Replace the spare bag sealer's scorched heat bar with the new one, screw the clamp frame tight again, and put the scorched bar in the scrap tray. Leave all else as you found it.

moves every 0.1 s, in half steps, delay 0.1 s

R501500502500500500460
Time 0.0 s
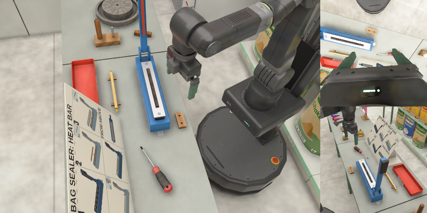C555 R517674397500600500551500414110e602608434

R500502500500510500460
R496508502500524500460
R492516502500542500500
R489526501500564500460
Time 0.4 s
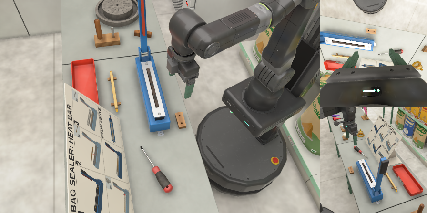C555 R516676397500600500535500406070e600608434

R488532502500576500460
R487534505500580500460
R485532506500582500470
R486532503500582500500
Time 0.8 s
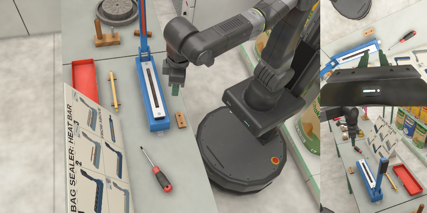C555 R513684398501600500475500403020e597609432

R485532501501580502500
R486530503499580503500
R486530503498582501500
R486534503500582500500
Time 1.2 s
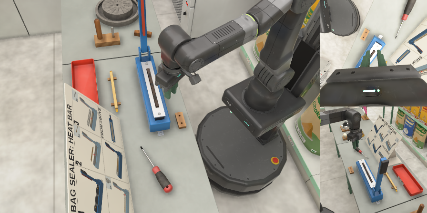C555 R509691398500600500423500437020e593610430

R486536503500582500500
R486532503500580500500
R486532503500580500500
R486532503501582502500
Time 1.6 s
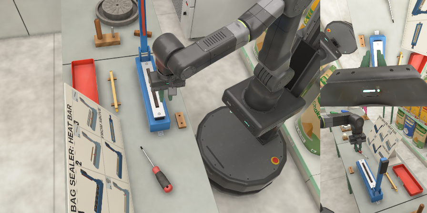C555 R506699399501600500400501494020e588612428

R486532503501582502500
R488532502500580500500
R489538501498568501500
R492546502500552500500
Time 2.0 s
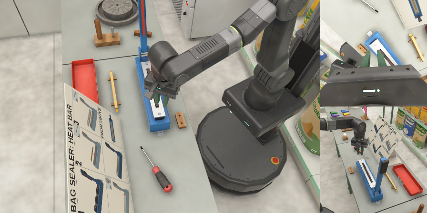C555 R502707399500600500414500550019e584614426

R496544502501532502500
R501538502501512502500
R503522501
R501508502498500501500
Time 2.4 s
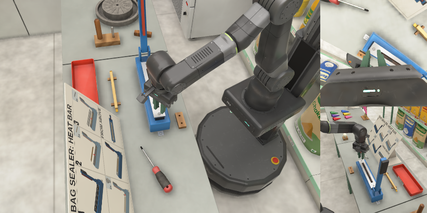C555 R502715400500600501422500562019e581615425

hold
R503498501500500500500
hold
hold
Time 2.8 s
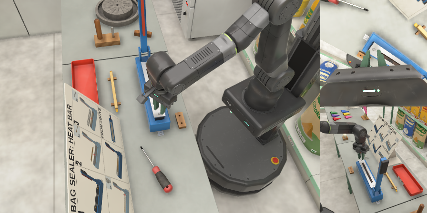C555 R502716400500600500422500562019e580615425

hold
hold
R503496501
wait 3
R501500502
R500504500
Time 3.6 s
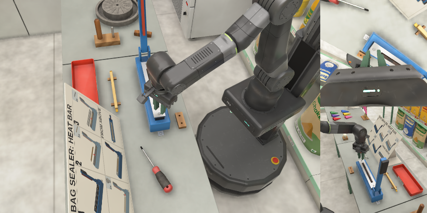C555 R502715400500600500422500562019e581615425

R500506500
R501508502
R501508502
R500508500
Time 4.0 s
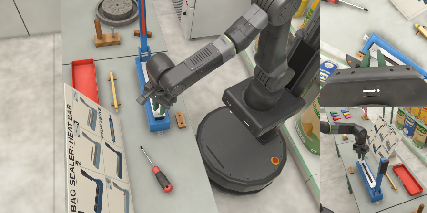C555 R501717400500600500422500562019e580616424

R502508499
R503508501
R501508502
R501508502
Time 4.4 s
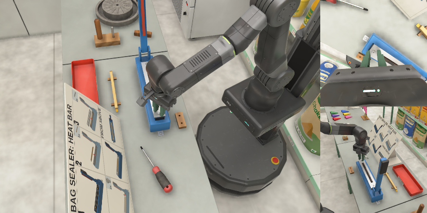C555 R501719400500600500422500562019e579616424

R503506501
R503506501
R503508501
R503508501
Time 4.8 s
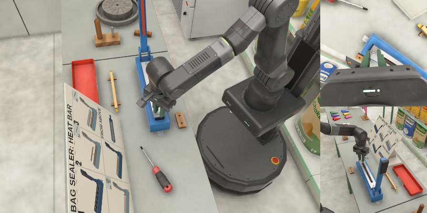C555 R501721400500600500422500562019e578616424

R503498501
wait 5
R500498500500500500480
hold
R503500501
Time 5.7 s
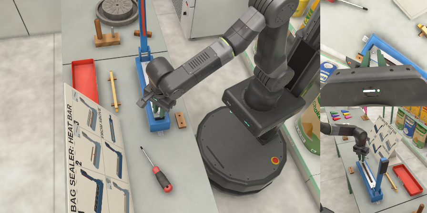C555 R501721400500600500422500562015e578616423

hold
hold
hold
R501500502500492500500
R501500502500454500500
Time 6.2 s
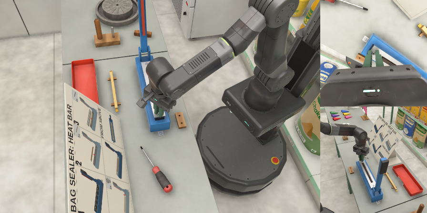C555 R501721399500600500420500561010e578616423

R501500502500412500500
R501498502500394500500
R501498502500392500500
R501498502500392500500
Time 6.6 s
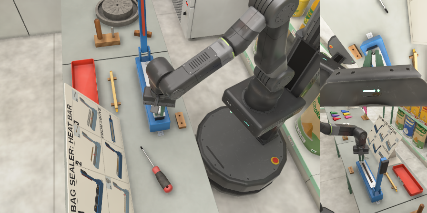C555 R502721399500600500400500491010e578616423

R499498503500390500500
R499498503500390500500
R499498503498392501500
R499498503499392503500
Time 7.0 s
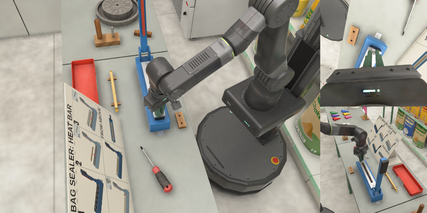C555 R502721399501600500440500420010e578616424

R499498503501390502500
R498498501501390502500
R498498501500390500500
R498500501500390500500
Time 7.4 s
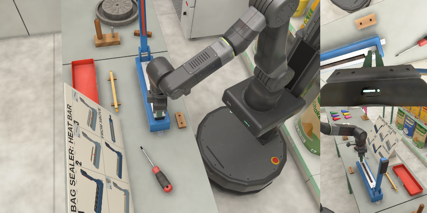C555 R502721400501600500509500400010e578616424

R498500501499392503500
R498500501499392503500
R498500501501390502500
R498500501500390500500
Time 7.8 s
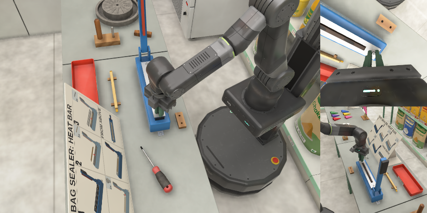C555 R502721400500600500586500448010e578616424

R500500500500390500500
R500498500499390503500
R501498502499392503500
R500498500500392500500
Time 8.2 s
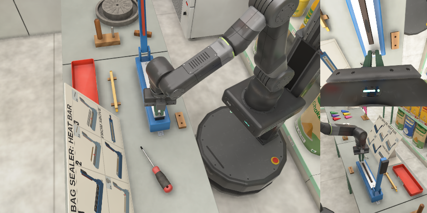C555 R501721400500600500596500529010e578616424

R500498500500392500500
R501498502500390500500
R501498502498390501500
R501498502498392501500
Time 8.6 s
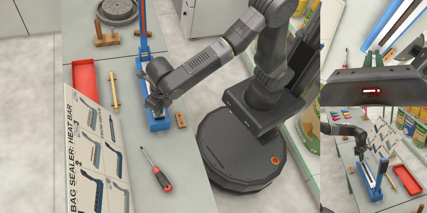C555 R501721400500600500542500591010e578616424

R503500501500398500514
R503500501501430502507
hold
R501500502500534500500
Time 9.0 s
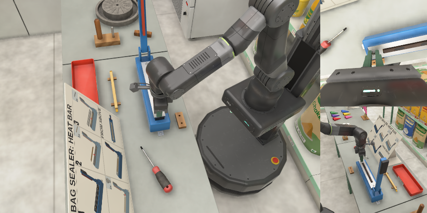C555 R501721400500600500492500600012e578616424

R501500502500584500500
R501498502500606500500
R503498501500610500500
R503498501500608500500
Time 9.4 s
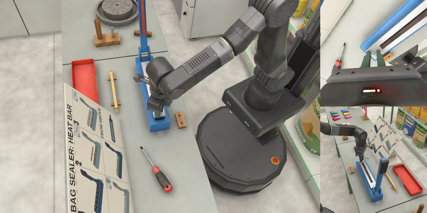C555 R501721400500600500560500580017e578616424

R503498501500608500500
R503498501500610500500
R502498499500608500500
R502498499500608500500
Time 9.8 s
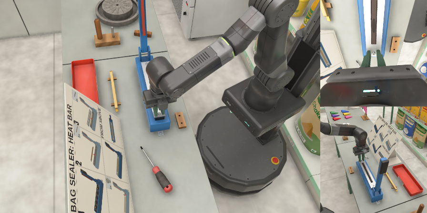C555 R501721400500600500600500509017e578616424

R503500501500610500500
R501500502500610500500
R500498500500608500500
R502498499500608500500
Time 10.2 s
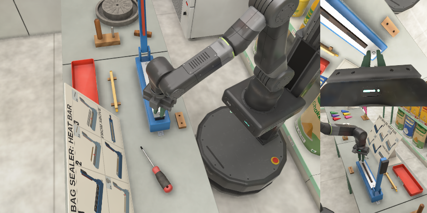C555 R501721400500600500573500432017e578616424

R503500501500608500500
R503500501500608500500
R503498501500610500500
R501498502500610500500
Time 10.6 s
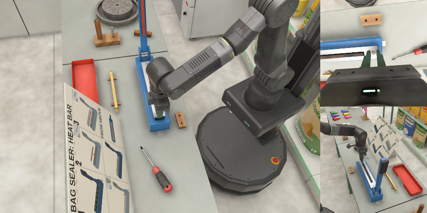C555 R501721399500600500498500400017e578616423

R501498502500608500500
R501498502500608500500
R503498501500608500500
R503498501500610500500
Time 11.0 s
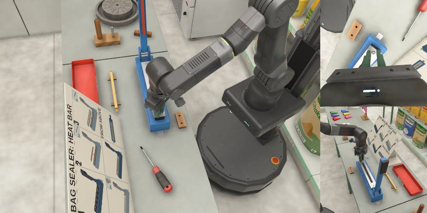C555 R501721400500600500425500434017e578616423

R503498501500610500500
R502498499500608500500
R500498500501608502500
R501498502501608502500
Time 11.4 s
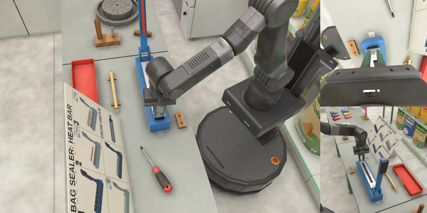C555 R501721399501600500400501501017e578616423

R504498503500602500483
R503498501498570501500
R503498501500536500500
R503498501500514500500
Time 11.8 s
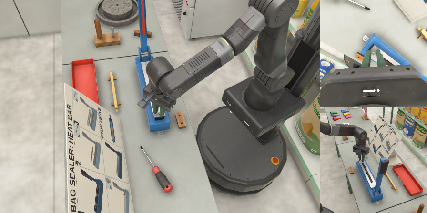C555 R501721400500600500421500562017e578616424

hold
hold
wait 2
R500500500500454500500
R500500500500406500500
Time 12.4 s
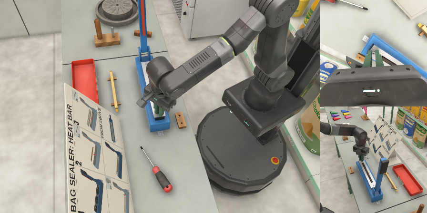C555 R502721400500600500419500559009e578616424

R500500500500392500500
R501500502498390501500
R501500502498390501500
R501500502500390500500
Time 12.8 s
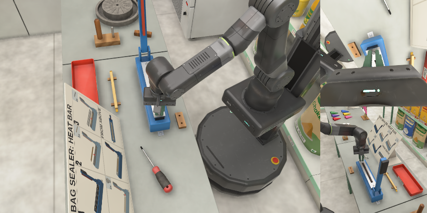C555 R501721400500600500402500481009e578616424

R501500502501392502500
R501500502500392500500
R501500502500390500500
R501500502500390500500
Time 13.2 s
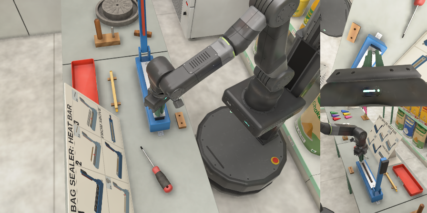C555 R501721400500600500449500414009e578616424

R503500501500392500500
R503500501501392502500
R501500502501390502500
R501500502500390500500
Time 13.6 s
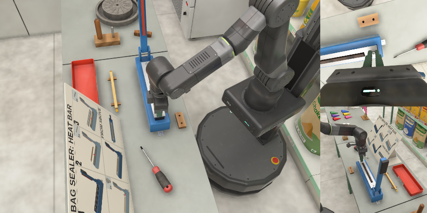C555 R501721400500600500529500404009e579616424

R501500502500392500500
R501500502500392500500
R501500502500392500500
R501500502501392502500
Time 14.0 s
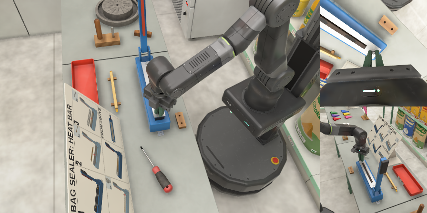C555 R501720399500600500586500449009e578616424

R501500502501390502500
R501500502500390500500
R501500502500392500500
R501500502501392502500
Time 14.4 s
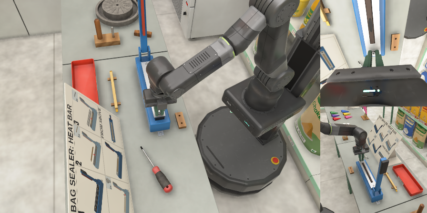C555 R502720399500600500592500539009e578616424

R501500502501390502500
R501500502500390500500
R501500502500392500500
R501500502500398500514
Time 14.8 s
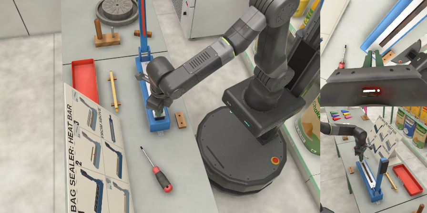C555 R502720400500600500532500595009e578616424

R501500502500430500507
hold
R501500502500534500500
R500500500500584500500
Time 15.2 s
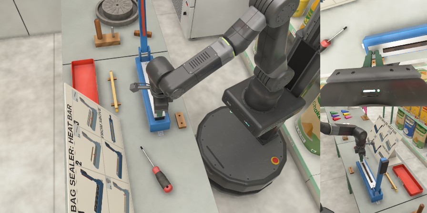C555 R502720400500600500496500600015e578616424

R500500500501606502500
R501498502501610502500
R503498501500608500500
R503498501500608500500
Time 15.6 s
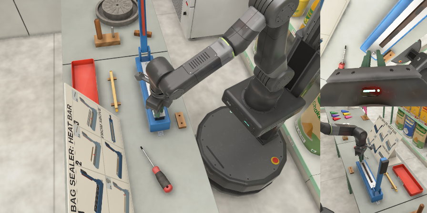C555 R501721400500600500568500573016e578616424

R503498501500610500500
R503498501500610500500
R503500501500608500500
R500500500500608500500
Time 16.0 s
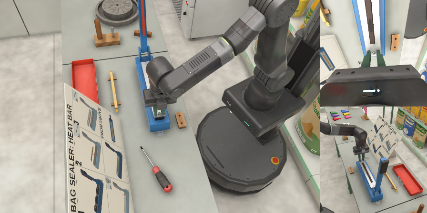C555 R501721400500600500600500508016e578616424

R501498502500608500500
R503498501500608500500
R503498501500610500500
R502498499500610500500
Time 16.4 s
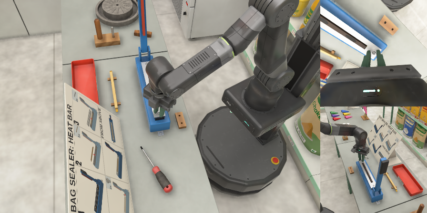C555 R501721400500600500573500432016e578616424

R502498499500608500500
R503500501500608500500
R503500501500608500500
R502498499500608500500
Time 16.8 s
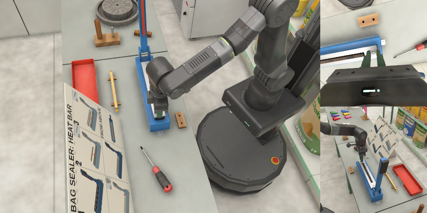C555 R501721400500600500488500401016e578616424

R500498500500610500500
R501498502500610500500
R501498502500608500500
R501498502500608500500
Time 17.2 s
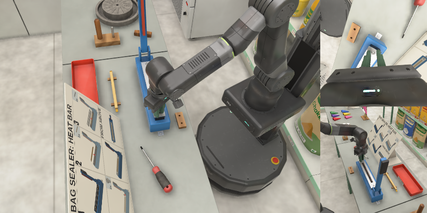C555 R501721399500600500418500442016e578616424

R503500501500610500500
R503500501501610502500
R503498501501608502500
R501498502500602500483
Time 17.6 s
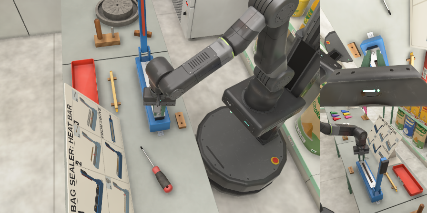C555 R501721400500600500403500522016e578616423

R501498502500570500500
R503500501500534500500
R503498501500512500500
R501498502
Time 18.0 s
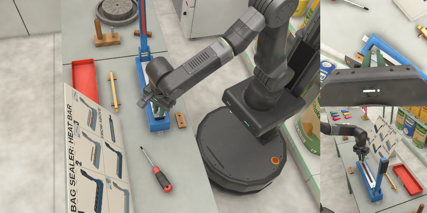C555 R501721399501600500422500562010e578616423

hold
hold
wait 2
R501498502500454500500
R501498502498408501500
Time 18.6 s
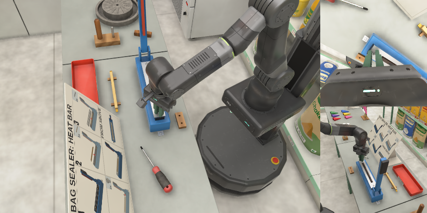C555 R501721399501600500414500551010e578616423

R501498502498392501500
R502498504501390502500
R501498502501390502500
R501498502500390500500
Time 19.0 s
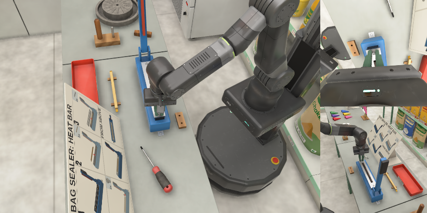C555 R502721399500600500404500471010e578616424

R501498502500390500500
R501498502500392500500
R501498502500392500500
R501498502500390500500
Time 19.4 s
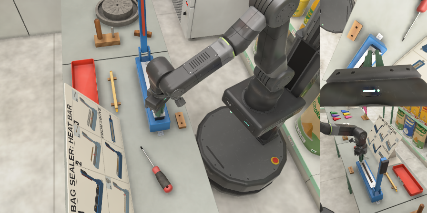C555 R502721400500600500458500409010e578616424

R501498502500390500500
R501498502501392502500
R501498502501392502500
R501498502500390500500
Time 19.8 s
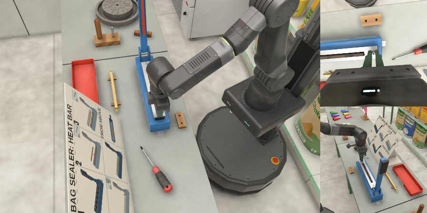C555 R502721400500600500539500408010e578616424

R501498502500390500500
R501498502500392500500
R501498502500392500500
R503498501500392500500
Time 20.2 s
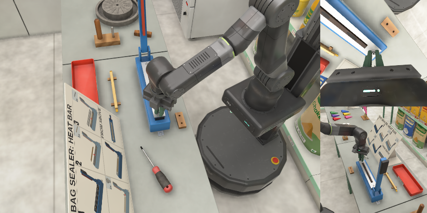C555 R502721400500600500595500468010e578616424

R503498501500392500500
R503498501500390500500
R503498501498390501500
R503498501500392500500
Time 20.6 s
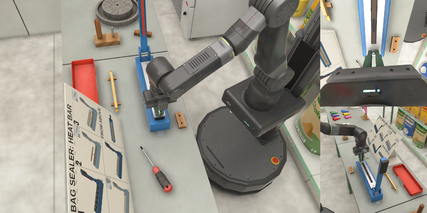C555 R501721400500600500587500549010e578616424

R501498502500392500500
R501498502500390500500
R501498502500390500500
R501498502500398500515
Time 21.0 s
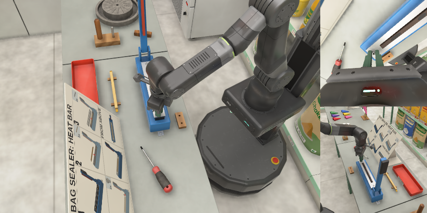C555 R501721400500600500532500595010e578616424

R501498502500430500507
hold
R501498502500534500500
R501498502500586500500
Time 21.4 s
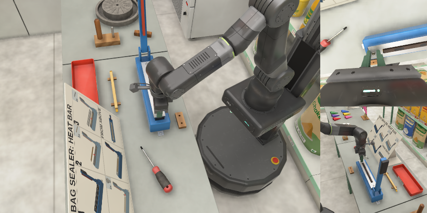C555 R501720400500600500503500600017e578616424

R502500499500606500500
R504500498500608500500
R503498501501608502500
R503498501501610502500
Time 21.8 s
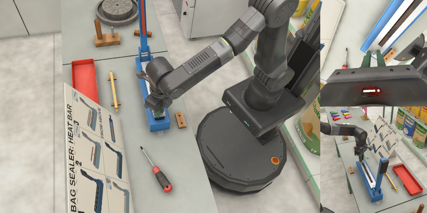C555 R501721400500600500575500566017e578616424

R503498501500610500500
R503498501500608500500
R501498502500608500500
R502498499500608500500
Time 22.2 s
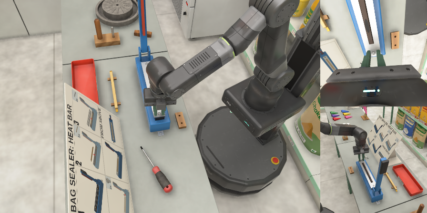C555 R501721400500600500599500488017e578616424

R500500500500610500500
R501500502500610500500
R503498501500608500500
R503498501500608500500
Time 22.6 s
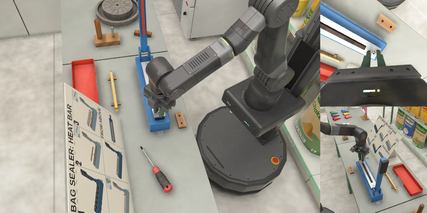C555 R501721400500600500558500418017e578616424

R503498501500608500500
R501498502500608500500
R501498502500610500500
R501500502500610500500
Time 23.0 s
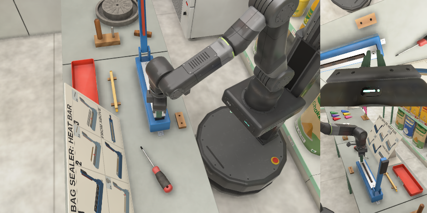C555 R501721400500600500488500401017e578616424

R503500501501608502500
R503498501501608502500
R503498501498608501500
R503498501498610501500
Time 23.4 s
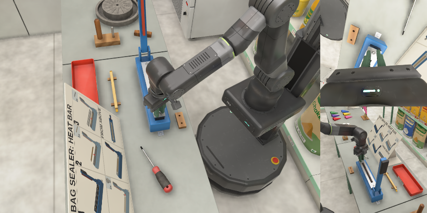C555 R501721400500600500413500451017e578616424

R503498501500610500500
R501498502500608500500
R501498502500608500500
R502498499500602500483
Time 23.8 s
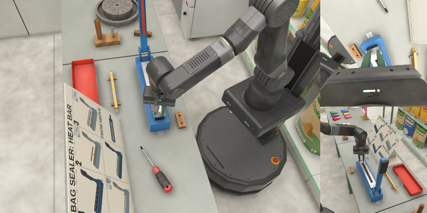C555 R501721400500600500405500532017e578616424

R502498499500570500500
R501500502500534500500
R501500502500514500500
R503498501
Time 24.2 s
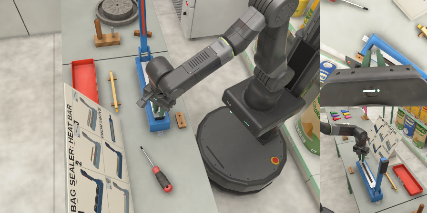C555 R502721400501600500422501563010e578616424

hold
hold
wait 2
R501498502501452502500
R501498502501406502500
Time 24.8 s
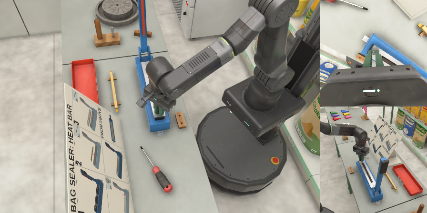C555 R502721400500600500414500551010e578616424

R501498502500392500500
R501498502500392500500
R501498502500392500500
R501498502500392500500
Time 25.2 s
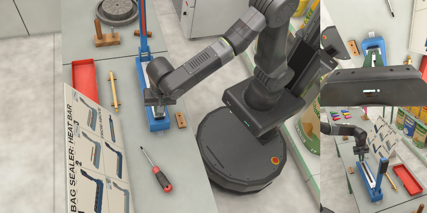C555 R501721400500600500404500471010e578616424

R501496502500390500500
R501496502500390500500
R501496502500392500500
R501496502500392500500
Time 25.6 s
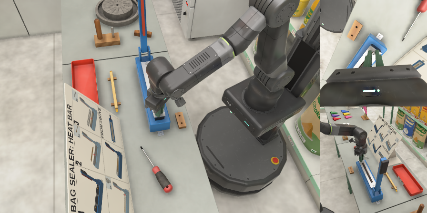C555 R501721400500600500458500409010e578616424

R501496502500392500500
R501496502500390500500
R501498502500390500500
R501498502500392500500
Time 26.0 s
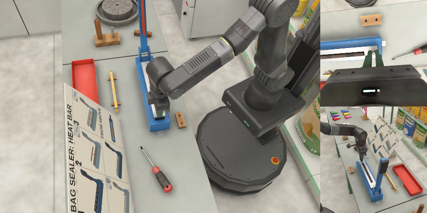C555 R501721400500600500539500408010e578616424

R501498502500392500500
R501498502500390500500
R501498502498390501500
R501498502498392501500
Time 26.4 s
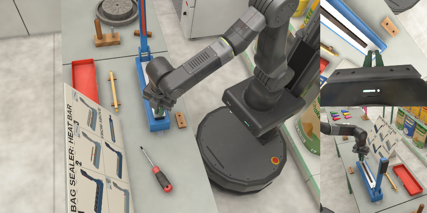C555 R502721400501600500595499468010e578616424

R501498502501392502500
R501498502501392502500
R501498502500392500500
R501498502500390500500
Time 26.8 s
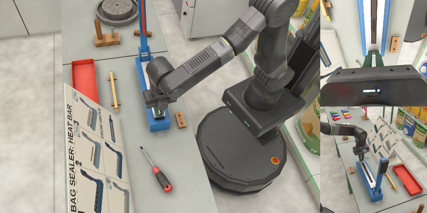C555 R502721400501600500588500548010e578616424

R501498502501390502500
R501498502499392503500
R501498502498392501500
R501498502500398500514
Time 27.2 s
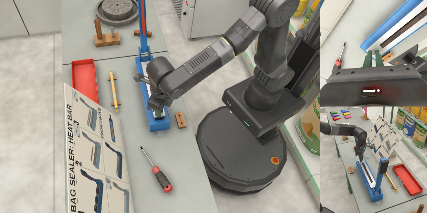C555 R502721400500600500523500597010e578616424

R501498502500430500507
R501498502500472500500
R501498502500532500500
R503498501500584500500
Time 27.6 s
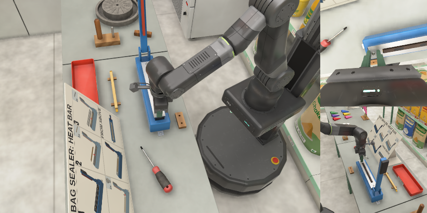C555 R501720400500600500503500600017e578616424

R503500501500606500500
R502500499500610500500
R500498500500610500500
R501498502501608502500
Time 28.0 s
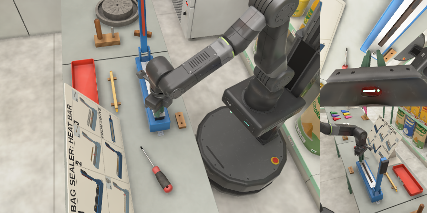C555 R501720400500600500576500565017e578616424

R503498501500608500500
R503498501500608500500
R501498502500610500500
R503500501500610500500
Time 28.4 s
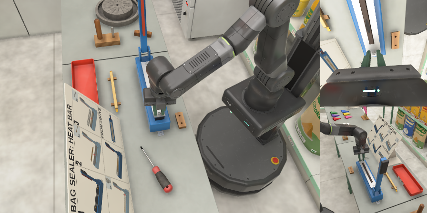C555 R501720400500600500599500488017e578616424

R503498501500608500500
R503498501500608500500
R502498499500610500500
R502498499500608500500
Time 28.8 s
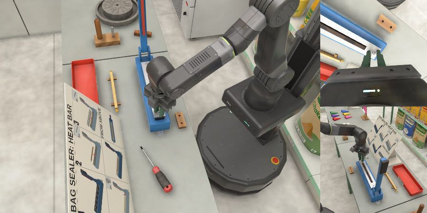C555 R501720400500600500557500418017e578616424

R503498501500608500500
R503498501500610500500
R501500502500610500500
R501500502500608500500
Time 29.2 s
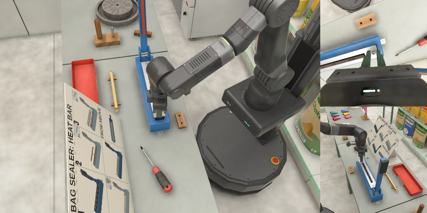C555 R501720400500600500477500403017e578616424

R501498502498608501500
R503498501498608501500
R503498501500608500500
R502498499500610500500
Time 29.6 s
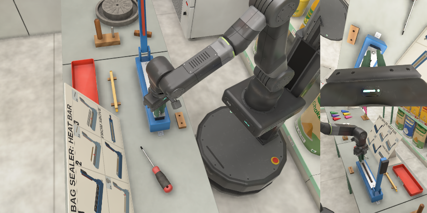C555 R501720400500600500413500451017e578616424

R502498499500610500500
R503498501500608500500
R501498502500608500500
R501498502500602500483
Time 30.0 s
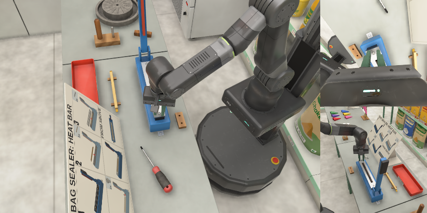C555 R501720400500600500405500532017e578616424

R503498501500570500500
R503500501501534502500
R503500501501514502500
R501498502500504500500
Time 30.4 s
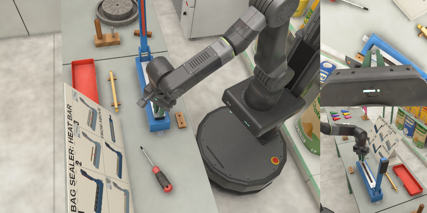C555 R501721400500600500422500563010e578616424

R501498502
hold
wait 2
R501498502500454500500
R501498502500406500500
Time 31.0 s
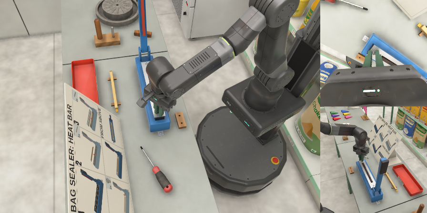C555 R501720400500600500414500551010e578616424

R500498500500392500500
R500498500500392500500
R501498502498390501500
R501498502498390501500
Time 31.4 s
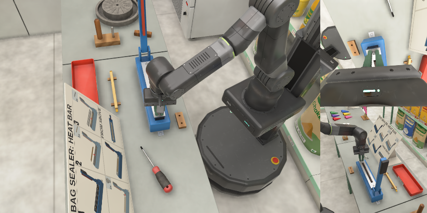C555 R501720400500600500404500470010e578616424

R501498502500392500500
R501498502500392500500
R501498502500390500500
R501498502501390502500
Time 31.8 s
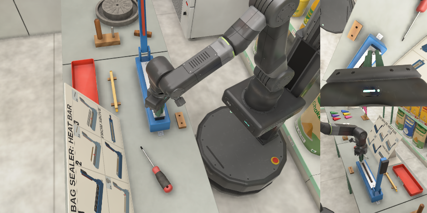C555 R502720400501600500458500409010e578616424

R501498502501392502500
R501498502500392500500
R501498502500390500500
R501498502500390500500
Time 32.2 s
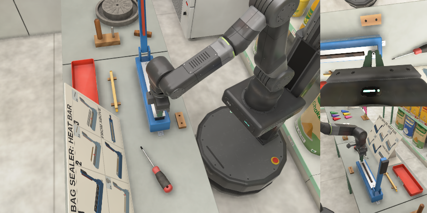C555 R502720400500600500539500408010e578616424

R501498502500392500500
R501498502501392502500
R501498502501390502500
R501498502500390500500
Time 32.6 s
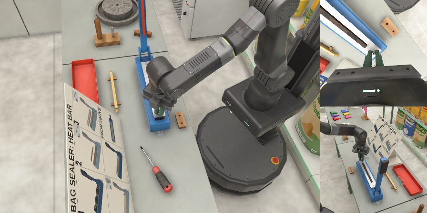C555 R502720400500600500591500458010e578616424

R501498502500392500500
R501498502500392500500
R501498502500392500500
R501498502500392500500
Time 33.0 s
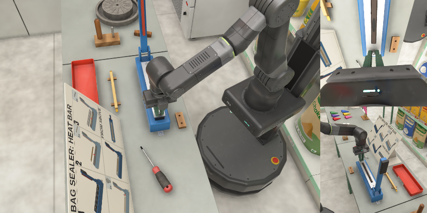C555 R502720400500600500592500539010e578616424

R501498502498390501500
R501498502498390501500
R501498502500392500500
R501498502501398502515
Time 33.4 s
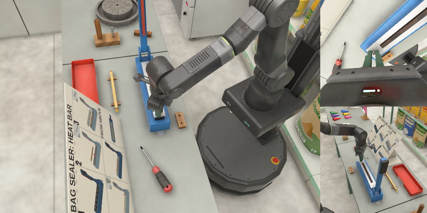C555 R502720400501600500533500595010e578616424

R501498502501430502507
R500498500500472500500
R500498500500530500500
R503498501500580500500
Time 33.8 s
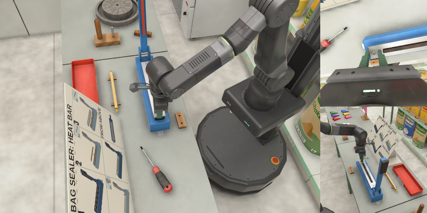C555 R501720400500600500502500600016e578616424

R503498501500600500500
R503500501500602500500
R503500501500602500500
R501498502501602502500
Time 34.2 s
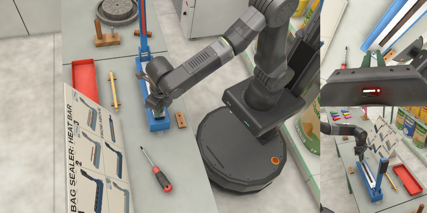C555 R501720400500600500571500570017e578616424

R501498502501602502500
R503498501500602500500
R503498501500602500500
R503498501500602500500
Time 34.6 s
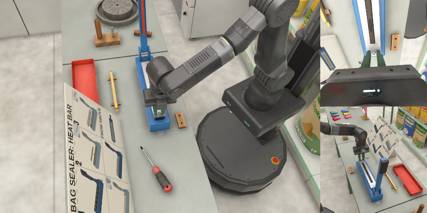C555 R501720400500600500600500499017e578616424

R503498501500602500500
R503500501500602500500
R501500502500602500500
R501498502500602500500
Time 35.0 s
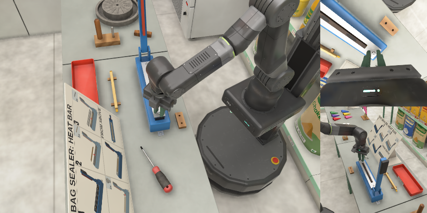C555 R501720400500600500570500429017e578616424

R501498502500604500500
R503498501500604500500
R503500501500602500500
R500500500500602500500
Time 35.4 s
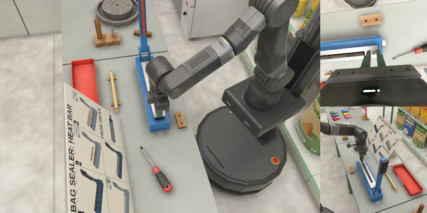C555 R501720400501600500498500400017e578616424

R500498500500602500500
R503498501501602502500
R503498501501602502500
R503498501498602501500
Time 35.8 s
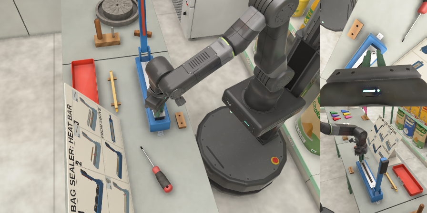C555 R501720400500600501428501431017e578616424

R503498501498602501500
R503498501500602500500
R502500499500602500500
R500500500500596500483
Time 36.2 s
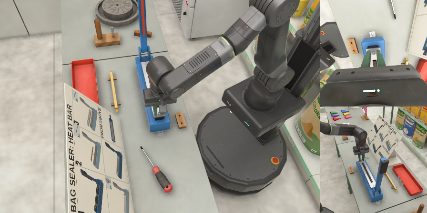C555 R501720400500600500400500502017e578616424

R501498502500566500500
R503498501500534500500
hold
hold
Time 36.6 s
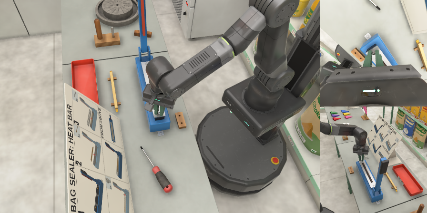C555 R502720400501600500406501534010e578616424

R501498502501500502500
hold
hold
hold
R501498502500454500500
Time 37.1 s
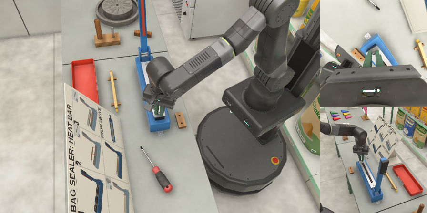C555 R502720400500600500406500534010e578616424

R501498502500410500500
R501498502500396500500
R501498502500394500500
R501498502500394500500
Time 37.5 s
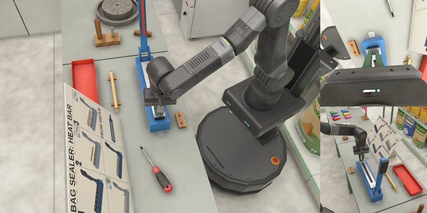C555 R501720400500600500404500471010e578616424

R501498502500394500500
R501498502500394500500
R503498501500394500500
R503498501500392500500
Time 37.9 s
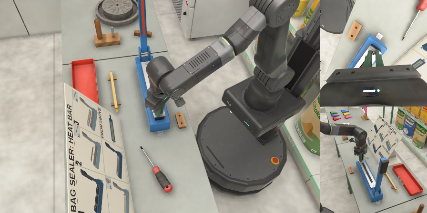C555 R501720400500600500446500416010e578616424

R503496501500392500500
R501496502500394500500
R501498502500394500500
R501498502500394500500
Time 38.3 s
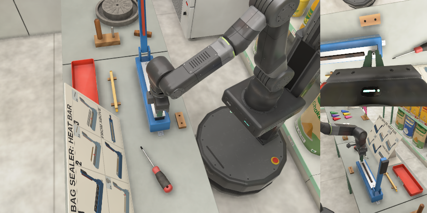C555 R501720400500600500535500406010e578616424

R501498502500394500500
R501498502501394502500
R503498501501394502500
R503498501500394500500
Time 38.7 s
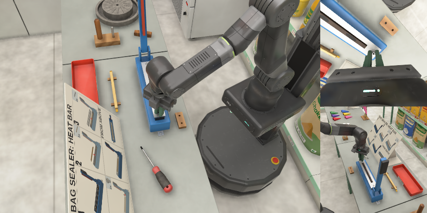C555 R502720400500600500592500462010e579616424

R501498502500394500500
R502498504500394500500
R501498502500394500500
R501498502500394500500
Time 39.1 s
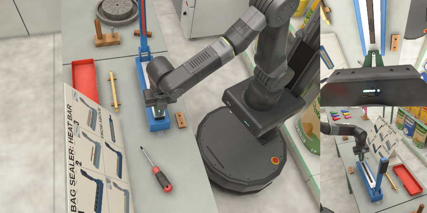C555 R502720400500600500591500541010e578616424

R501498502500394500500
R501498502500394500500
R501498502500400500500
R501498502498430501500
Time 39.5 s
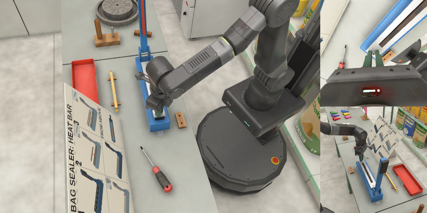C555 R501720400501600500533500594010e578616424

R501498502499466503500
R501498502501488502500
hold
hold
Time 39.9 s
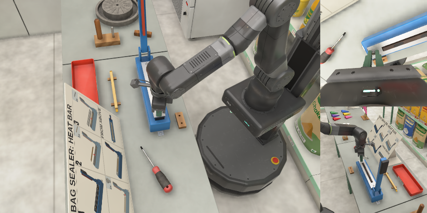C555 R501720400500600500509500600010e579616424

R501498502500500500500
R501494502
R501490502
R501488502
R501488502
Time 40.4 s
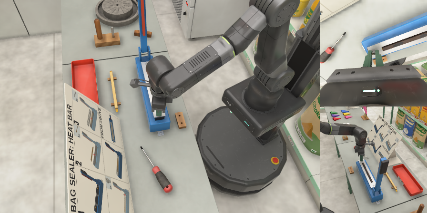C555 R501719400500600500509500600010e579616424

hold
hold
hold
R502484499
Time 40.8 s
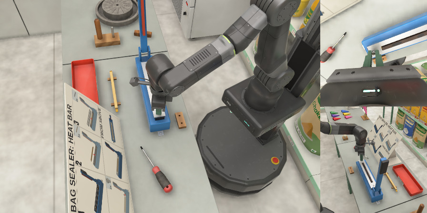C555 R501718400500600500509500600010e579616424

R504470498500502500500
R507472501500514500500
R510484501500528500500
R518494499500550500500
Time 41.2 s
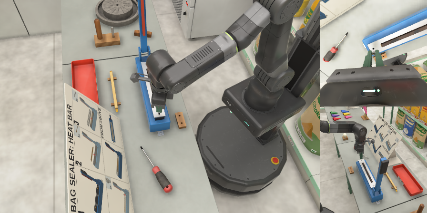C555 R502713400500600500520500598010e582614425

R524498498500572500500
R528500501500582500500
R529502503500586500500
R529500503500588500500
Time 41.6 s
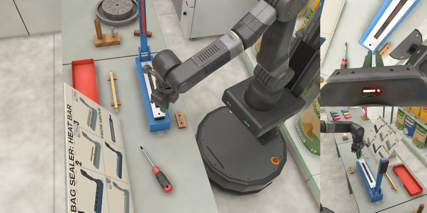C555 R508713400500600500572500569010e586613427

R529500503500586500500
R528498501500586500500
R528500501500588500500
R530500500500588500500
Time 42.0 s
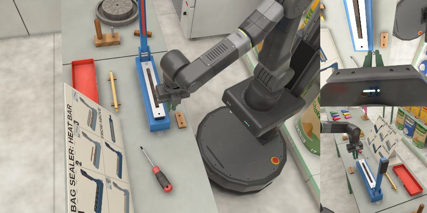C555 R514713400500600500600500509010e590611428

R530500502500588500500
R528500501500588500500
R528500501500588500500
R528500501499584498500
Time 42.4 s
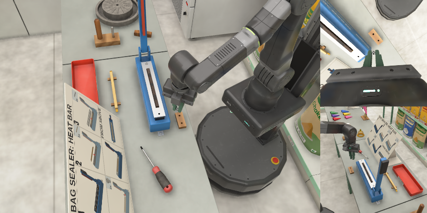C555 R519714399500600500588500452010e594610429

R524508503499576498500
R519534501500560500500
R513560500500542500500
R507572501500522500500
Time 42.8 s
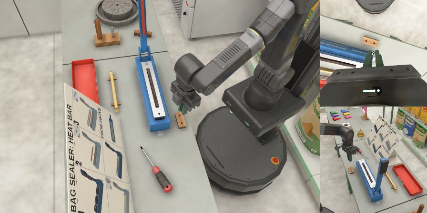C555 R524721400500600500550500413010e594610429

R503572501
R501554502
R501534502
R501516502
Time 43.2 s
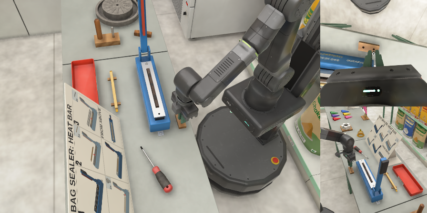C555 R524733400500600500547500412010e589612425

hold
hold
R503502501
R504504503
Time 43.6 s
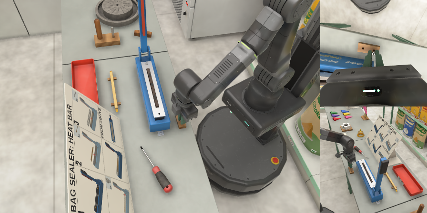C555 R524734400500600500547500412010e587613424

R503502501
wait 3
R503500501
hold
R503502501
R503506501
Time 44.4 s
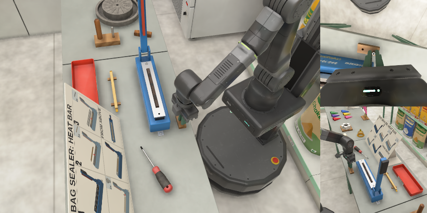C555 R525735400500600500547500412010e587613424

R502508499
R502506499
R501506502
R501508502
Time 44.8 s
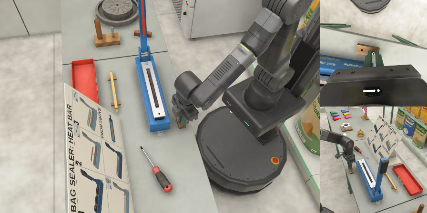C555 R525737400500600500547500412010e586613423

R501508502
R503506501
R501500502
hold
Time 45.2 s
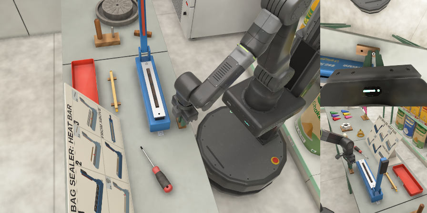C555 R525738400500600500547500412010e586614423

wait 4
R503500501500500500514
R503500501500500500510
hold
hold
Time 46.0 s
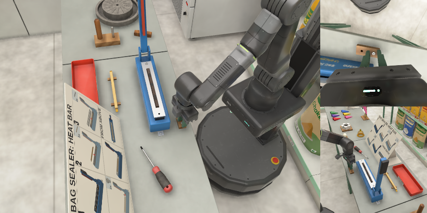C555 R525738400500600500547500412024e586614423

hold
R500486500
R500466500
R502440499
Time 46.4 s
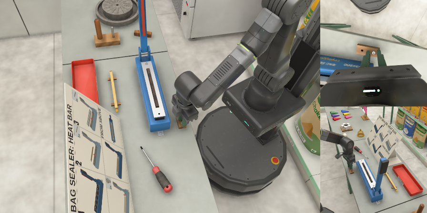C555 R525734400500600500547500412020e588613424

R503418501
R498410508500508500500
R489418517500520500500
R480442529500538500500
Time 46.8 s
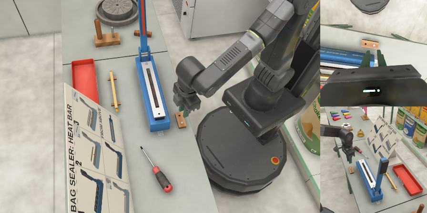C555 R524716401500600500541500409020e597609431

R475472541500554500500
R470492550500562500500
R467500557500566500500
R465500558502568499500
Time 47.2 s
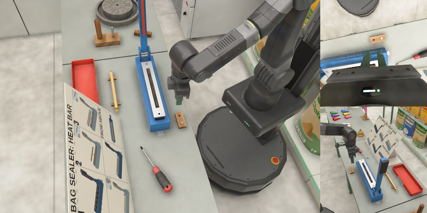C555 R518713410500600499503499400020e596609434

R465500558502570499500
R465500558501568502500
R464500556501568502500
R466500555500568500500
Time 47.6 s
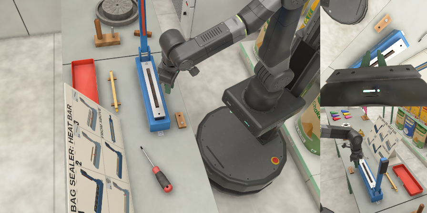C555 R509713425500600500446500416020e590610436

R466500555500568500500
R466498555501568502500
R464496556501568502500
R464496556500568500500
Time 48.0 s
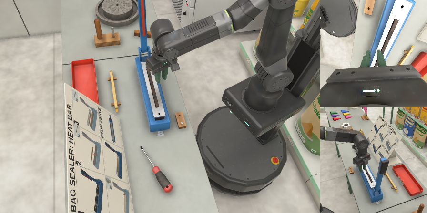C555 R501713437500600500411500455020e584612439

R464500556500568500500
R465500553501568502500
R468500554502568499500
R471502552502564499500
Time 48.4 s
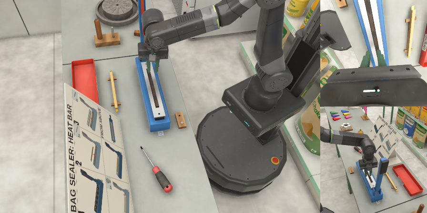C555 R493713450501600500400501507020e577614442

R476506547501554502500
R483510539501544502500
R488516532500534500500
R492514527500526500500
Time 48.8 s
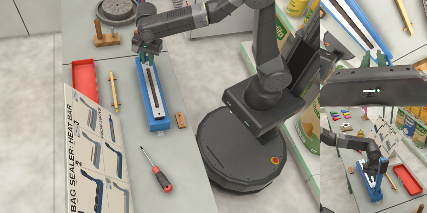C555 R489715459501600500409501541020e571617445

R495510521501522502500
R498506513501514502500
R500502504
hold
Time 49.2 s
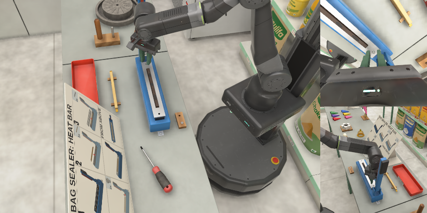C555 R488717462500600500414500551020e569618446

hold
hold
hold
R504498498
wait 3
R503500501500510500500
R504502503500524500500
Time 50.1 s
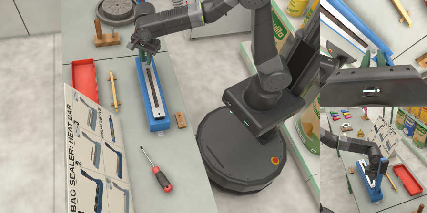C555 R488717462500600500414500551020e569618446

R504506503500524500500
R504508503500512500500
R503508501
R502508499
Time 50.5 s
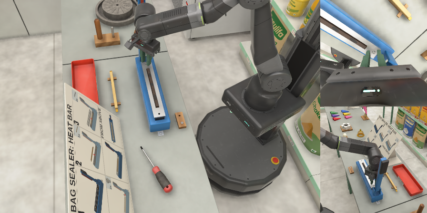C555 R488719463500600500422500562020e569618446

R504508498
R504510498
R502510499
R502510499
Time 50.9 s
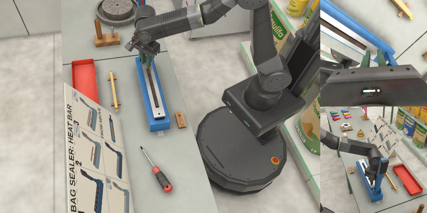C555 R488721463500600500422500562020e568618446

R502498499
hold
hold
hold
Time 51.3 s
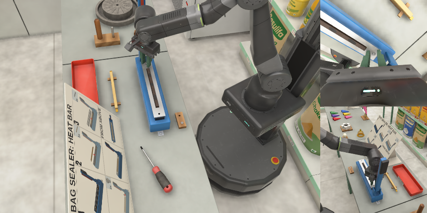C555 R488721463500600500422500562020e568619446

hold
hold
R503498501500500500480
hold
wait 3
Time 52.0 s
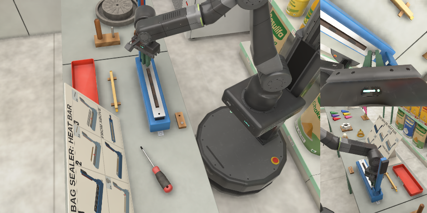C555 R488721463501600500422501562010e568619446

hold
R504498498501480502500
R505498497501436502500
R505498497500402500500
R506498499499392498500
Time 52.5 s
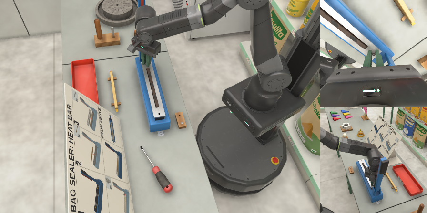C555 R488721463500600500406500534010e569618446

R506498499500392500500
R507498501500392500500
R507498501500390500500
R505498502500390500500
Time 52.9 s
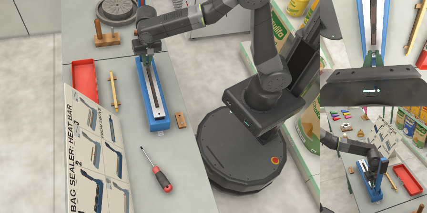C555 R489721463500600500412500453010e569618446

R505498502500410500515
R505498502502446499507
R504498500502496499500
R501498497500556500500
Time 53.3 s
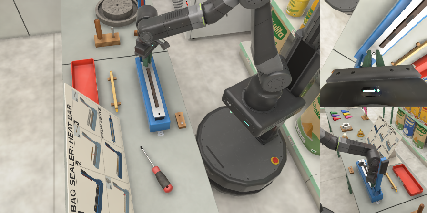C555 R490721463500600500449500414025e569618446

R498498496500596500500
R498498496500608500500
R499498498500610500500
R499498498500610500500
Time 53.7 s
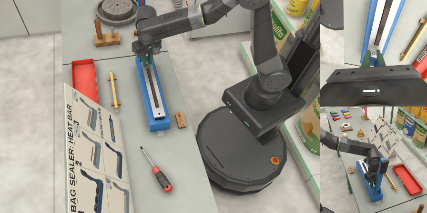C555 R489721462500600500405500468017e569618446

R500498500500608500500
R500498500500608500500
R501498502501592502483
R500500500501554502500
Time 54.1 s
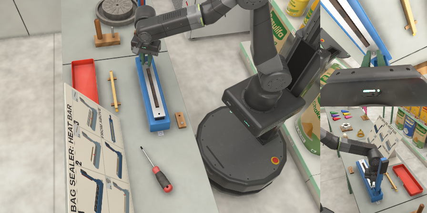C555 R488721463501600500412500547017e568618446

R502498499500502500500
R504498498500444500500
R506498499500406500500
R506498499500392500500
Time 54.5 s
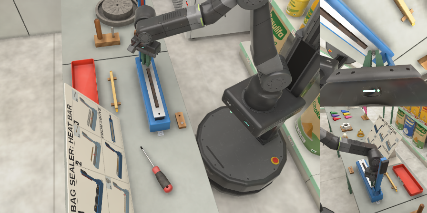C555 R488721462500600500406500534010e568618446

R506498499500390500500
R507498501500392500500
R507498501500392500500
R507498501500390500500
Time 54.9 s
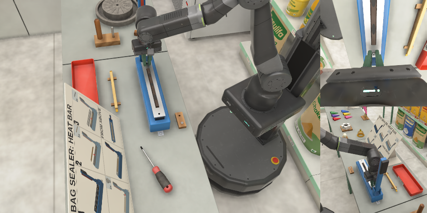C555 R489721463500600500412500453009e569618446

R505498502499408498514
R505498502499446498507
R504498500500498500500
R502498499500556500500
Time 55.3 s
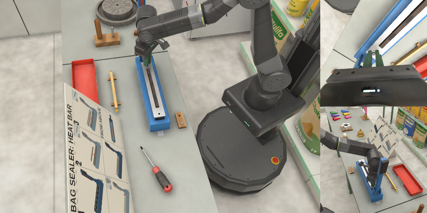C555 R489721463500600500449500414014e569618446

R500498496500596500500
R498500496502608499500
R499498498500608500500
R499498498500608500500
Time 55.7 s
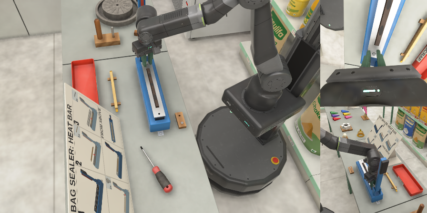C555 R489721462500600500405500468016e569618446

R500498500500610500500
R498498501500610500500
R498498501501592502483
R500500500501554502500
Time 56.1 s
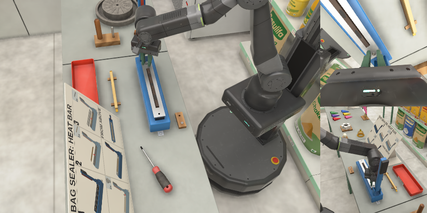C555 R488721463500600500412500547016e568618446

R504498498500502500500
R504498500500444500500
R506498499500404500500
R506498499500392500500
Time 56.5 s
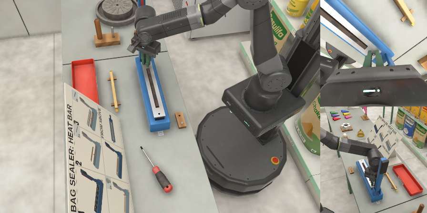C555 R488721462500600500406500534010e569618446

R506498499500392500500
R507498501500392500500
R507498501500390500500
R505498502500390500500
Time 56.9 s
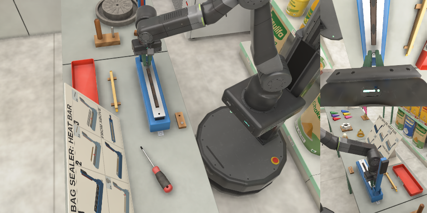C555 R489721462500600500407500462010e569618446

R505498502500410500514
R505498502500446500507
R504498500502496499500
R504498498502556499500
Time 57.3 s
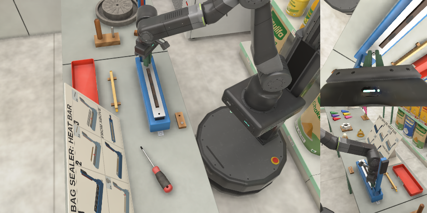C555 R489721463500600500449500414010e569618446

R501498497500596500500
R499498498500610500500
R499498498500610500500
R499498498500608500500
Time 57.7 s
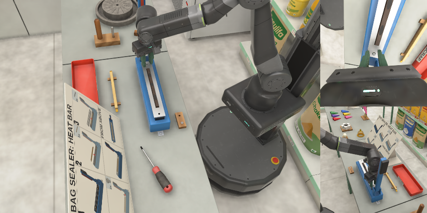C555 R489721463500600500405500468016e569618446

R497498499500608500500
R497498499500610500500
R498498501501592502483
R501498502501554502500
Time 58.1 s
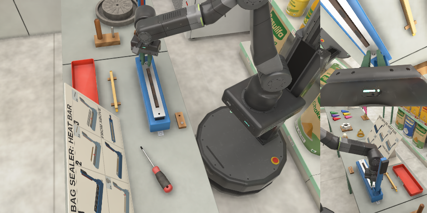C555 R488721462501600500412501547010e568618446

R501498502500524500500
R503498501500508500500
hold
hold
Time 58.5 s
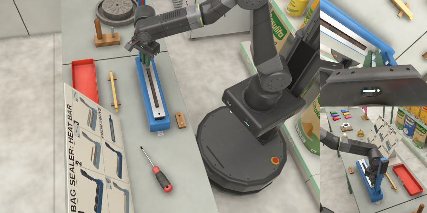C555 R488721463500600500422500562009e568618446

R504500500500454500500
R504500500500406500500
R504500500500392500500
R504498500500390500500
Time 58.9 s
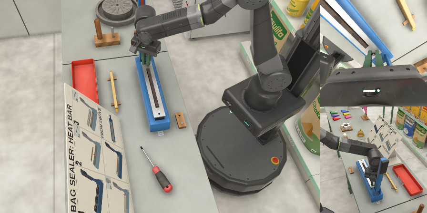C555 R488721462500600500402500522009e568618446

R505500502500390500500
R505500502500390500500
R506498503500390500500
R505498504500398500514
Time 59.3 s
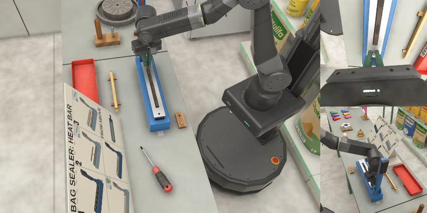C555 R489721462500600500418500442009e569618446

R504498503500430500508
hold
R502500499501534502500
R502500499501584502500
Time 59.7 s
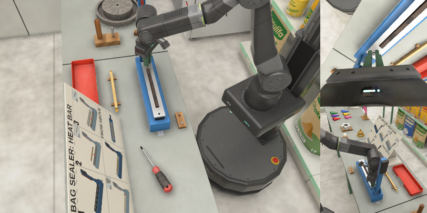C555 R489720463500600500445500416016e569618446

R501498497500604500500
R498496496500608500500
R498498496500610500500
R499498498500610500500
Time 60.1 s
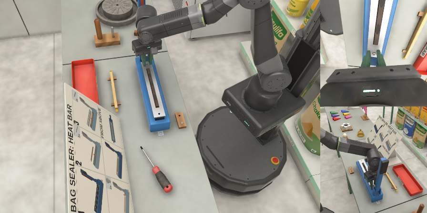C555 R489721462500600500402500480017e569618446

R498498501500608500500
R498498501500602500483
R500500500500570500500
hold
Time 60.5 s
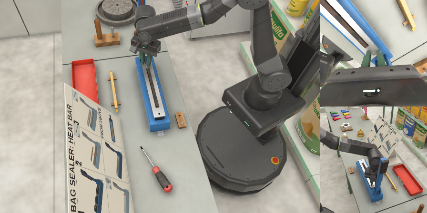C555 R488721463500600500416500554017e568618446

R504498500500468500500
R506498499500416500500
R506498499501394502500
R507500501500392500500
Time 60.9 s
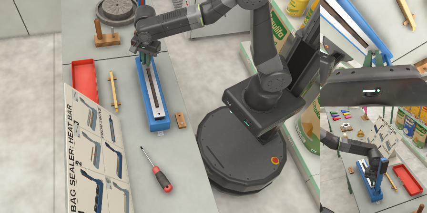C555 R488721462500600500402500522009e569618446

R507500501500392500500
R505500502500392500500
R505500502500390500500
R505500502500398500515
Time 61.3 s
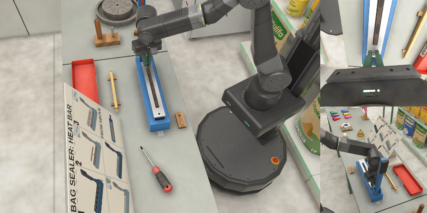C555 R489721463500600500418500442009e569618446

R504500503500430500508
hold
R502500499502534499500
R501498497502584499500
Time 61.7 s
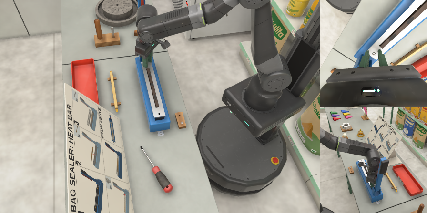C555 R489721463500600500449500414024e569618447

R500498496500606500500
R498498496500610500500
R499498498500608500500
R500498500501608502500
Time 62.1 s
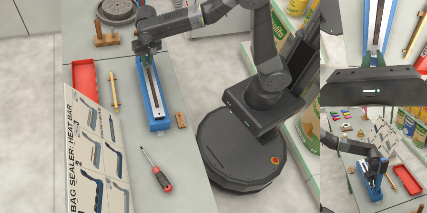C555 R489721462501600500402501480017e569618446

R500498500501610502500
R500498500500602500483
R500498500500570500500
hold
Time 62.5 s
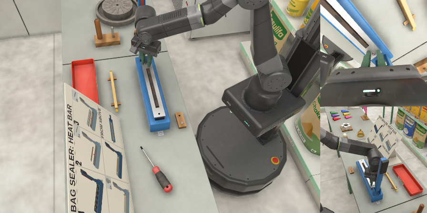C555 R488721463500600500416500554017e568618446

R504498500500466500500
R506498499500416500500
R506498499500394500500
R507498501500390500500
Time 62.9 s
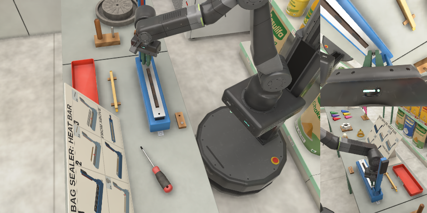C555 R488721462500600500402500522009e569618446

R507500501500392500500
R505500502500392500500
R506500503499392498500
R506500503499398498515
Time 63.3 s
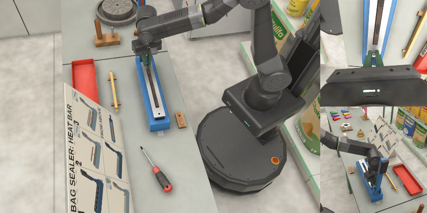C555 R489720463500600500418500442009e569618446

R505500502500430500508
hold
R504500500502534499500
R501500497502584499500
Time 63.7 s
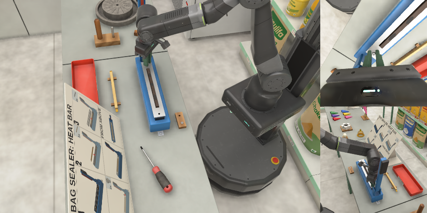C555 R490721463500600500445500416024e569618446

R498498496500604500500
R496496497500608500500
R497498499500610500500
R499498498501610502500
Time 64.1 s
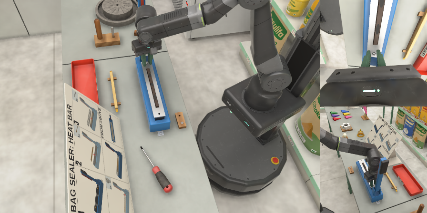C555 R489721463501600500405501470017e569618446

R499498498501608502500
R500498500500602500483
R500498500500570500500
R502498499500534500500
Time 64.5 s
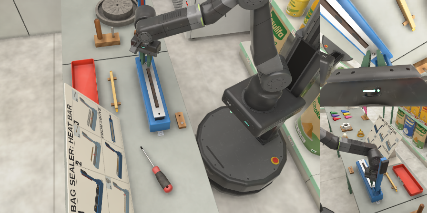C555 R488721463500600500416500554017e568618446

R502498499500514500500
hold
hold
hold
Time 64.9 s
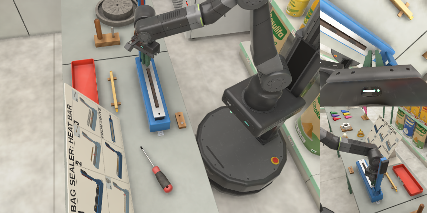C555 R488720463501600500422500563009e568618446

hold
R504500498501452502500
R506500499498406501500
R506500499500392500500
R506500499500392500500
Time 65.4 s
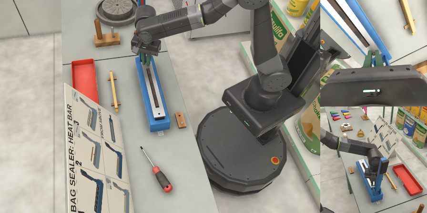C555 R488720462500600500402500521009e569618446

R507500501500392500500
R507500501500392500500
R507500501500392500500
R507500501500398500515
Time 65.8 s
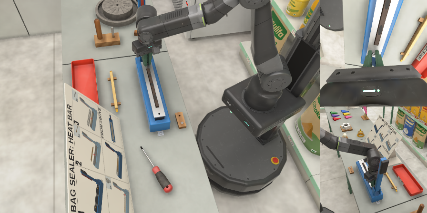C555 R489720463500600500425500434009e570618446

R505500502500430500508
hold
R502500499499534498500
R502500499499584498500
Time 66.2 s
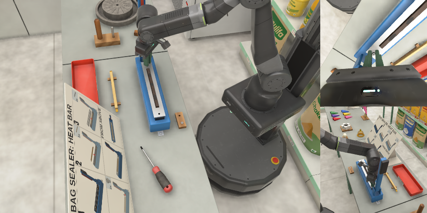C555 R490720463500600500445500416021e570618446

R499498498500606500500
R498496496500610500500
R499498498500608500500
R500498500500608500500
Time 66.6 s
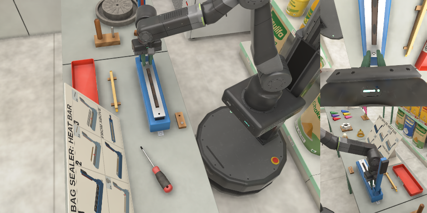C555 R489720462500600500402500480017e569618446

R500498500500608500500
R498500501500602500483
R500500500500570500500
hold
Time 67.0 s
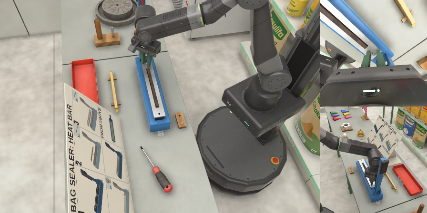C555 R488721463500600499418500557017e568618446

R504498498500468500500
R504498498500416500500
R506498499500394500500
R506498499501392502500
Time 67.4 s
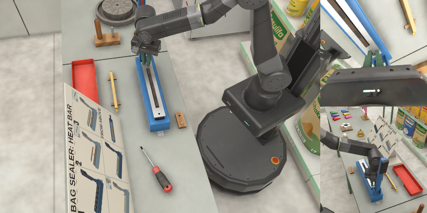C555 R488721463500600500401500511009e569618446

R507498501500392500500
R507498501500392500500
R507498501500392500500
R507498501500398500515
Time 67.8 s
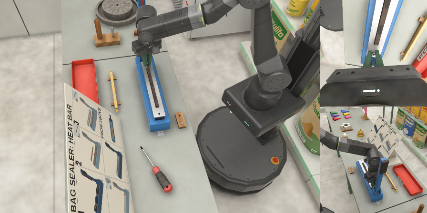C555 R489721463500600500418500442009e569618446

R507498501500430500507
hold
R504498498501532497500
R503498496501584497500
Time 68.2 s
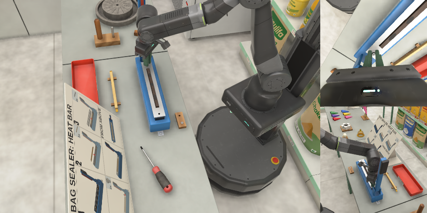C555 R489721463500600500440500420025e569618446

R499498498500606500500
R499498498500610500500
R499498498500610500500
R499498498501608502500
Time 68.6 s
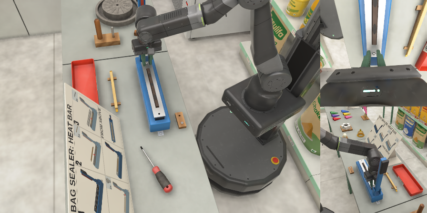C555 R489721462501600500400501491016e569618446

R498498501501608502500
R499498503500602500483
R501498502500570500500
hold
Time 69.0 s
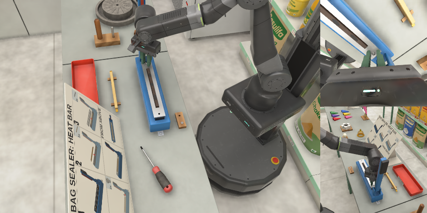C555 R488720463500600500418500558016e568618446

R504498498500466500500
R504498498500416500500
R504498498500396500500
R506498499500392500500
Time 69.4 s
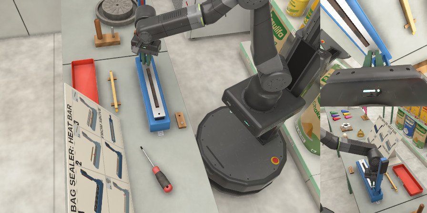C555 R488720463500600500401500512010e569618446

R506498499500390500500
R506498499500390500500
R507498501500392500500
R507498501499398498514
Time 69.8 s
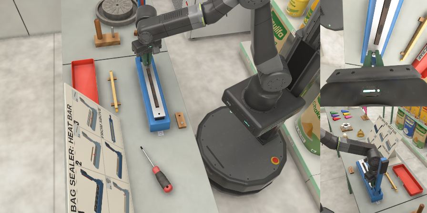C555 R489720463499600500425500434009e569618446

R504498500499430498507
hold
R504500498500534500500
R504500498500584500500
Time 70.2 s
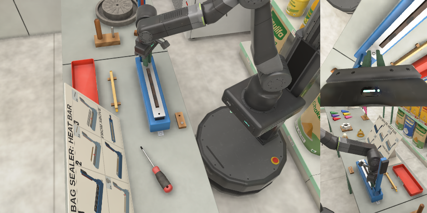C555 R489721463500600500439500421023e569618446

R501498497500606500500
R499496498500610500500
R499498498500608500500
R499500498500608500500
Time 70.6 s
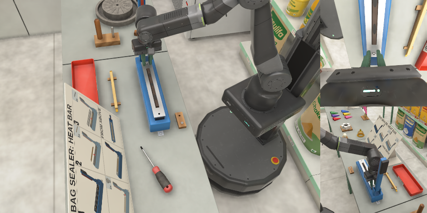C555 R489720463500600500400500490016e569618446

R497500499500608500500
R498498501500602500483
R501498502500570500500
R502498499501536502500
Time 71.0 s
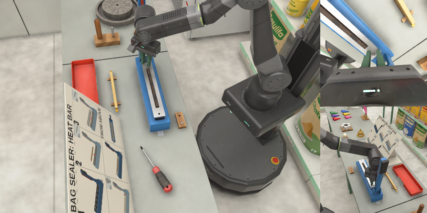C555 R488721463500600500416501554016e568618446

hold
R504498498500502500500
hold
R503498501500500500500
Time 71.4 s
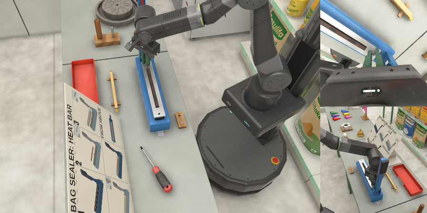C555 R488721463500600500422500562010e568618446

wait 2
R504498500500454500500
R506498499500408500500
R506498499500392500500
R506498499500392500500
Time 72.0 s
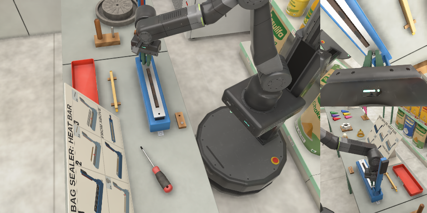C555 R488721462500600500401500511010e569618446

R507498501500392500500
R507498501500390500500
R507498501500390500500
R506498503500398500515
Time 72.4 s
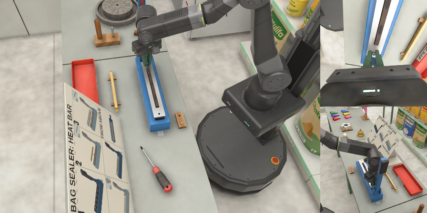C555 R489720463500600500425500434010e569618446

R505498502500430500507
hold
R502498499502534499500
R501498497500586500500
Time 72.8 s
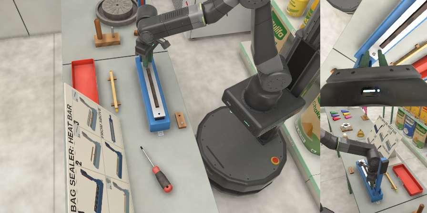C555 R490720463500600500439500421016e569618446

R498498496500606500500
R499498498500608500500
R499500498500608500500
R499498498500610500500
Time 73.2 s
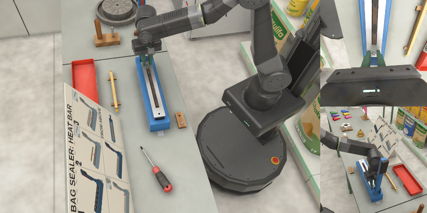C555 R489721462500600500400500490017e569618446

R497498499500610500500
R498498501501602502483
R501498502501570502500
R503498501500526500500
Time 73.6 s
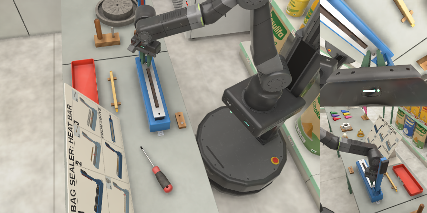C555 R488720463500600500418500558017e569618446

R504498498500466500500
R504498498500416500500
R504498498500394500500
R504498500500392500500
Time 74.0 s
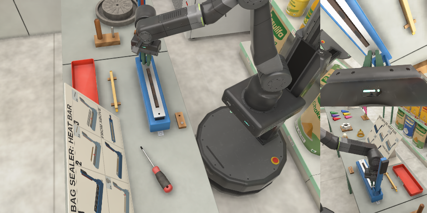C555 R488720463500600500401500511010e569618446

R504498500500392500500
R504498500500392500500
R505498502500390500500
R505498502500396500514
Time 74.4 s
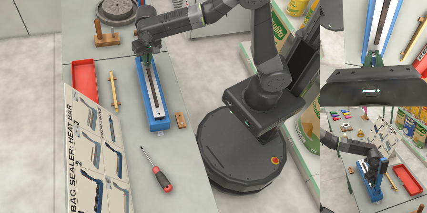C555 R489720463500600500425500434009e569618446

R505498502500430500507
hold
R504498498500534500500
R502498499500584500500
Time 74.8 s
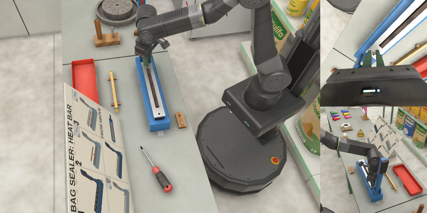C555 R489720463500600500439500421016e569618446

R501498497500606500500
R499498498500610500500
R499498498500608500500
R499500498500608500500
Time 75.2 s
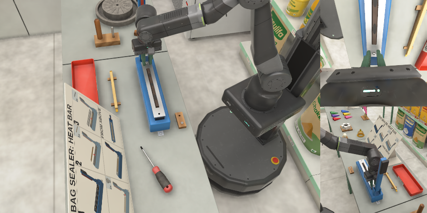C555 R489720463500600500400500490016e569618446

R499500498500610500500
R500498500500602500483
R500498500500570500500
hold
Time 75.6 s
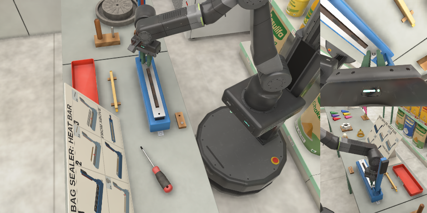C555 R488720463500600500418501558016e568618446

R504498498501466502500
R506498499501416502500
R506498499500396500500
R506498499500392500500
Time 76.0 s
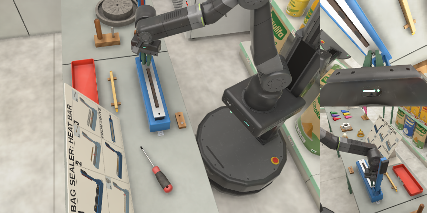C555 R488720462500600500401500512010e569618446

R507498501500390500500
R507498501500390500500
R505498502500392500500
R505498502502398499515
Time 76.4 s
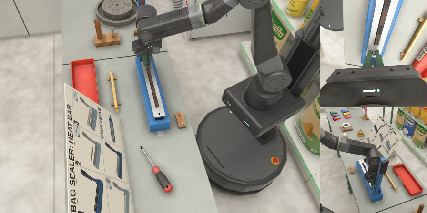C555 R489720463500600500419500442010e569618446

R505498502502430499507
hold
R502498499500534500500
R499498498500584500500
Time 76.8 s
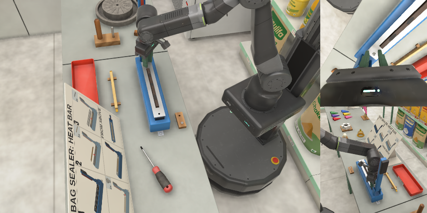C555 R490720463500600500439500421017e569618446

R499498498500604500500
R499498498500608500500
R501498497500610500500
R501498497500610500500
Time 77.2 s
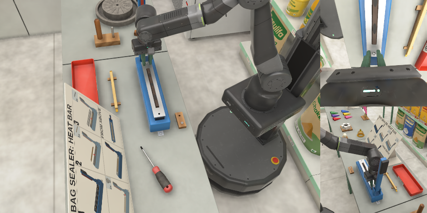C555 R489720463501600500400501491017e569618446

R500498500501608502500
R498500501501602502483
R500500500500570500500
R500500500500534500500
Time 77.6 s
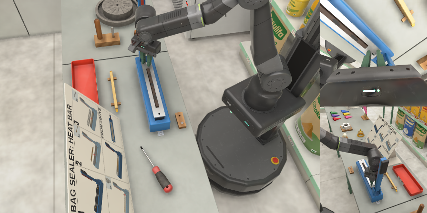C555 R488720463500600500418500558017e568618446

R502498499500512500500
R502498499500504500500
hold
hold
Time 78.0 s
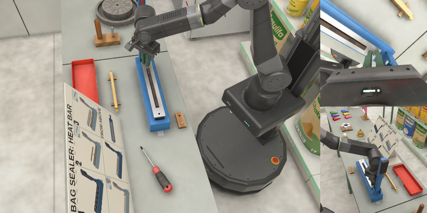C555 R488721463500600500422500562010e568618446

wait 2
R504498498500454500500
R505498497500406500500
R505498497500392500500
R506498499498392501500
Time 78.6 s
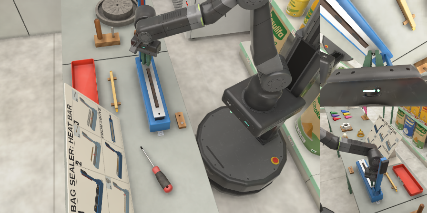C555 R488721463500600500402500521010e569618446

R506498499498392501500
R507498501500392500500
R505498502500390500500
R506498503500398500514
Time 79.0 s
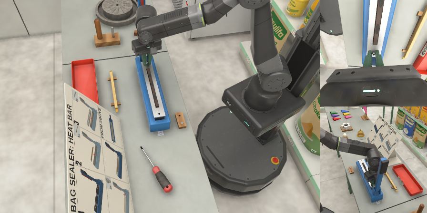C555 R489720463500600500418500442010e569618446

R505498502500430500507
hold
R504498498502534499500
R501498497502586499500
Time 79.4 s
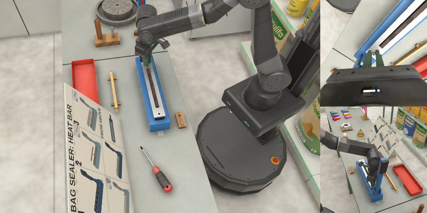C555 R489721463500600499449499414017e569618447

R498498496500606500500
R499498498500608500500
R499498498500608500500
R499498498500608500500
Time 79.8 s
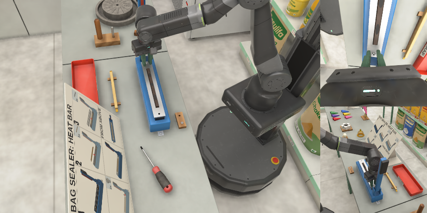C555 R489720463501600500402501480017e569618446

R499498498501610502500
R500498500501604502483
R503498501500570500500
hold
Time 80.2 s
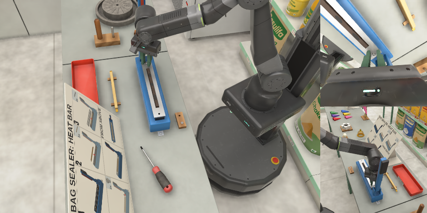C555 R488720462500600500416500555017e568618446

R503498501500466500500
R504498498500416500500
R506498499500394500500
R506498499500390500500
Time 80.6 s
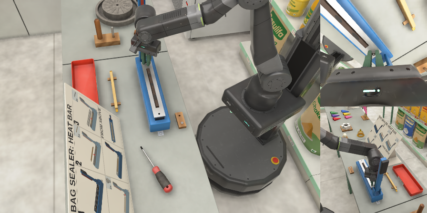C555 R488720463500600500402500522010e569618446

R506498499500392500500
R507498501500392500500
R507498501500392500500
R507498501500398500515
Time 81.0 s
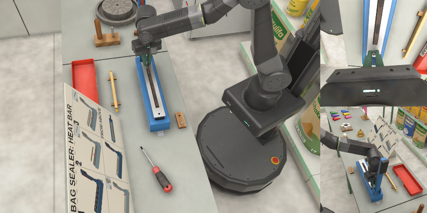C555 R489720463500600500418500442010e569618446

R505498502500430500507
hold
R504498498499534498500
R501498497499584498500
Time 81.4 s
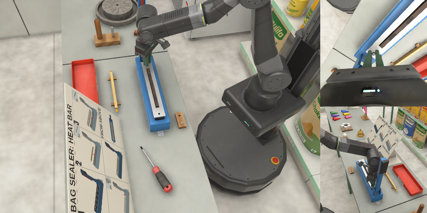C555 R489720463500600500445500416021e570618446

R499498498500606500500
R499498498500610500500
R499498498500608500500
R499498498500608500500
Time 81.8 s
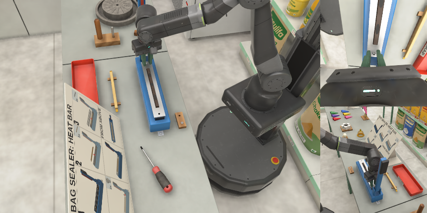C555 R489720463500600500405500470017e569618446

R497498499500608500500
R498500501500602500483
R501500502500570500500
hold
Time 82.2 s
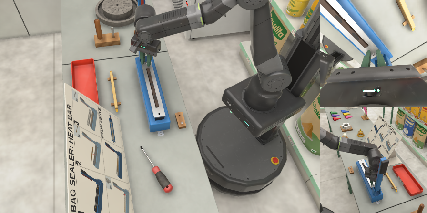C555 R488720463500600500416500554016e568618446

R504496498501468502500
R505496497501416502500
R505496497500394500500
R506498499500392500500
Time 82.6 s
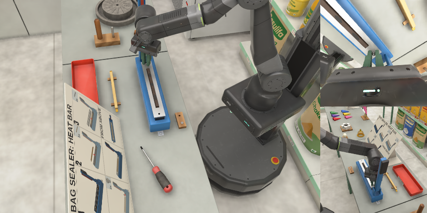C555 R488720462500600500405500532010e569618446

R506498499500392500500
R506498499500390500500
R505496502500390500500
R505496502500398500515
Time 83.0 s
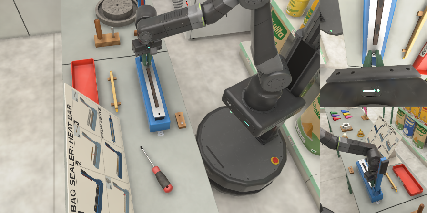C555 R489720463500600500419500442009e569618446

R505496502500430500507
hold
R504496498500534500500
R501498497500586500500
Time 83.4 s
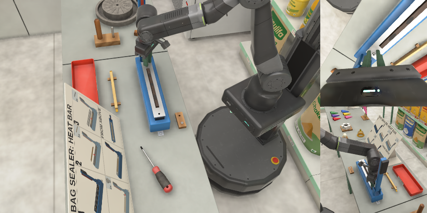C555 R489720463500600500446500416024e570618446

R498500496500606500500
R497500499500608500500
R497498499500608500500
R499498498500608500500
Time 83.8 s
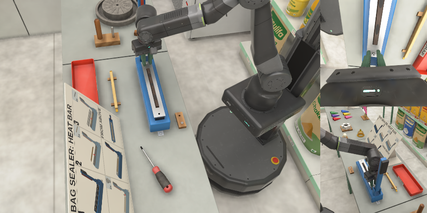C555 R489720463500600500402500480016e569618446

R500500500500608500500
R501500502500604500483
R501498502500572500500
R502498499500534500500
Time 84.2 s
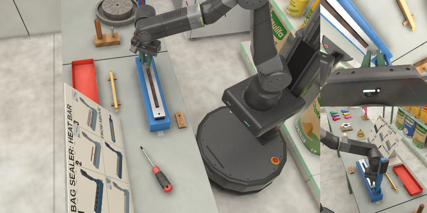C555 R488720463500600500416500555015e568618446

R500498500501512502500
hold
hold
hold
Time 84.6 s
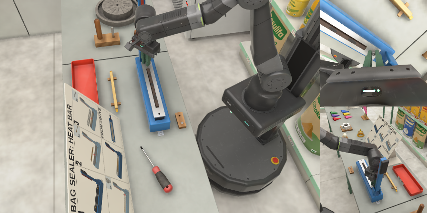C555 R488720463500600500422500562010e568618446

hold
R502498499500452500500
R504498498500406500500
R506498499500392500500
R506498499500390500500
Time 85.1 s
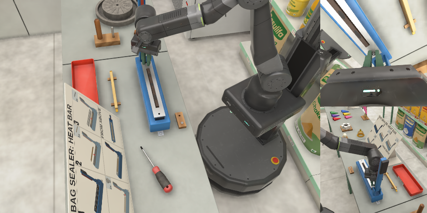C555 R488720463500600500401500512010e569618446

R506498499500390500500
R506498499500392500500
R505498502500392500500
R505498502500398500514
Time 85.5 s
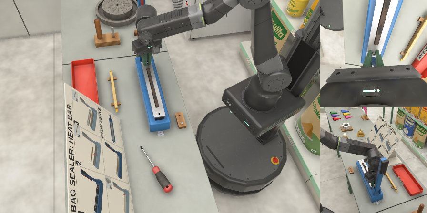C555 R489720463500600500425500434010e569618446

R505498502500430500507
hold
R504498498500534500500
R503498496500584500500
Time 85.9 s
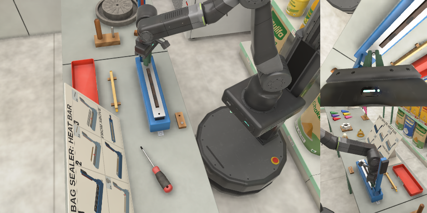C555 R489720463500600500445500416016e570618446

R499498498500606500500
R499498498500610500500
R499498498500608500500
R497498499500608500500
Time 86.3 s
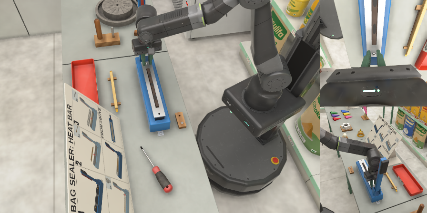C555 R489720462500600500400500490017e569618446

R497498499500608500500
R500498500500602500483
R500498500500570500500
R503498501
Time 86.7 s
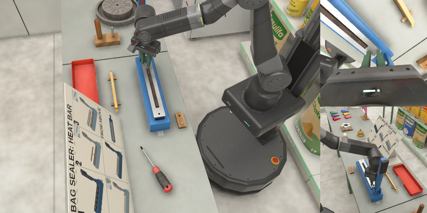C555 R488720463500600500416500554017e568618446

R504500500500468500500
R506500499501416502500
R506500499500394500500
R506500499500390500500
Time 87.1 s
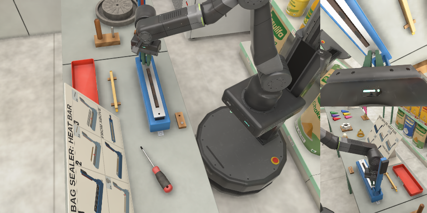C555 R488720462500600500401500512009e569618446

R507500501500390500500
R505500502500392500500
R505498502500392500500
R505498502500398500514
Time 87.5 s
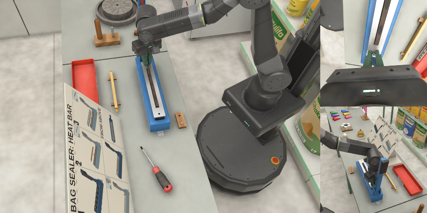C555 R489720463500600500425500434009e569618446

R503500501500430500507
R503500501
R502498499500534500500
R501496497500584500500
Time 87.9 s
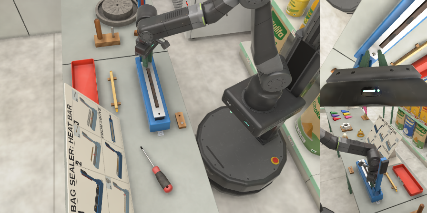C555 R489720463500600500439500421021e569618446

R499498498500604500500
R499500498500608500500
R499498498500610500500
R499498498500610500500
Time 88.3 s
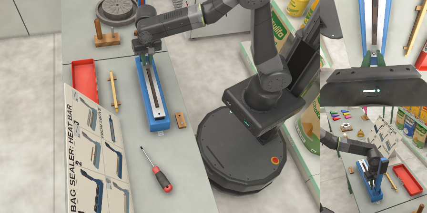C555 R489720462500600500400500490016e569618446

R500498500500608500500
R500498500500602500483
R500498500500570500500
hold
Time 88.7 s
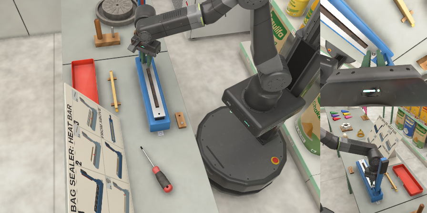C555 R488720463500600500418500557016e568618446

R503498501500466500500
R504498500500416500500
R507500501500396500500
R507500501501390502500
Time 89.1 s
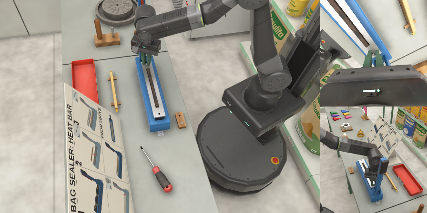C555 R488720462500600500402500522010e568618446

R507500501500390500500
R505500502500392500500
R506500503500392500500
R506498503502396499514
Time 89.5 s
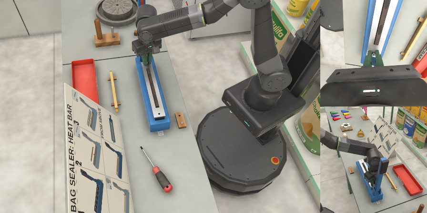C555 R489720463500600500425499434009e569618446

R505498502502430499507
hold
R502498499500532500500
R501498497500584500500
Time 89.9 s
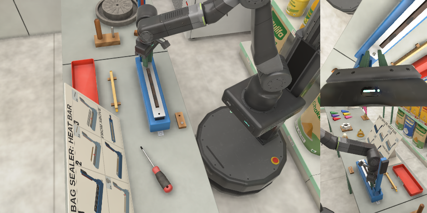C555 R490720463500600500439500421017e570618446

R500498496500606500500
R498498496500608500500
R497498499500608500500
R498498501500610500500
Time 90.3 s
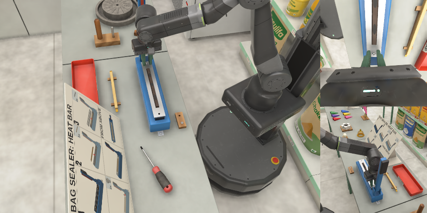C555 R489720462500600500400500490016e569618446

R500498500500610500500
R500500500501602502483
R500500500501570502500
R503498501500534500500
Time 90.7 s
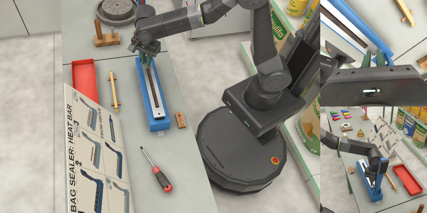C555 R488720463500600500416500555016e569618446

R503498501500512500500
hold
hold
hold
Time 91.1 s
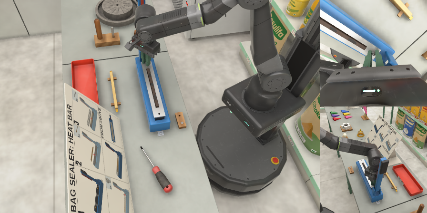C555 R488720463500600500422500562009e569618446

hold
R504498498500454500500
R506498499500408500500
R506498499500392500500
R506498499500392500500
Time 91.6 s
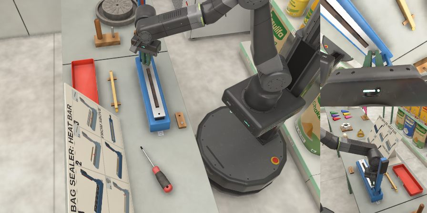C555 R488720463500600500402500522009e569618446

R507498501500392500500
R507498501500392500500
R507498501500392500500
R508498502500398500514
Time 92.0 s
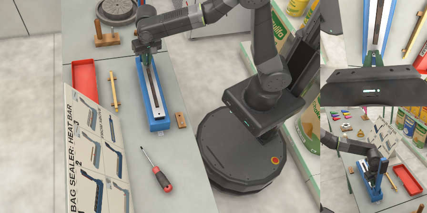C555 R489720463500600500418500442009e570618446

R505498502502430499507
R505498502502472499500
R504498500499524498500
R501498497500568500500
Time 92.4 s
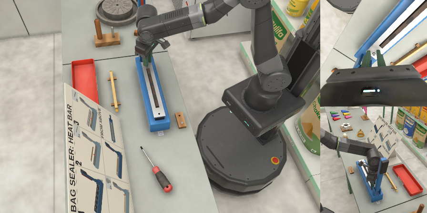C555 R490720463500600500449500414016e570618446

R500498496500586500500
R500498496500588500500
R499498498500588500500
R499498498500588500500
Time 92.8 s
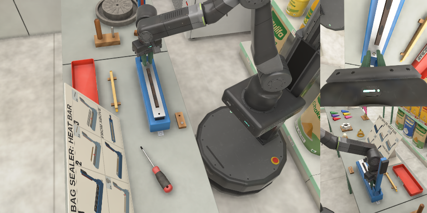C555 R489720462500600500407500464016e569618446

R500498500500588500500
R500498500500582500483
R500498500500558500500
hold
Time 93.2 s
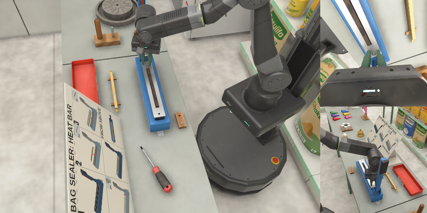C555 R488720462500600500404500526016e569618446

R504500498501472502500
R506500499501428502500
R506500499500408500500
R507500501500404500500
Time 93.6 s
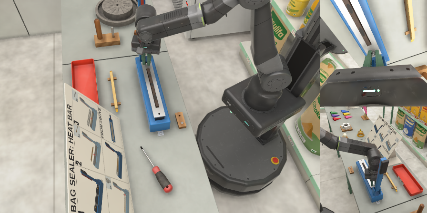C555 R489720462500600500400500506010e569618446

R507500501500404500500
R505500502500410500500
R504500500499436498500
R504500500500468500500
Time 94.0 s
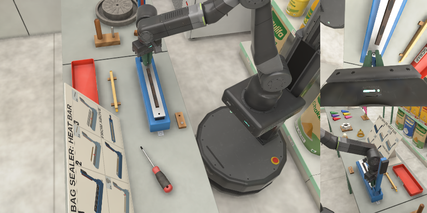C555 R489720463500600500425499434010e570618446

R504500500500488500500
hold
hold
hold
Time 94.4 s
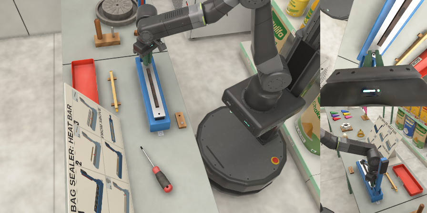C555 R489720463500600500431500428010e570618446

R504496500
R504492500
R504488500
R503488501
R502492499
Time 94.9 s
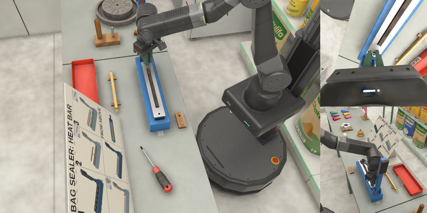C555 R489718463500600500431500428010e570617446

R502496499
hold
hold
R503488496500502500500
R504478491500508500500
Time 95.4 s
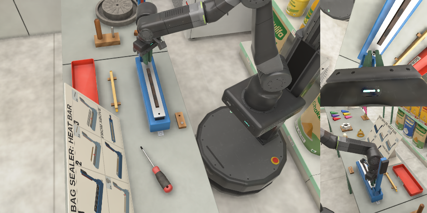C555 R489718463500600500431500428010e570617446

R508476473500524500500
R513480457500536500500
R527486437500536500500
R542492422500528500500
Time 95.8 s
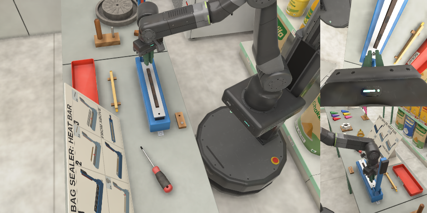C555 R491713456500600500418500443010e574616444

R553496417500516500500
R559502416
R562502416
R563500418
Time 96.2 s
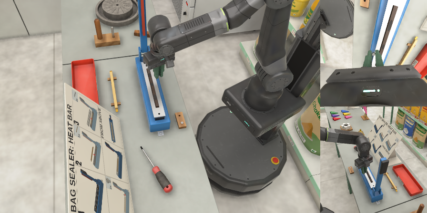C555 R504713435500600500412500452010e586611438

R561498419
R560500417
R559504420
R554512427
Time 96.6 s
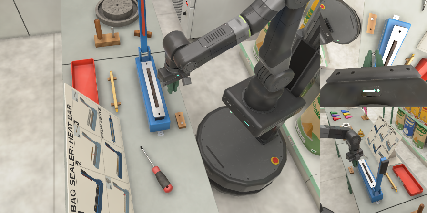C555 R517714416500600500412500452010e595609435

R541532446
R528556464
R515570481
R503568494
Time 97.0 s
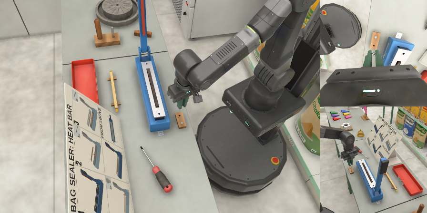C555 R524725407500600500412500452010e593610431

R500554500
R501536502
R501516502
R501504502
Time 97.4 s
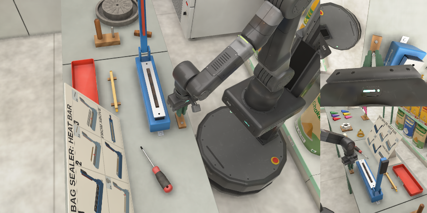C555 R523734407500600500412500452010e588612427

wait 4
R501500502
hold
R501500502
hold
hold
R499502503
R499506503
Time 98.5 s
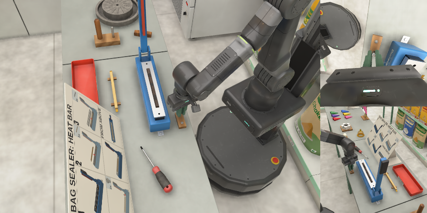C555 R523734408500600500412500452010e588612427

hold
hold
hold
R501500502
R500504500
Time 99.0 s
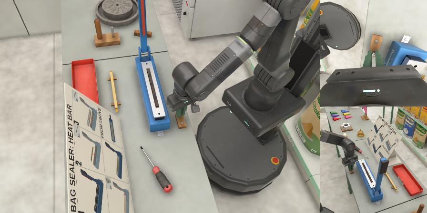C555 R523735408500600500412500452010e587612427

R500508500
R501508502
R501508502
R500508500
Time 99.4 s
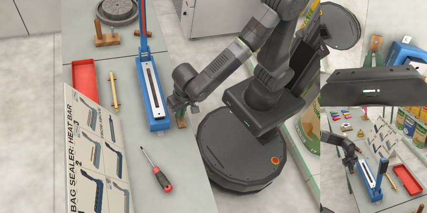C555 R523737408500600500412500452010e586613427

R500508500
R500508500
R502506499
R501500502
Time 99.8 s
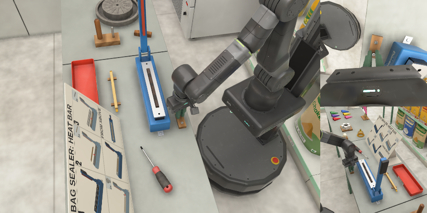C555 R523738408500600500412500452010e585613426

hold
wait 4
R503500501500500500514
R503500501501500502510
hold
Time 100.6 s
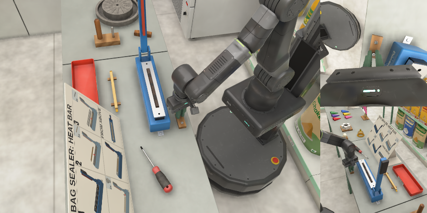C555 R523738408500600500412500452010e585613426

hold
hold
hold
R500496500
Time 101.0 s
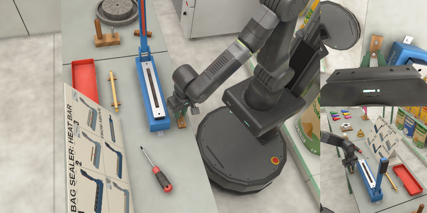C555 R523738408500600500412500452019e585613426

R500480500
R501460502
R503434501
R499416503500502500540
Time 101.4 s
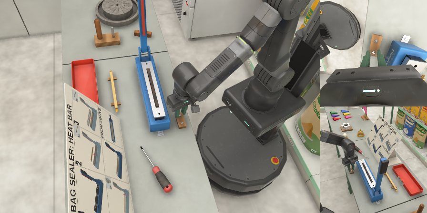C555 R523733408500600500412500452020e588612428

R487412505500506500500
R469424510499510498500
R446450518501518497500
R428476523502526499500
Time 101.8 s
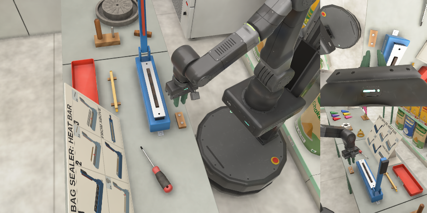C555 R518714410500600499410500457024e593610433

R423490526500528500500
R429498525500524500500
R444514519501520502500
R461530512501514502500
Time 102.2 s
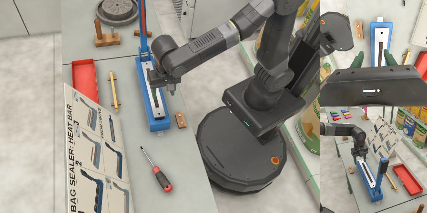C555 R502713415501600500403501475060e582613431

R481536506
R496538500
R503534501
R503526501
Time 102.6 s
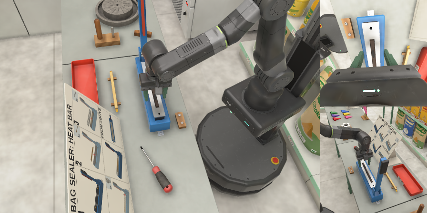C555 R498721416500600500402500480060e576616429

R503514501
hold
hold
R503498501500502500460
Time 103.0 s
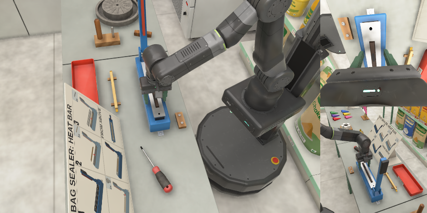C555 R498724416500600500402500480060e576616429

R501498502500502500460
R500498500500500500460
hold
hold
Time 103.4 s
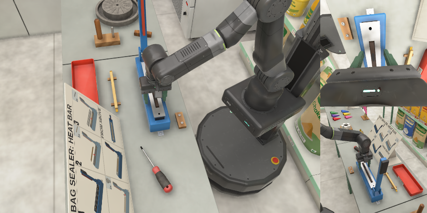C555 R498724416501600500402501480045e575616429

R503498501498500501460
R503498501498500501490
R502492499500500500490
R502480499500500500490
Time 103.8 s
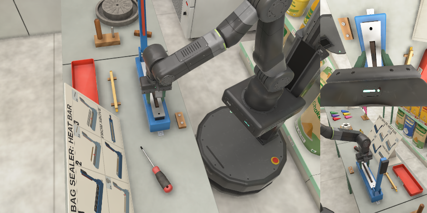C555 R498723416500600500402500480043e576616429

R503466501
R508454502
R523460505
R544476510
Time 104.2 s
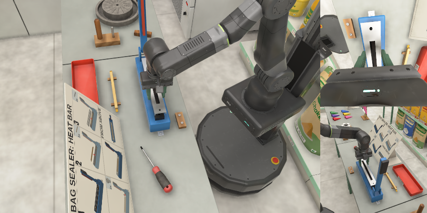C555 R500715417500600500402500480043e581614431

R563494525
R575504541
R564512563
R543518584
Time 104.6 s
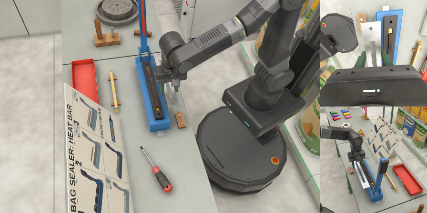C555 R514716425500600499402500480043e593609437

R527532579
R516548555
R506558528
R501560511
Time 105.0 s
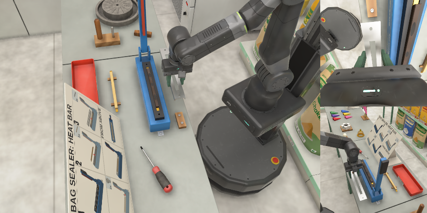C555 R518726438501600499402500480043e590610439

R501558502
R503554501
R503542501
R502530499
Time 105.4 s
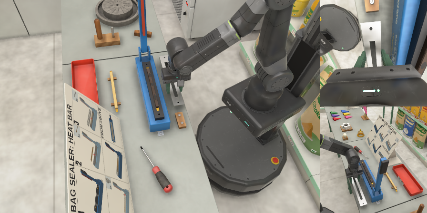C555 R518737438501600500402501480043e584612438

R502516499
hold
hold
R502498499501500502515
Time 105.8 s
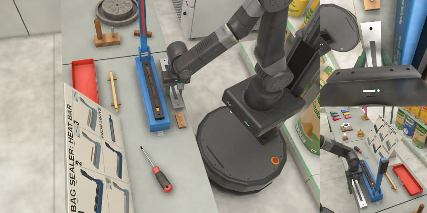C555 R518740438500600500402500480043e580613437

R500498500501500502512
R502498499500500500500
hold
hold
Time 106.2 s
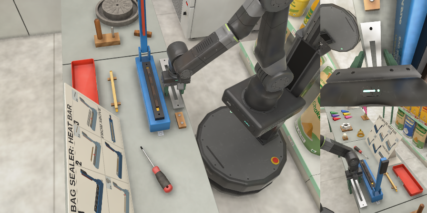C555 R518740438500600500402500480055e581613437

R501488502
R500470500
R500444500
R498418501
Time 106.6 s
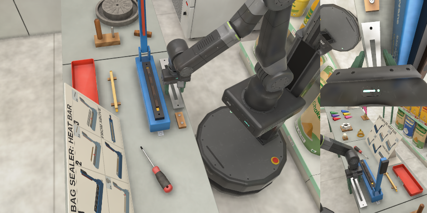C555 R518734438500600500402500480055e585611438

R494408501
R485410497
R464430488
R438456482500500500472
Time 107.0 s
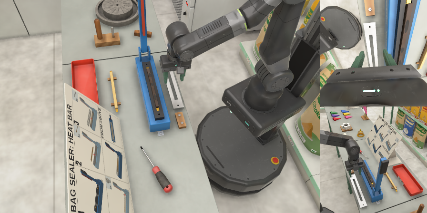C555 R514715437500600500402500480055e593609440

R420482475
R419498473
R437514477
R463532486
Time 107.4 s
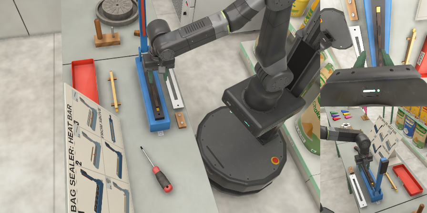C555 R499713433500600500402500480035e583612437

R483538493
R495534498
R500520500
R503508501
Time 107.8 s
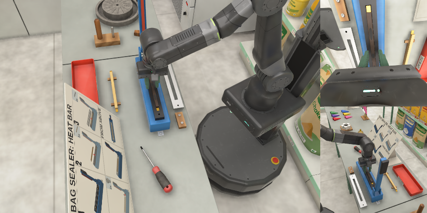C555 R495721432500600500402500480027e575616435

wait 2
R503498501500500500472
hold
R502498499
hold
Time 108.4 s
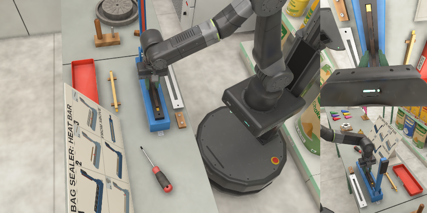C555 R495721432500600500402500480027e575616435

hold
hold
hold
R500488500
R500474500
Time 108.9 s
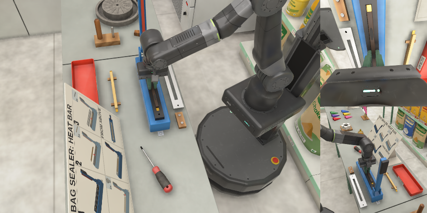C555 R495721432500600500402500480011e575616435

R495464503
R486464503
R464476508499500503500
R439494513500500504500
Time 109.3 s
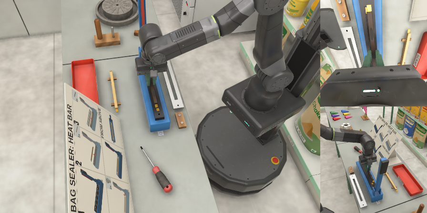C555 R493715432500600500402500480011e576615436

R420504516498500505500
R409504517499500507500
R406502519500500509500
R404500520498500508500
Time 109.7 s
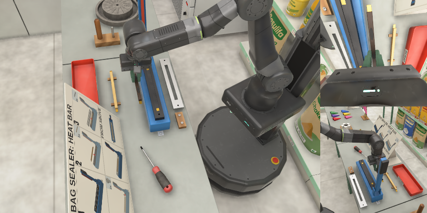C555 R476715435496600499402496480011e564621436

R404502520498500508500
R405504522498500508500
R407506521500500509500
R404504520500500509500
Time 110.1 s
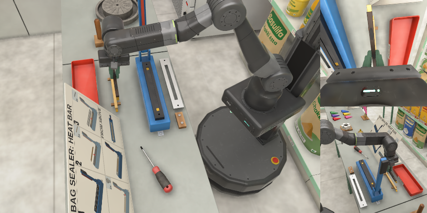C555 R454716440491600498402491480011e549632437

R404502516498500508500
R408500516498500508500
R422512515499500507500
R438530511499500507500
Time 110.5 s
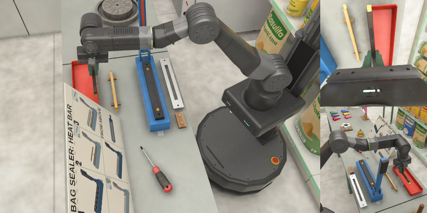C555 R430717445485599497403485480011e530653439

R461540508
R486536503
R500522500
hold
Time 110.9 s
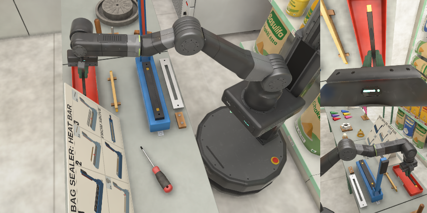C555 R423726447483599496403483480011e525661439

hold
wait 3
R504496498
hold
hold
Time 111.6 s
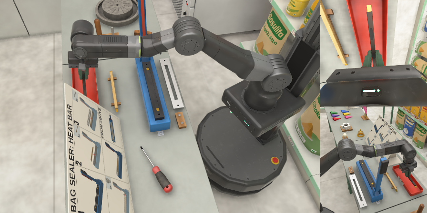C555 R423726447483598496403483480011e525660439

R502500499
R502516499
R502534499
R502546499
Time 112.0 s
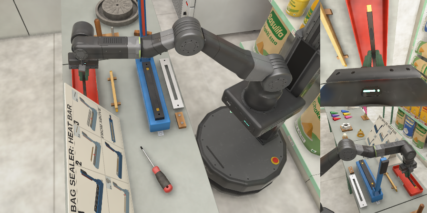C555 R423730446483599496403483480011e525661439

R502546499
R502534499
R502520499
R502508499
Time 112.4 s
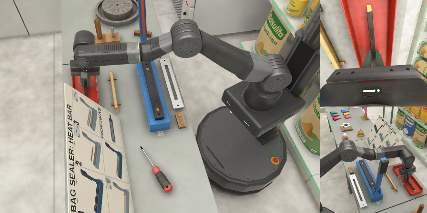C555 R423738446483598496403483480011e524663439

hold
hold
R503498501500500500515
R503498501500500500511
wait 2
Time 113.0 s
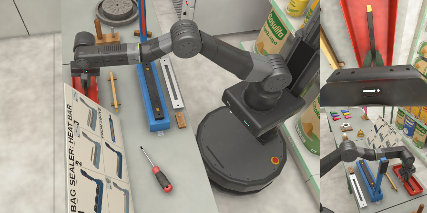C555 R423739446483599496403483480023e524664439

hold
hold
R502494499
R504476498
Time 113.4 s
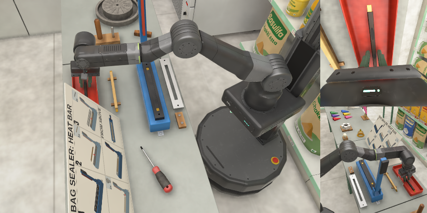C555 R423739446483599496403483480022e524664439

R504454498
R506436499
R510432497
R527450487501500497500
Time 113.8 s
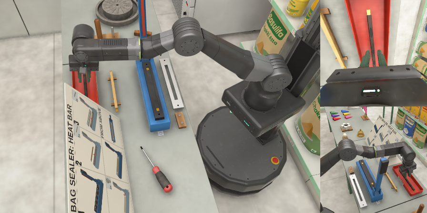C555 R424727446483598496403483480022e526660439

R550474475502500492510
R570490462503500489500
R584498454502500487500
R591498453502500487500
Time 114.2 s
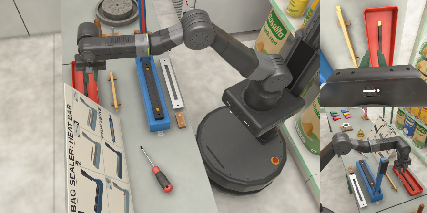C555 R437724438490600498402490480022e534648435

R589498454504502486500
R577506462502502487500
R559518470501500490500
R536526483
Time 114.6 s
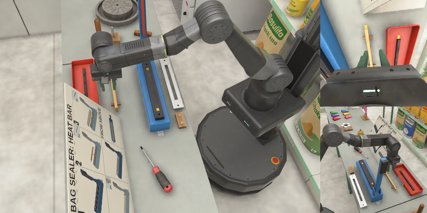C555 R454726430499600500402499481032e543639431

R517528493
R504518500499500498500
hold
R503498501
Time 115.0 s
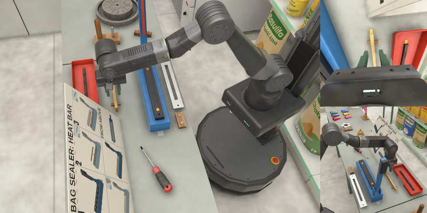C555 R455730429500600500402500481032e543639430

hold
R502500499
R504508498
R505518497
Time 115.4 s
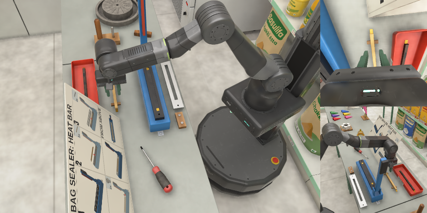C555 R456731429500600500402500481032e542639430

R505524497
R504528498
R504524498
R502516499
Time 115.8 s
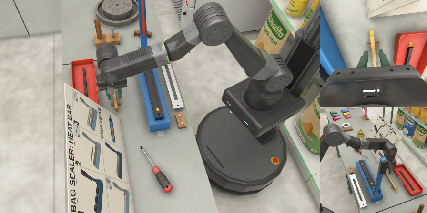C555 R456737428500600500402500481032e541641430

R503508501
hold
hold
R502496499500500500468
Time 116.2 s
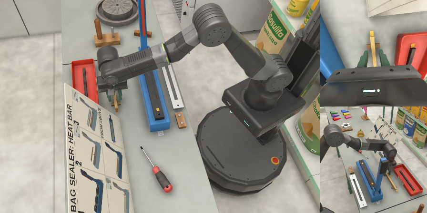C555 R456738429500600500402500481032e541641430

hold
hold
hold
hold
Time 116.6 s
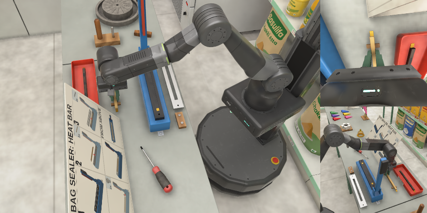C555 R456738429500600500402500481011e541641430

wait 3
R503482501
R503462501
R500436500
R501416497
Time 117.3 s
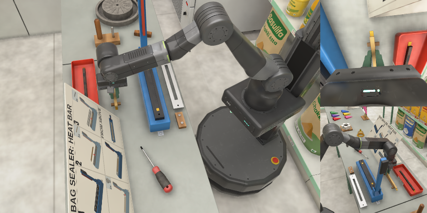C555 R456733429500600500402500481011e542640430

R516412496
R536422492
R563448486
R584474482
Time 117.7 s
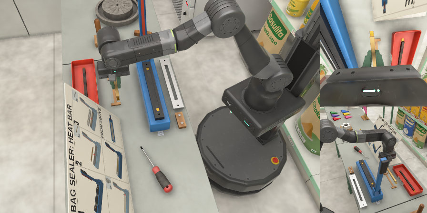C555 R461715427500600500402500481011e549633431

R595492478
R599500478
R595498478
R588496482
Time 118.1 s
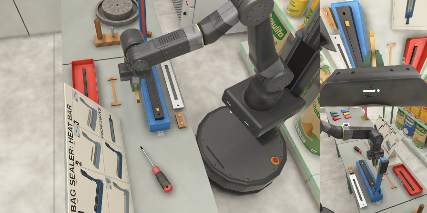C555 R484714422500600500402500481011e569619431

R575502487
R560512488
R535520493500498500500
R514524497
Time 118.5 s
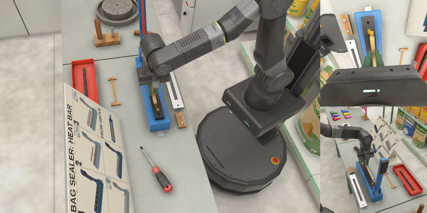C555 R497717419500600500402500480011e578615431

R504516500
hold
hold
R504502503500502500500
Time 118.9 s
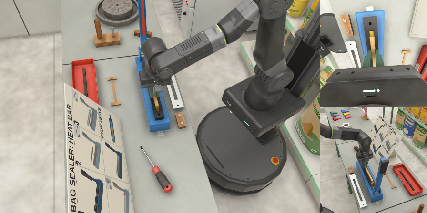C555 R497719419500600500402500480011e577615431

R505506502
hold
hold
hold
R503500501
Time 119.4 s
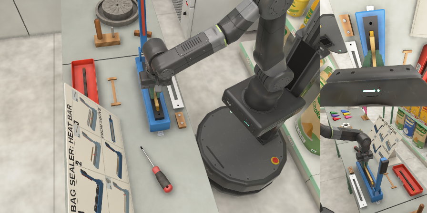C555 R498720419500600500402500481011e577615431

R503504501
R503506501
R502504499
R502502499
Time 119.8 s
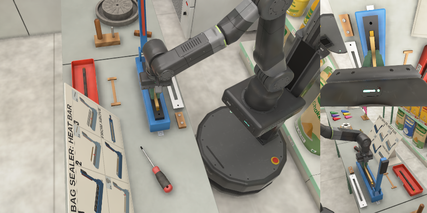C555 R498721419500600500402500481011e577615431

hold
hold
R501500502500502500515
hold
R503500501500500500500
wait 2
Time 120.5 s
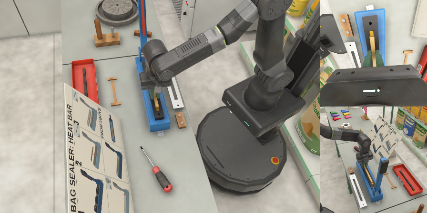C555 R498721419500600500402500481026e577616431

hold
R502490499
R502474499
R505464504
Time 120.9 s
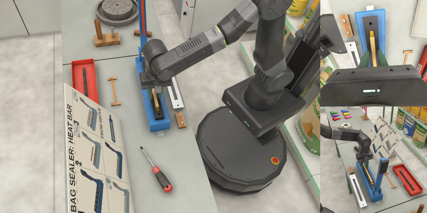C555 R498719419500600500402500481026e578615431

R513466511
R527478524
R545494541
R561504553500500500532
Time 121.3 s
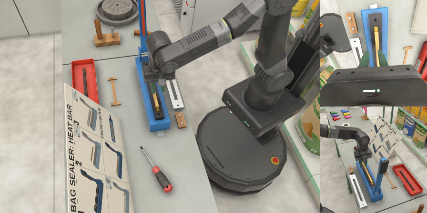C555 R502715423500600500402500481026e582613433

R570506562500498500500
R565516560
R552534549
R535550531
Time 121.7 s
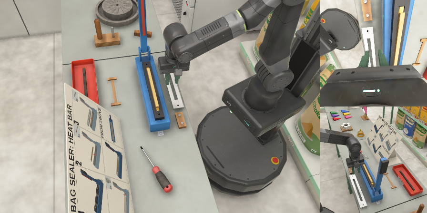C555 R517719437500600499402500480046e594609440

R517558514
R506554503
R503540501
R502524499
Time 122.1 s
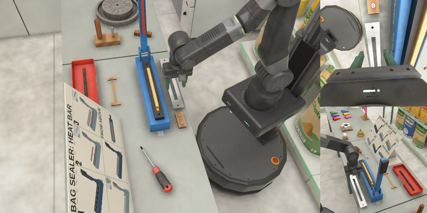C555 R519731438500600500402500480058e588610439

R500510500
hold
hold
hold
R501510497
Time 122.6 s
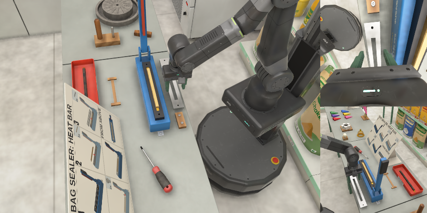C555 R519732438500600500402500480058e587611438

R497520495
R498528496
R499530498
R499526498
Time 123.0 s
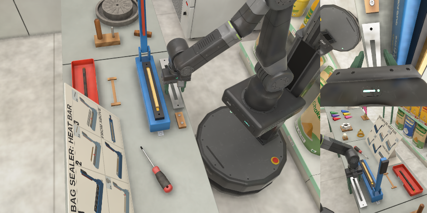C555 R518738438500600500402500480058e582613437

R499520498
R502512499
hold
hold
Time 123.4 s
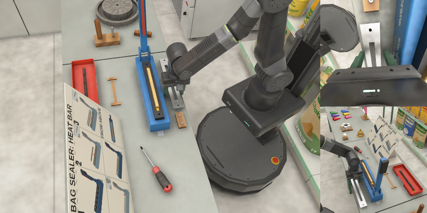C555 R518741437500600500402500480058e580613436

R502498499500500500460
R502498499500500500460
R502498499500500500460
R501498502501500502460
R500500500501500502490
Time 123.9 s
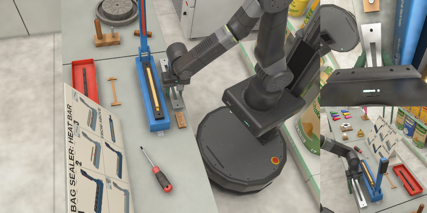C555 R518741437500600500402500480043e580613436

R502498499500500500490
R502496499500500500490
R503482501
R503460501
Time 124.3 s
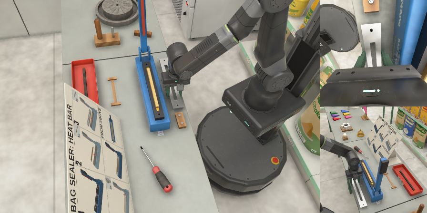C555 R518739437500600500402500480043e581613437

R500434500
R497416495
R494416481
R490426460
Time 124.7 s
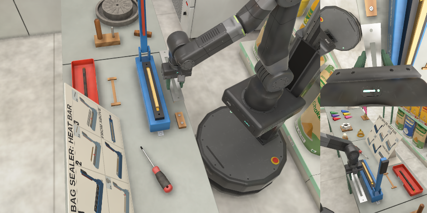C555 R517723435500600500402500480043e592609439

R482448437
R473470421
R455486429
R437494448
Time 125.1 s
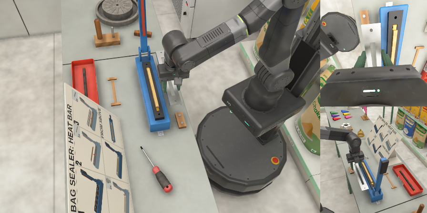C555 R510715421500600500402500480043e589610434

R435500469
R447504486
R468512495
R487518500
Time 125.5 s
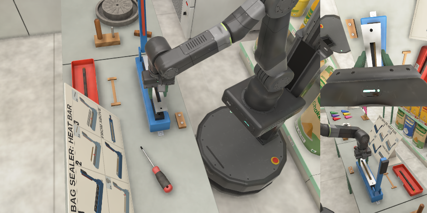C555 R499716416500600500402500480043e581614431

hold
R501500502
R502498499
hold
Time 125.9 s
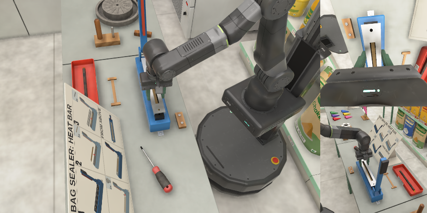C555 R498718416500600500402500480043e578615430

hold
hold
R504506498
R504512495
R504510498
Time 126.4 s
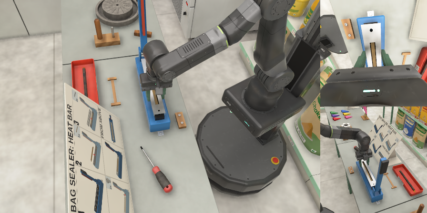C555 R498720416500600500402500480043e578615430

hold
hold
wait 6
R501500502500498500500
R501504502
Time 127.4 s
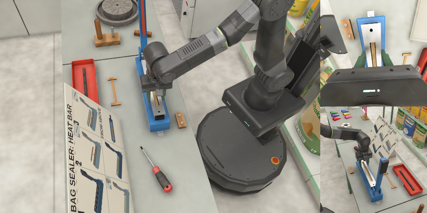C555 R498721416500600500402500480043e577616430

R502506499
R502506499
R503508501
R503508501
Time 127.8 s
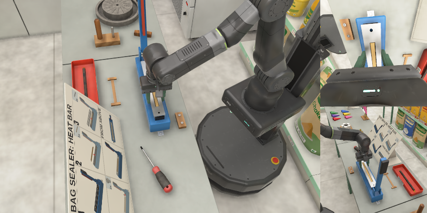C555 R498723416500600500402500480043e576616429

R502508499
R500504500
hold
hold
R503500501
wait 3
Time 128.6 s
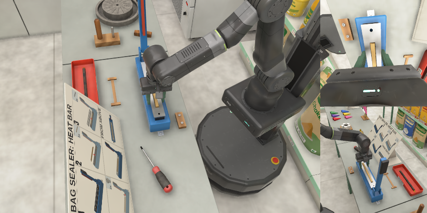C555 R498724416500600500402500480043e576616429

hold
R503502501500500500514
R503502501500500500512
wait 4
R503486501
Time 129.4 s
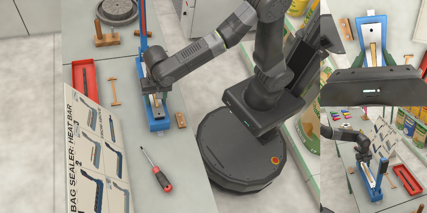C555 R498724416500600500402500480055e575616429

R502468499
R502456499500496500500
R506454499500490500500
R511464496500476500500
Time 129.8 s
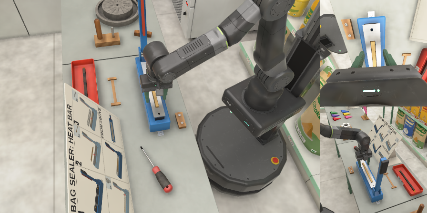C555 R498719415500600500402500478055e578615430

R518482490500456500500
R523496488500436500464
R527500487500422500500
R531500486500416500500
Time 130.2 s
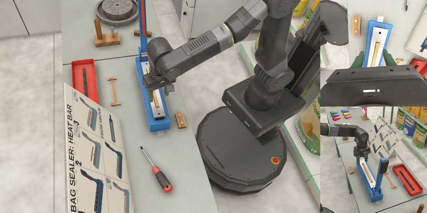C555 R502714414500600500414500448055e582613430

R532500483500416500500
R530500484500416500500
R529500482500414500500
R529500482500414500500
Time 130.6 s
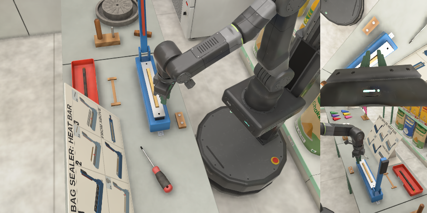C555 R509714409500600500471500404019e588611430

R530500484500414500500
R531500486500414500500
R531500486499414498500
R530500484499414498500
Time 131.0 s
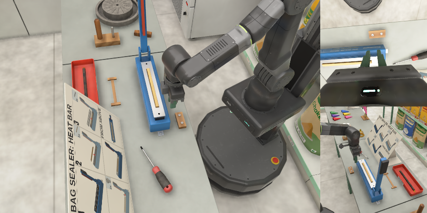C555 R515715406500600500536500407019e592610431

R530500484500416500500
R530502484500416500500
R528504485500418500500
R525520487500430500500
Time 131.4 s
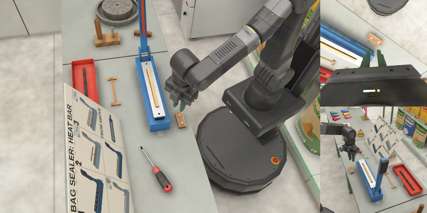C555 R521715402500600500585500448019e596609431

R519546489500448500500
R513568495500468500500
R506576499
R501568502
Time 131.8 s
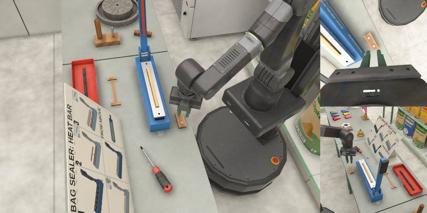C555 R525727400500600500598500480019e591611426

R499548503498500501500
R500526504
R501510502
hold
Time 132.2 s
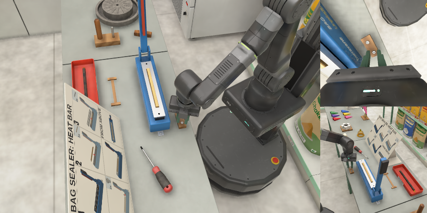C555 R524736400500600500598500480019e587613424

hold
R501498502
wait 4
R499498498
R500498496
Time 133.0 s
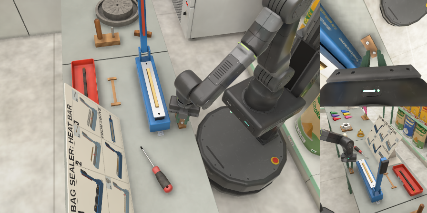C555 R524736400500600500598500480019e587613424

R502500495
R503504496
R502508499
R502510499
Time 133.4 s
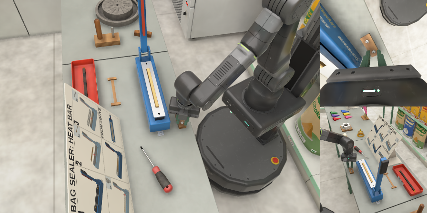C555 R524737399500600500598500480019e586613423

R500510500
R501510502
R503498501
hold
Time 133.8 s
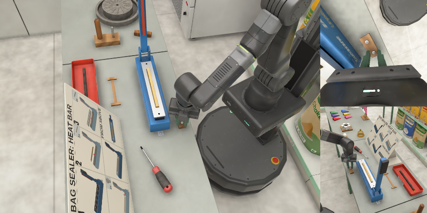C555 R524738399500600500598500480019e586614423

R501500502
hold
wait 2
R500498500500500500480
hold
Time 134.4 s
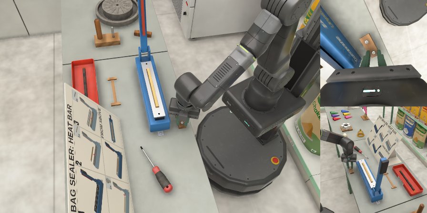C555 R525738399500600500598500480019e586614423

hold
hold
hold
hold
R503490501
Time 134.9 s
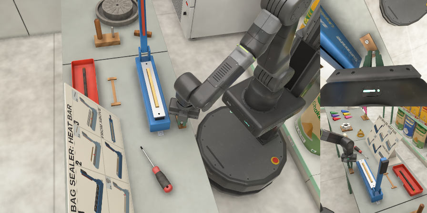C555 R524738399500600500598500480009e586614423

R503474501
R503450501
R503424501
R500410500500492500500
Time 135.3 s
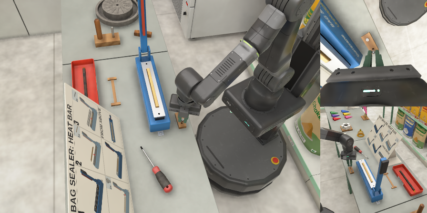C555 R525727399500600500598500480009e592611427

R494410501500478500500
R483430502502458499500
R471462502502436499500
R464486501500422500500
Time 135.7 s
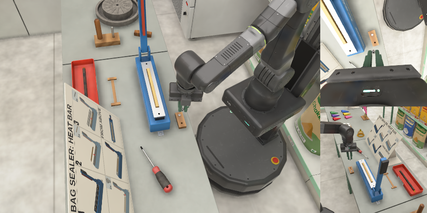C555 R521712399500600500599500512009e596609430

R464496501500416500500
R467500502500414500500
R466500500500414500500
R463500499498414501500
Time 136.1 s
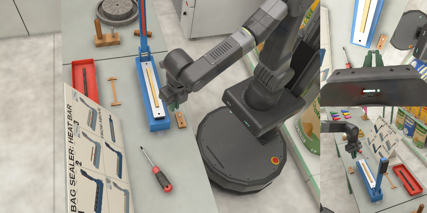C555 R513712399501600500572499570009e590611428

R463500499499414503500
R466500500501416502500
R469498501500418500500
R474504503500430500500
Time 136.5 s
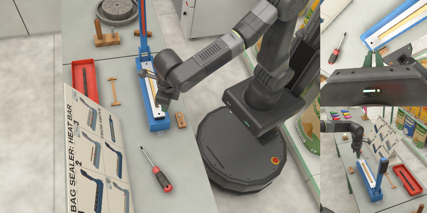C555 R505712399500600500515500599009e584614426

R479510503498448501500
R487516500498468501500
R496522502500486500500
R503518501
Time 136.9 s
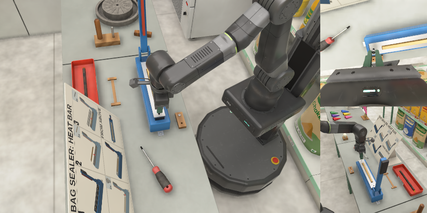C555 R502716400500600500488500599009e580615425

R503508501
hold
hold
R503500501
R504502500
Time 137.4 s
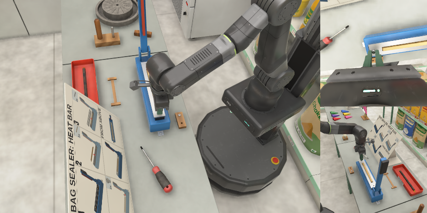C555 R502717400500600500488500599009e580615425

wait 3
R503500501
hold
R503502501
R503506501
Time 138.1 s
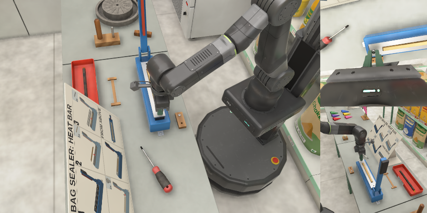C555 R502718400500600500488500599009e580615424

R503510501
R503510501
R503506501
hold
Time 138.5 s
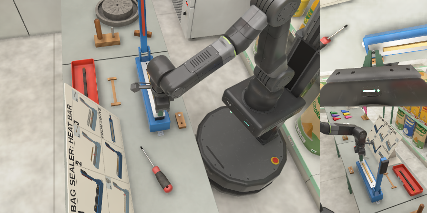C555 R502720400500600500488500599009e579616424

hold
R500500500500546500500
R498500501500592500500
R498500501500608500500
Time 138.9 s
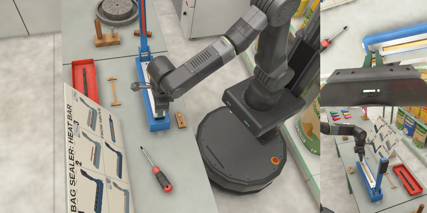C555 R502720399500600500512500599009e579616424

R497500504500610500500
R498500505501610502500
R498500505501610502500
R500498504502610499500
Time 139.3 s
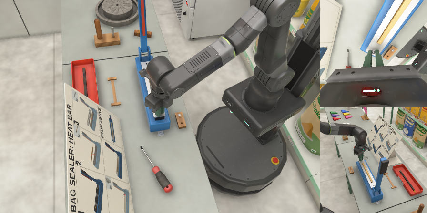C555 R502720399500600499582501558009e579616424

R501498506502610499500
R501498506502610499500
R502498508502610499500
R504498507502610499500
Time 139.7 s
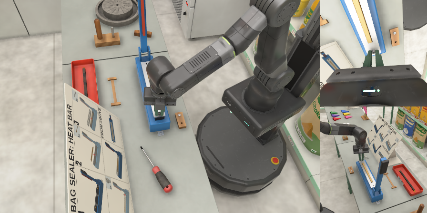C555 R501720399500600499599500488010e579616424

R504500507502610499500
R506500506502608499500
R506500506501608497500
R507500505501610497500
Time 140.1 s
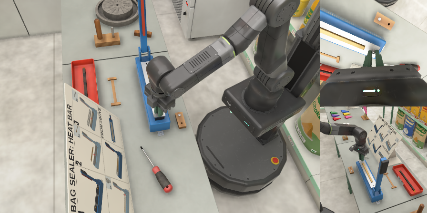C555 R501720399499600500550500413010e579616424

R507500505501610497500
R506500503501610497500
R505500502501610497500
R507500501499610498500
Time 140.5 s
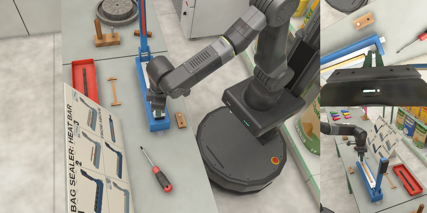C555 R501720400499600500468500405009e579616424

R507500501499610498500
R506500499499610498500
R506500499499610498500
R505500497500610500500
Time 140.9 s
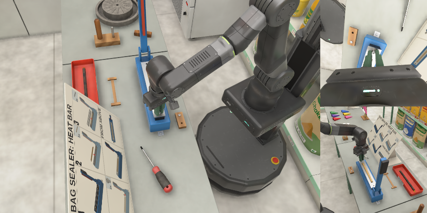C555 R501720400500600500408500460009e579616424

R504500498500610500500
R503500496499610498500
R503500496498604501514
R501500497498570501507
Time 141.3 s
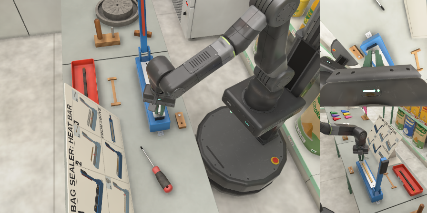C555 R502720400501600501405500532009e579616424

R501500497
R501500497500468500500
R502498499500416500500
R503496501498394501500
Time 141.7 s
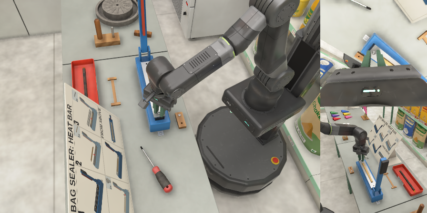C555 R502720399500600500409500541016e579616423

R503498501498392501500
R501498502500392500500
R501500502500392500500
R501500502500390500500
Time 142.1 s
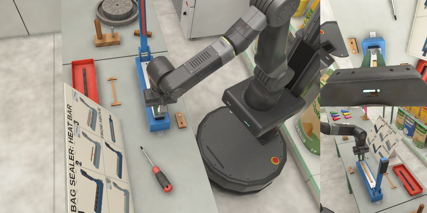C555 R501720399500600500408500461016e579616424

R503498501500390500500
R503498501500392500500
R503498501500392500500
R501498502500390500500
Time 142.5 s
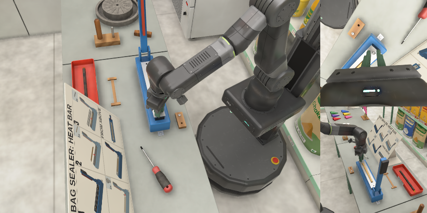C555 R502720400500600500468500405016e579616424

R500498500500390500500
R503500501500392500500
R503500501500392500500
R503498501500392500500
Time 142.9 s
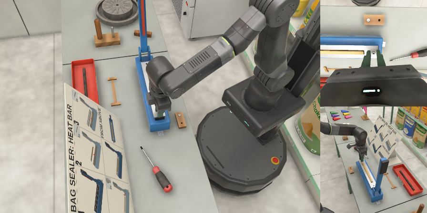C555 R502720400500600500539500408016e579616424

R501498502500392500500
R501498502500390500500
R501500502500390500500
R503500501498392501500
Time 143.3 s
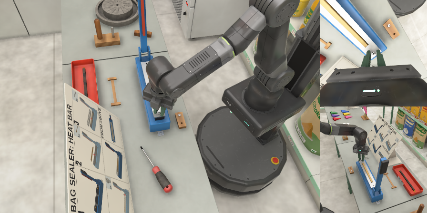C555 R501720400500600500598500478016e578616424

R503498501498392501500
R503498501501392502500
R500498500501390502500
R502498499500390500500
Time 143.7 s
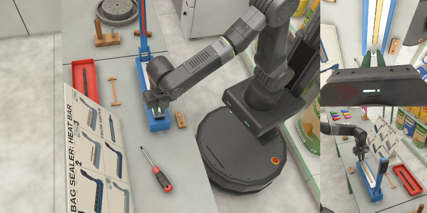C555 R502720400500600500582500557016e579616424

R503498501500392500500
R503498501500392500500
R501498502500398500483
R501500502500430500500
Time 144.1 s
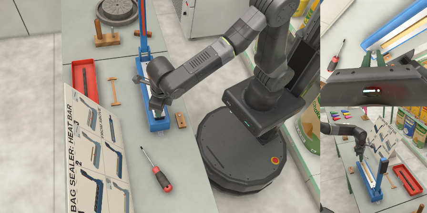C555 R502720400500600500522500597016e579616424

R503500501500466500500
R503498501500486500500
hold
hold
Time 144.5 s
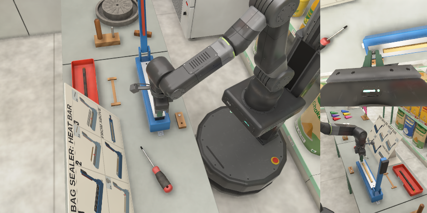C555 R502720400500600500487500599010e579616424

hold
hold
R501498502500548500500
R501498502500594500500
R501498502500608500500
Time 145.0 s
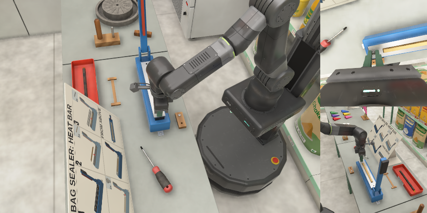C555 R502720400500600500513500599009e578616424

R502498504500608500500
R501498502500608500500
R501498502500608500500
R501498502501608502500
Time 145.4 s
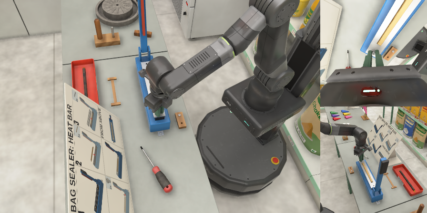C555 R502720399500600500582500558009e578616424

R502498504502610499500
R502498504500610500500
R504498503500608500500
R504498503502608499500
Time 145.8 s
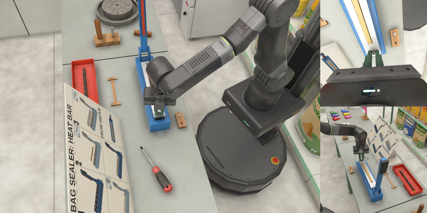C555 R502720399500600499597500478009e579616424

R504498503502610499500
R503498501500610500500
R503498501500608500500
R503498501500608500500
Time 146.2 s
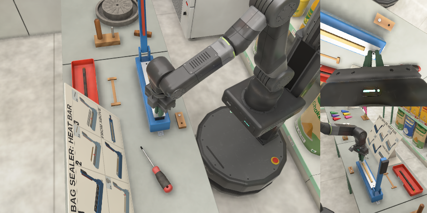C555 R501721400500600500549500413009e579616424

R504498503500608500500
R503498501499608498500
R503498501499610498500
R503498501500610500500
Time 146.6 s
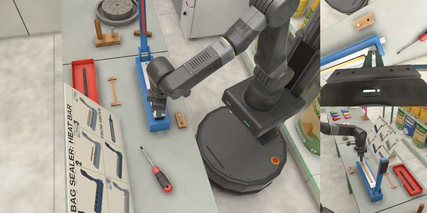C555 R501721400500600500468500405009e578616424

R503498501500608500500
R503498501500608500500
R503498501500610500500
R503498501500610500500
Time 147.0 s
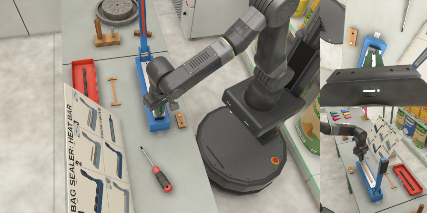C555 R501721400500600500413500451009e578616424

R503498501500608500500
R503498501500608500500
R503498501500602500514
R503498501500570500507
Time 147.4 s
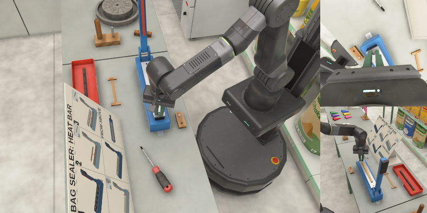C555 R502721400500600500409500541009e578616424

hold
R504498503500466500500
R501498502500416500500
R501498502500396500500
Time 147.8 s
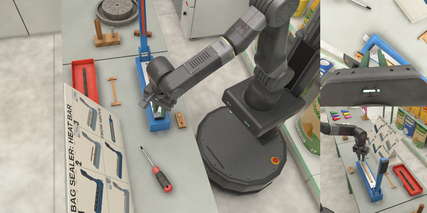C555 R502721400500600500409500541017e579616424

R500498500500392500500
R502498499500390500500
R503500501500390500500
R503500501500390500500
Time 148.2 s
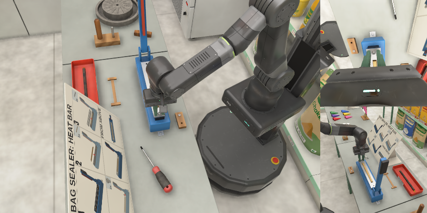C555 R502720400500600500408500460016e578616424

R502498499500392500500
R502498499500392500500
R501498502500390500500
R501498502500392500500
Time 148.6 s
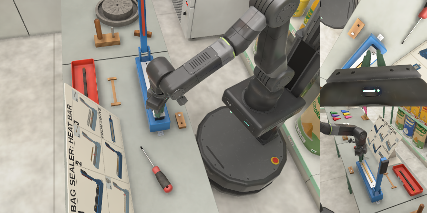C555 R502721399500600500468500405016e578616424

R503498501500392500500
R503498501500390500500
R501498502500390500500
R501500502500392500500
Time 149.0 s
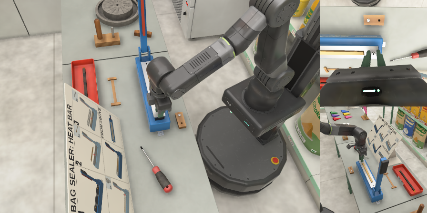C555 R502720400500600500549500413016e579616424

R503500501500392500500
R503500501500392500500
R501498502500392500500
R501498502500390500500
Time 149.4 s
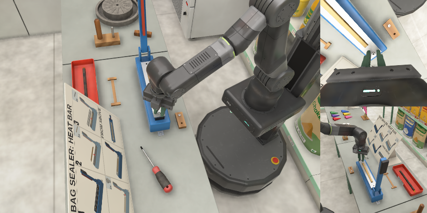C555 R502721400500600500597500478016e578616424

R503498501500390500500
R503498501500392500500
R503498501500392500500
R501498502500392500500
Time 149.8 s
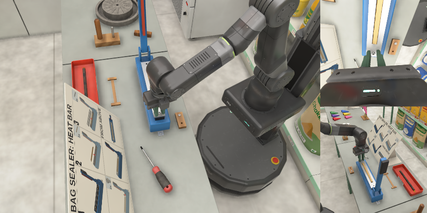C555 R502721400500600500582500557016e578616424

R502498499500390500500
R502498499498390501500
R503498501498398501483
R502498504500430500500
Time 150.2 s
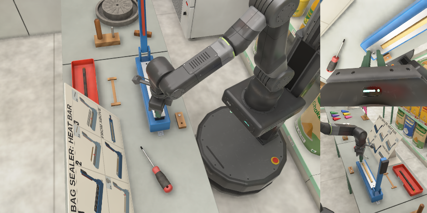C555 R502721400500600500513500599016e579616424

R501498502500466500500
R500498500500488500500
hold
hold
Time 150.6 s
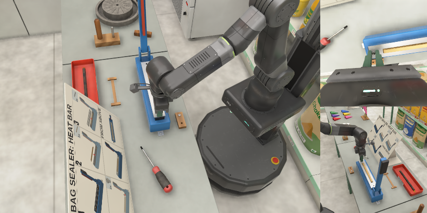C555 R502720400500600500488500599010e578616424

hold
hold
R501498502501546502500
R501498502501592502500
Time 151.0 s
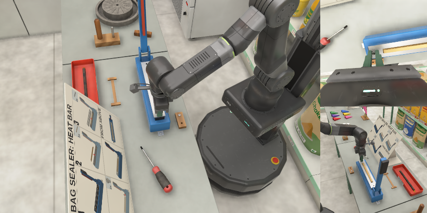C555 R502720400500600500493500600009e578616424

R501498502500608500500
R503498501500610500500
R503498501500608500500
R503498501500608500500
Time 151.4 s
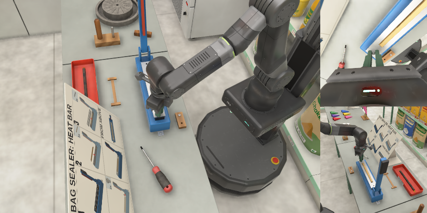C555 R502721399500600500568500573009e579616424

R501498502500610500500
R501498502500610500500
R504498503500608500500
R504498503500608500500
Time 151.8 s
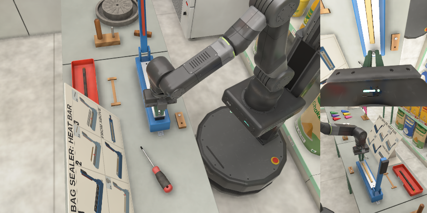C555 R502721399500600500600500498009e579616424

R504498503500608500500
R504498503502608499500
R504498503501610497500
R504498503499610498500
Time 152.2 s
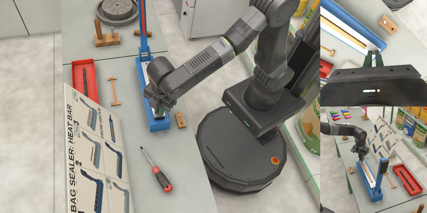C555 R501721399499600500574500432009e579616424

R504498503500608500500
R504498503500608500500
R503498501500610500500
R503498501500610500500
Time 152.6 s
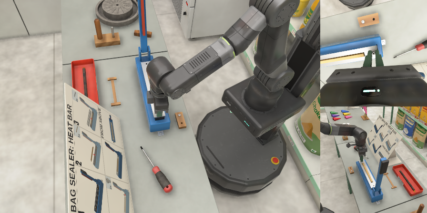C555 R501721400500600500488500401009e579616424

R503498501499608498500
R503498501499608498500
R503498501500610500500
R503498501500610500500
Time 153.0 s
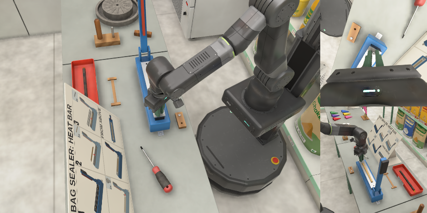C555 R501721400500600500418500442009e579616424

R503498501500608500500
R503498501500608500500
R503498501500608500500
R503498501500602500515
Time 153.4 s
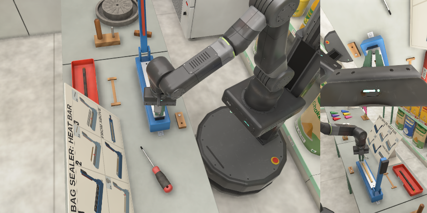C555 R502721400500600500402500522009e579616424

R503498501500570500507
hold
R503498501500468500500
R503498501500416500500
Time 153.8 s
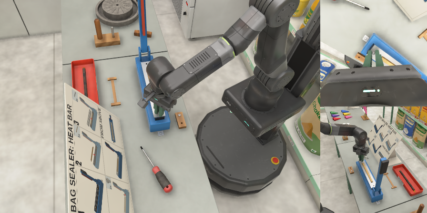C555 R502721400500600500417500556021e579616424

R502498499500394500500
R502498499500390500500
R501498502500390500500
R501498502500392500500
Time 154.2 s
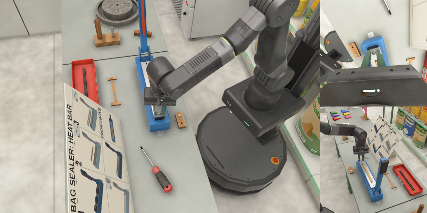C555 R502721399500600500402500480016e579616424

R501500502500392500500
R503500501500392500500
R503498501500392500500
R503498501500390500500
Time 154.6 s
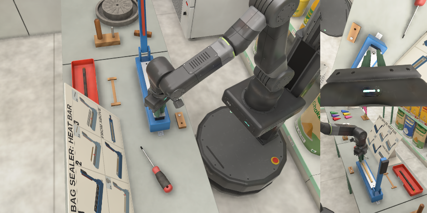C555 R502721400500600500440500420016e578616424

R501498502500390500500
R501498502500392500500
R501498502500392500500
R503500501500390500500
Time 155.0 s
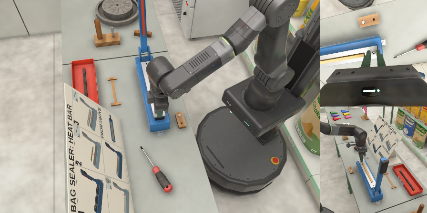C555 R502721400500600500529500404016e578616424

R503500501500390500500
R501498502500392500500
R501498502500392500500
R503498501500392500500
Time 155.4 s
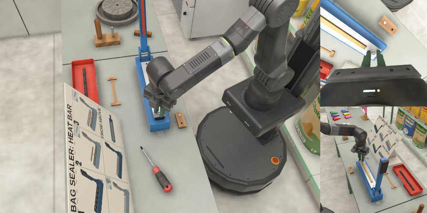C555 R501721400500600500591500458016e578616424

R503498501500392500500
R502496499500390500500
R500496500498390501500
R503498501498392501500
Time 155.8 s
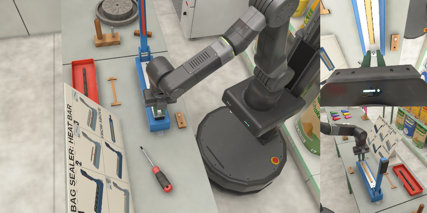C555 R502720400500600500592500540016e578616424

R504500503500392500500
R503500501500390500500
R500498500500390500500
R500498500500398500483
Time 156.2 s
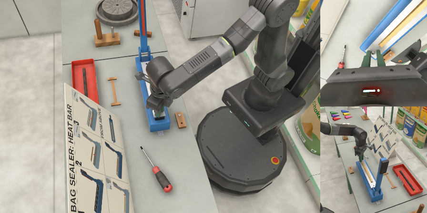C555 R502721400501600500532500595016e578616424

R503498501498430501500
R503498501498466501500
R503498501501488502500
hold
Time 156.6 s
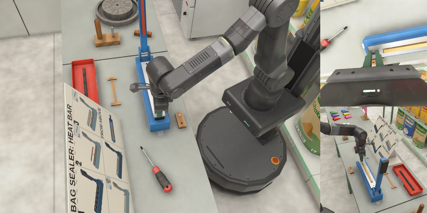C555 R501721400500600500488500599010e579616424

R503498501500500500500
hold
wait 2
R504498503500546500500
R504498503500594500500
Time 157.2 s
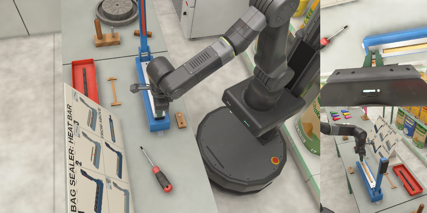C555 R501721400500600500501500600009e579616424

R504498503499610498500
R503498501499610498500
R503498501500610500500
R503498501502610499500
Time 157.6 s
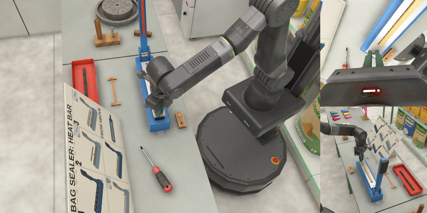C555 R502721400500600500575500566009e579616424

R504498500500608500500
R504498500500608500500
R505498502499610498500
R504498503499610498500
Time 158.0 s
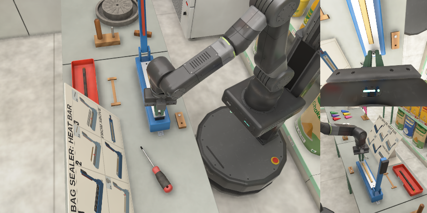C555 R502721400499600500599501488009e579616424

R504498503500608500500
R504496503502608499500
R504496503501610497500
R504496503499610498500
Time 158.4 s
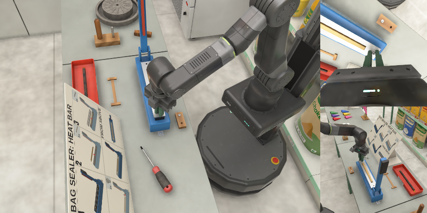C555 R502721400500600500558500418009e579616424

R504496503500608500500
R503498501500608500500
R503498501500610500500
R503498501500610500500
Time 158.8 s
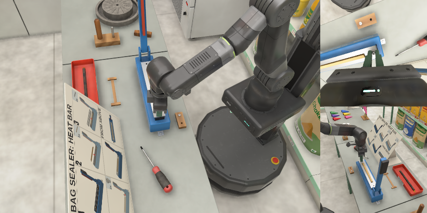C555 R502721400500600500478500403009e579616424

R503498501499608498500
R503498501499608498500
R503498501500608500500
R503498501500608500500
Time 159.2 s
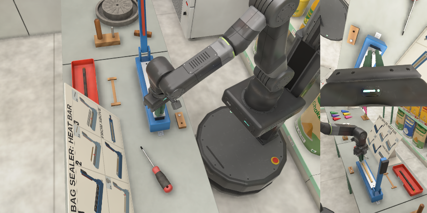C555 R502721400500600500418500442009e578616424

R503498501500610500500
R503496501500610500500
R503496501500608500500
R503498501500602500515
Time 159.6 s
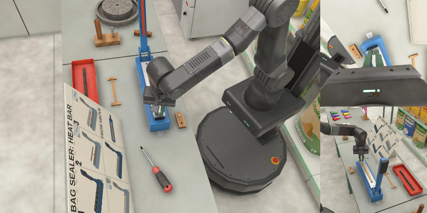C555 R501721400500600500402500522009e579616424

R503498501500570500507
hold
R504498503500466500500
R503498501500416500500
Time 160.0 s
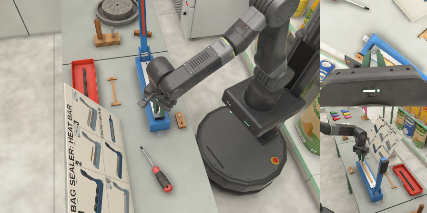C555 R502721400500600500413500550024e579616424

R501498502500396500500
R501498502500392500500
R503498501500390500500
R503498501500390500500
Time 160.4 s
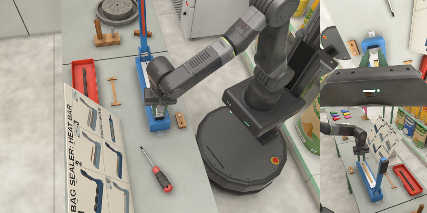C555 R502721400500600500405500470016e579616424

R503498501500392500500
R500498500500392500500
R500498500500390500500
R503500501500390500500
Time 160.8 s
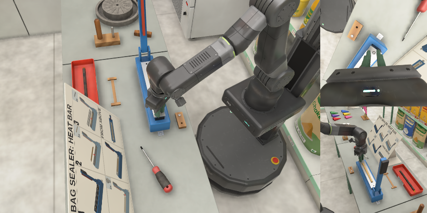C555 R502720400500600500449500414016e579616424

R503500501500392500500
R503498501500392500500
R501498502500392500500
R501498502500392500500
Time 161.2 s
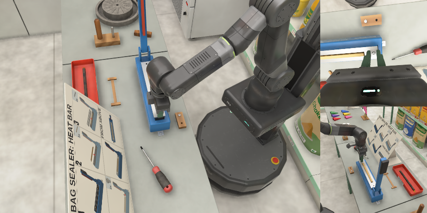C555 R502721400500600500529500404016e579616424

R501498502500390500500
R503498501500390500500
R503498501500392500500
R502498499500392500500
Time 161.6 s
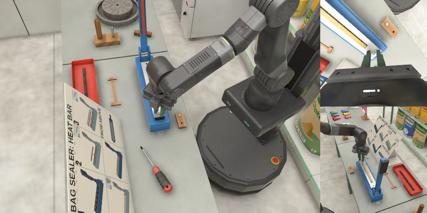C555 R502720400500600500595500468016e579616424

R500500500500390500500
R501500502500390500500
R503498501498392501500
R503496501498392501500
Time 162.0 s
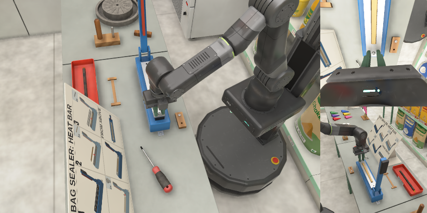C555 R502721400500600500587500549016e578616424

R503496501500392500500
R503498501500392500500
R503500501500390500500
R501498502500396500483
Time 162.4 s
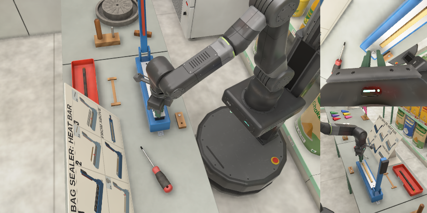C555 R502720400501600500522500597016e578616424

R500498500498430501500
R503498501498466501500
R503498501500488500500
hold
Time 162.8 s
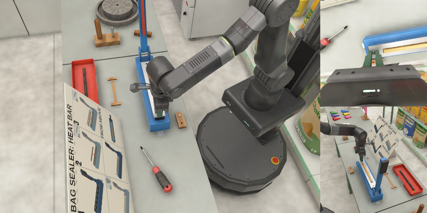C555 R502720400500600500488500599009e579616424

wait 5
R504498503
hold
hold
R504498503500546500500
R504498503500592500500
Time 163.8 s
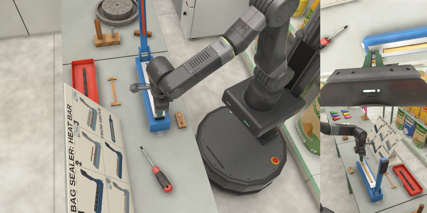C555 R502720400500600500493500600009e579616424

R504498503500608500500
R504498503502610499500
R505498502502610499500
R505498502502610499500
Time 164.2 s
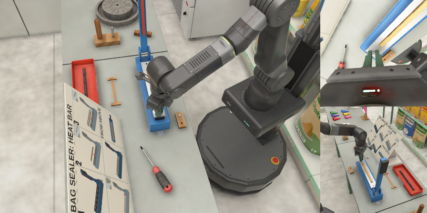C555 R502720400500600500567500574009e579616424

R505498502499610498500
R505498502499610498500
R505498502501612497500
R505498502501612497500
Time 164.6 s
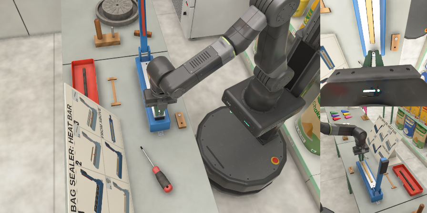C555 R502720399499600500600501499009e579616424

R505498502500610500500
R505498502500610500500
R504498503499610498500
R504498503501610497500
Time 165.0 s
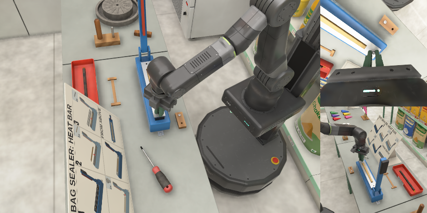C555 R501720399499600500566501425009e579616424

R504498503501610497500
R504498503500610500500
R504498503500610500500
R504498503499610498500
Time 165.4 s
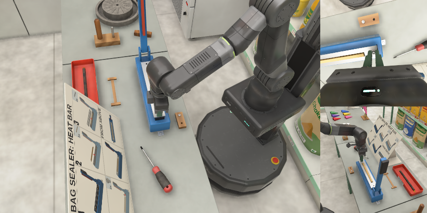C555 R501721400499600500489500401009e579616424

R505498502499612498500
R505498502500612500500
R505498502500610500500
R505498502500610500500
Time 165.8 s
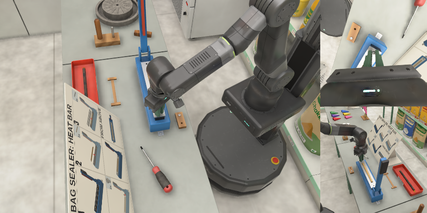C555 R501721400499600500419499442009e579616424

R505498502499610498500
R505500502499610498500
R505500502501610497500
R505500502501604497515
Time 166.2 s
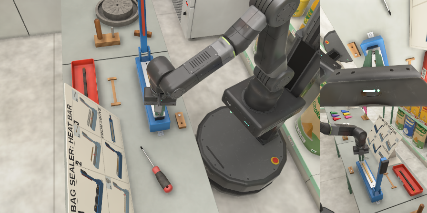C555 R502721400499600499401499511009e579616424

R505498502500572500508
hold
R503498501502468499500
R500500500502416499500
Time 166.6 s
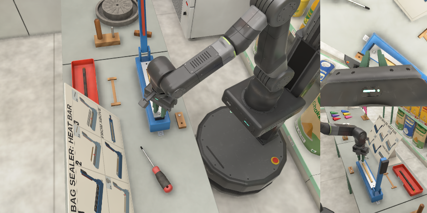C555 R502720400500600500417500556024e579616424

R500500500500396500500
R503498501500392500500
R503498501500390500500
R501498502500390500500
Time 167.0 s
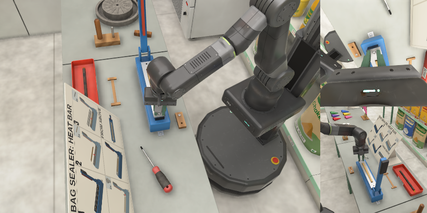C555 R502721400500600500402500480017e579616424

R501500502500392500500
R501500502500392500500
R503498501500392500500
R502498499500392500500
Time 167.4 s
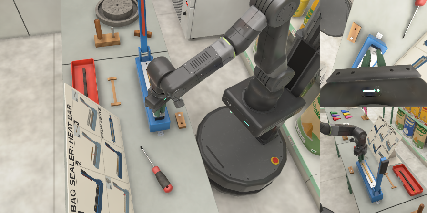C555 R502721400500600500440500420017e579616424

R502498499500390500500
R501498502500390500500
R501498502500392500500
R503498501500392500500
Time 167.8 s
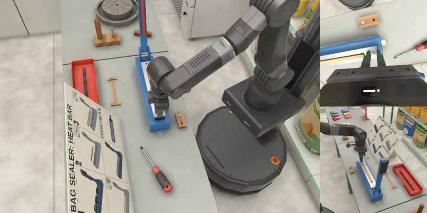C555 R502721400500600500530500404017e579616424

R503498501500390500500
R503498501500390500500
R503498501500392500500
R503498501501392502500
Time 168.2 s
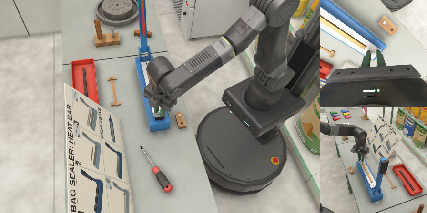C555 R502721400500600500591500458017e579616424

R502498499501392502500
R502498499500392500500
R500500500500390500500
R501498502500390500500
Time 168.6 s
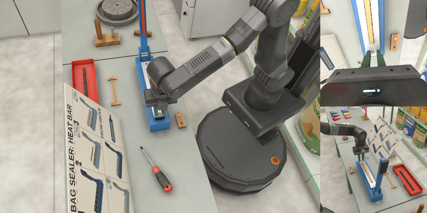C555 R502720399500600500592500539017e579616424

R503498501500392500500
R501498502500392500500
R501498502500392500500
R503498501500398500483
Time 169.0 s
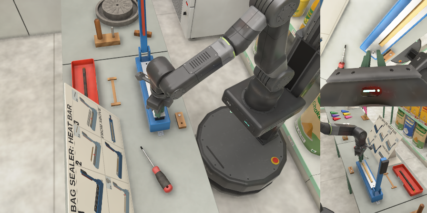C555 R502720400500600500533500595017e578616424

R503500501498430501500
R503500501498464501500
hold
hold
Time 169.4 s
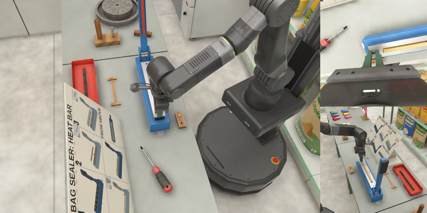C555 R502721400500600499488501599009e579616424

hold
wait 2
R501498502500546500500
R501498502500592500500
R501498502500608500500
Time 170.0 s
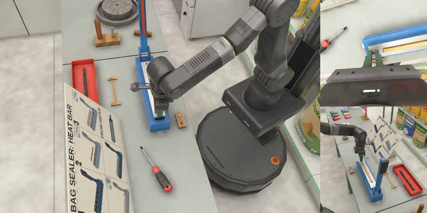C555 R502721400500600500512500599009e579616424

R501498502502608499500
R503498501502608499500
R504498503500608500500
R504498503500610500500
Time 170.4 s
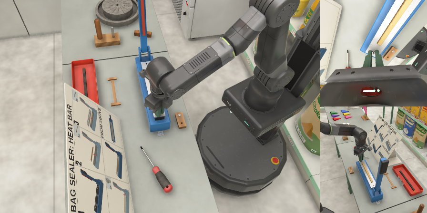C555 R502721399500600500582500558009e579616424

R504498503500610500500
R504498503502608499500
R505498504501608497500
R505498504499610498500
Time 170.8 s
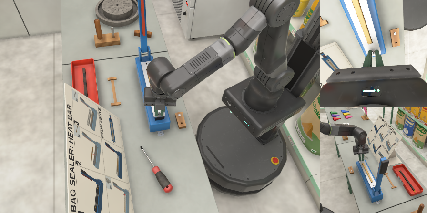C555 R501721399499600500598501478009e579616424

R505498504500610500500
R505498504502608499500
R506498503501608497500
R506498503501610497500
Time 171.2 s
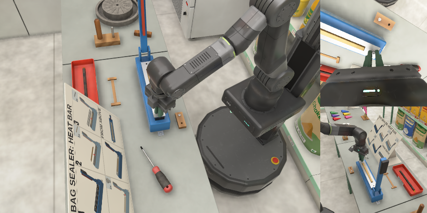C555 R501721399499600500549500413009e579616424

R506498503499610498500
R506498503499608498500
R506498503501608497500
R506498503501610497500
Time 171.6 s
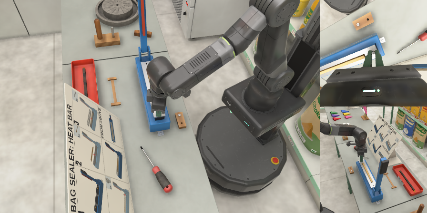C555 R501721400499600500478499402009e579616424

R507498501499610498500
R507498501499608498500
R507498501499608498500
R505498502500608500500
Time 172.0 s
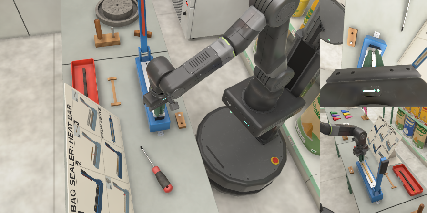C555 R501721400500600500408500460009e579616424

R505498502502610499500
R505498502501610497500
R505498502499602498515
R504498500500570500508
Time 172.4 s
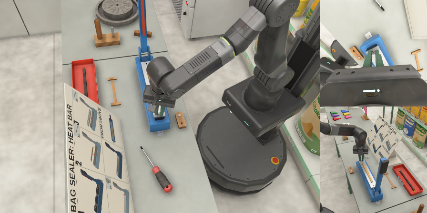C555 R502721400500600500405500532009e579616424

R504498500500528500500
R504498498500474500500
R504498500500428500500
R502498499500408500500
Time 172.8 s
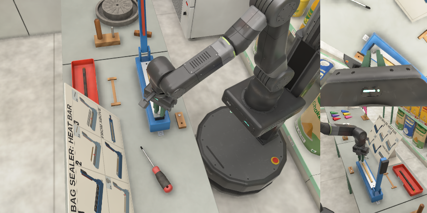C555 R502721400500600500411500545017e579616424

R500500500500404500500
R500500500500406500500
R501498502500406500500
R501498502500406500500
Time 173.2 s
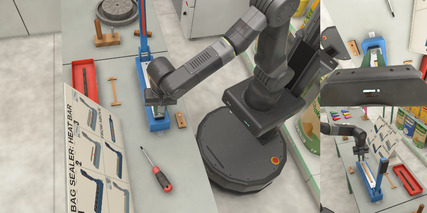C555 R502721400500600500401500483017e579616424

R503498501500406500500
R503498501500404500500
R501498502500410500482
R501498502500438500500
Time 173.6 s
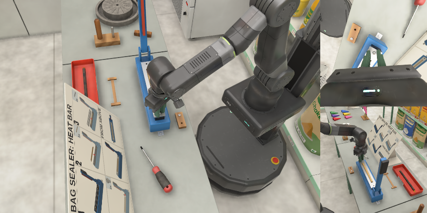C555 R502721400500600500445500416017e579616424

hold
R502498499500532500500
R502500499500578500500
R504500503502598499500
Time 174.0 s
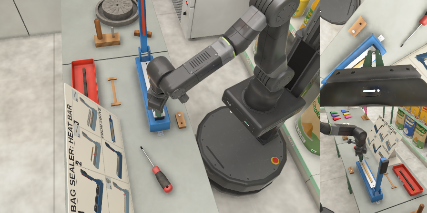C555 R502721399500600500452500412010e579616424

R502498504500602500500
R502500504500602500500
R504500503500602500500
R504498503500604500500
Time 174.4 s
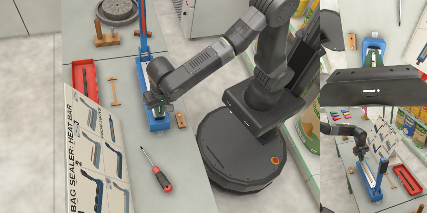C555 R502721399500600500402500478009e579616424

R504498503500598500500
R504498503502568499500
R503498501500534500500
R503498501500514500500
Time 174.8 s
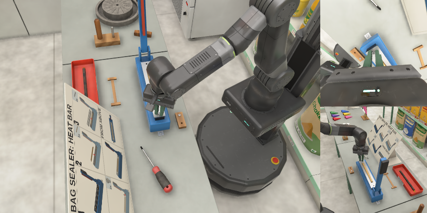C555 R502721400500600500407500537009e579616424

hold
hold
R503498501500500500515
R503498501500500500511
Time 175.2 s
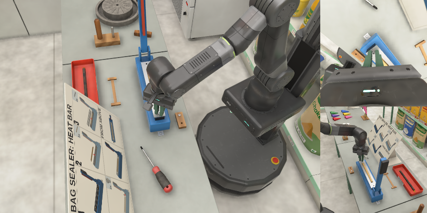C555 R502721400500600500408500540009e579616424

hold
hold
hold
hold
R503496501
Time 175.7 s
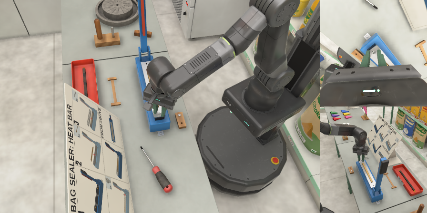C555 R502721400500600500408500540020e579616424

R503482501
R503466501500498500500
R511466503500492500500
R520478507500484500500
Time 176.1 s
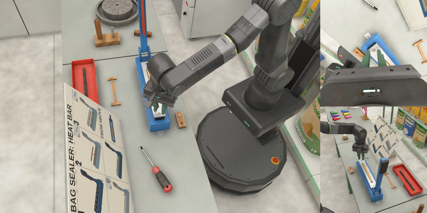C555 R503715400500600500407500538020e581615425

R540490515500468500500
R557498521500452500500
R569500526500442500500
R569508526499440498500
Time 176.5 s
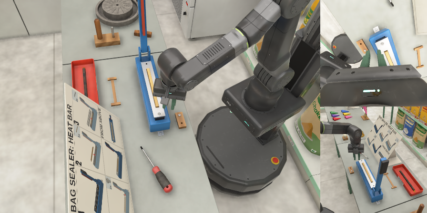C555 R514714404499600500400499505020e591611430

R558530523499450498500
R543554516500462500500
R524572507500478500500
R508578502
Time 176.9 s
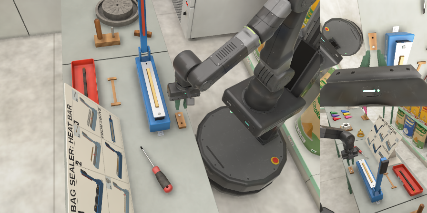C555 R523725407500600500403500475020e593610430

R501564502
R499542503
R501520502
R500504500
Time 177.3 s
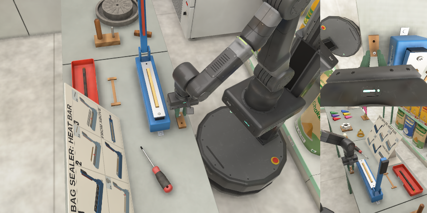C555 R523736408500600500403500475020e587612427

hold
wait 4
R500500500
hold
hold
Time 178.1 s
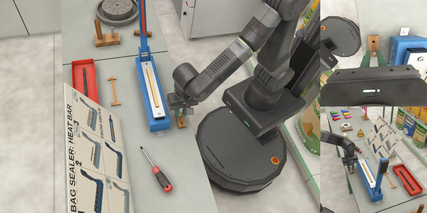C555 R523736408500600500403500475020e587613427

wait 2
R499498503
R497500504
R499504503
R501508502
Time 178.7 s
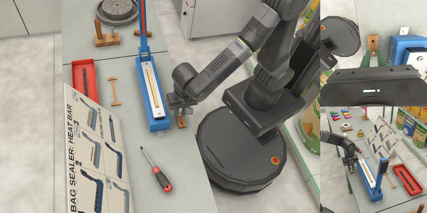C555 R523736408500600500403500475020e586613427

R501510502
R500510500
R500510500
R502508499
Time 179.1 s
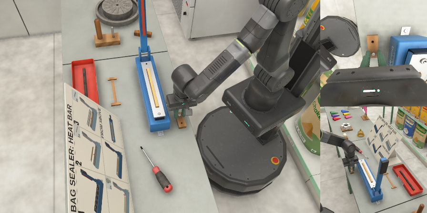C555 R522738408500600500403500475020e585613426

R503498501
hold
R500500500
R500500500
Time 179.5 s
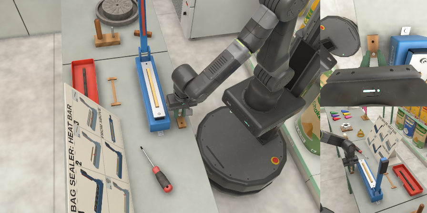C555 R523738408500600500403500475020e585613426

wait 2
R502498499500500500480
hold
R501500502
R501500502
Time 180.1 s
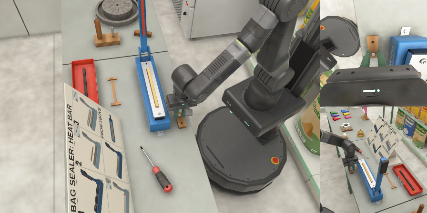C555 R522738408500600500403500475020e585613426

hold
hold
R500492500
R501476502
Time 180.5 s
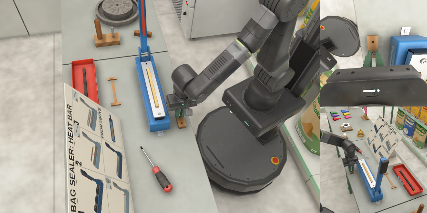C555 R522738408500600500403500475010e585613426

R501454502
R500430500
R496414505500498500500
R488412516500496500500
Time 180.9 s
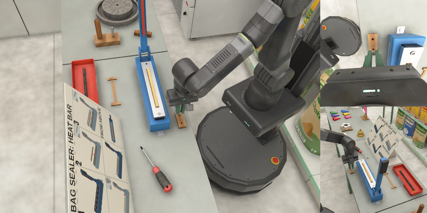C555 R522728408500600500403500475009e591611430

R477426533500490500500
R463454557502484499500
R451480572502480499500
R444496578500478500500
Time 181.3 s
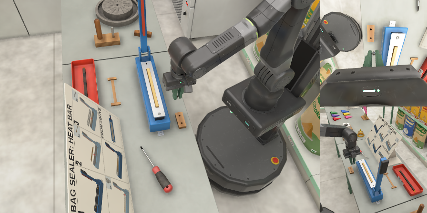C555 R517713415500600500405500468009e595609435

R444500581501476502500
R445500582501476502500
R445500582501476502500
R445502582503476501500
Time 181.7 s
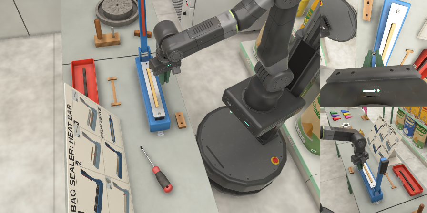C555 R503712436500600499414500450009e584612439

R448504581503476501500
R452504576500476500500
R463504566500476500500
R478510548501478502500
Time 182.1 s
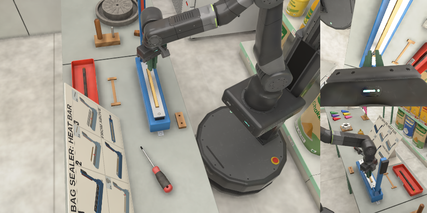C555 R492713453501600499425500434009e574615444

R490512533501480502500
R496510523501482502500
R499508519500484500500
R501508518500486500500
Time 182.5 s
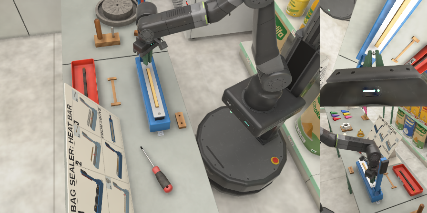C555 R489716460500600500435500424009e571617446

R500508513500490500500
hold
hold
hold
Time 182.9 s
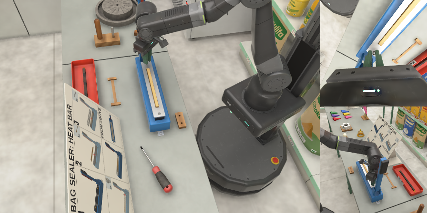C555 R489717463500600500440500420009e570617446

hold
hold
hold
R504498498
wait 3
R501500502
R500502504
hold
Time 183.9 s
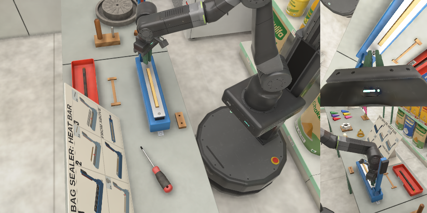C555 R489717463500600500440500420009e570617447

hold
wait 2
R504500498
R504502498
R503506501
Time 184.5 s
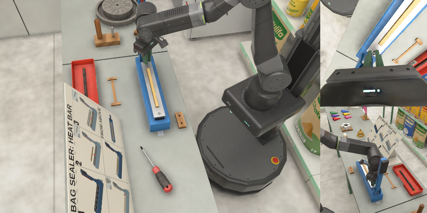C555 R489718463500600500440500420009e570617447

R503508501
R504508498
R502506499
R503502501
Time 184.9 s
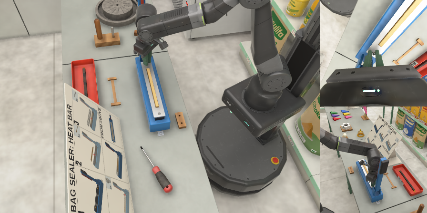C555 R489720463500600500440500420010e569618447

hold
hold
R502500499500542500500
R502500499502584499500
R501500497502598499500
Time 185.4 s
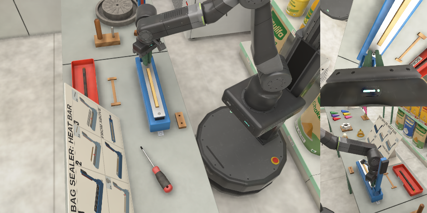C555 R489720463500600500418500442009e569618446

R499500498500600500500
R499500498500600500500
R499500498501600502500
R499500498501600502500
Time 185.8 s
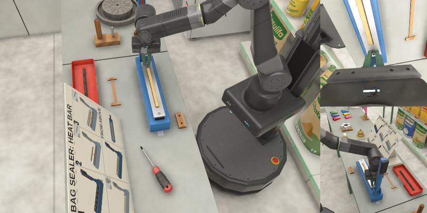C555 R489720463501600500400501506009e569618446

R497500499500594500514
R497500499498564501507
R499500498
R501500497501466502500
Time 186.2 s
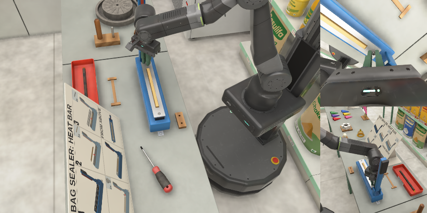C555 R488720463500600500419501559023e568618446

R504500498501416502500
R506498499500394500500
R507498501500392500500
R506498499500392500500
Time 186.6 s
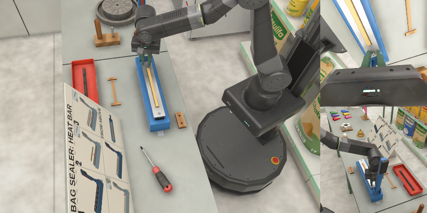C555 R489720463500600500400500491016e569618446

R505498502500392500500
R505498502500390500500
R505498502500396500483
R503498501500430500500
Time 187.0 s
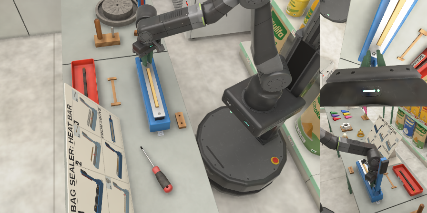C555 R489720463500600500439500421016e569618446

hold
R502500499500534500500
R502500499500584500500
R501500497500606500500
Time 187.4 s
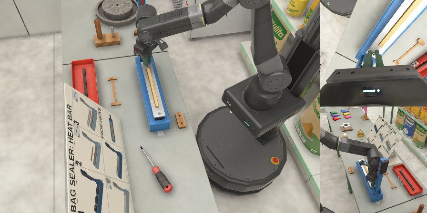C555 R489720463500600500425500433010e569618446

R499500498500610500500
R499500498500608500500
R499500498500608500500
R497500499500608500500
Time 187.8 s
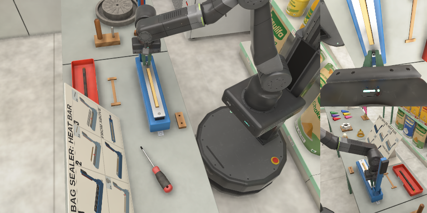C555 R488720463500600500401500511010e569618446

R497500499501602502514
R498500501501570502507
R500500500
R502500499500468500500
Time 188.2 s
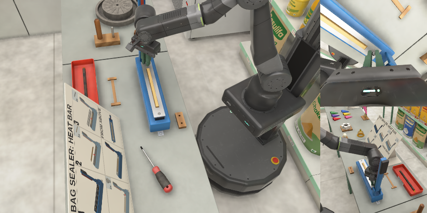C555 R488720463500600500419500559024e568618446

R505498497500416500500
R505498497500394500500
R506498499500392500500
R506498499500392500500
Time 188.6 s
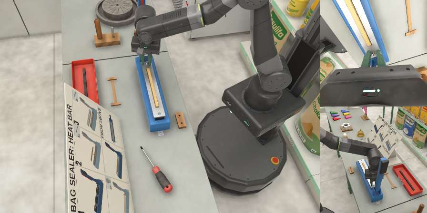C555 R489721462500600500400501491017e569618446

R507498501500390500500
R505498502500390500500
R504498503498398501483
R504498503498430501500
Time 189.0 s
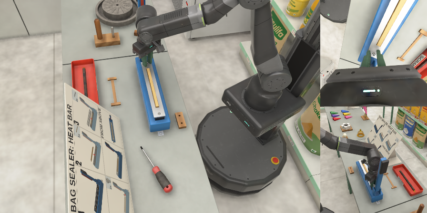C555 R489721463500600500439500421017e569618446

hold
R502498499500534500500
R499498498502584499500
R499498498502606499500
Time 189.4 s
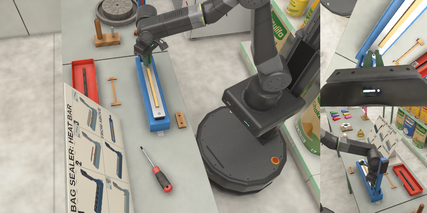C555 R489721463500600500425500433010e569618446

R499498498501610502500
R500498500501610502500
R498498501500608500500
R498498501500608500500
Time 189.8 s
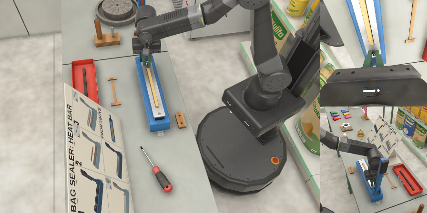C555 R489721462500600500400500501010e569618446

R498498501500602500515
R501498502501570502507
hold
R504498500500466500500
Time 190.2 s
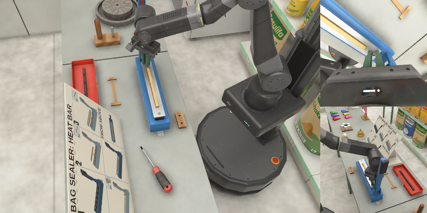C555 R488721463500600500419500559025e568618446

R505498497500416500500
R505498497500396500500
R506498499500392500500
R507498501500390500500
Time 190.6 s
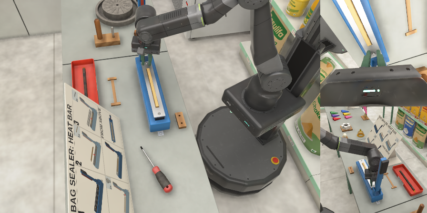C555 R489720462500600500400500491017e569618446

R505498502500390500500
R504498503500392500500
R504498503500398500483
R503498501500430500500
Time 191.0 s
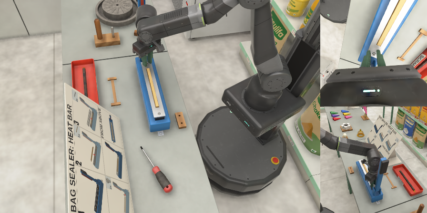C555 R489720463500600500439500421017e569618446

R503498501500466500500
R503498501500486500500
hold
hold
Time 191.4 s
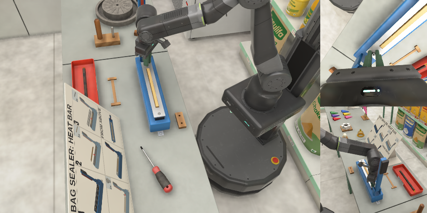C555 R489720463500600500453500412010e569618446

hold
hold
R502498499500548500500
R501498497500594500500
R501498497501608502500
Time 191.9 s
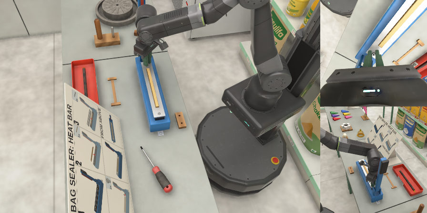C555 R489720463500600500425500434010e569618446

R501500497501610502500
R499498498500610500500
R499498498500608500500
R498498501500608500500
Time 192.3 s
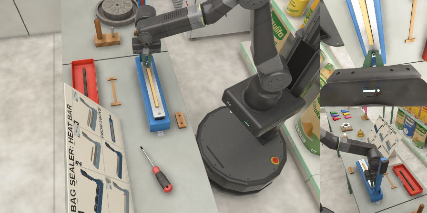C555 R488720462500600500401500511010e569618446

R498498501500602500514
R498498501500570500507
R500498500
R502498499501466502500
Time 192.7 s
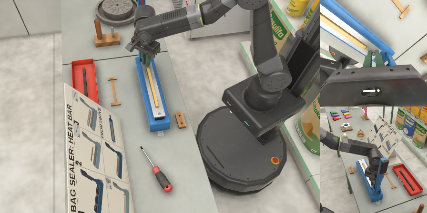C555 R488720463501600500419501559024e568619446

R506498499501416502500
R508498498500396500500
R506498499500392500500
R506500499500390500500
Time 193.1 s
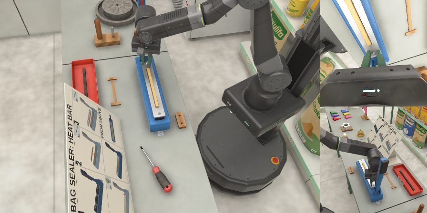C555 R489720462500600500400500491017e569618446

R506498499500390500500
R505498502500392500500
R504498503500398500483
R503498501500430500500
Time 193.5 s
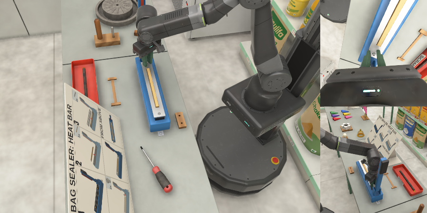C555 R489721463500600500439500421017e569618446

hold
R502498499500534500500
R499498498500584500500
R499498498500604500500
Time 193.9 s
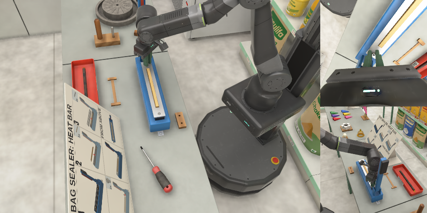C555 R489721463500600500425500434010e569618446

R499498498500608500500
R498498501500610500500
R498498501501610502500
R498498501501608502500
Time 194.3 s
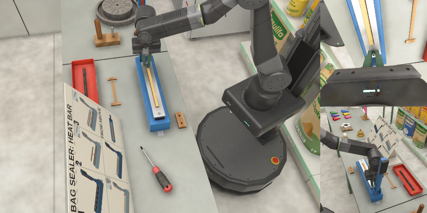C555 R488721462500600500401500512010e568618446

R498498501501602502514
R499498503500570500507
hold
R503498501501466502500
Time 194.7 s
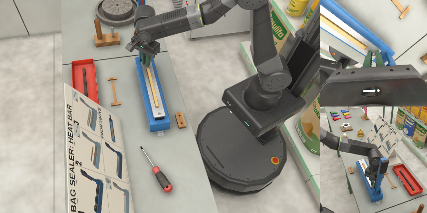C555 R488720463501600500419501559024e568619446

R505500497501416502500
R507498496500394500500
R506498499500390500500
R504498500500392500500
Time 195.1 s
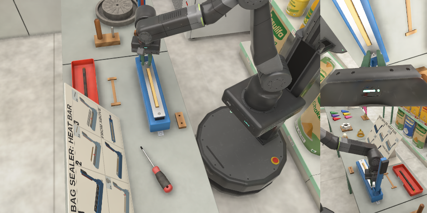C555 R489721462500600500400500490017e569618446

R504498500500392500500
R505498502500392500500
R505498502500398500483
R505498502500430500500
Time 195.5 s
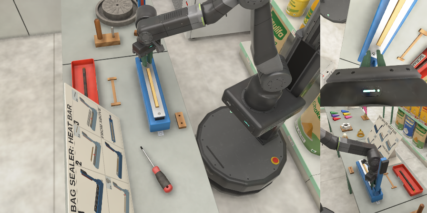C555 R489721463500600500439500421017e569618446

hold
R502498499500532500500
R501498497500584500500
R501498497500606500500
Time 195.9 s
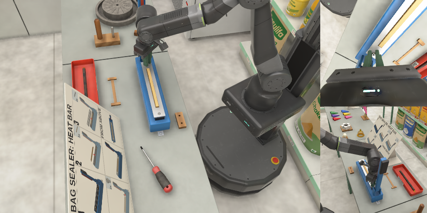C555 R489721463500600500425500434010e569618446

R499498498500608500500
R499498498500608500500
R500498500501610502500
R500498500501610502500
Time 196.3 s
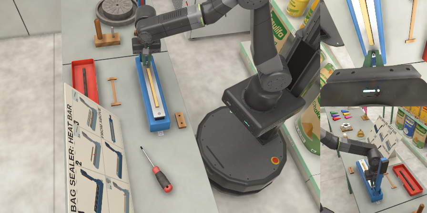C555 R488721462500600500401500511010e569618446

R501498502500602500515
R501498502500570500507
hold
R504498498500466500500
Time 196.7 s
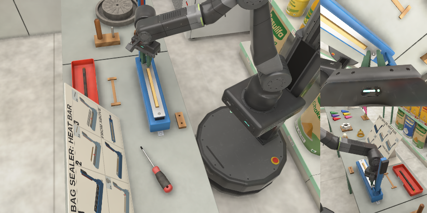C555 R488721463500600500419500559025e568618446

R504498498500416500500
R504500498500394500500
R506500499500390500500
R506498499500392500500
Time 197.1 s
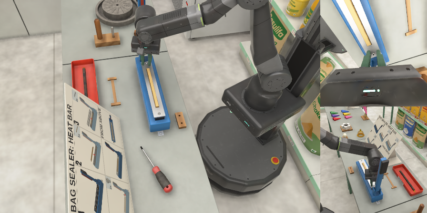C555 R489721463500600500400500490017e568618446

R505498502500392500500
R505498502500390500500
R505498502500398500483
R503498501500430500500
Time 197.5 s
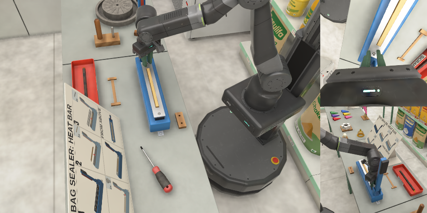C555 R489721463500600500439500421017e569618446

R503498501500466500500
R502498499500488500500
hold
hold
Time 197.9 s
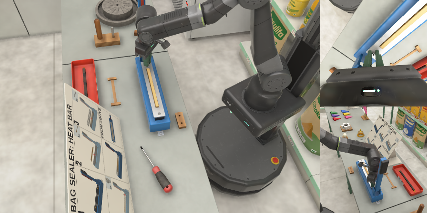C555 R489721463501600500452500412010e569618446

hold
hold
R502498499501546502500
R501498497501592502500
R499498498500606500500
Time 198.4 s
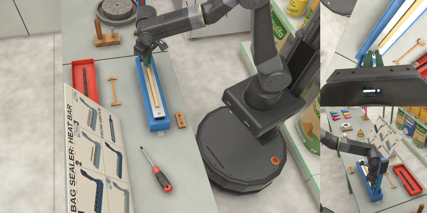C555 R489721463500600501425500434010e569618446

R499498498498608501500
R499498498501610502500
R498498501500610500500
R498498501500608500500
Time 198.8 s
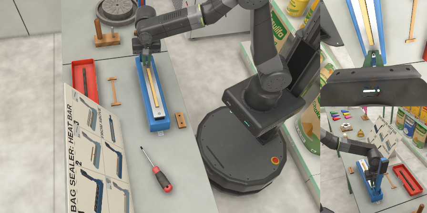C555 R488721462501600500401501512010e568618446

R498498501501602502514
R498498501501570502507
hold
R502498499500466500500
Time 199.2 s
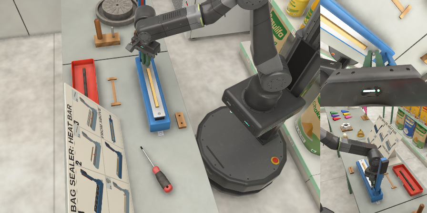C555 R488721463500600500419500559019e568619446

R505498497500416500500
R505498497500394500500
R506498499500390500500
R507498501500392500500
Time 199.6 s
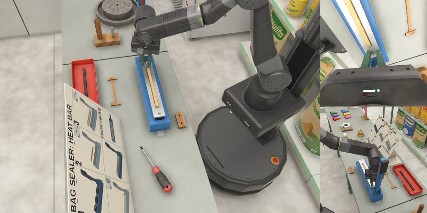C555 R488721462500600500400500490017e568618446

R507498501500392500500
R505498502500390500500
R504498503498398501483
R504498503498430501500
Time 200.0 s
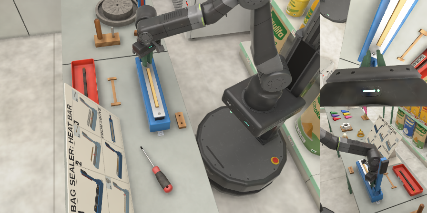C555 R489721463500600500439500421017e569618446

hold
R501498497500534500500
R500498496502584499500
R501498497502606499500
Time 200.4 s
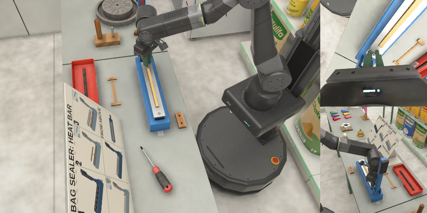C555 R489721463500600500425500434010e569618446

R499498498501610502500
R499498498501608502500
R497498499500608500500
R498498501500608500500
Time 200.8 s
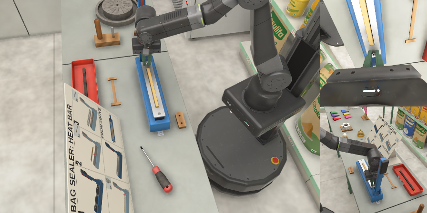C555 R488721463501600500401501511010e568618446

R498498501501602502515
R498498501501570502507
hold
R502498499500468500500
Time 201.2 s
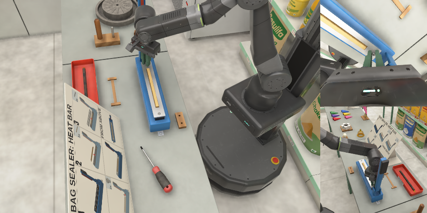C555 R488721463500600500419500559017e568619446

R506500499500416500500
R506500499498394501500
R506498499498392501500
R506498499500392500500
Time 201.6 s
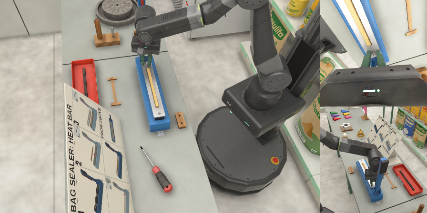C555 R489721463500600500400500491017e568618446

R506496499501390502500
R505496502501390502500
R504496503500398500483
R503498501500430500500
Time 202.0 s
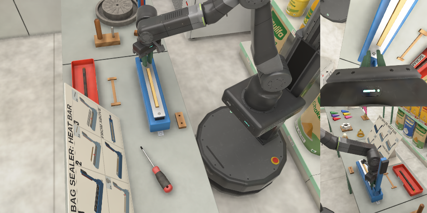C555 R489721463500600500439500421017e569618446

hold
R502498499500534500500
R501498497500584500500
R499498498500606500500
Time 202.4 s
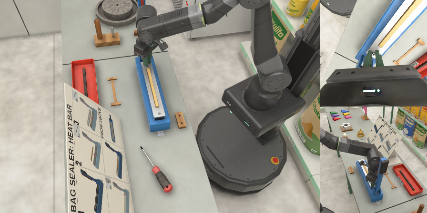C555 R489721463500600500432500427010e569618446

R499498498500608500500
R499498498500608500500
R499498498500610500500
R498498501500610500500
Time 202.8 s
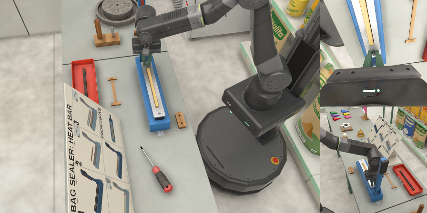C555 R489721462500600500400500501009e569618446

R498498501500602500515
R500498500501570502507
R500498500
R502498499500466500500
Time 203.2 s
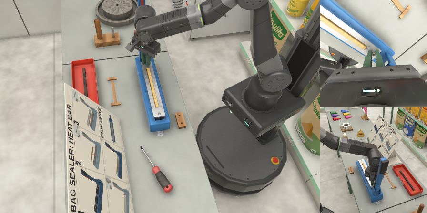C555 R488721463500600500419500559019e568618446

R504498498500414500500
R506498499500394500500
R509498500500392500500
R507498501500392500500
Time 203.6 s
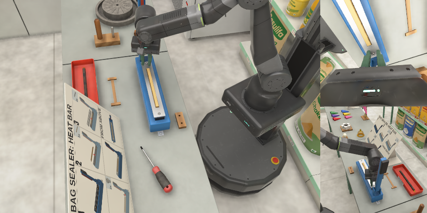C555 R489721463500600500400500491016e569618446

R504498500500392500500
R504498500500390500500
R505498502500396500483
R504498503500430500500
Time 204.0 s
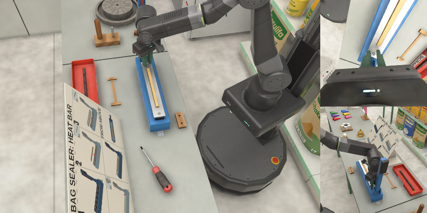C555 R489721463500600500439500421016e569618446

R503498501500466500500
R502498499500488500500
hold
hold
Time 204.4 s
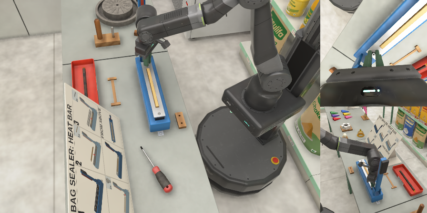C555 R489721463500600500452500412009e569618446

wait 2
R502498499501546502500
R501498497501592502500
R501498497500608500500
R499498498500608500500
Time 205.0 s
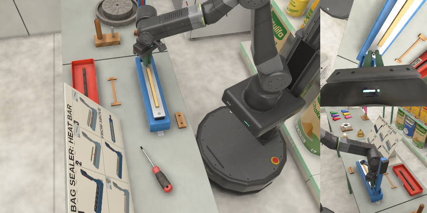C555 R489721463500600500425500434009e569618446

R499498498500608500500
R499498498500608500500
R497498499500608500500
R498498501501602502514
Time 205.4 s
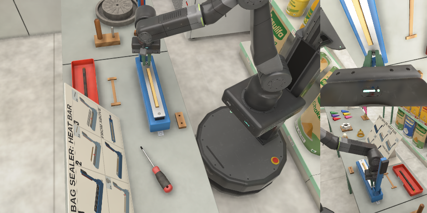C555 R488721462501600500402501521009e568618446

R500498500501570502507
hold
R504498498500468500500
R504498498500416500500
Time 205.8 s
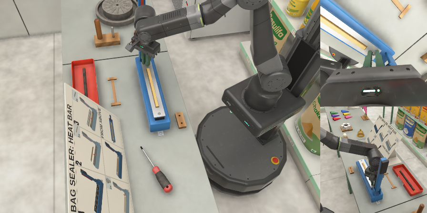C555 R488721463501600500419500559009e568618446

R506498499498394501500
R506500499498392501500
R507498501500392500500
R504498500500390500500
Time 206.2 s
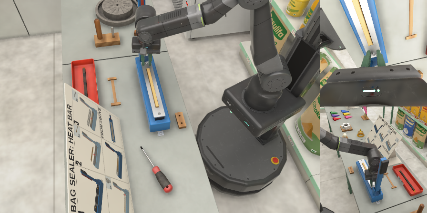C555 R489721462500600500400500491016e569618446

R504498500500390500500
R505498502501398502483
R504498503501430502500
hold
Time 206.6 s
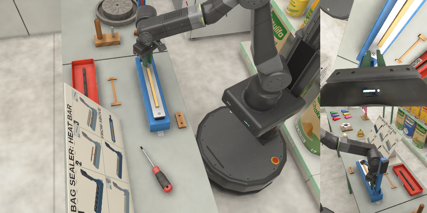C555 R489721463500600500439500421016e569618446

R502498499500534500500
R501498497500584500500
R501498497500606500500
R501498497500610500500
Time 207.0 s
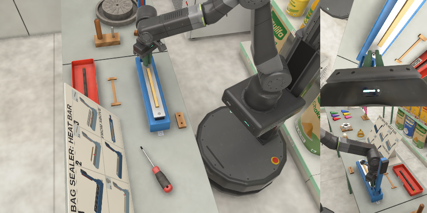C555 R489721463500600500419500442010e569618446

R499498498500608500500
R499498498500608500500
R498498501500608500500
R498498501500602500515
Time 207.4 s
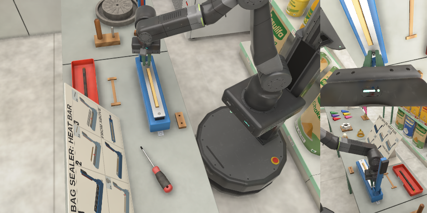C555 R488721462501600500402501521009e568618446

R498498501501570502507
hold
R502498499501466502500
R504498498500416500500
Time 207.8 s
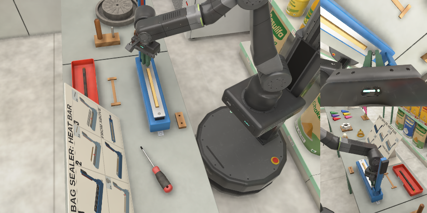C555 R488721463500600500417500556017e568618446

R506498499500394500500
R506500499498390501500
R506498499500392500500
R504496500500392500500
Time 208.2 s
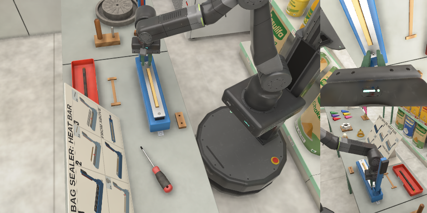C555 R489721462500600500400500490016e569618446

R505498502500392500500
R506498503500398500483
R504498503500430500500
hold
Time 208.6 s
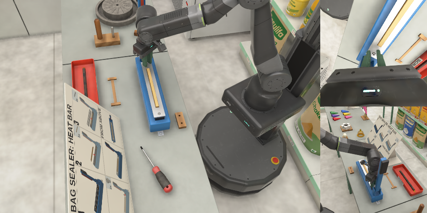C555 R489721463500600500439500421016e569618446

R502500499500534500500
R501500497500584500500
R501500497500604500500
R499500498500608500500
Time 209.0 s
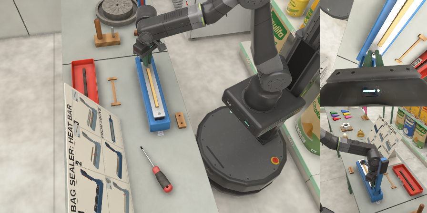C555 R489721463500600500419500442009e569618446

R499500498500608500500
R499500498500610500500
R497500499500610500500
R498500501501602502514
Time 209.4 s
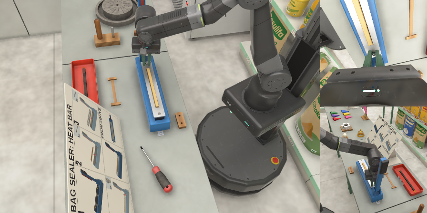C555 R488721462500600500401500511009e568618446

R498498501501570502507
R500498500
R502498499500466500500
R506500499500414500500
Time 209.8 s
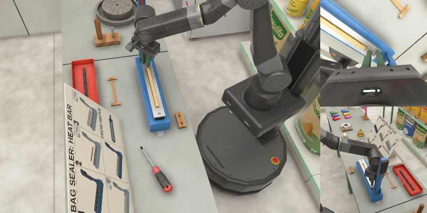C555 R488721463500600500417500556023e568618446

R506500499500394500500
R506498499500392500500
R506498499500392500500
R506498499500392500500
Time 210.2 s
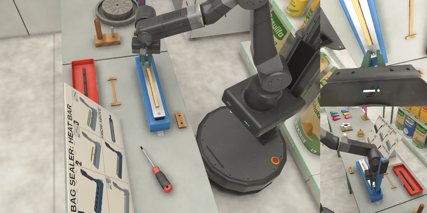C555 R489721462500600500402500480016e569618446

R505496502500390500500
R504496503500396500483
R504498503500430500500
R503498501500466500500
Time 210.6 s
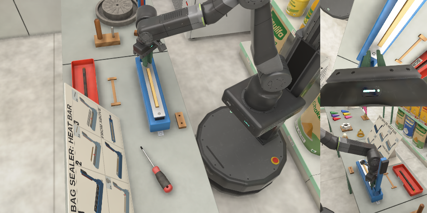C555 R489721463500600500444500417016e569618446

R502498499500488500500
R502498499
hold
hold
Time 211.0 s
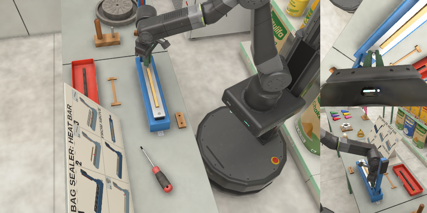C555 R489721463500600500452500412010e569618446

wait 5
R504498503
hold
hold
R503498501500546500500
R502500499500592500500
R502500499500608500500
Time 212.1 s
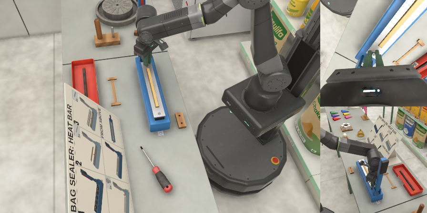C555 R489721463500600500425500433010e569618446

R500500500500610500500
R500498500500610500500
R499498503502610499500
R499498503502610499500
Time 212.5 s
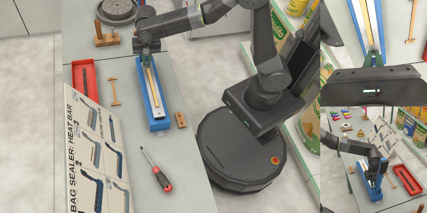C555 R489721462500600499400500500010e569618446

R499498503503604501514
R501498502501572502507
hold
R503498501500468500500
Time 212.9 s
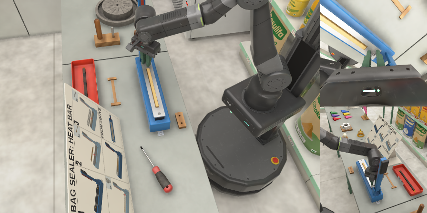C555 R488721463500600500419500559024e568618446

R504500500500416500500
R506500499500394500500
R506498499500392500500
R506498499500392500500
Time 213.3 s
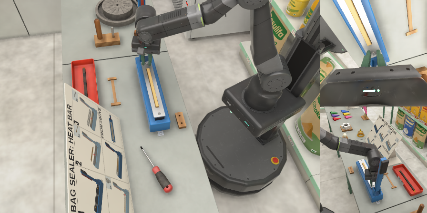C555 R489721463500600500400500491017e569618446

R506498499500390500500
R504498500500390500500
R505498502500398500483
R504498503500430500500
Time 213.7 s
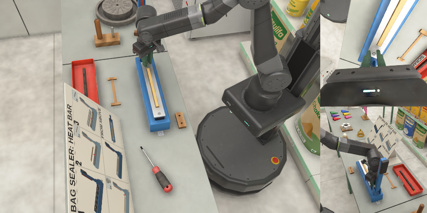C555 R489721463501600500432500427017e569618446

hold
R503498501500534500500
R502498499501586502500
R500498500501606502500
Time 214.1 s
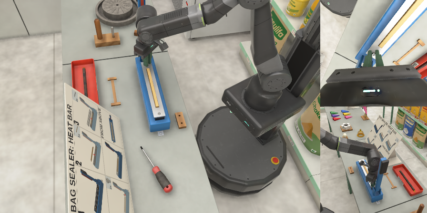C555 R489721463500600500426500433010e569618446

R497498499500610500500
R498498501500612500500
R498498501500612500500
R497498504500612500500
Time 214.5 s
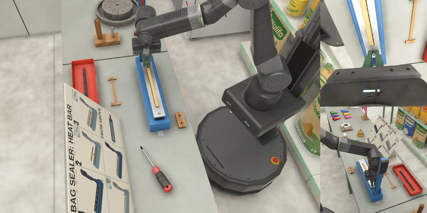C555 R488721462500600499401500510010e568618446

R499498503502604499514
R499498503503572501507
hold
R503498501501468502500
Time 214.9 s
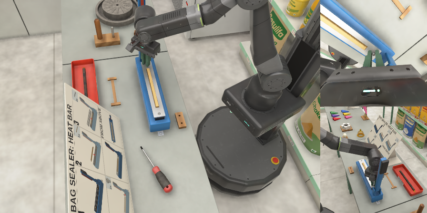C555 R488721462500600500419500559010e568618446

R504498500500418500500
R506498499500396500500
R506498499500392500500
R506498499500392500500
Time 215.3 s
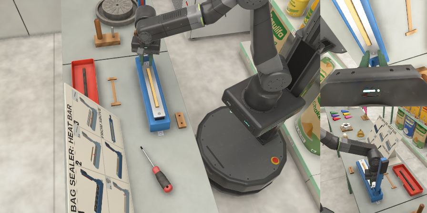C555 R489721463500600500400500491024e569618446

R505498502500390500500
R505498502500390500500
R505498502500398500483
R503498501500430500500
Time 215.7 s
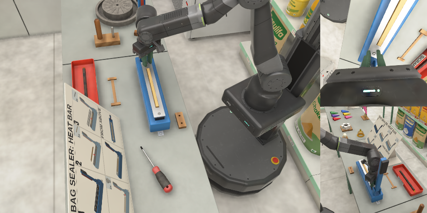C555 R489721463500600500432500427011e569618446

hold
R504498500500534500500
R504498498500584500500
R501498497500606500500
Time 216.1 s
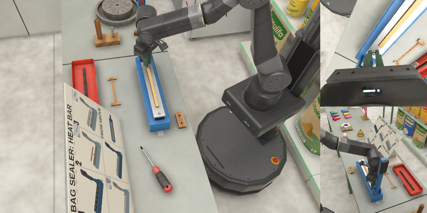C555 R489721463500600500426500433009e569618446

R501498497500610500500
R499498498500610500500
R499498498500610500500
R500498500500610500500
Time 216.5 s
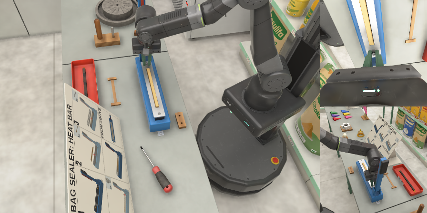C555 R488721463500600500401500511009e568618446

R500498500500602500514
R500498500500570500507
hold
R502498499501466502500
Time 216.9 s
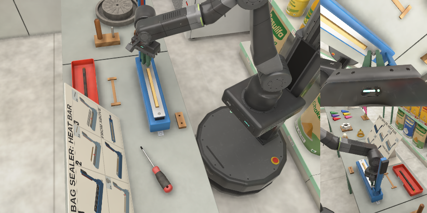C555 R488721463500600500419501559016e568618446

R504498500501416502500
R506498499500394500500
R506498499500390500500
R506498499500392500500
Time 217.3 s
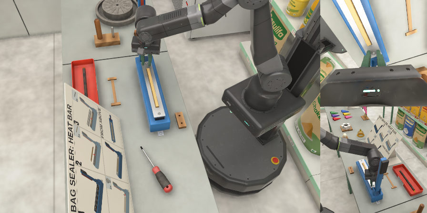C555 R489721463500600500400500490016e569618446

R507498501500392500500
R505498502500392500500
R504498503500398500483
R504498503500430500500
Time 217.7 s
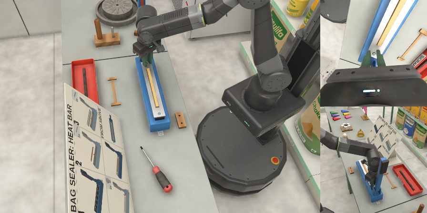C555 R489721463500600500439500421016e569618446

R503498501500464500500
hold
hold
hold
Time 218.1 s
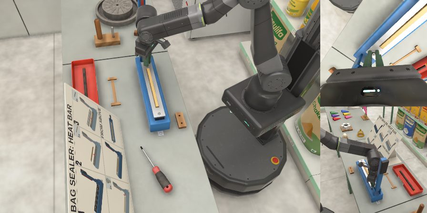C555 R489721463500600500452500412010e569618446

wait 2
R504498500500546500500
R502498499500594500500
R501498497502610499500
R499498498502610499500
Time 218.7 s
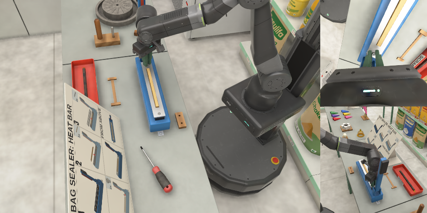C555 R489721463500600500413500450010e569618446

R500498500500610500500
R500498500501610502500
R498498501501608502500
R499498503500602500515
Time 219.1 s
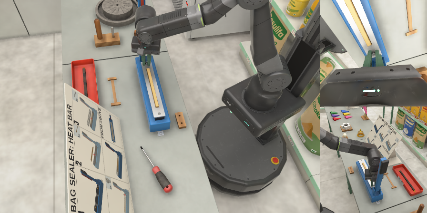C555 R488721463500600500405500531009e568618446

R501498502500570500507
hold
R503496501501466502500
R504496500501416502500
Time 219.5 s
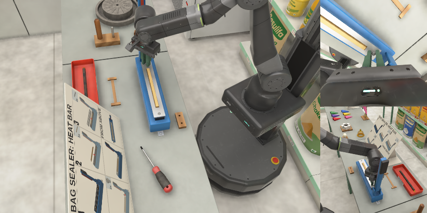C555 R488721463500600500413500549016e568618446

R506498499500396500500
R506500499500392500500
R504498500500390500500
R505496502500390500500
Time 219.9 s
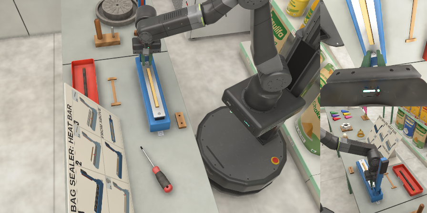C555 R489721463500600500405500470017e569618446

R505498502500392500500
R504498500500398500483
R503498501500430500500
hold
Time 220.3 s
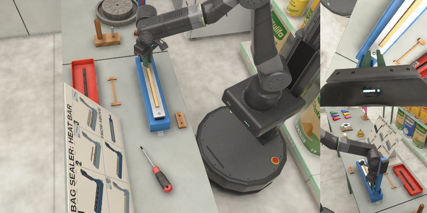C555 R489721463500600500447500415016e569618446

R502498499500534500500
R502498499500584500500
R502500499500606500500
R502500499502610499500
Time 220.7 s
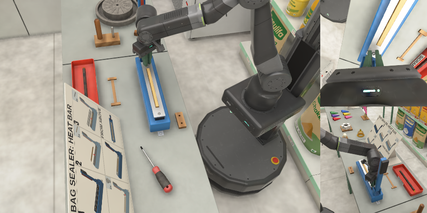C555 R489721463500600500413500450009e569618446

R500500500502610499500
R500500500500610500500
R498500501500610500500
R498500501500604500515
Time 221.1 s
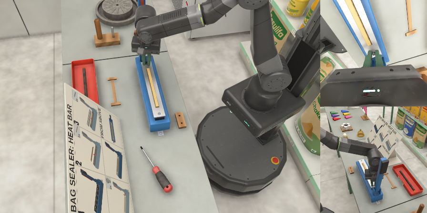C555 R488721463501600500405501532009e568618446

R499500503501570502508
R501500502
R503500501500466500500
R505500497500416500500
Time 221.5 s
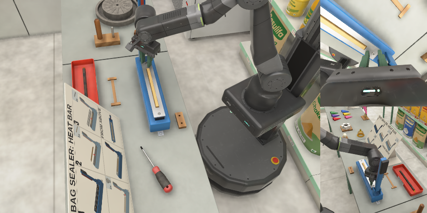C555 R488721463500600500417500556023e568618446

R505498497500394500500
R506498499500390500500
R505498502500392500500
R505498502500392500500
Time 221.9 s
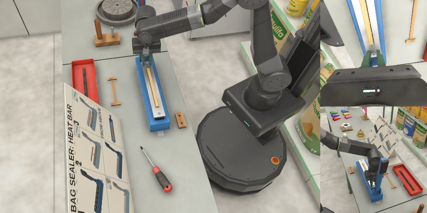C555 R489721463501600500402501480017e568618446

R505496502500392500500
R505496502500398500483
R504498500500430500500
hold
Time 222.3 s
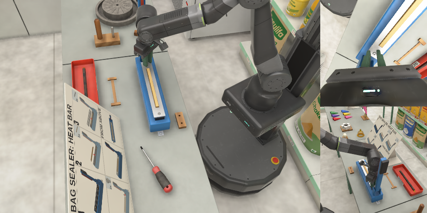C555 R490721463501600500447500415017e569618446

R501498497500532500500
R502498499500584500500
R500498500501606502500
R500498500501610502500
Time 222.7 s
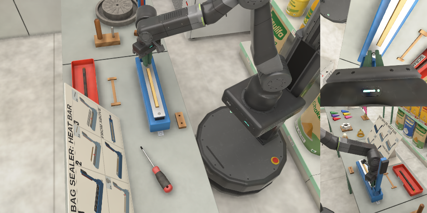C555 R489721462500600500413500450009e569618446

R499498503500610500500
R499498503500610500500
R499498503500610500500
R499498503502604499515
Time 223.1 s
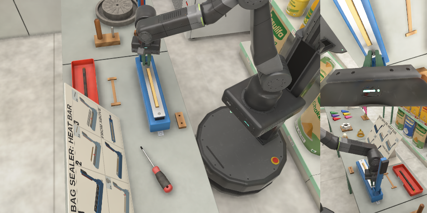C555 R488721462500600499405500531009e568618446

R499498503502572499508
hold
R503500501501468502500
R506500499501418502500
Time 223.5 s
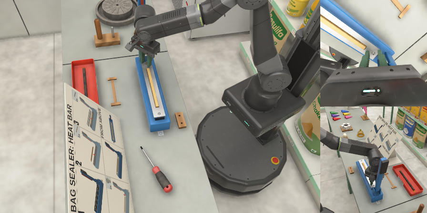C555 R488721463500600500413500549024e568618446

R508498498500396500500
R506498499500392500500
R506500499500390500500
R505498502500390500500
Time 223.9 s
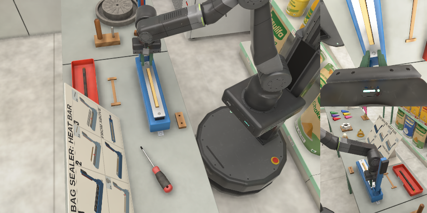C555 R489721463500600500405500470017e569618446

R504498503500392500500
R504498503500398500483
R504498500500430500500
R505498502500466500500
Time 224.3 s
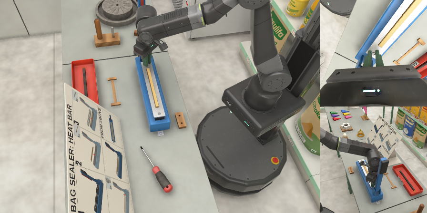C555 R489721463500600500447500415010e569618446

R505498502500488500500
hold
hold
R504498500502546499500
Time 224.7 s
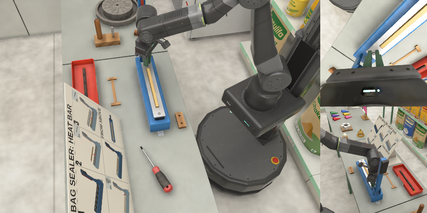C555 R489721463499600500452499412009e569618447

R502498499502594499500
R502498499500610500500
R499498498500610500500
R500498500500610500500
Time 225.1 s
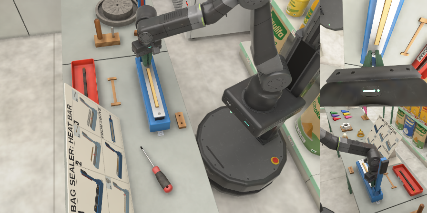C555 R489721463500600500405500469009e569618446

R500498500500610500500
R500498500500610500500
R498498501500604500515
R498498501501570502507
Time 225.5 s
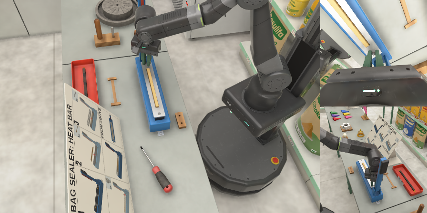C555 R488721463501600500413501549009e568619446

R500498500501526502500
R502498499500466500500
R504498498500416500500
R506500499500394500500
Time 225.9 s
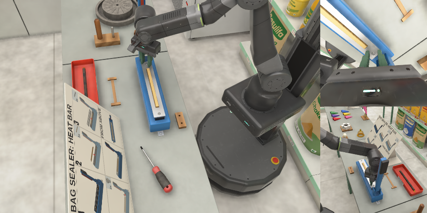C555 R488721463501600500405500532017e568618446

R506498499500390500500
R506498499500392500500
R506498499498392501500
R505498502498390501500
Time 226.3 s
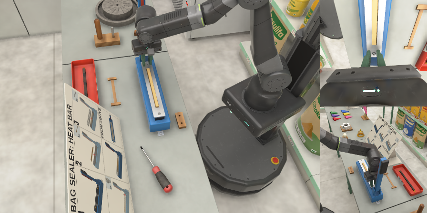C555 R489721463500600500413500451016e569618446

R504498503500398500483
R503498501500430500500
hold
R504498500500534500500
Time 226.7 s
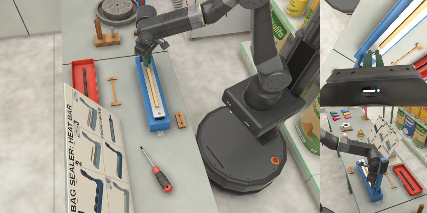C555 R489721463500600499449500414010e569618447

R502498499502584499500
R502498499502606499500
R500500500501610502500
R500500500501610502500
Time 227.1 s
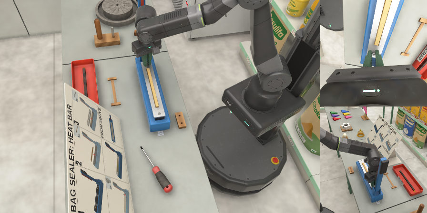C555 R489721463500600500405500469009e569618446

R500498500500610500500
R498498501500610500500
R498498501500604500514
R498498501500570500507
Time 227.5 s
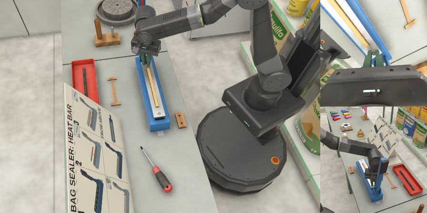C555 R488721463501600500413501549010e568618446

R500498500501528502500
R502498499501478502500
R503498501500438500500
R504498500500422500500
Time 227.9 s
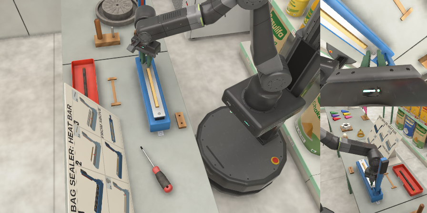C555 R488721463500600500408500540017e568618446

R505498497500418500500
R506500499500418500500
R504500500500424500483
R504498500500446500500
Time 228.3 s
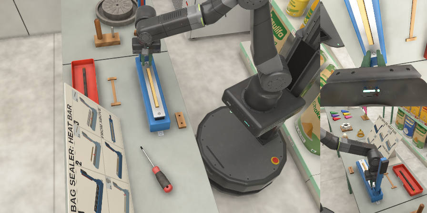C555 R489721463500600500402500480010e568618446

R504498500500476500500
R504498500500526500500
R502498499500568500500
R500498500500586500500
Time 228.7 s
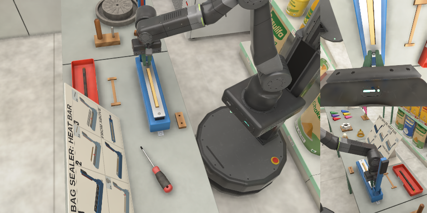C555 R489721463500600500400500493010e569618446

R500498500500586500500
R500498500500560500500
R500498500501532502500
hold
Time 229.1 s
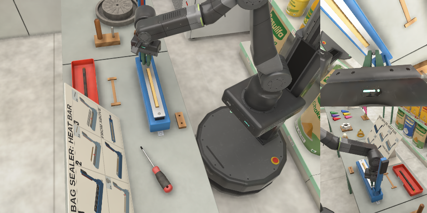C555 R488721463501600500408500538010e568618446

hold
hold
R500500500500500500514
R500500500500500500512
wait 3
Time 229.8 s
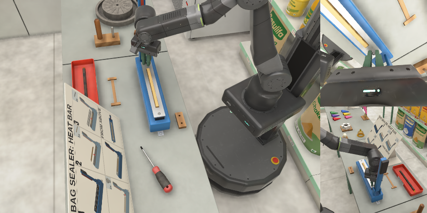C555 R488721463501600500408500539014e568619446

hold
R504490498
R504474495500496500500
R507462480500484500500
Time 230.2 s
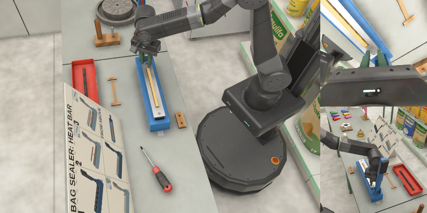C555 R488719463501600500408500538021e569618446

R513456457500468500500
R518458440501452502500
R521466434503440501500
R522478436504432500500
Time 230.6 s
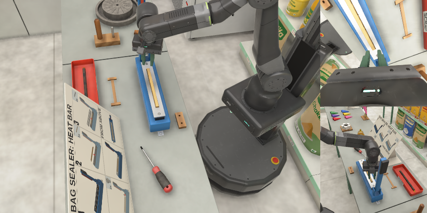C555 R491710451500600501400500505021e576615442

R518490440506426499500
R517498443506424499534
R516500446508424498500
R519498447508424498500
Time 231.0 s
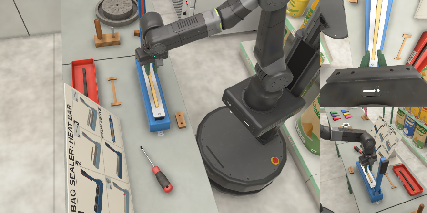C555 R495709438499600507414502449031e580613437

R519498442507424496500
R519498442509424495500
R519498442511424494500
R519498442510424493500
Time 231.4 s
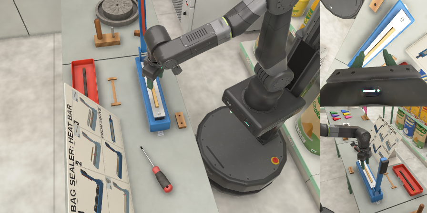C555 R498709425497599513457510410055e583613432

R517500443509424491500
R516502446510424490500
R516500446510426490500
R518498445510426490500
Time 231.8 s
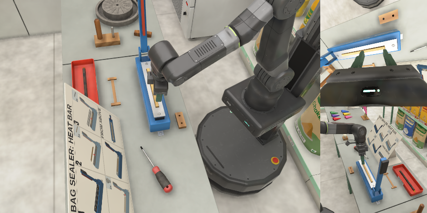C555 R501709412495598518515519403055e584613427

R520498444511424487500
R518500445513426486500
R515500444513428486500
R513502440514430488500
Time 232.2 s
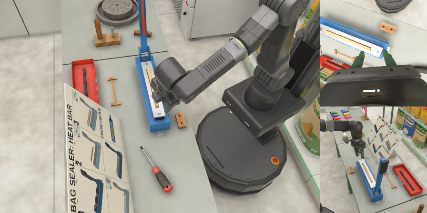C555 R505709400493597524567522429055e585614421

R510506438517434489500
R506510435519440489500
R502516433520444491500
R501520431522450495500
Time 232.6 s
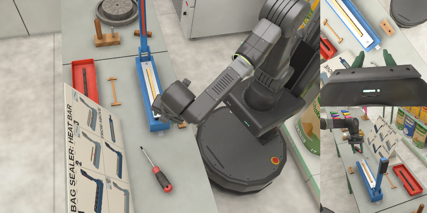C555 R506712385487593534593523472055e583618411

R500522429524456498500
R500522429526458497500
R499520430528460496500
R498520428528464496500
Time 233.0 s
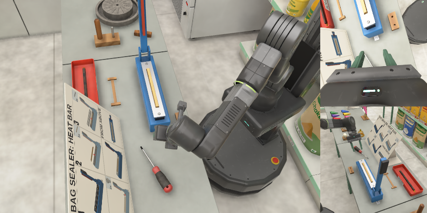C555 R505717369477586546597522508055e580626397

R498520428529464495500
R498520428531464494500
R498520428530466493500
R499522435529470491500
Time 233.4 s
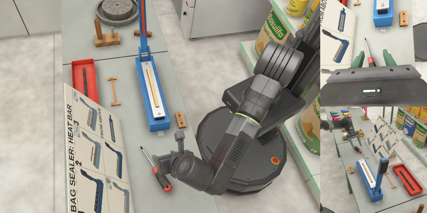C555 R504721352467575558592511538055e578638381

R497522445527474492500
R498526462520482496500
R499532482508490498500
R500526496502496499500
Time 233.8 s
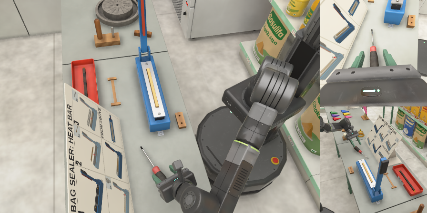C555 R504728343462567563586500552055e577649371

hold
hold
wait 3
R499500503
R497498504
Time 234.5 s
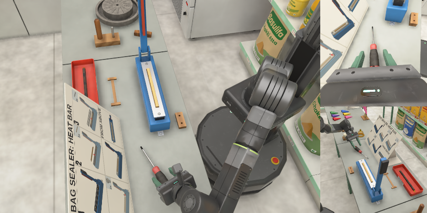C555 R504729343461567563585500552055e577650370

hold
hold
hold
R501512502
R503526501500502500500
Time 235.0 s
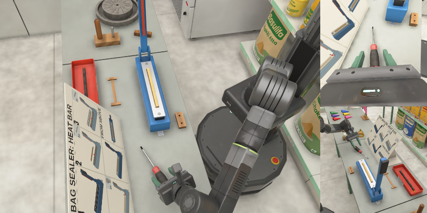C555 R503730343461567563585500552055e576650370

R503532501
R503528501
R502526504
R502524504
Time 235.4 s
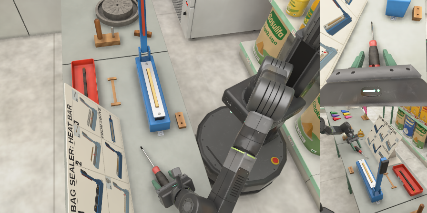C555 R504737343462567564586500551055e575653368

hold
R501502502
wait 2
R499498503500500500460
R499498503500500500460
R501498502500500500460
hold
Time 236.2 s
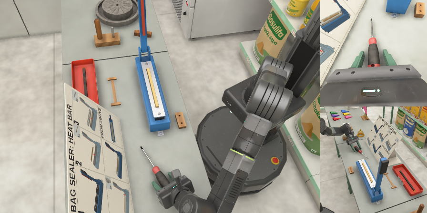C555 R504739343462567564586500551055e575654367

hold
R500498504500500500462
R500494504
R499478503
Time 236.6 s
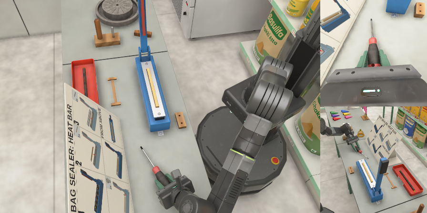C555 R504739343462567564586499551033e575654368

R498456505498500501500
R499436514492504502500
R498424526488510502500
R498418538483516502500
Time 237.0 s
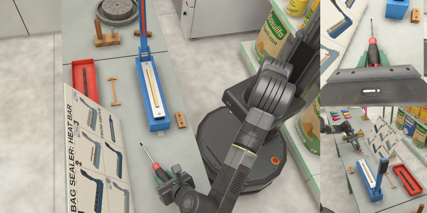C555 R504731344462568563586502550033e576649371

R498418547479520503500
R501418547476520502500
R501418547476520502500
R500418546479522503500
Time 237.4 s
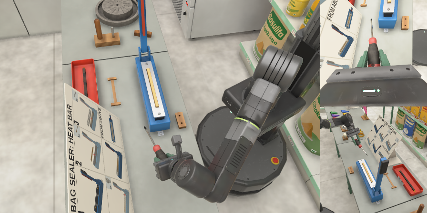C555 R503711354470578554593511535033e580632388

R500418546480524502500
R501418547479524503500
R500420550476528506500
R498428551474534512500
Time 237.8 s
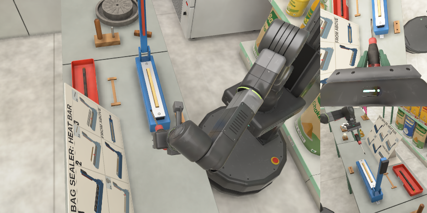C555 R503693364477586545597518515033e583623401

R496440552473540517500
R496452552470546525500
R496462552468550533500
R497474549465552537500
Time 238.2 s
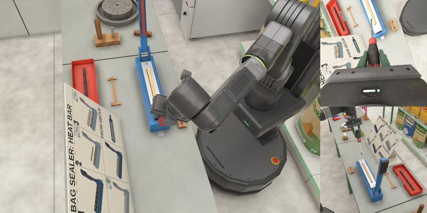C555 R502682374477591534594530483033e587617411

R496482548464554538500
R497488545461556537500
R496490543457554535500
R497488545456554533500
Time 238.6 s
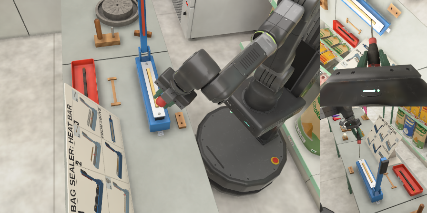C555 R501678386460589520561542433033e600609428

R497488545454554529500
R498488542452550528500
R498490542451548527500
R499496537457542521500
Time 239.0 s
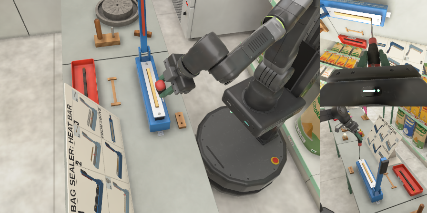C555 R500676395445583507520522405033e610606439

R499506528465532515500
R499518514480518509500
R499526507491508505500
R501518502
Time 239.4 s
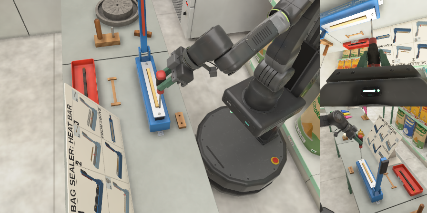C555 R500678400438578501499501400033e613606442

hold
hold
hold
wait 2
R500500500
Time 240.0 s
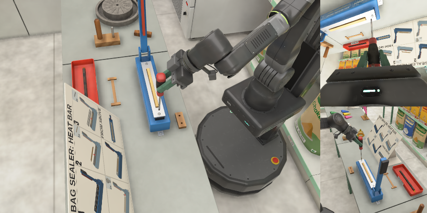C555 R500680400437578501499500400033e613606441

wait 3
R502500499
R500506496500498500500
R502510495
R502510495500498500500
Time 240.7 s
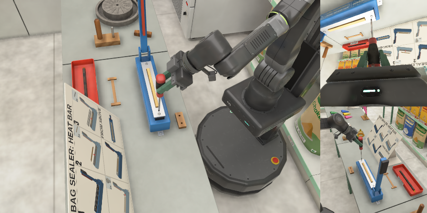C555 R500681399437578501499500400033e612606441

R501508497
R500508500500498500500
R501508502
R501508502
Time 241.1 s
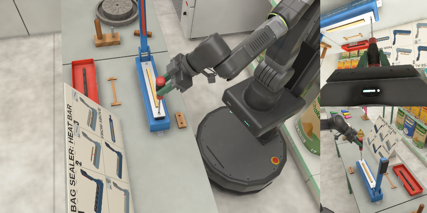C555 R500683399438578500501501400033e612606441

R500498500
hold
hold
hold
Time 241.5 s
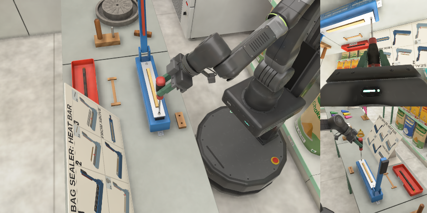C555 R500683399438578500501501400033e612606441

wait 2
R501502502498516501500
R501504502498530501500
R501504502500534500500
R501504502500536500500
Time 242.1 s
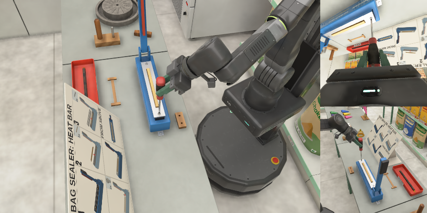C555 R500683399438578511483500402033e609606438

R501506502498536501500
R501506502498536501500
R501504502497536499500
R499504503497538499500
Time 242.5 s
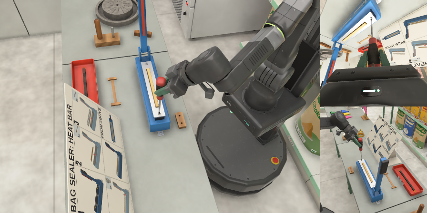C555 R500683400443578527457500410033e604608432

R500504504497538499500
R500504504498538501500
R500504504500538500500
R501504502500536500500
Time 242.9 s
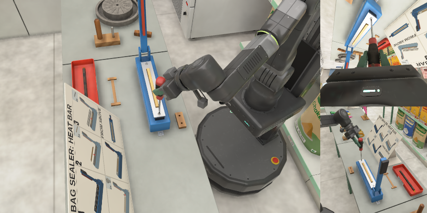C555 R500683400453578541434500424033e598610426

R502504504498528501500
R502504504498520501500
R500504504498516501500
R499504503500516500500
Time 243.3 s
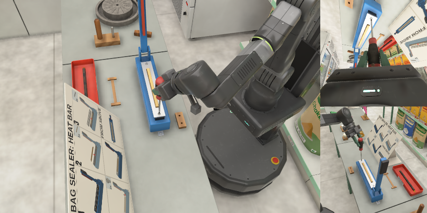C555 R500683400459578548424500435033e595611423

R500504504500516500500
R502504504498514501500
R502504504498510501500
hold
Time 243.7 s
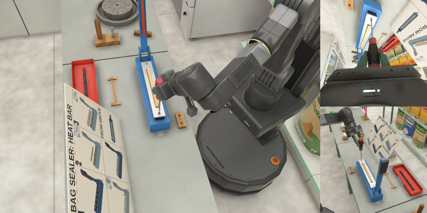C555 R501683400463578550420500440033e594612422

hold
R499492503500502500500
R498478505500498500500
R499460514
R499450528501496502500
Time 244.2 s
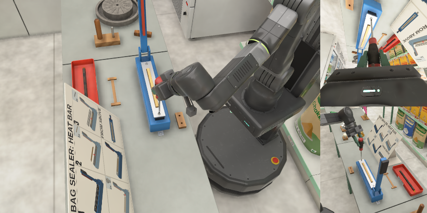C555 R500681401463578550420500440033e594611423

R496464555500494500500
R489476581501494497500
R487478598501494497500
R486478603502492499500
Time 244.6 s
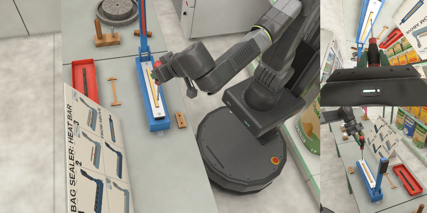C555 R498673415462579549423501437033e599609431

R486482603502490499500
R483490603500488500500
R479498600500484500500
R479504596500480500500
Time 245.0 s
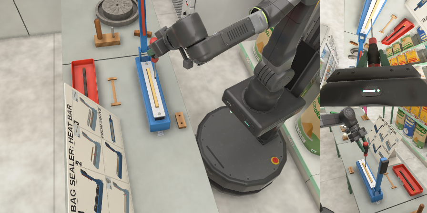C555 R494671438458579545428502430033e605607440

R477510592499476503500
R477516588499476503500
R478520573499480503500
R480526556499484503500
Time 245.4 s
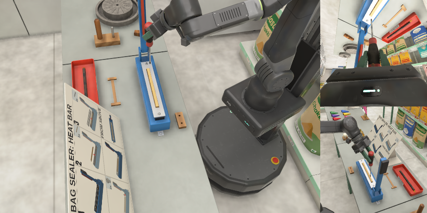C555 R489674458450579537441501419033e607606444

R488530532501490502500
R495528512501496502500
R501516502
hold
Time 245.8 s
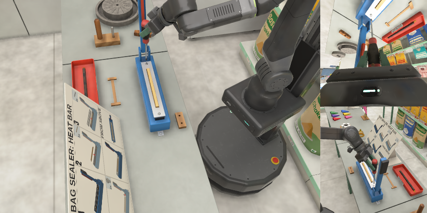C555 R487680464447578534446500416033e605607444

hold
hold
hold
R502502499500498500500
R502508499500496500500
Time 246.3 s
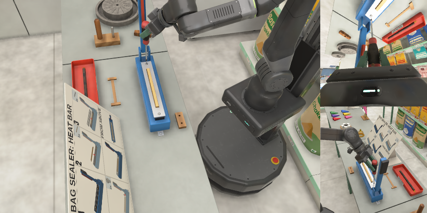C555 R487680464447578533447500415033e605607444

R502510499500496500500
R502510499
R502508499
R500508500
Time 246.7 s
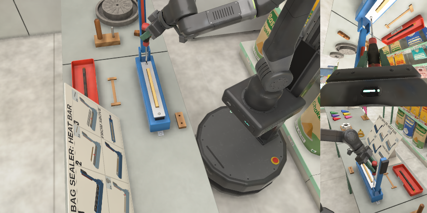C555 R487683464446578532448500414033e605607444

R500508500
R500510500
R500498500
R500498500
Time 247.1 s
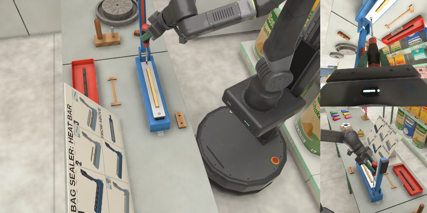C555 R487683464446578532448500414033e605607444

hold
hold
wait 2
R501500502500514500500
R501502502500530500500
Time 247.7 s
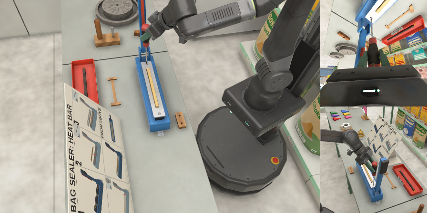C555 R487683464448578534445500417033e604607444

R503504501500534500500
R503504501501534502500
R504506503500536500500
R501506502500536500500
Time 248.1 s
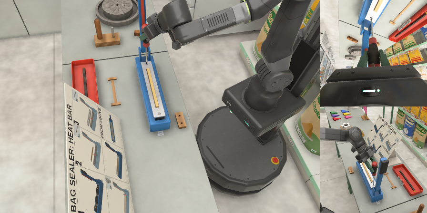C555 R487683464457578546427500432033e599607442

R502506504500536500500
R501506502500536500500
R502506504500536500500
R502506504500536500500
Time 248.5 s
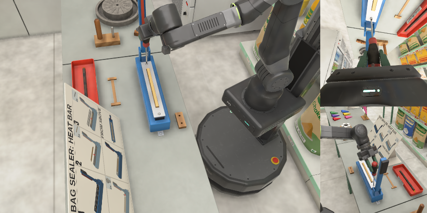C555 R488683464473578556410500456033e590610439

R504504503500538500500
R504504503501536502500
R504504503501528502500
R504504503501520502500
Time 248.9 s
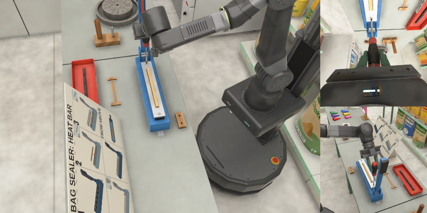C555 R488683465487578561402501478033e583612437

R502504504498516501500
R502504504498514501500
R503504501501514502500
R503504501501514502500
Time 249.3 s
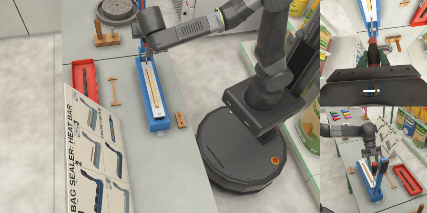C555 R488683465492578562401500487033e580613437

R501504502500510500500
hold
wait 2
R501492502499500503500
R501480502500496500500
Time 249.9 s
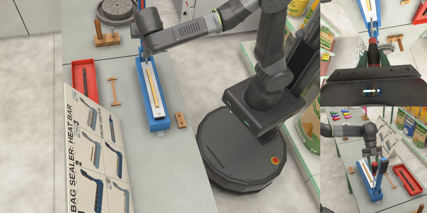C555 R488683465494578562400501490033e579614436

R502464495498492496500
R503462485497486490500
R502482474497472477500
R501504463493458465500
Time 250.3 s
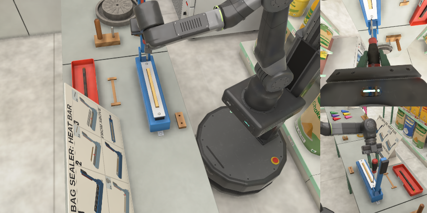C555 R488677463493579561401504484033e581613437

R503516455490448457500
R505518450489442454500
R505516447486438453500
R504516445484436454500
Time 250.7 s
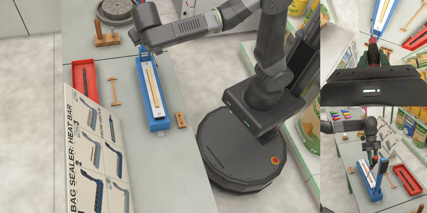C555 R488681452498586552425533443033e578615434

R503516446483434457500
R503516446483434459500
R503514446483432461500
R503514446484430466500
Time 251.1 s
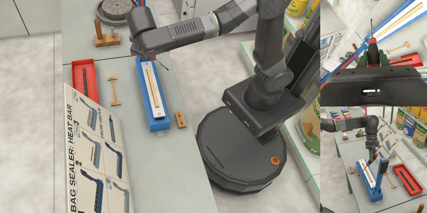C555 R488684440504591540476540412033e575616431

R503512444487430468500
R504510441493430470500
R505510438498430471500
R508508439503430476500
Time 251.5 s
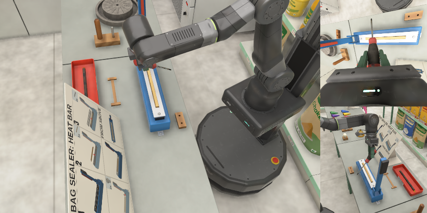C555 R488688427506593536534532412033e573618426

R510506440509434479500
R509504441515438481500
R507504442517442482500
R507502442520444482500
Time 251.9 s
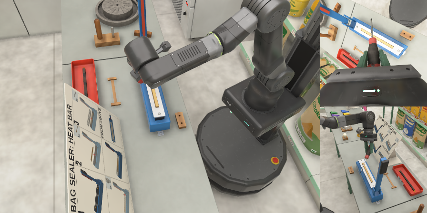C555 R489689415502590544573528438033e573620420

R510502440523444479500
R512502439523446476500
R512506439523450476500
R514512438523452479500
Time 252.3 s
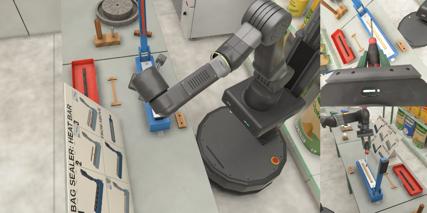C555 R491690400494581559597519484033e572624408

R516522430519458481500
R518530424516462484500
R517540422512468489500
R517548422510474493500
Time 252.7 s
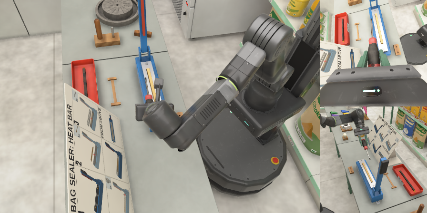C555 R494696384484573567598505518033e573629397

R520554423507478496500
R522558424504480500500
R521560425503480501500
R521560425503482501500
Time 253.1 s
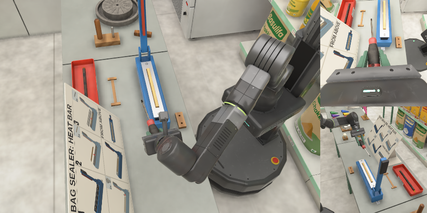C555 R498708366475570567594501534033e574637385

R522560427503482501500
R523560429503482501500
R519562435503484501500
R516564446503486501500
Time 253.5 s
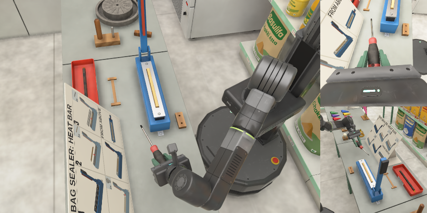C555 R502720351467568565589500546033e576643377

R510564467503492501500
R503560489
R498546501
R499530503500500500523
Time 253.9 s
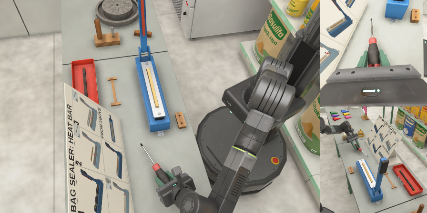C555 R504736343462567564586500551033e575653368

R501514502
hold
hold
hold
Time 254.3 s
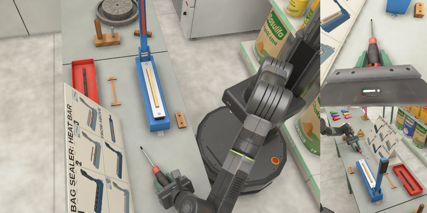C555 R504739343462567564586500551056e575655367

hold
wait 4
R500498504
hold
hold
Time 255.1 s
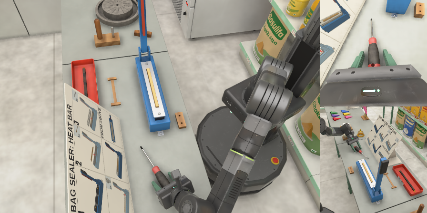C555 R504739343462567564586500551056e575654367

hold
R501480502
R502460504
R506434503
R511416503
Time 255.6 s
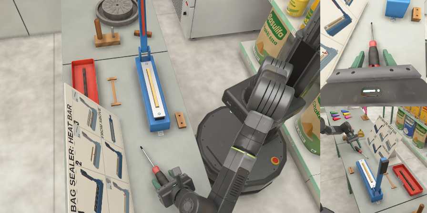C555 R504731343462567564586499551056e577650370

R521406505
R529406507500500500524
R533408510
R533412510500500500500
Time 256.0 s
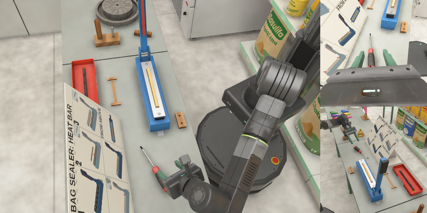C555 R509713344462567564586500551056e581643374

R530422509
R526434506
R521450505
R514464504
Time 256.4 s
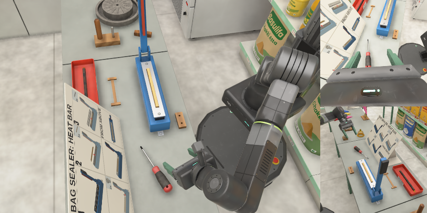C555 R516696345462567564586500552080e587634381

R505482504
R502494504
hold
hold
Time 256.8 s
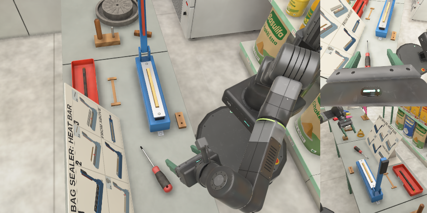C555 R516694345462567564586500551080e588633381

hold
hold
hold
hold
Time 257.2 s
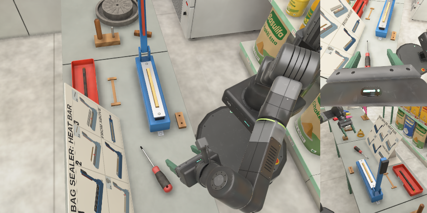C555 R516694345462567564586500551080e588633381

hold
hold
hold
hold
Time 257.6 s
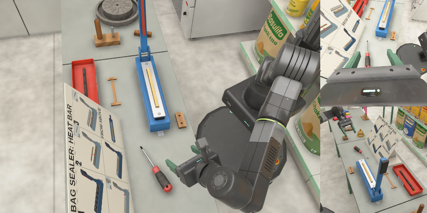C555 R516694345462567564586500551080e588633381

done
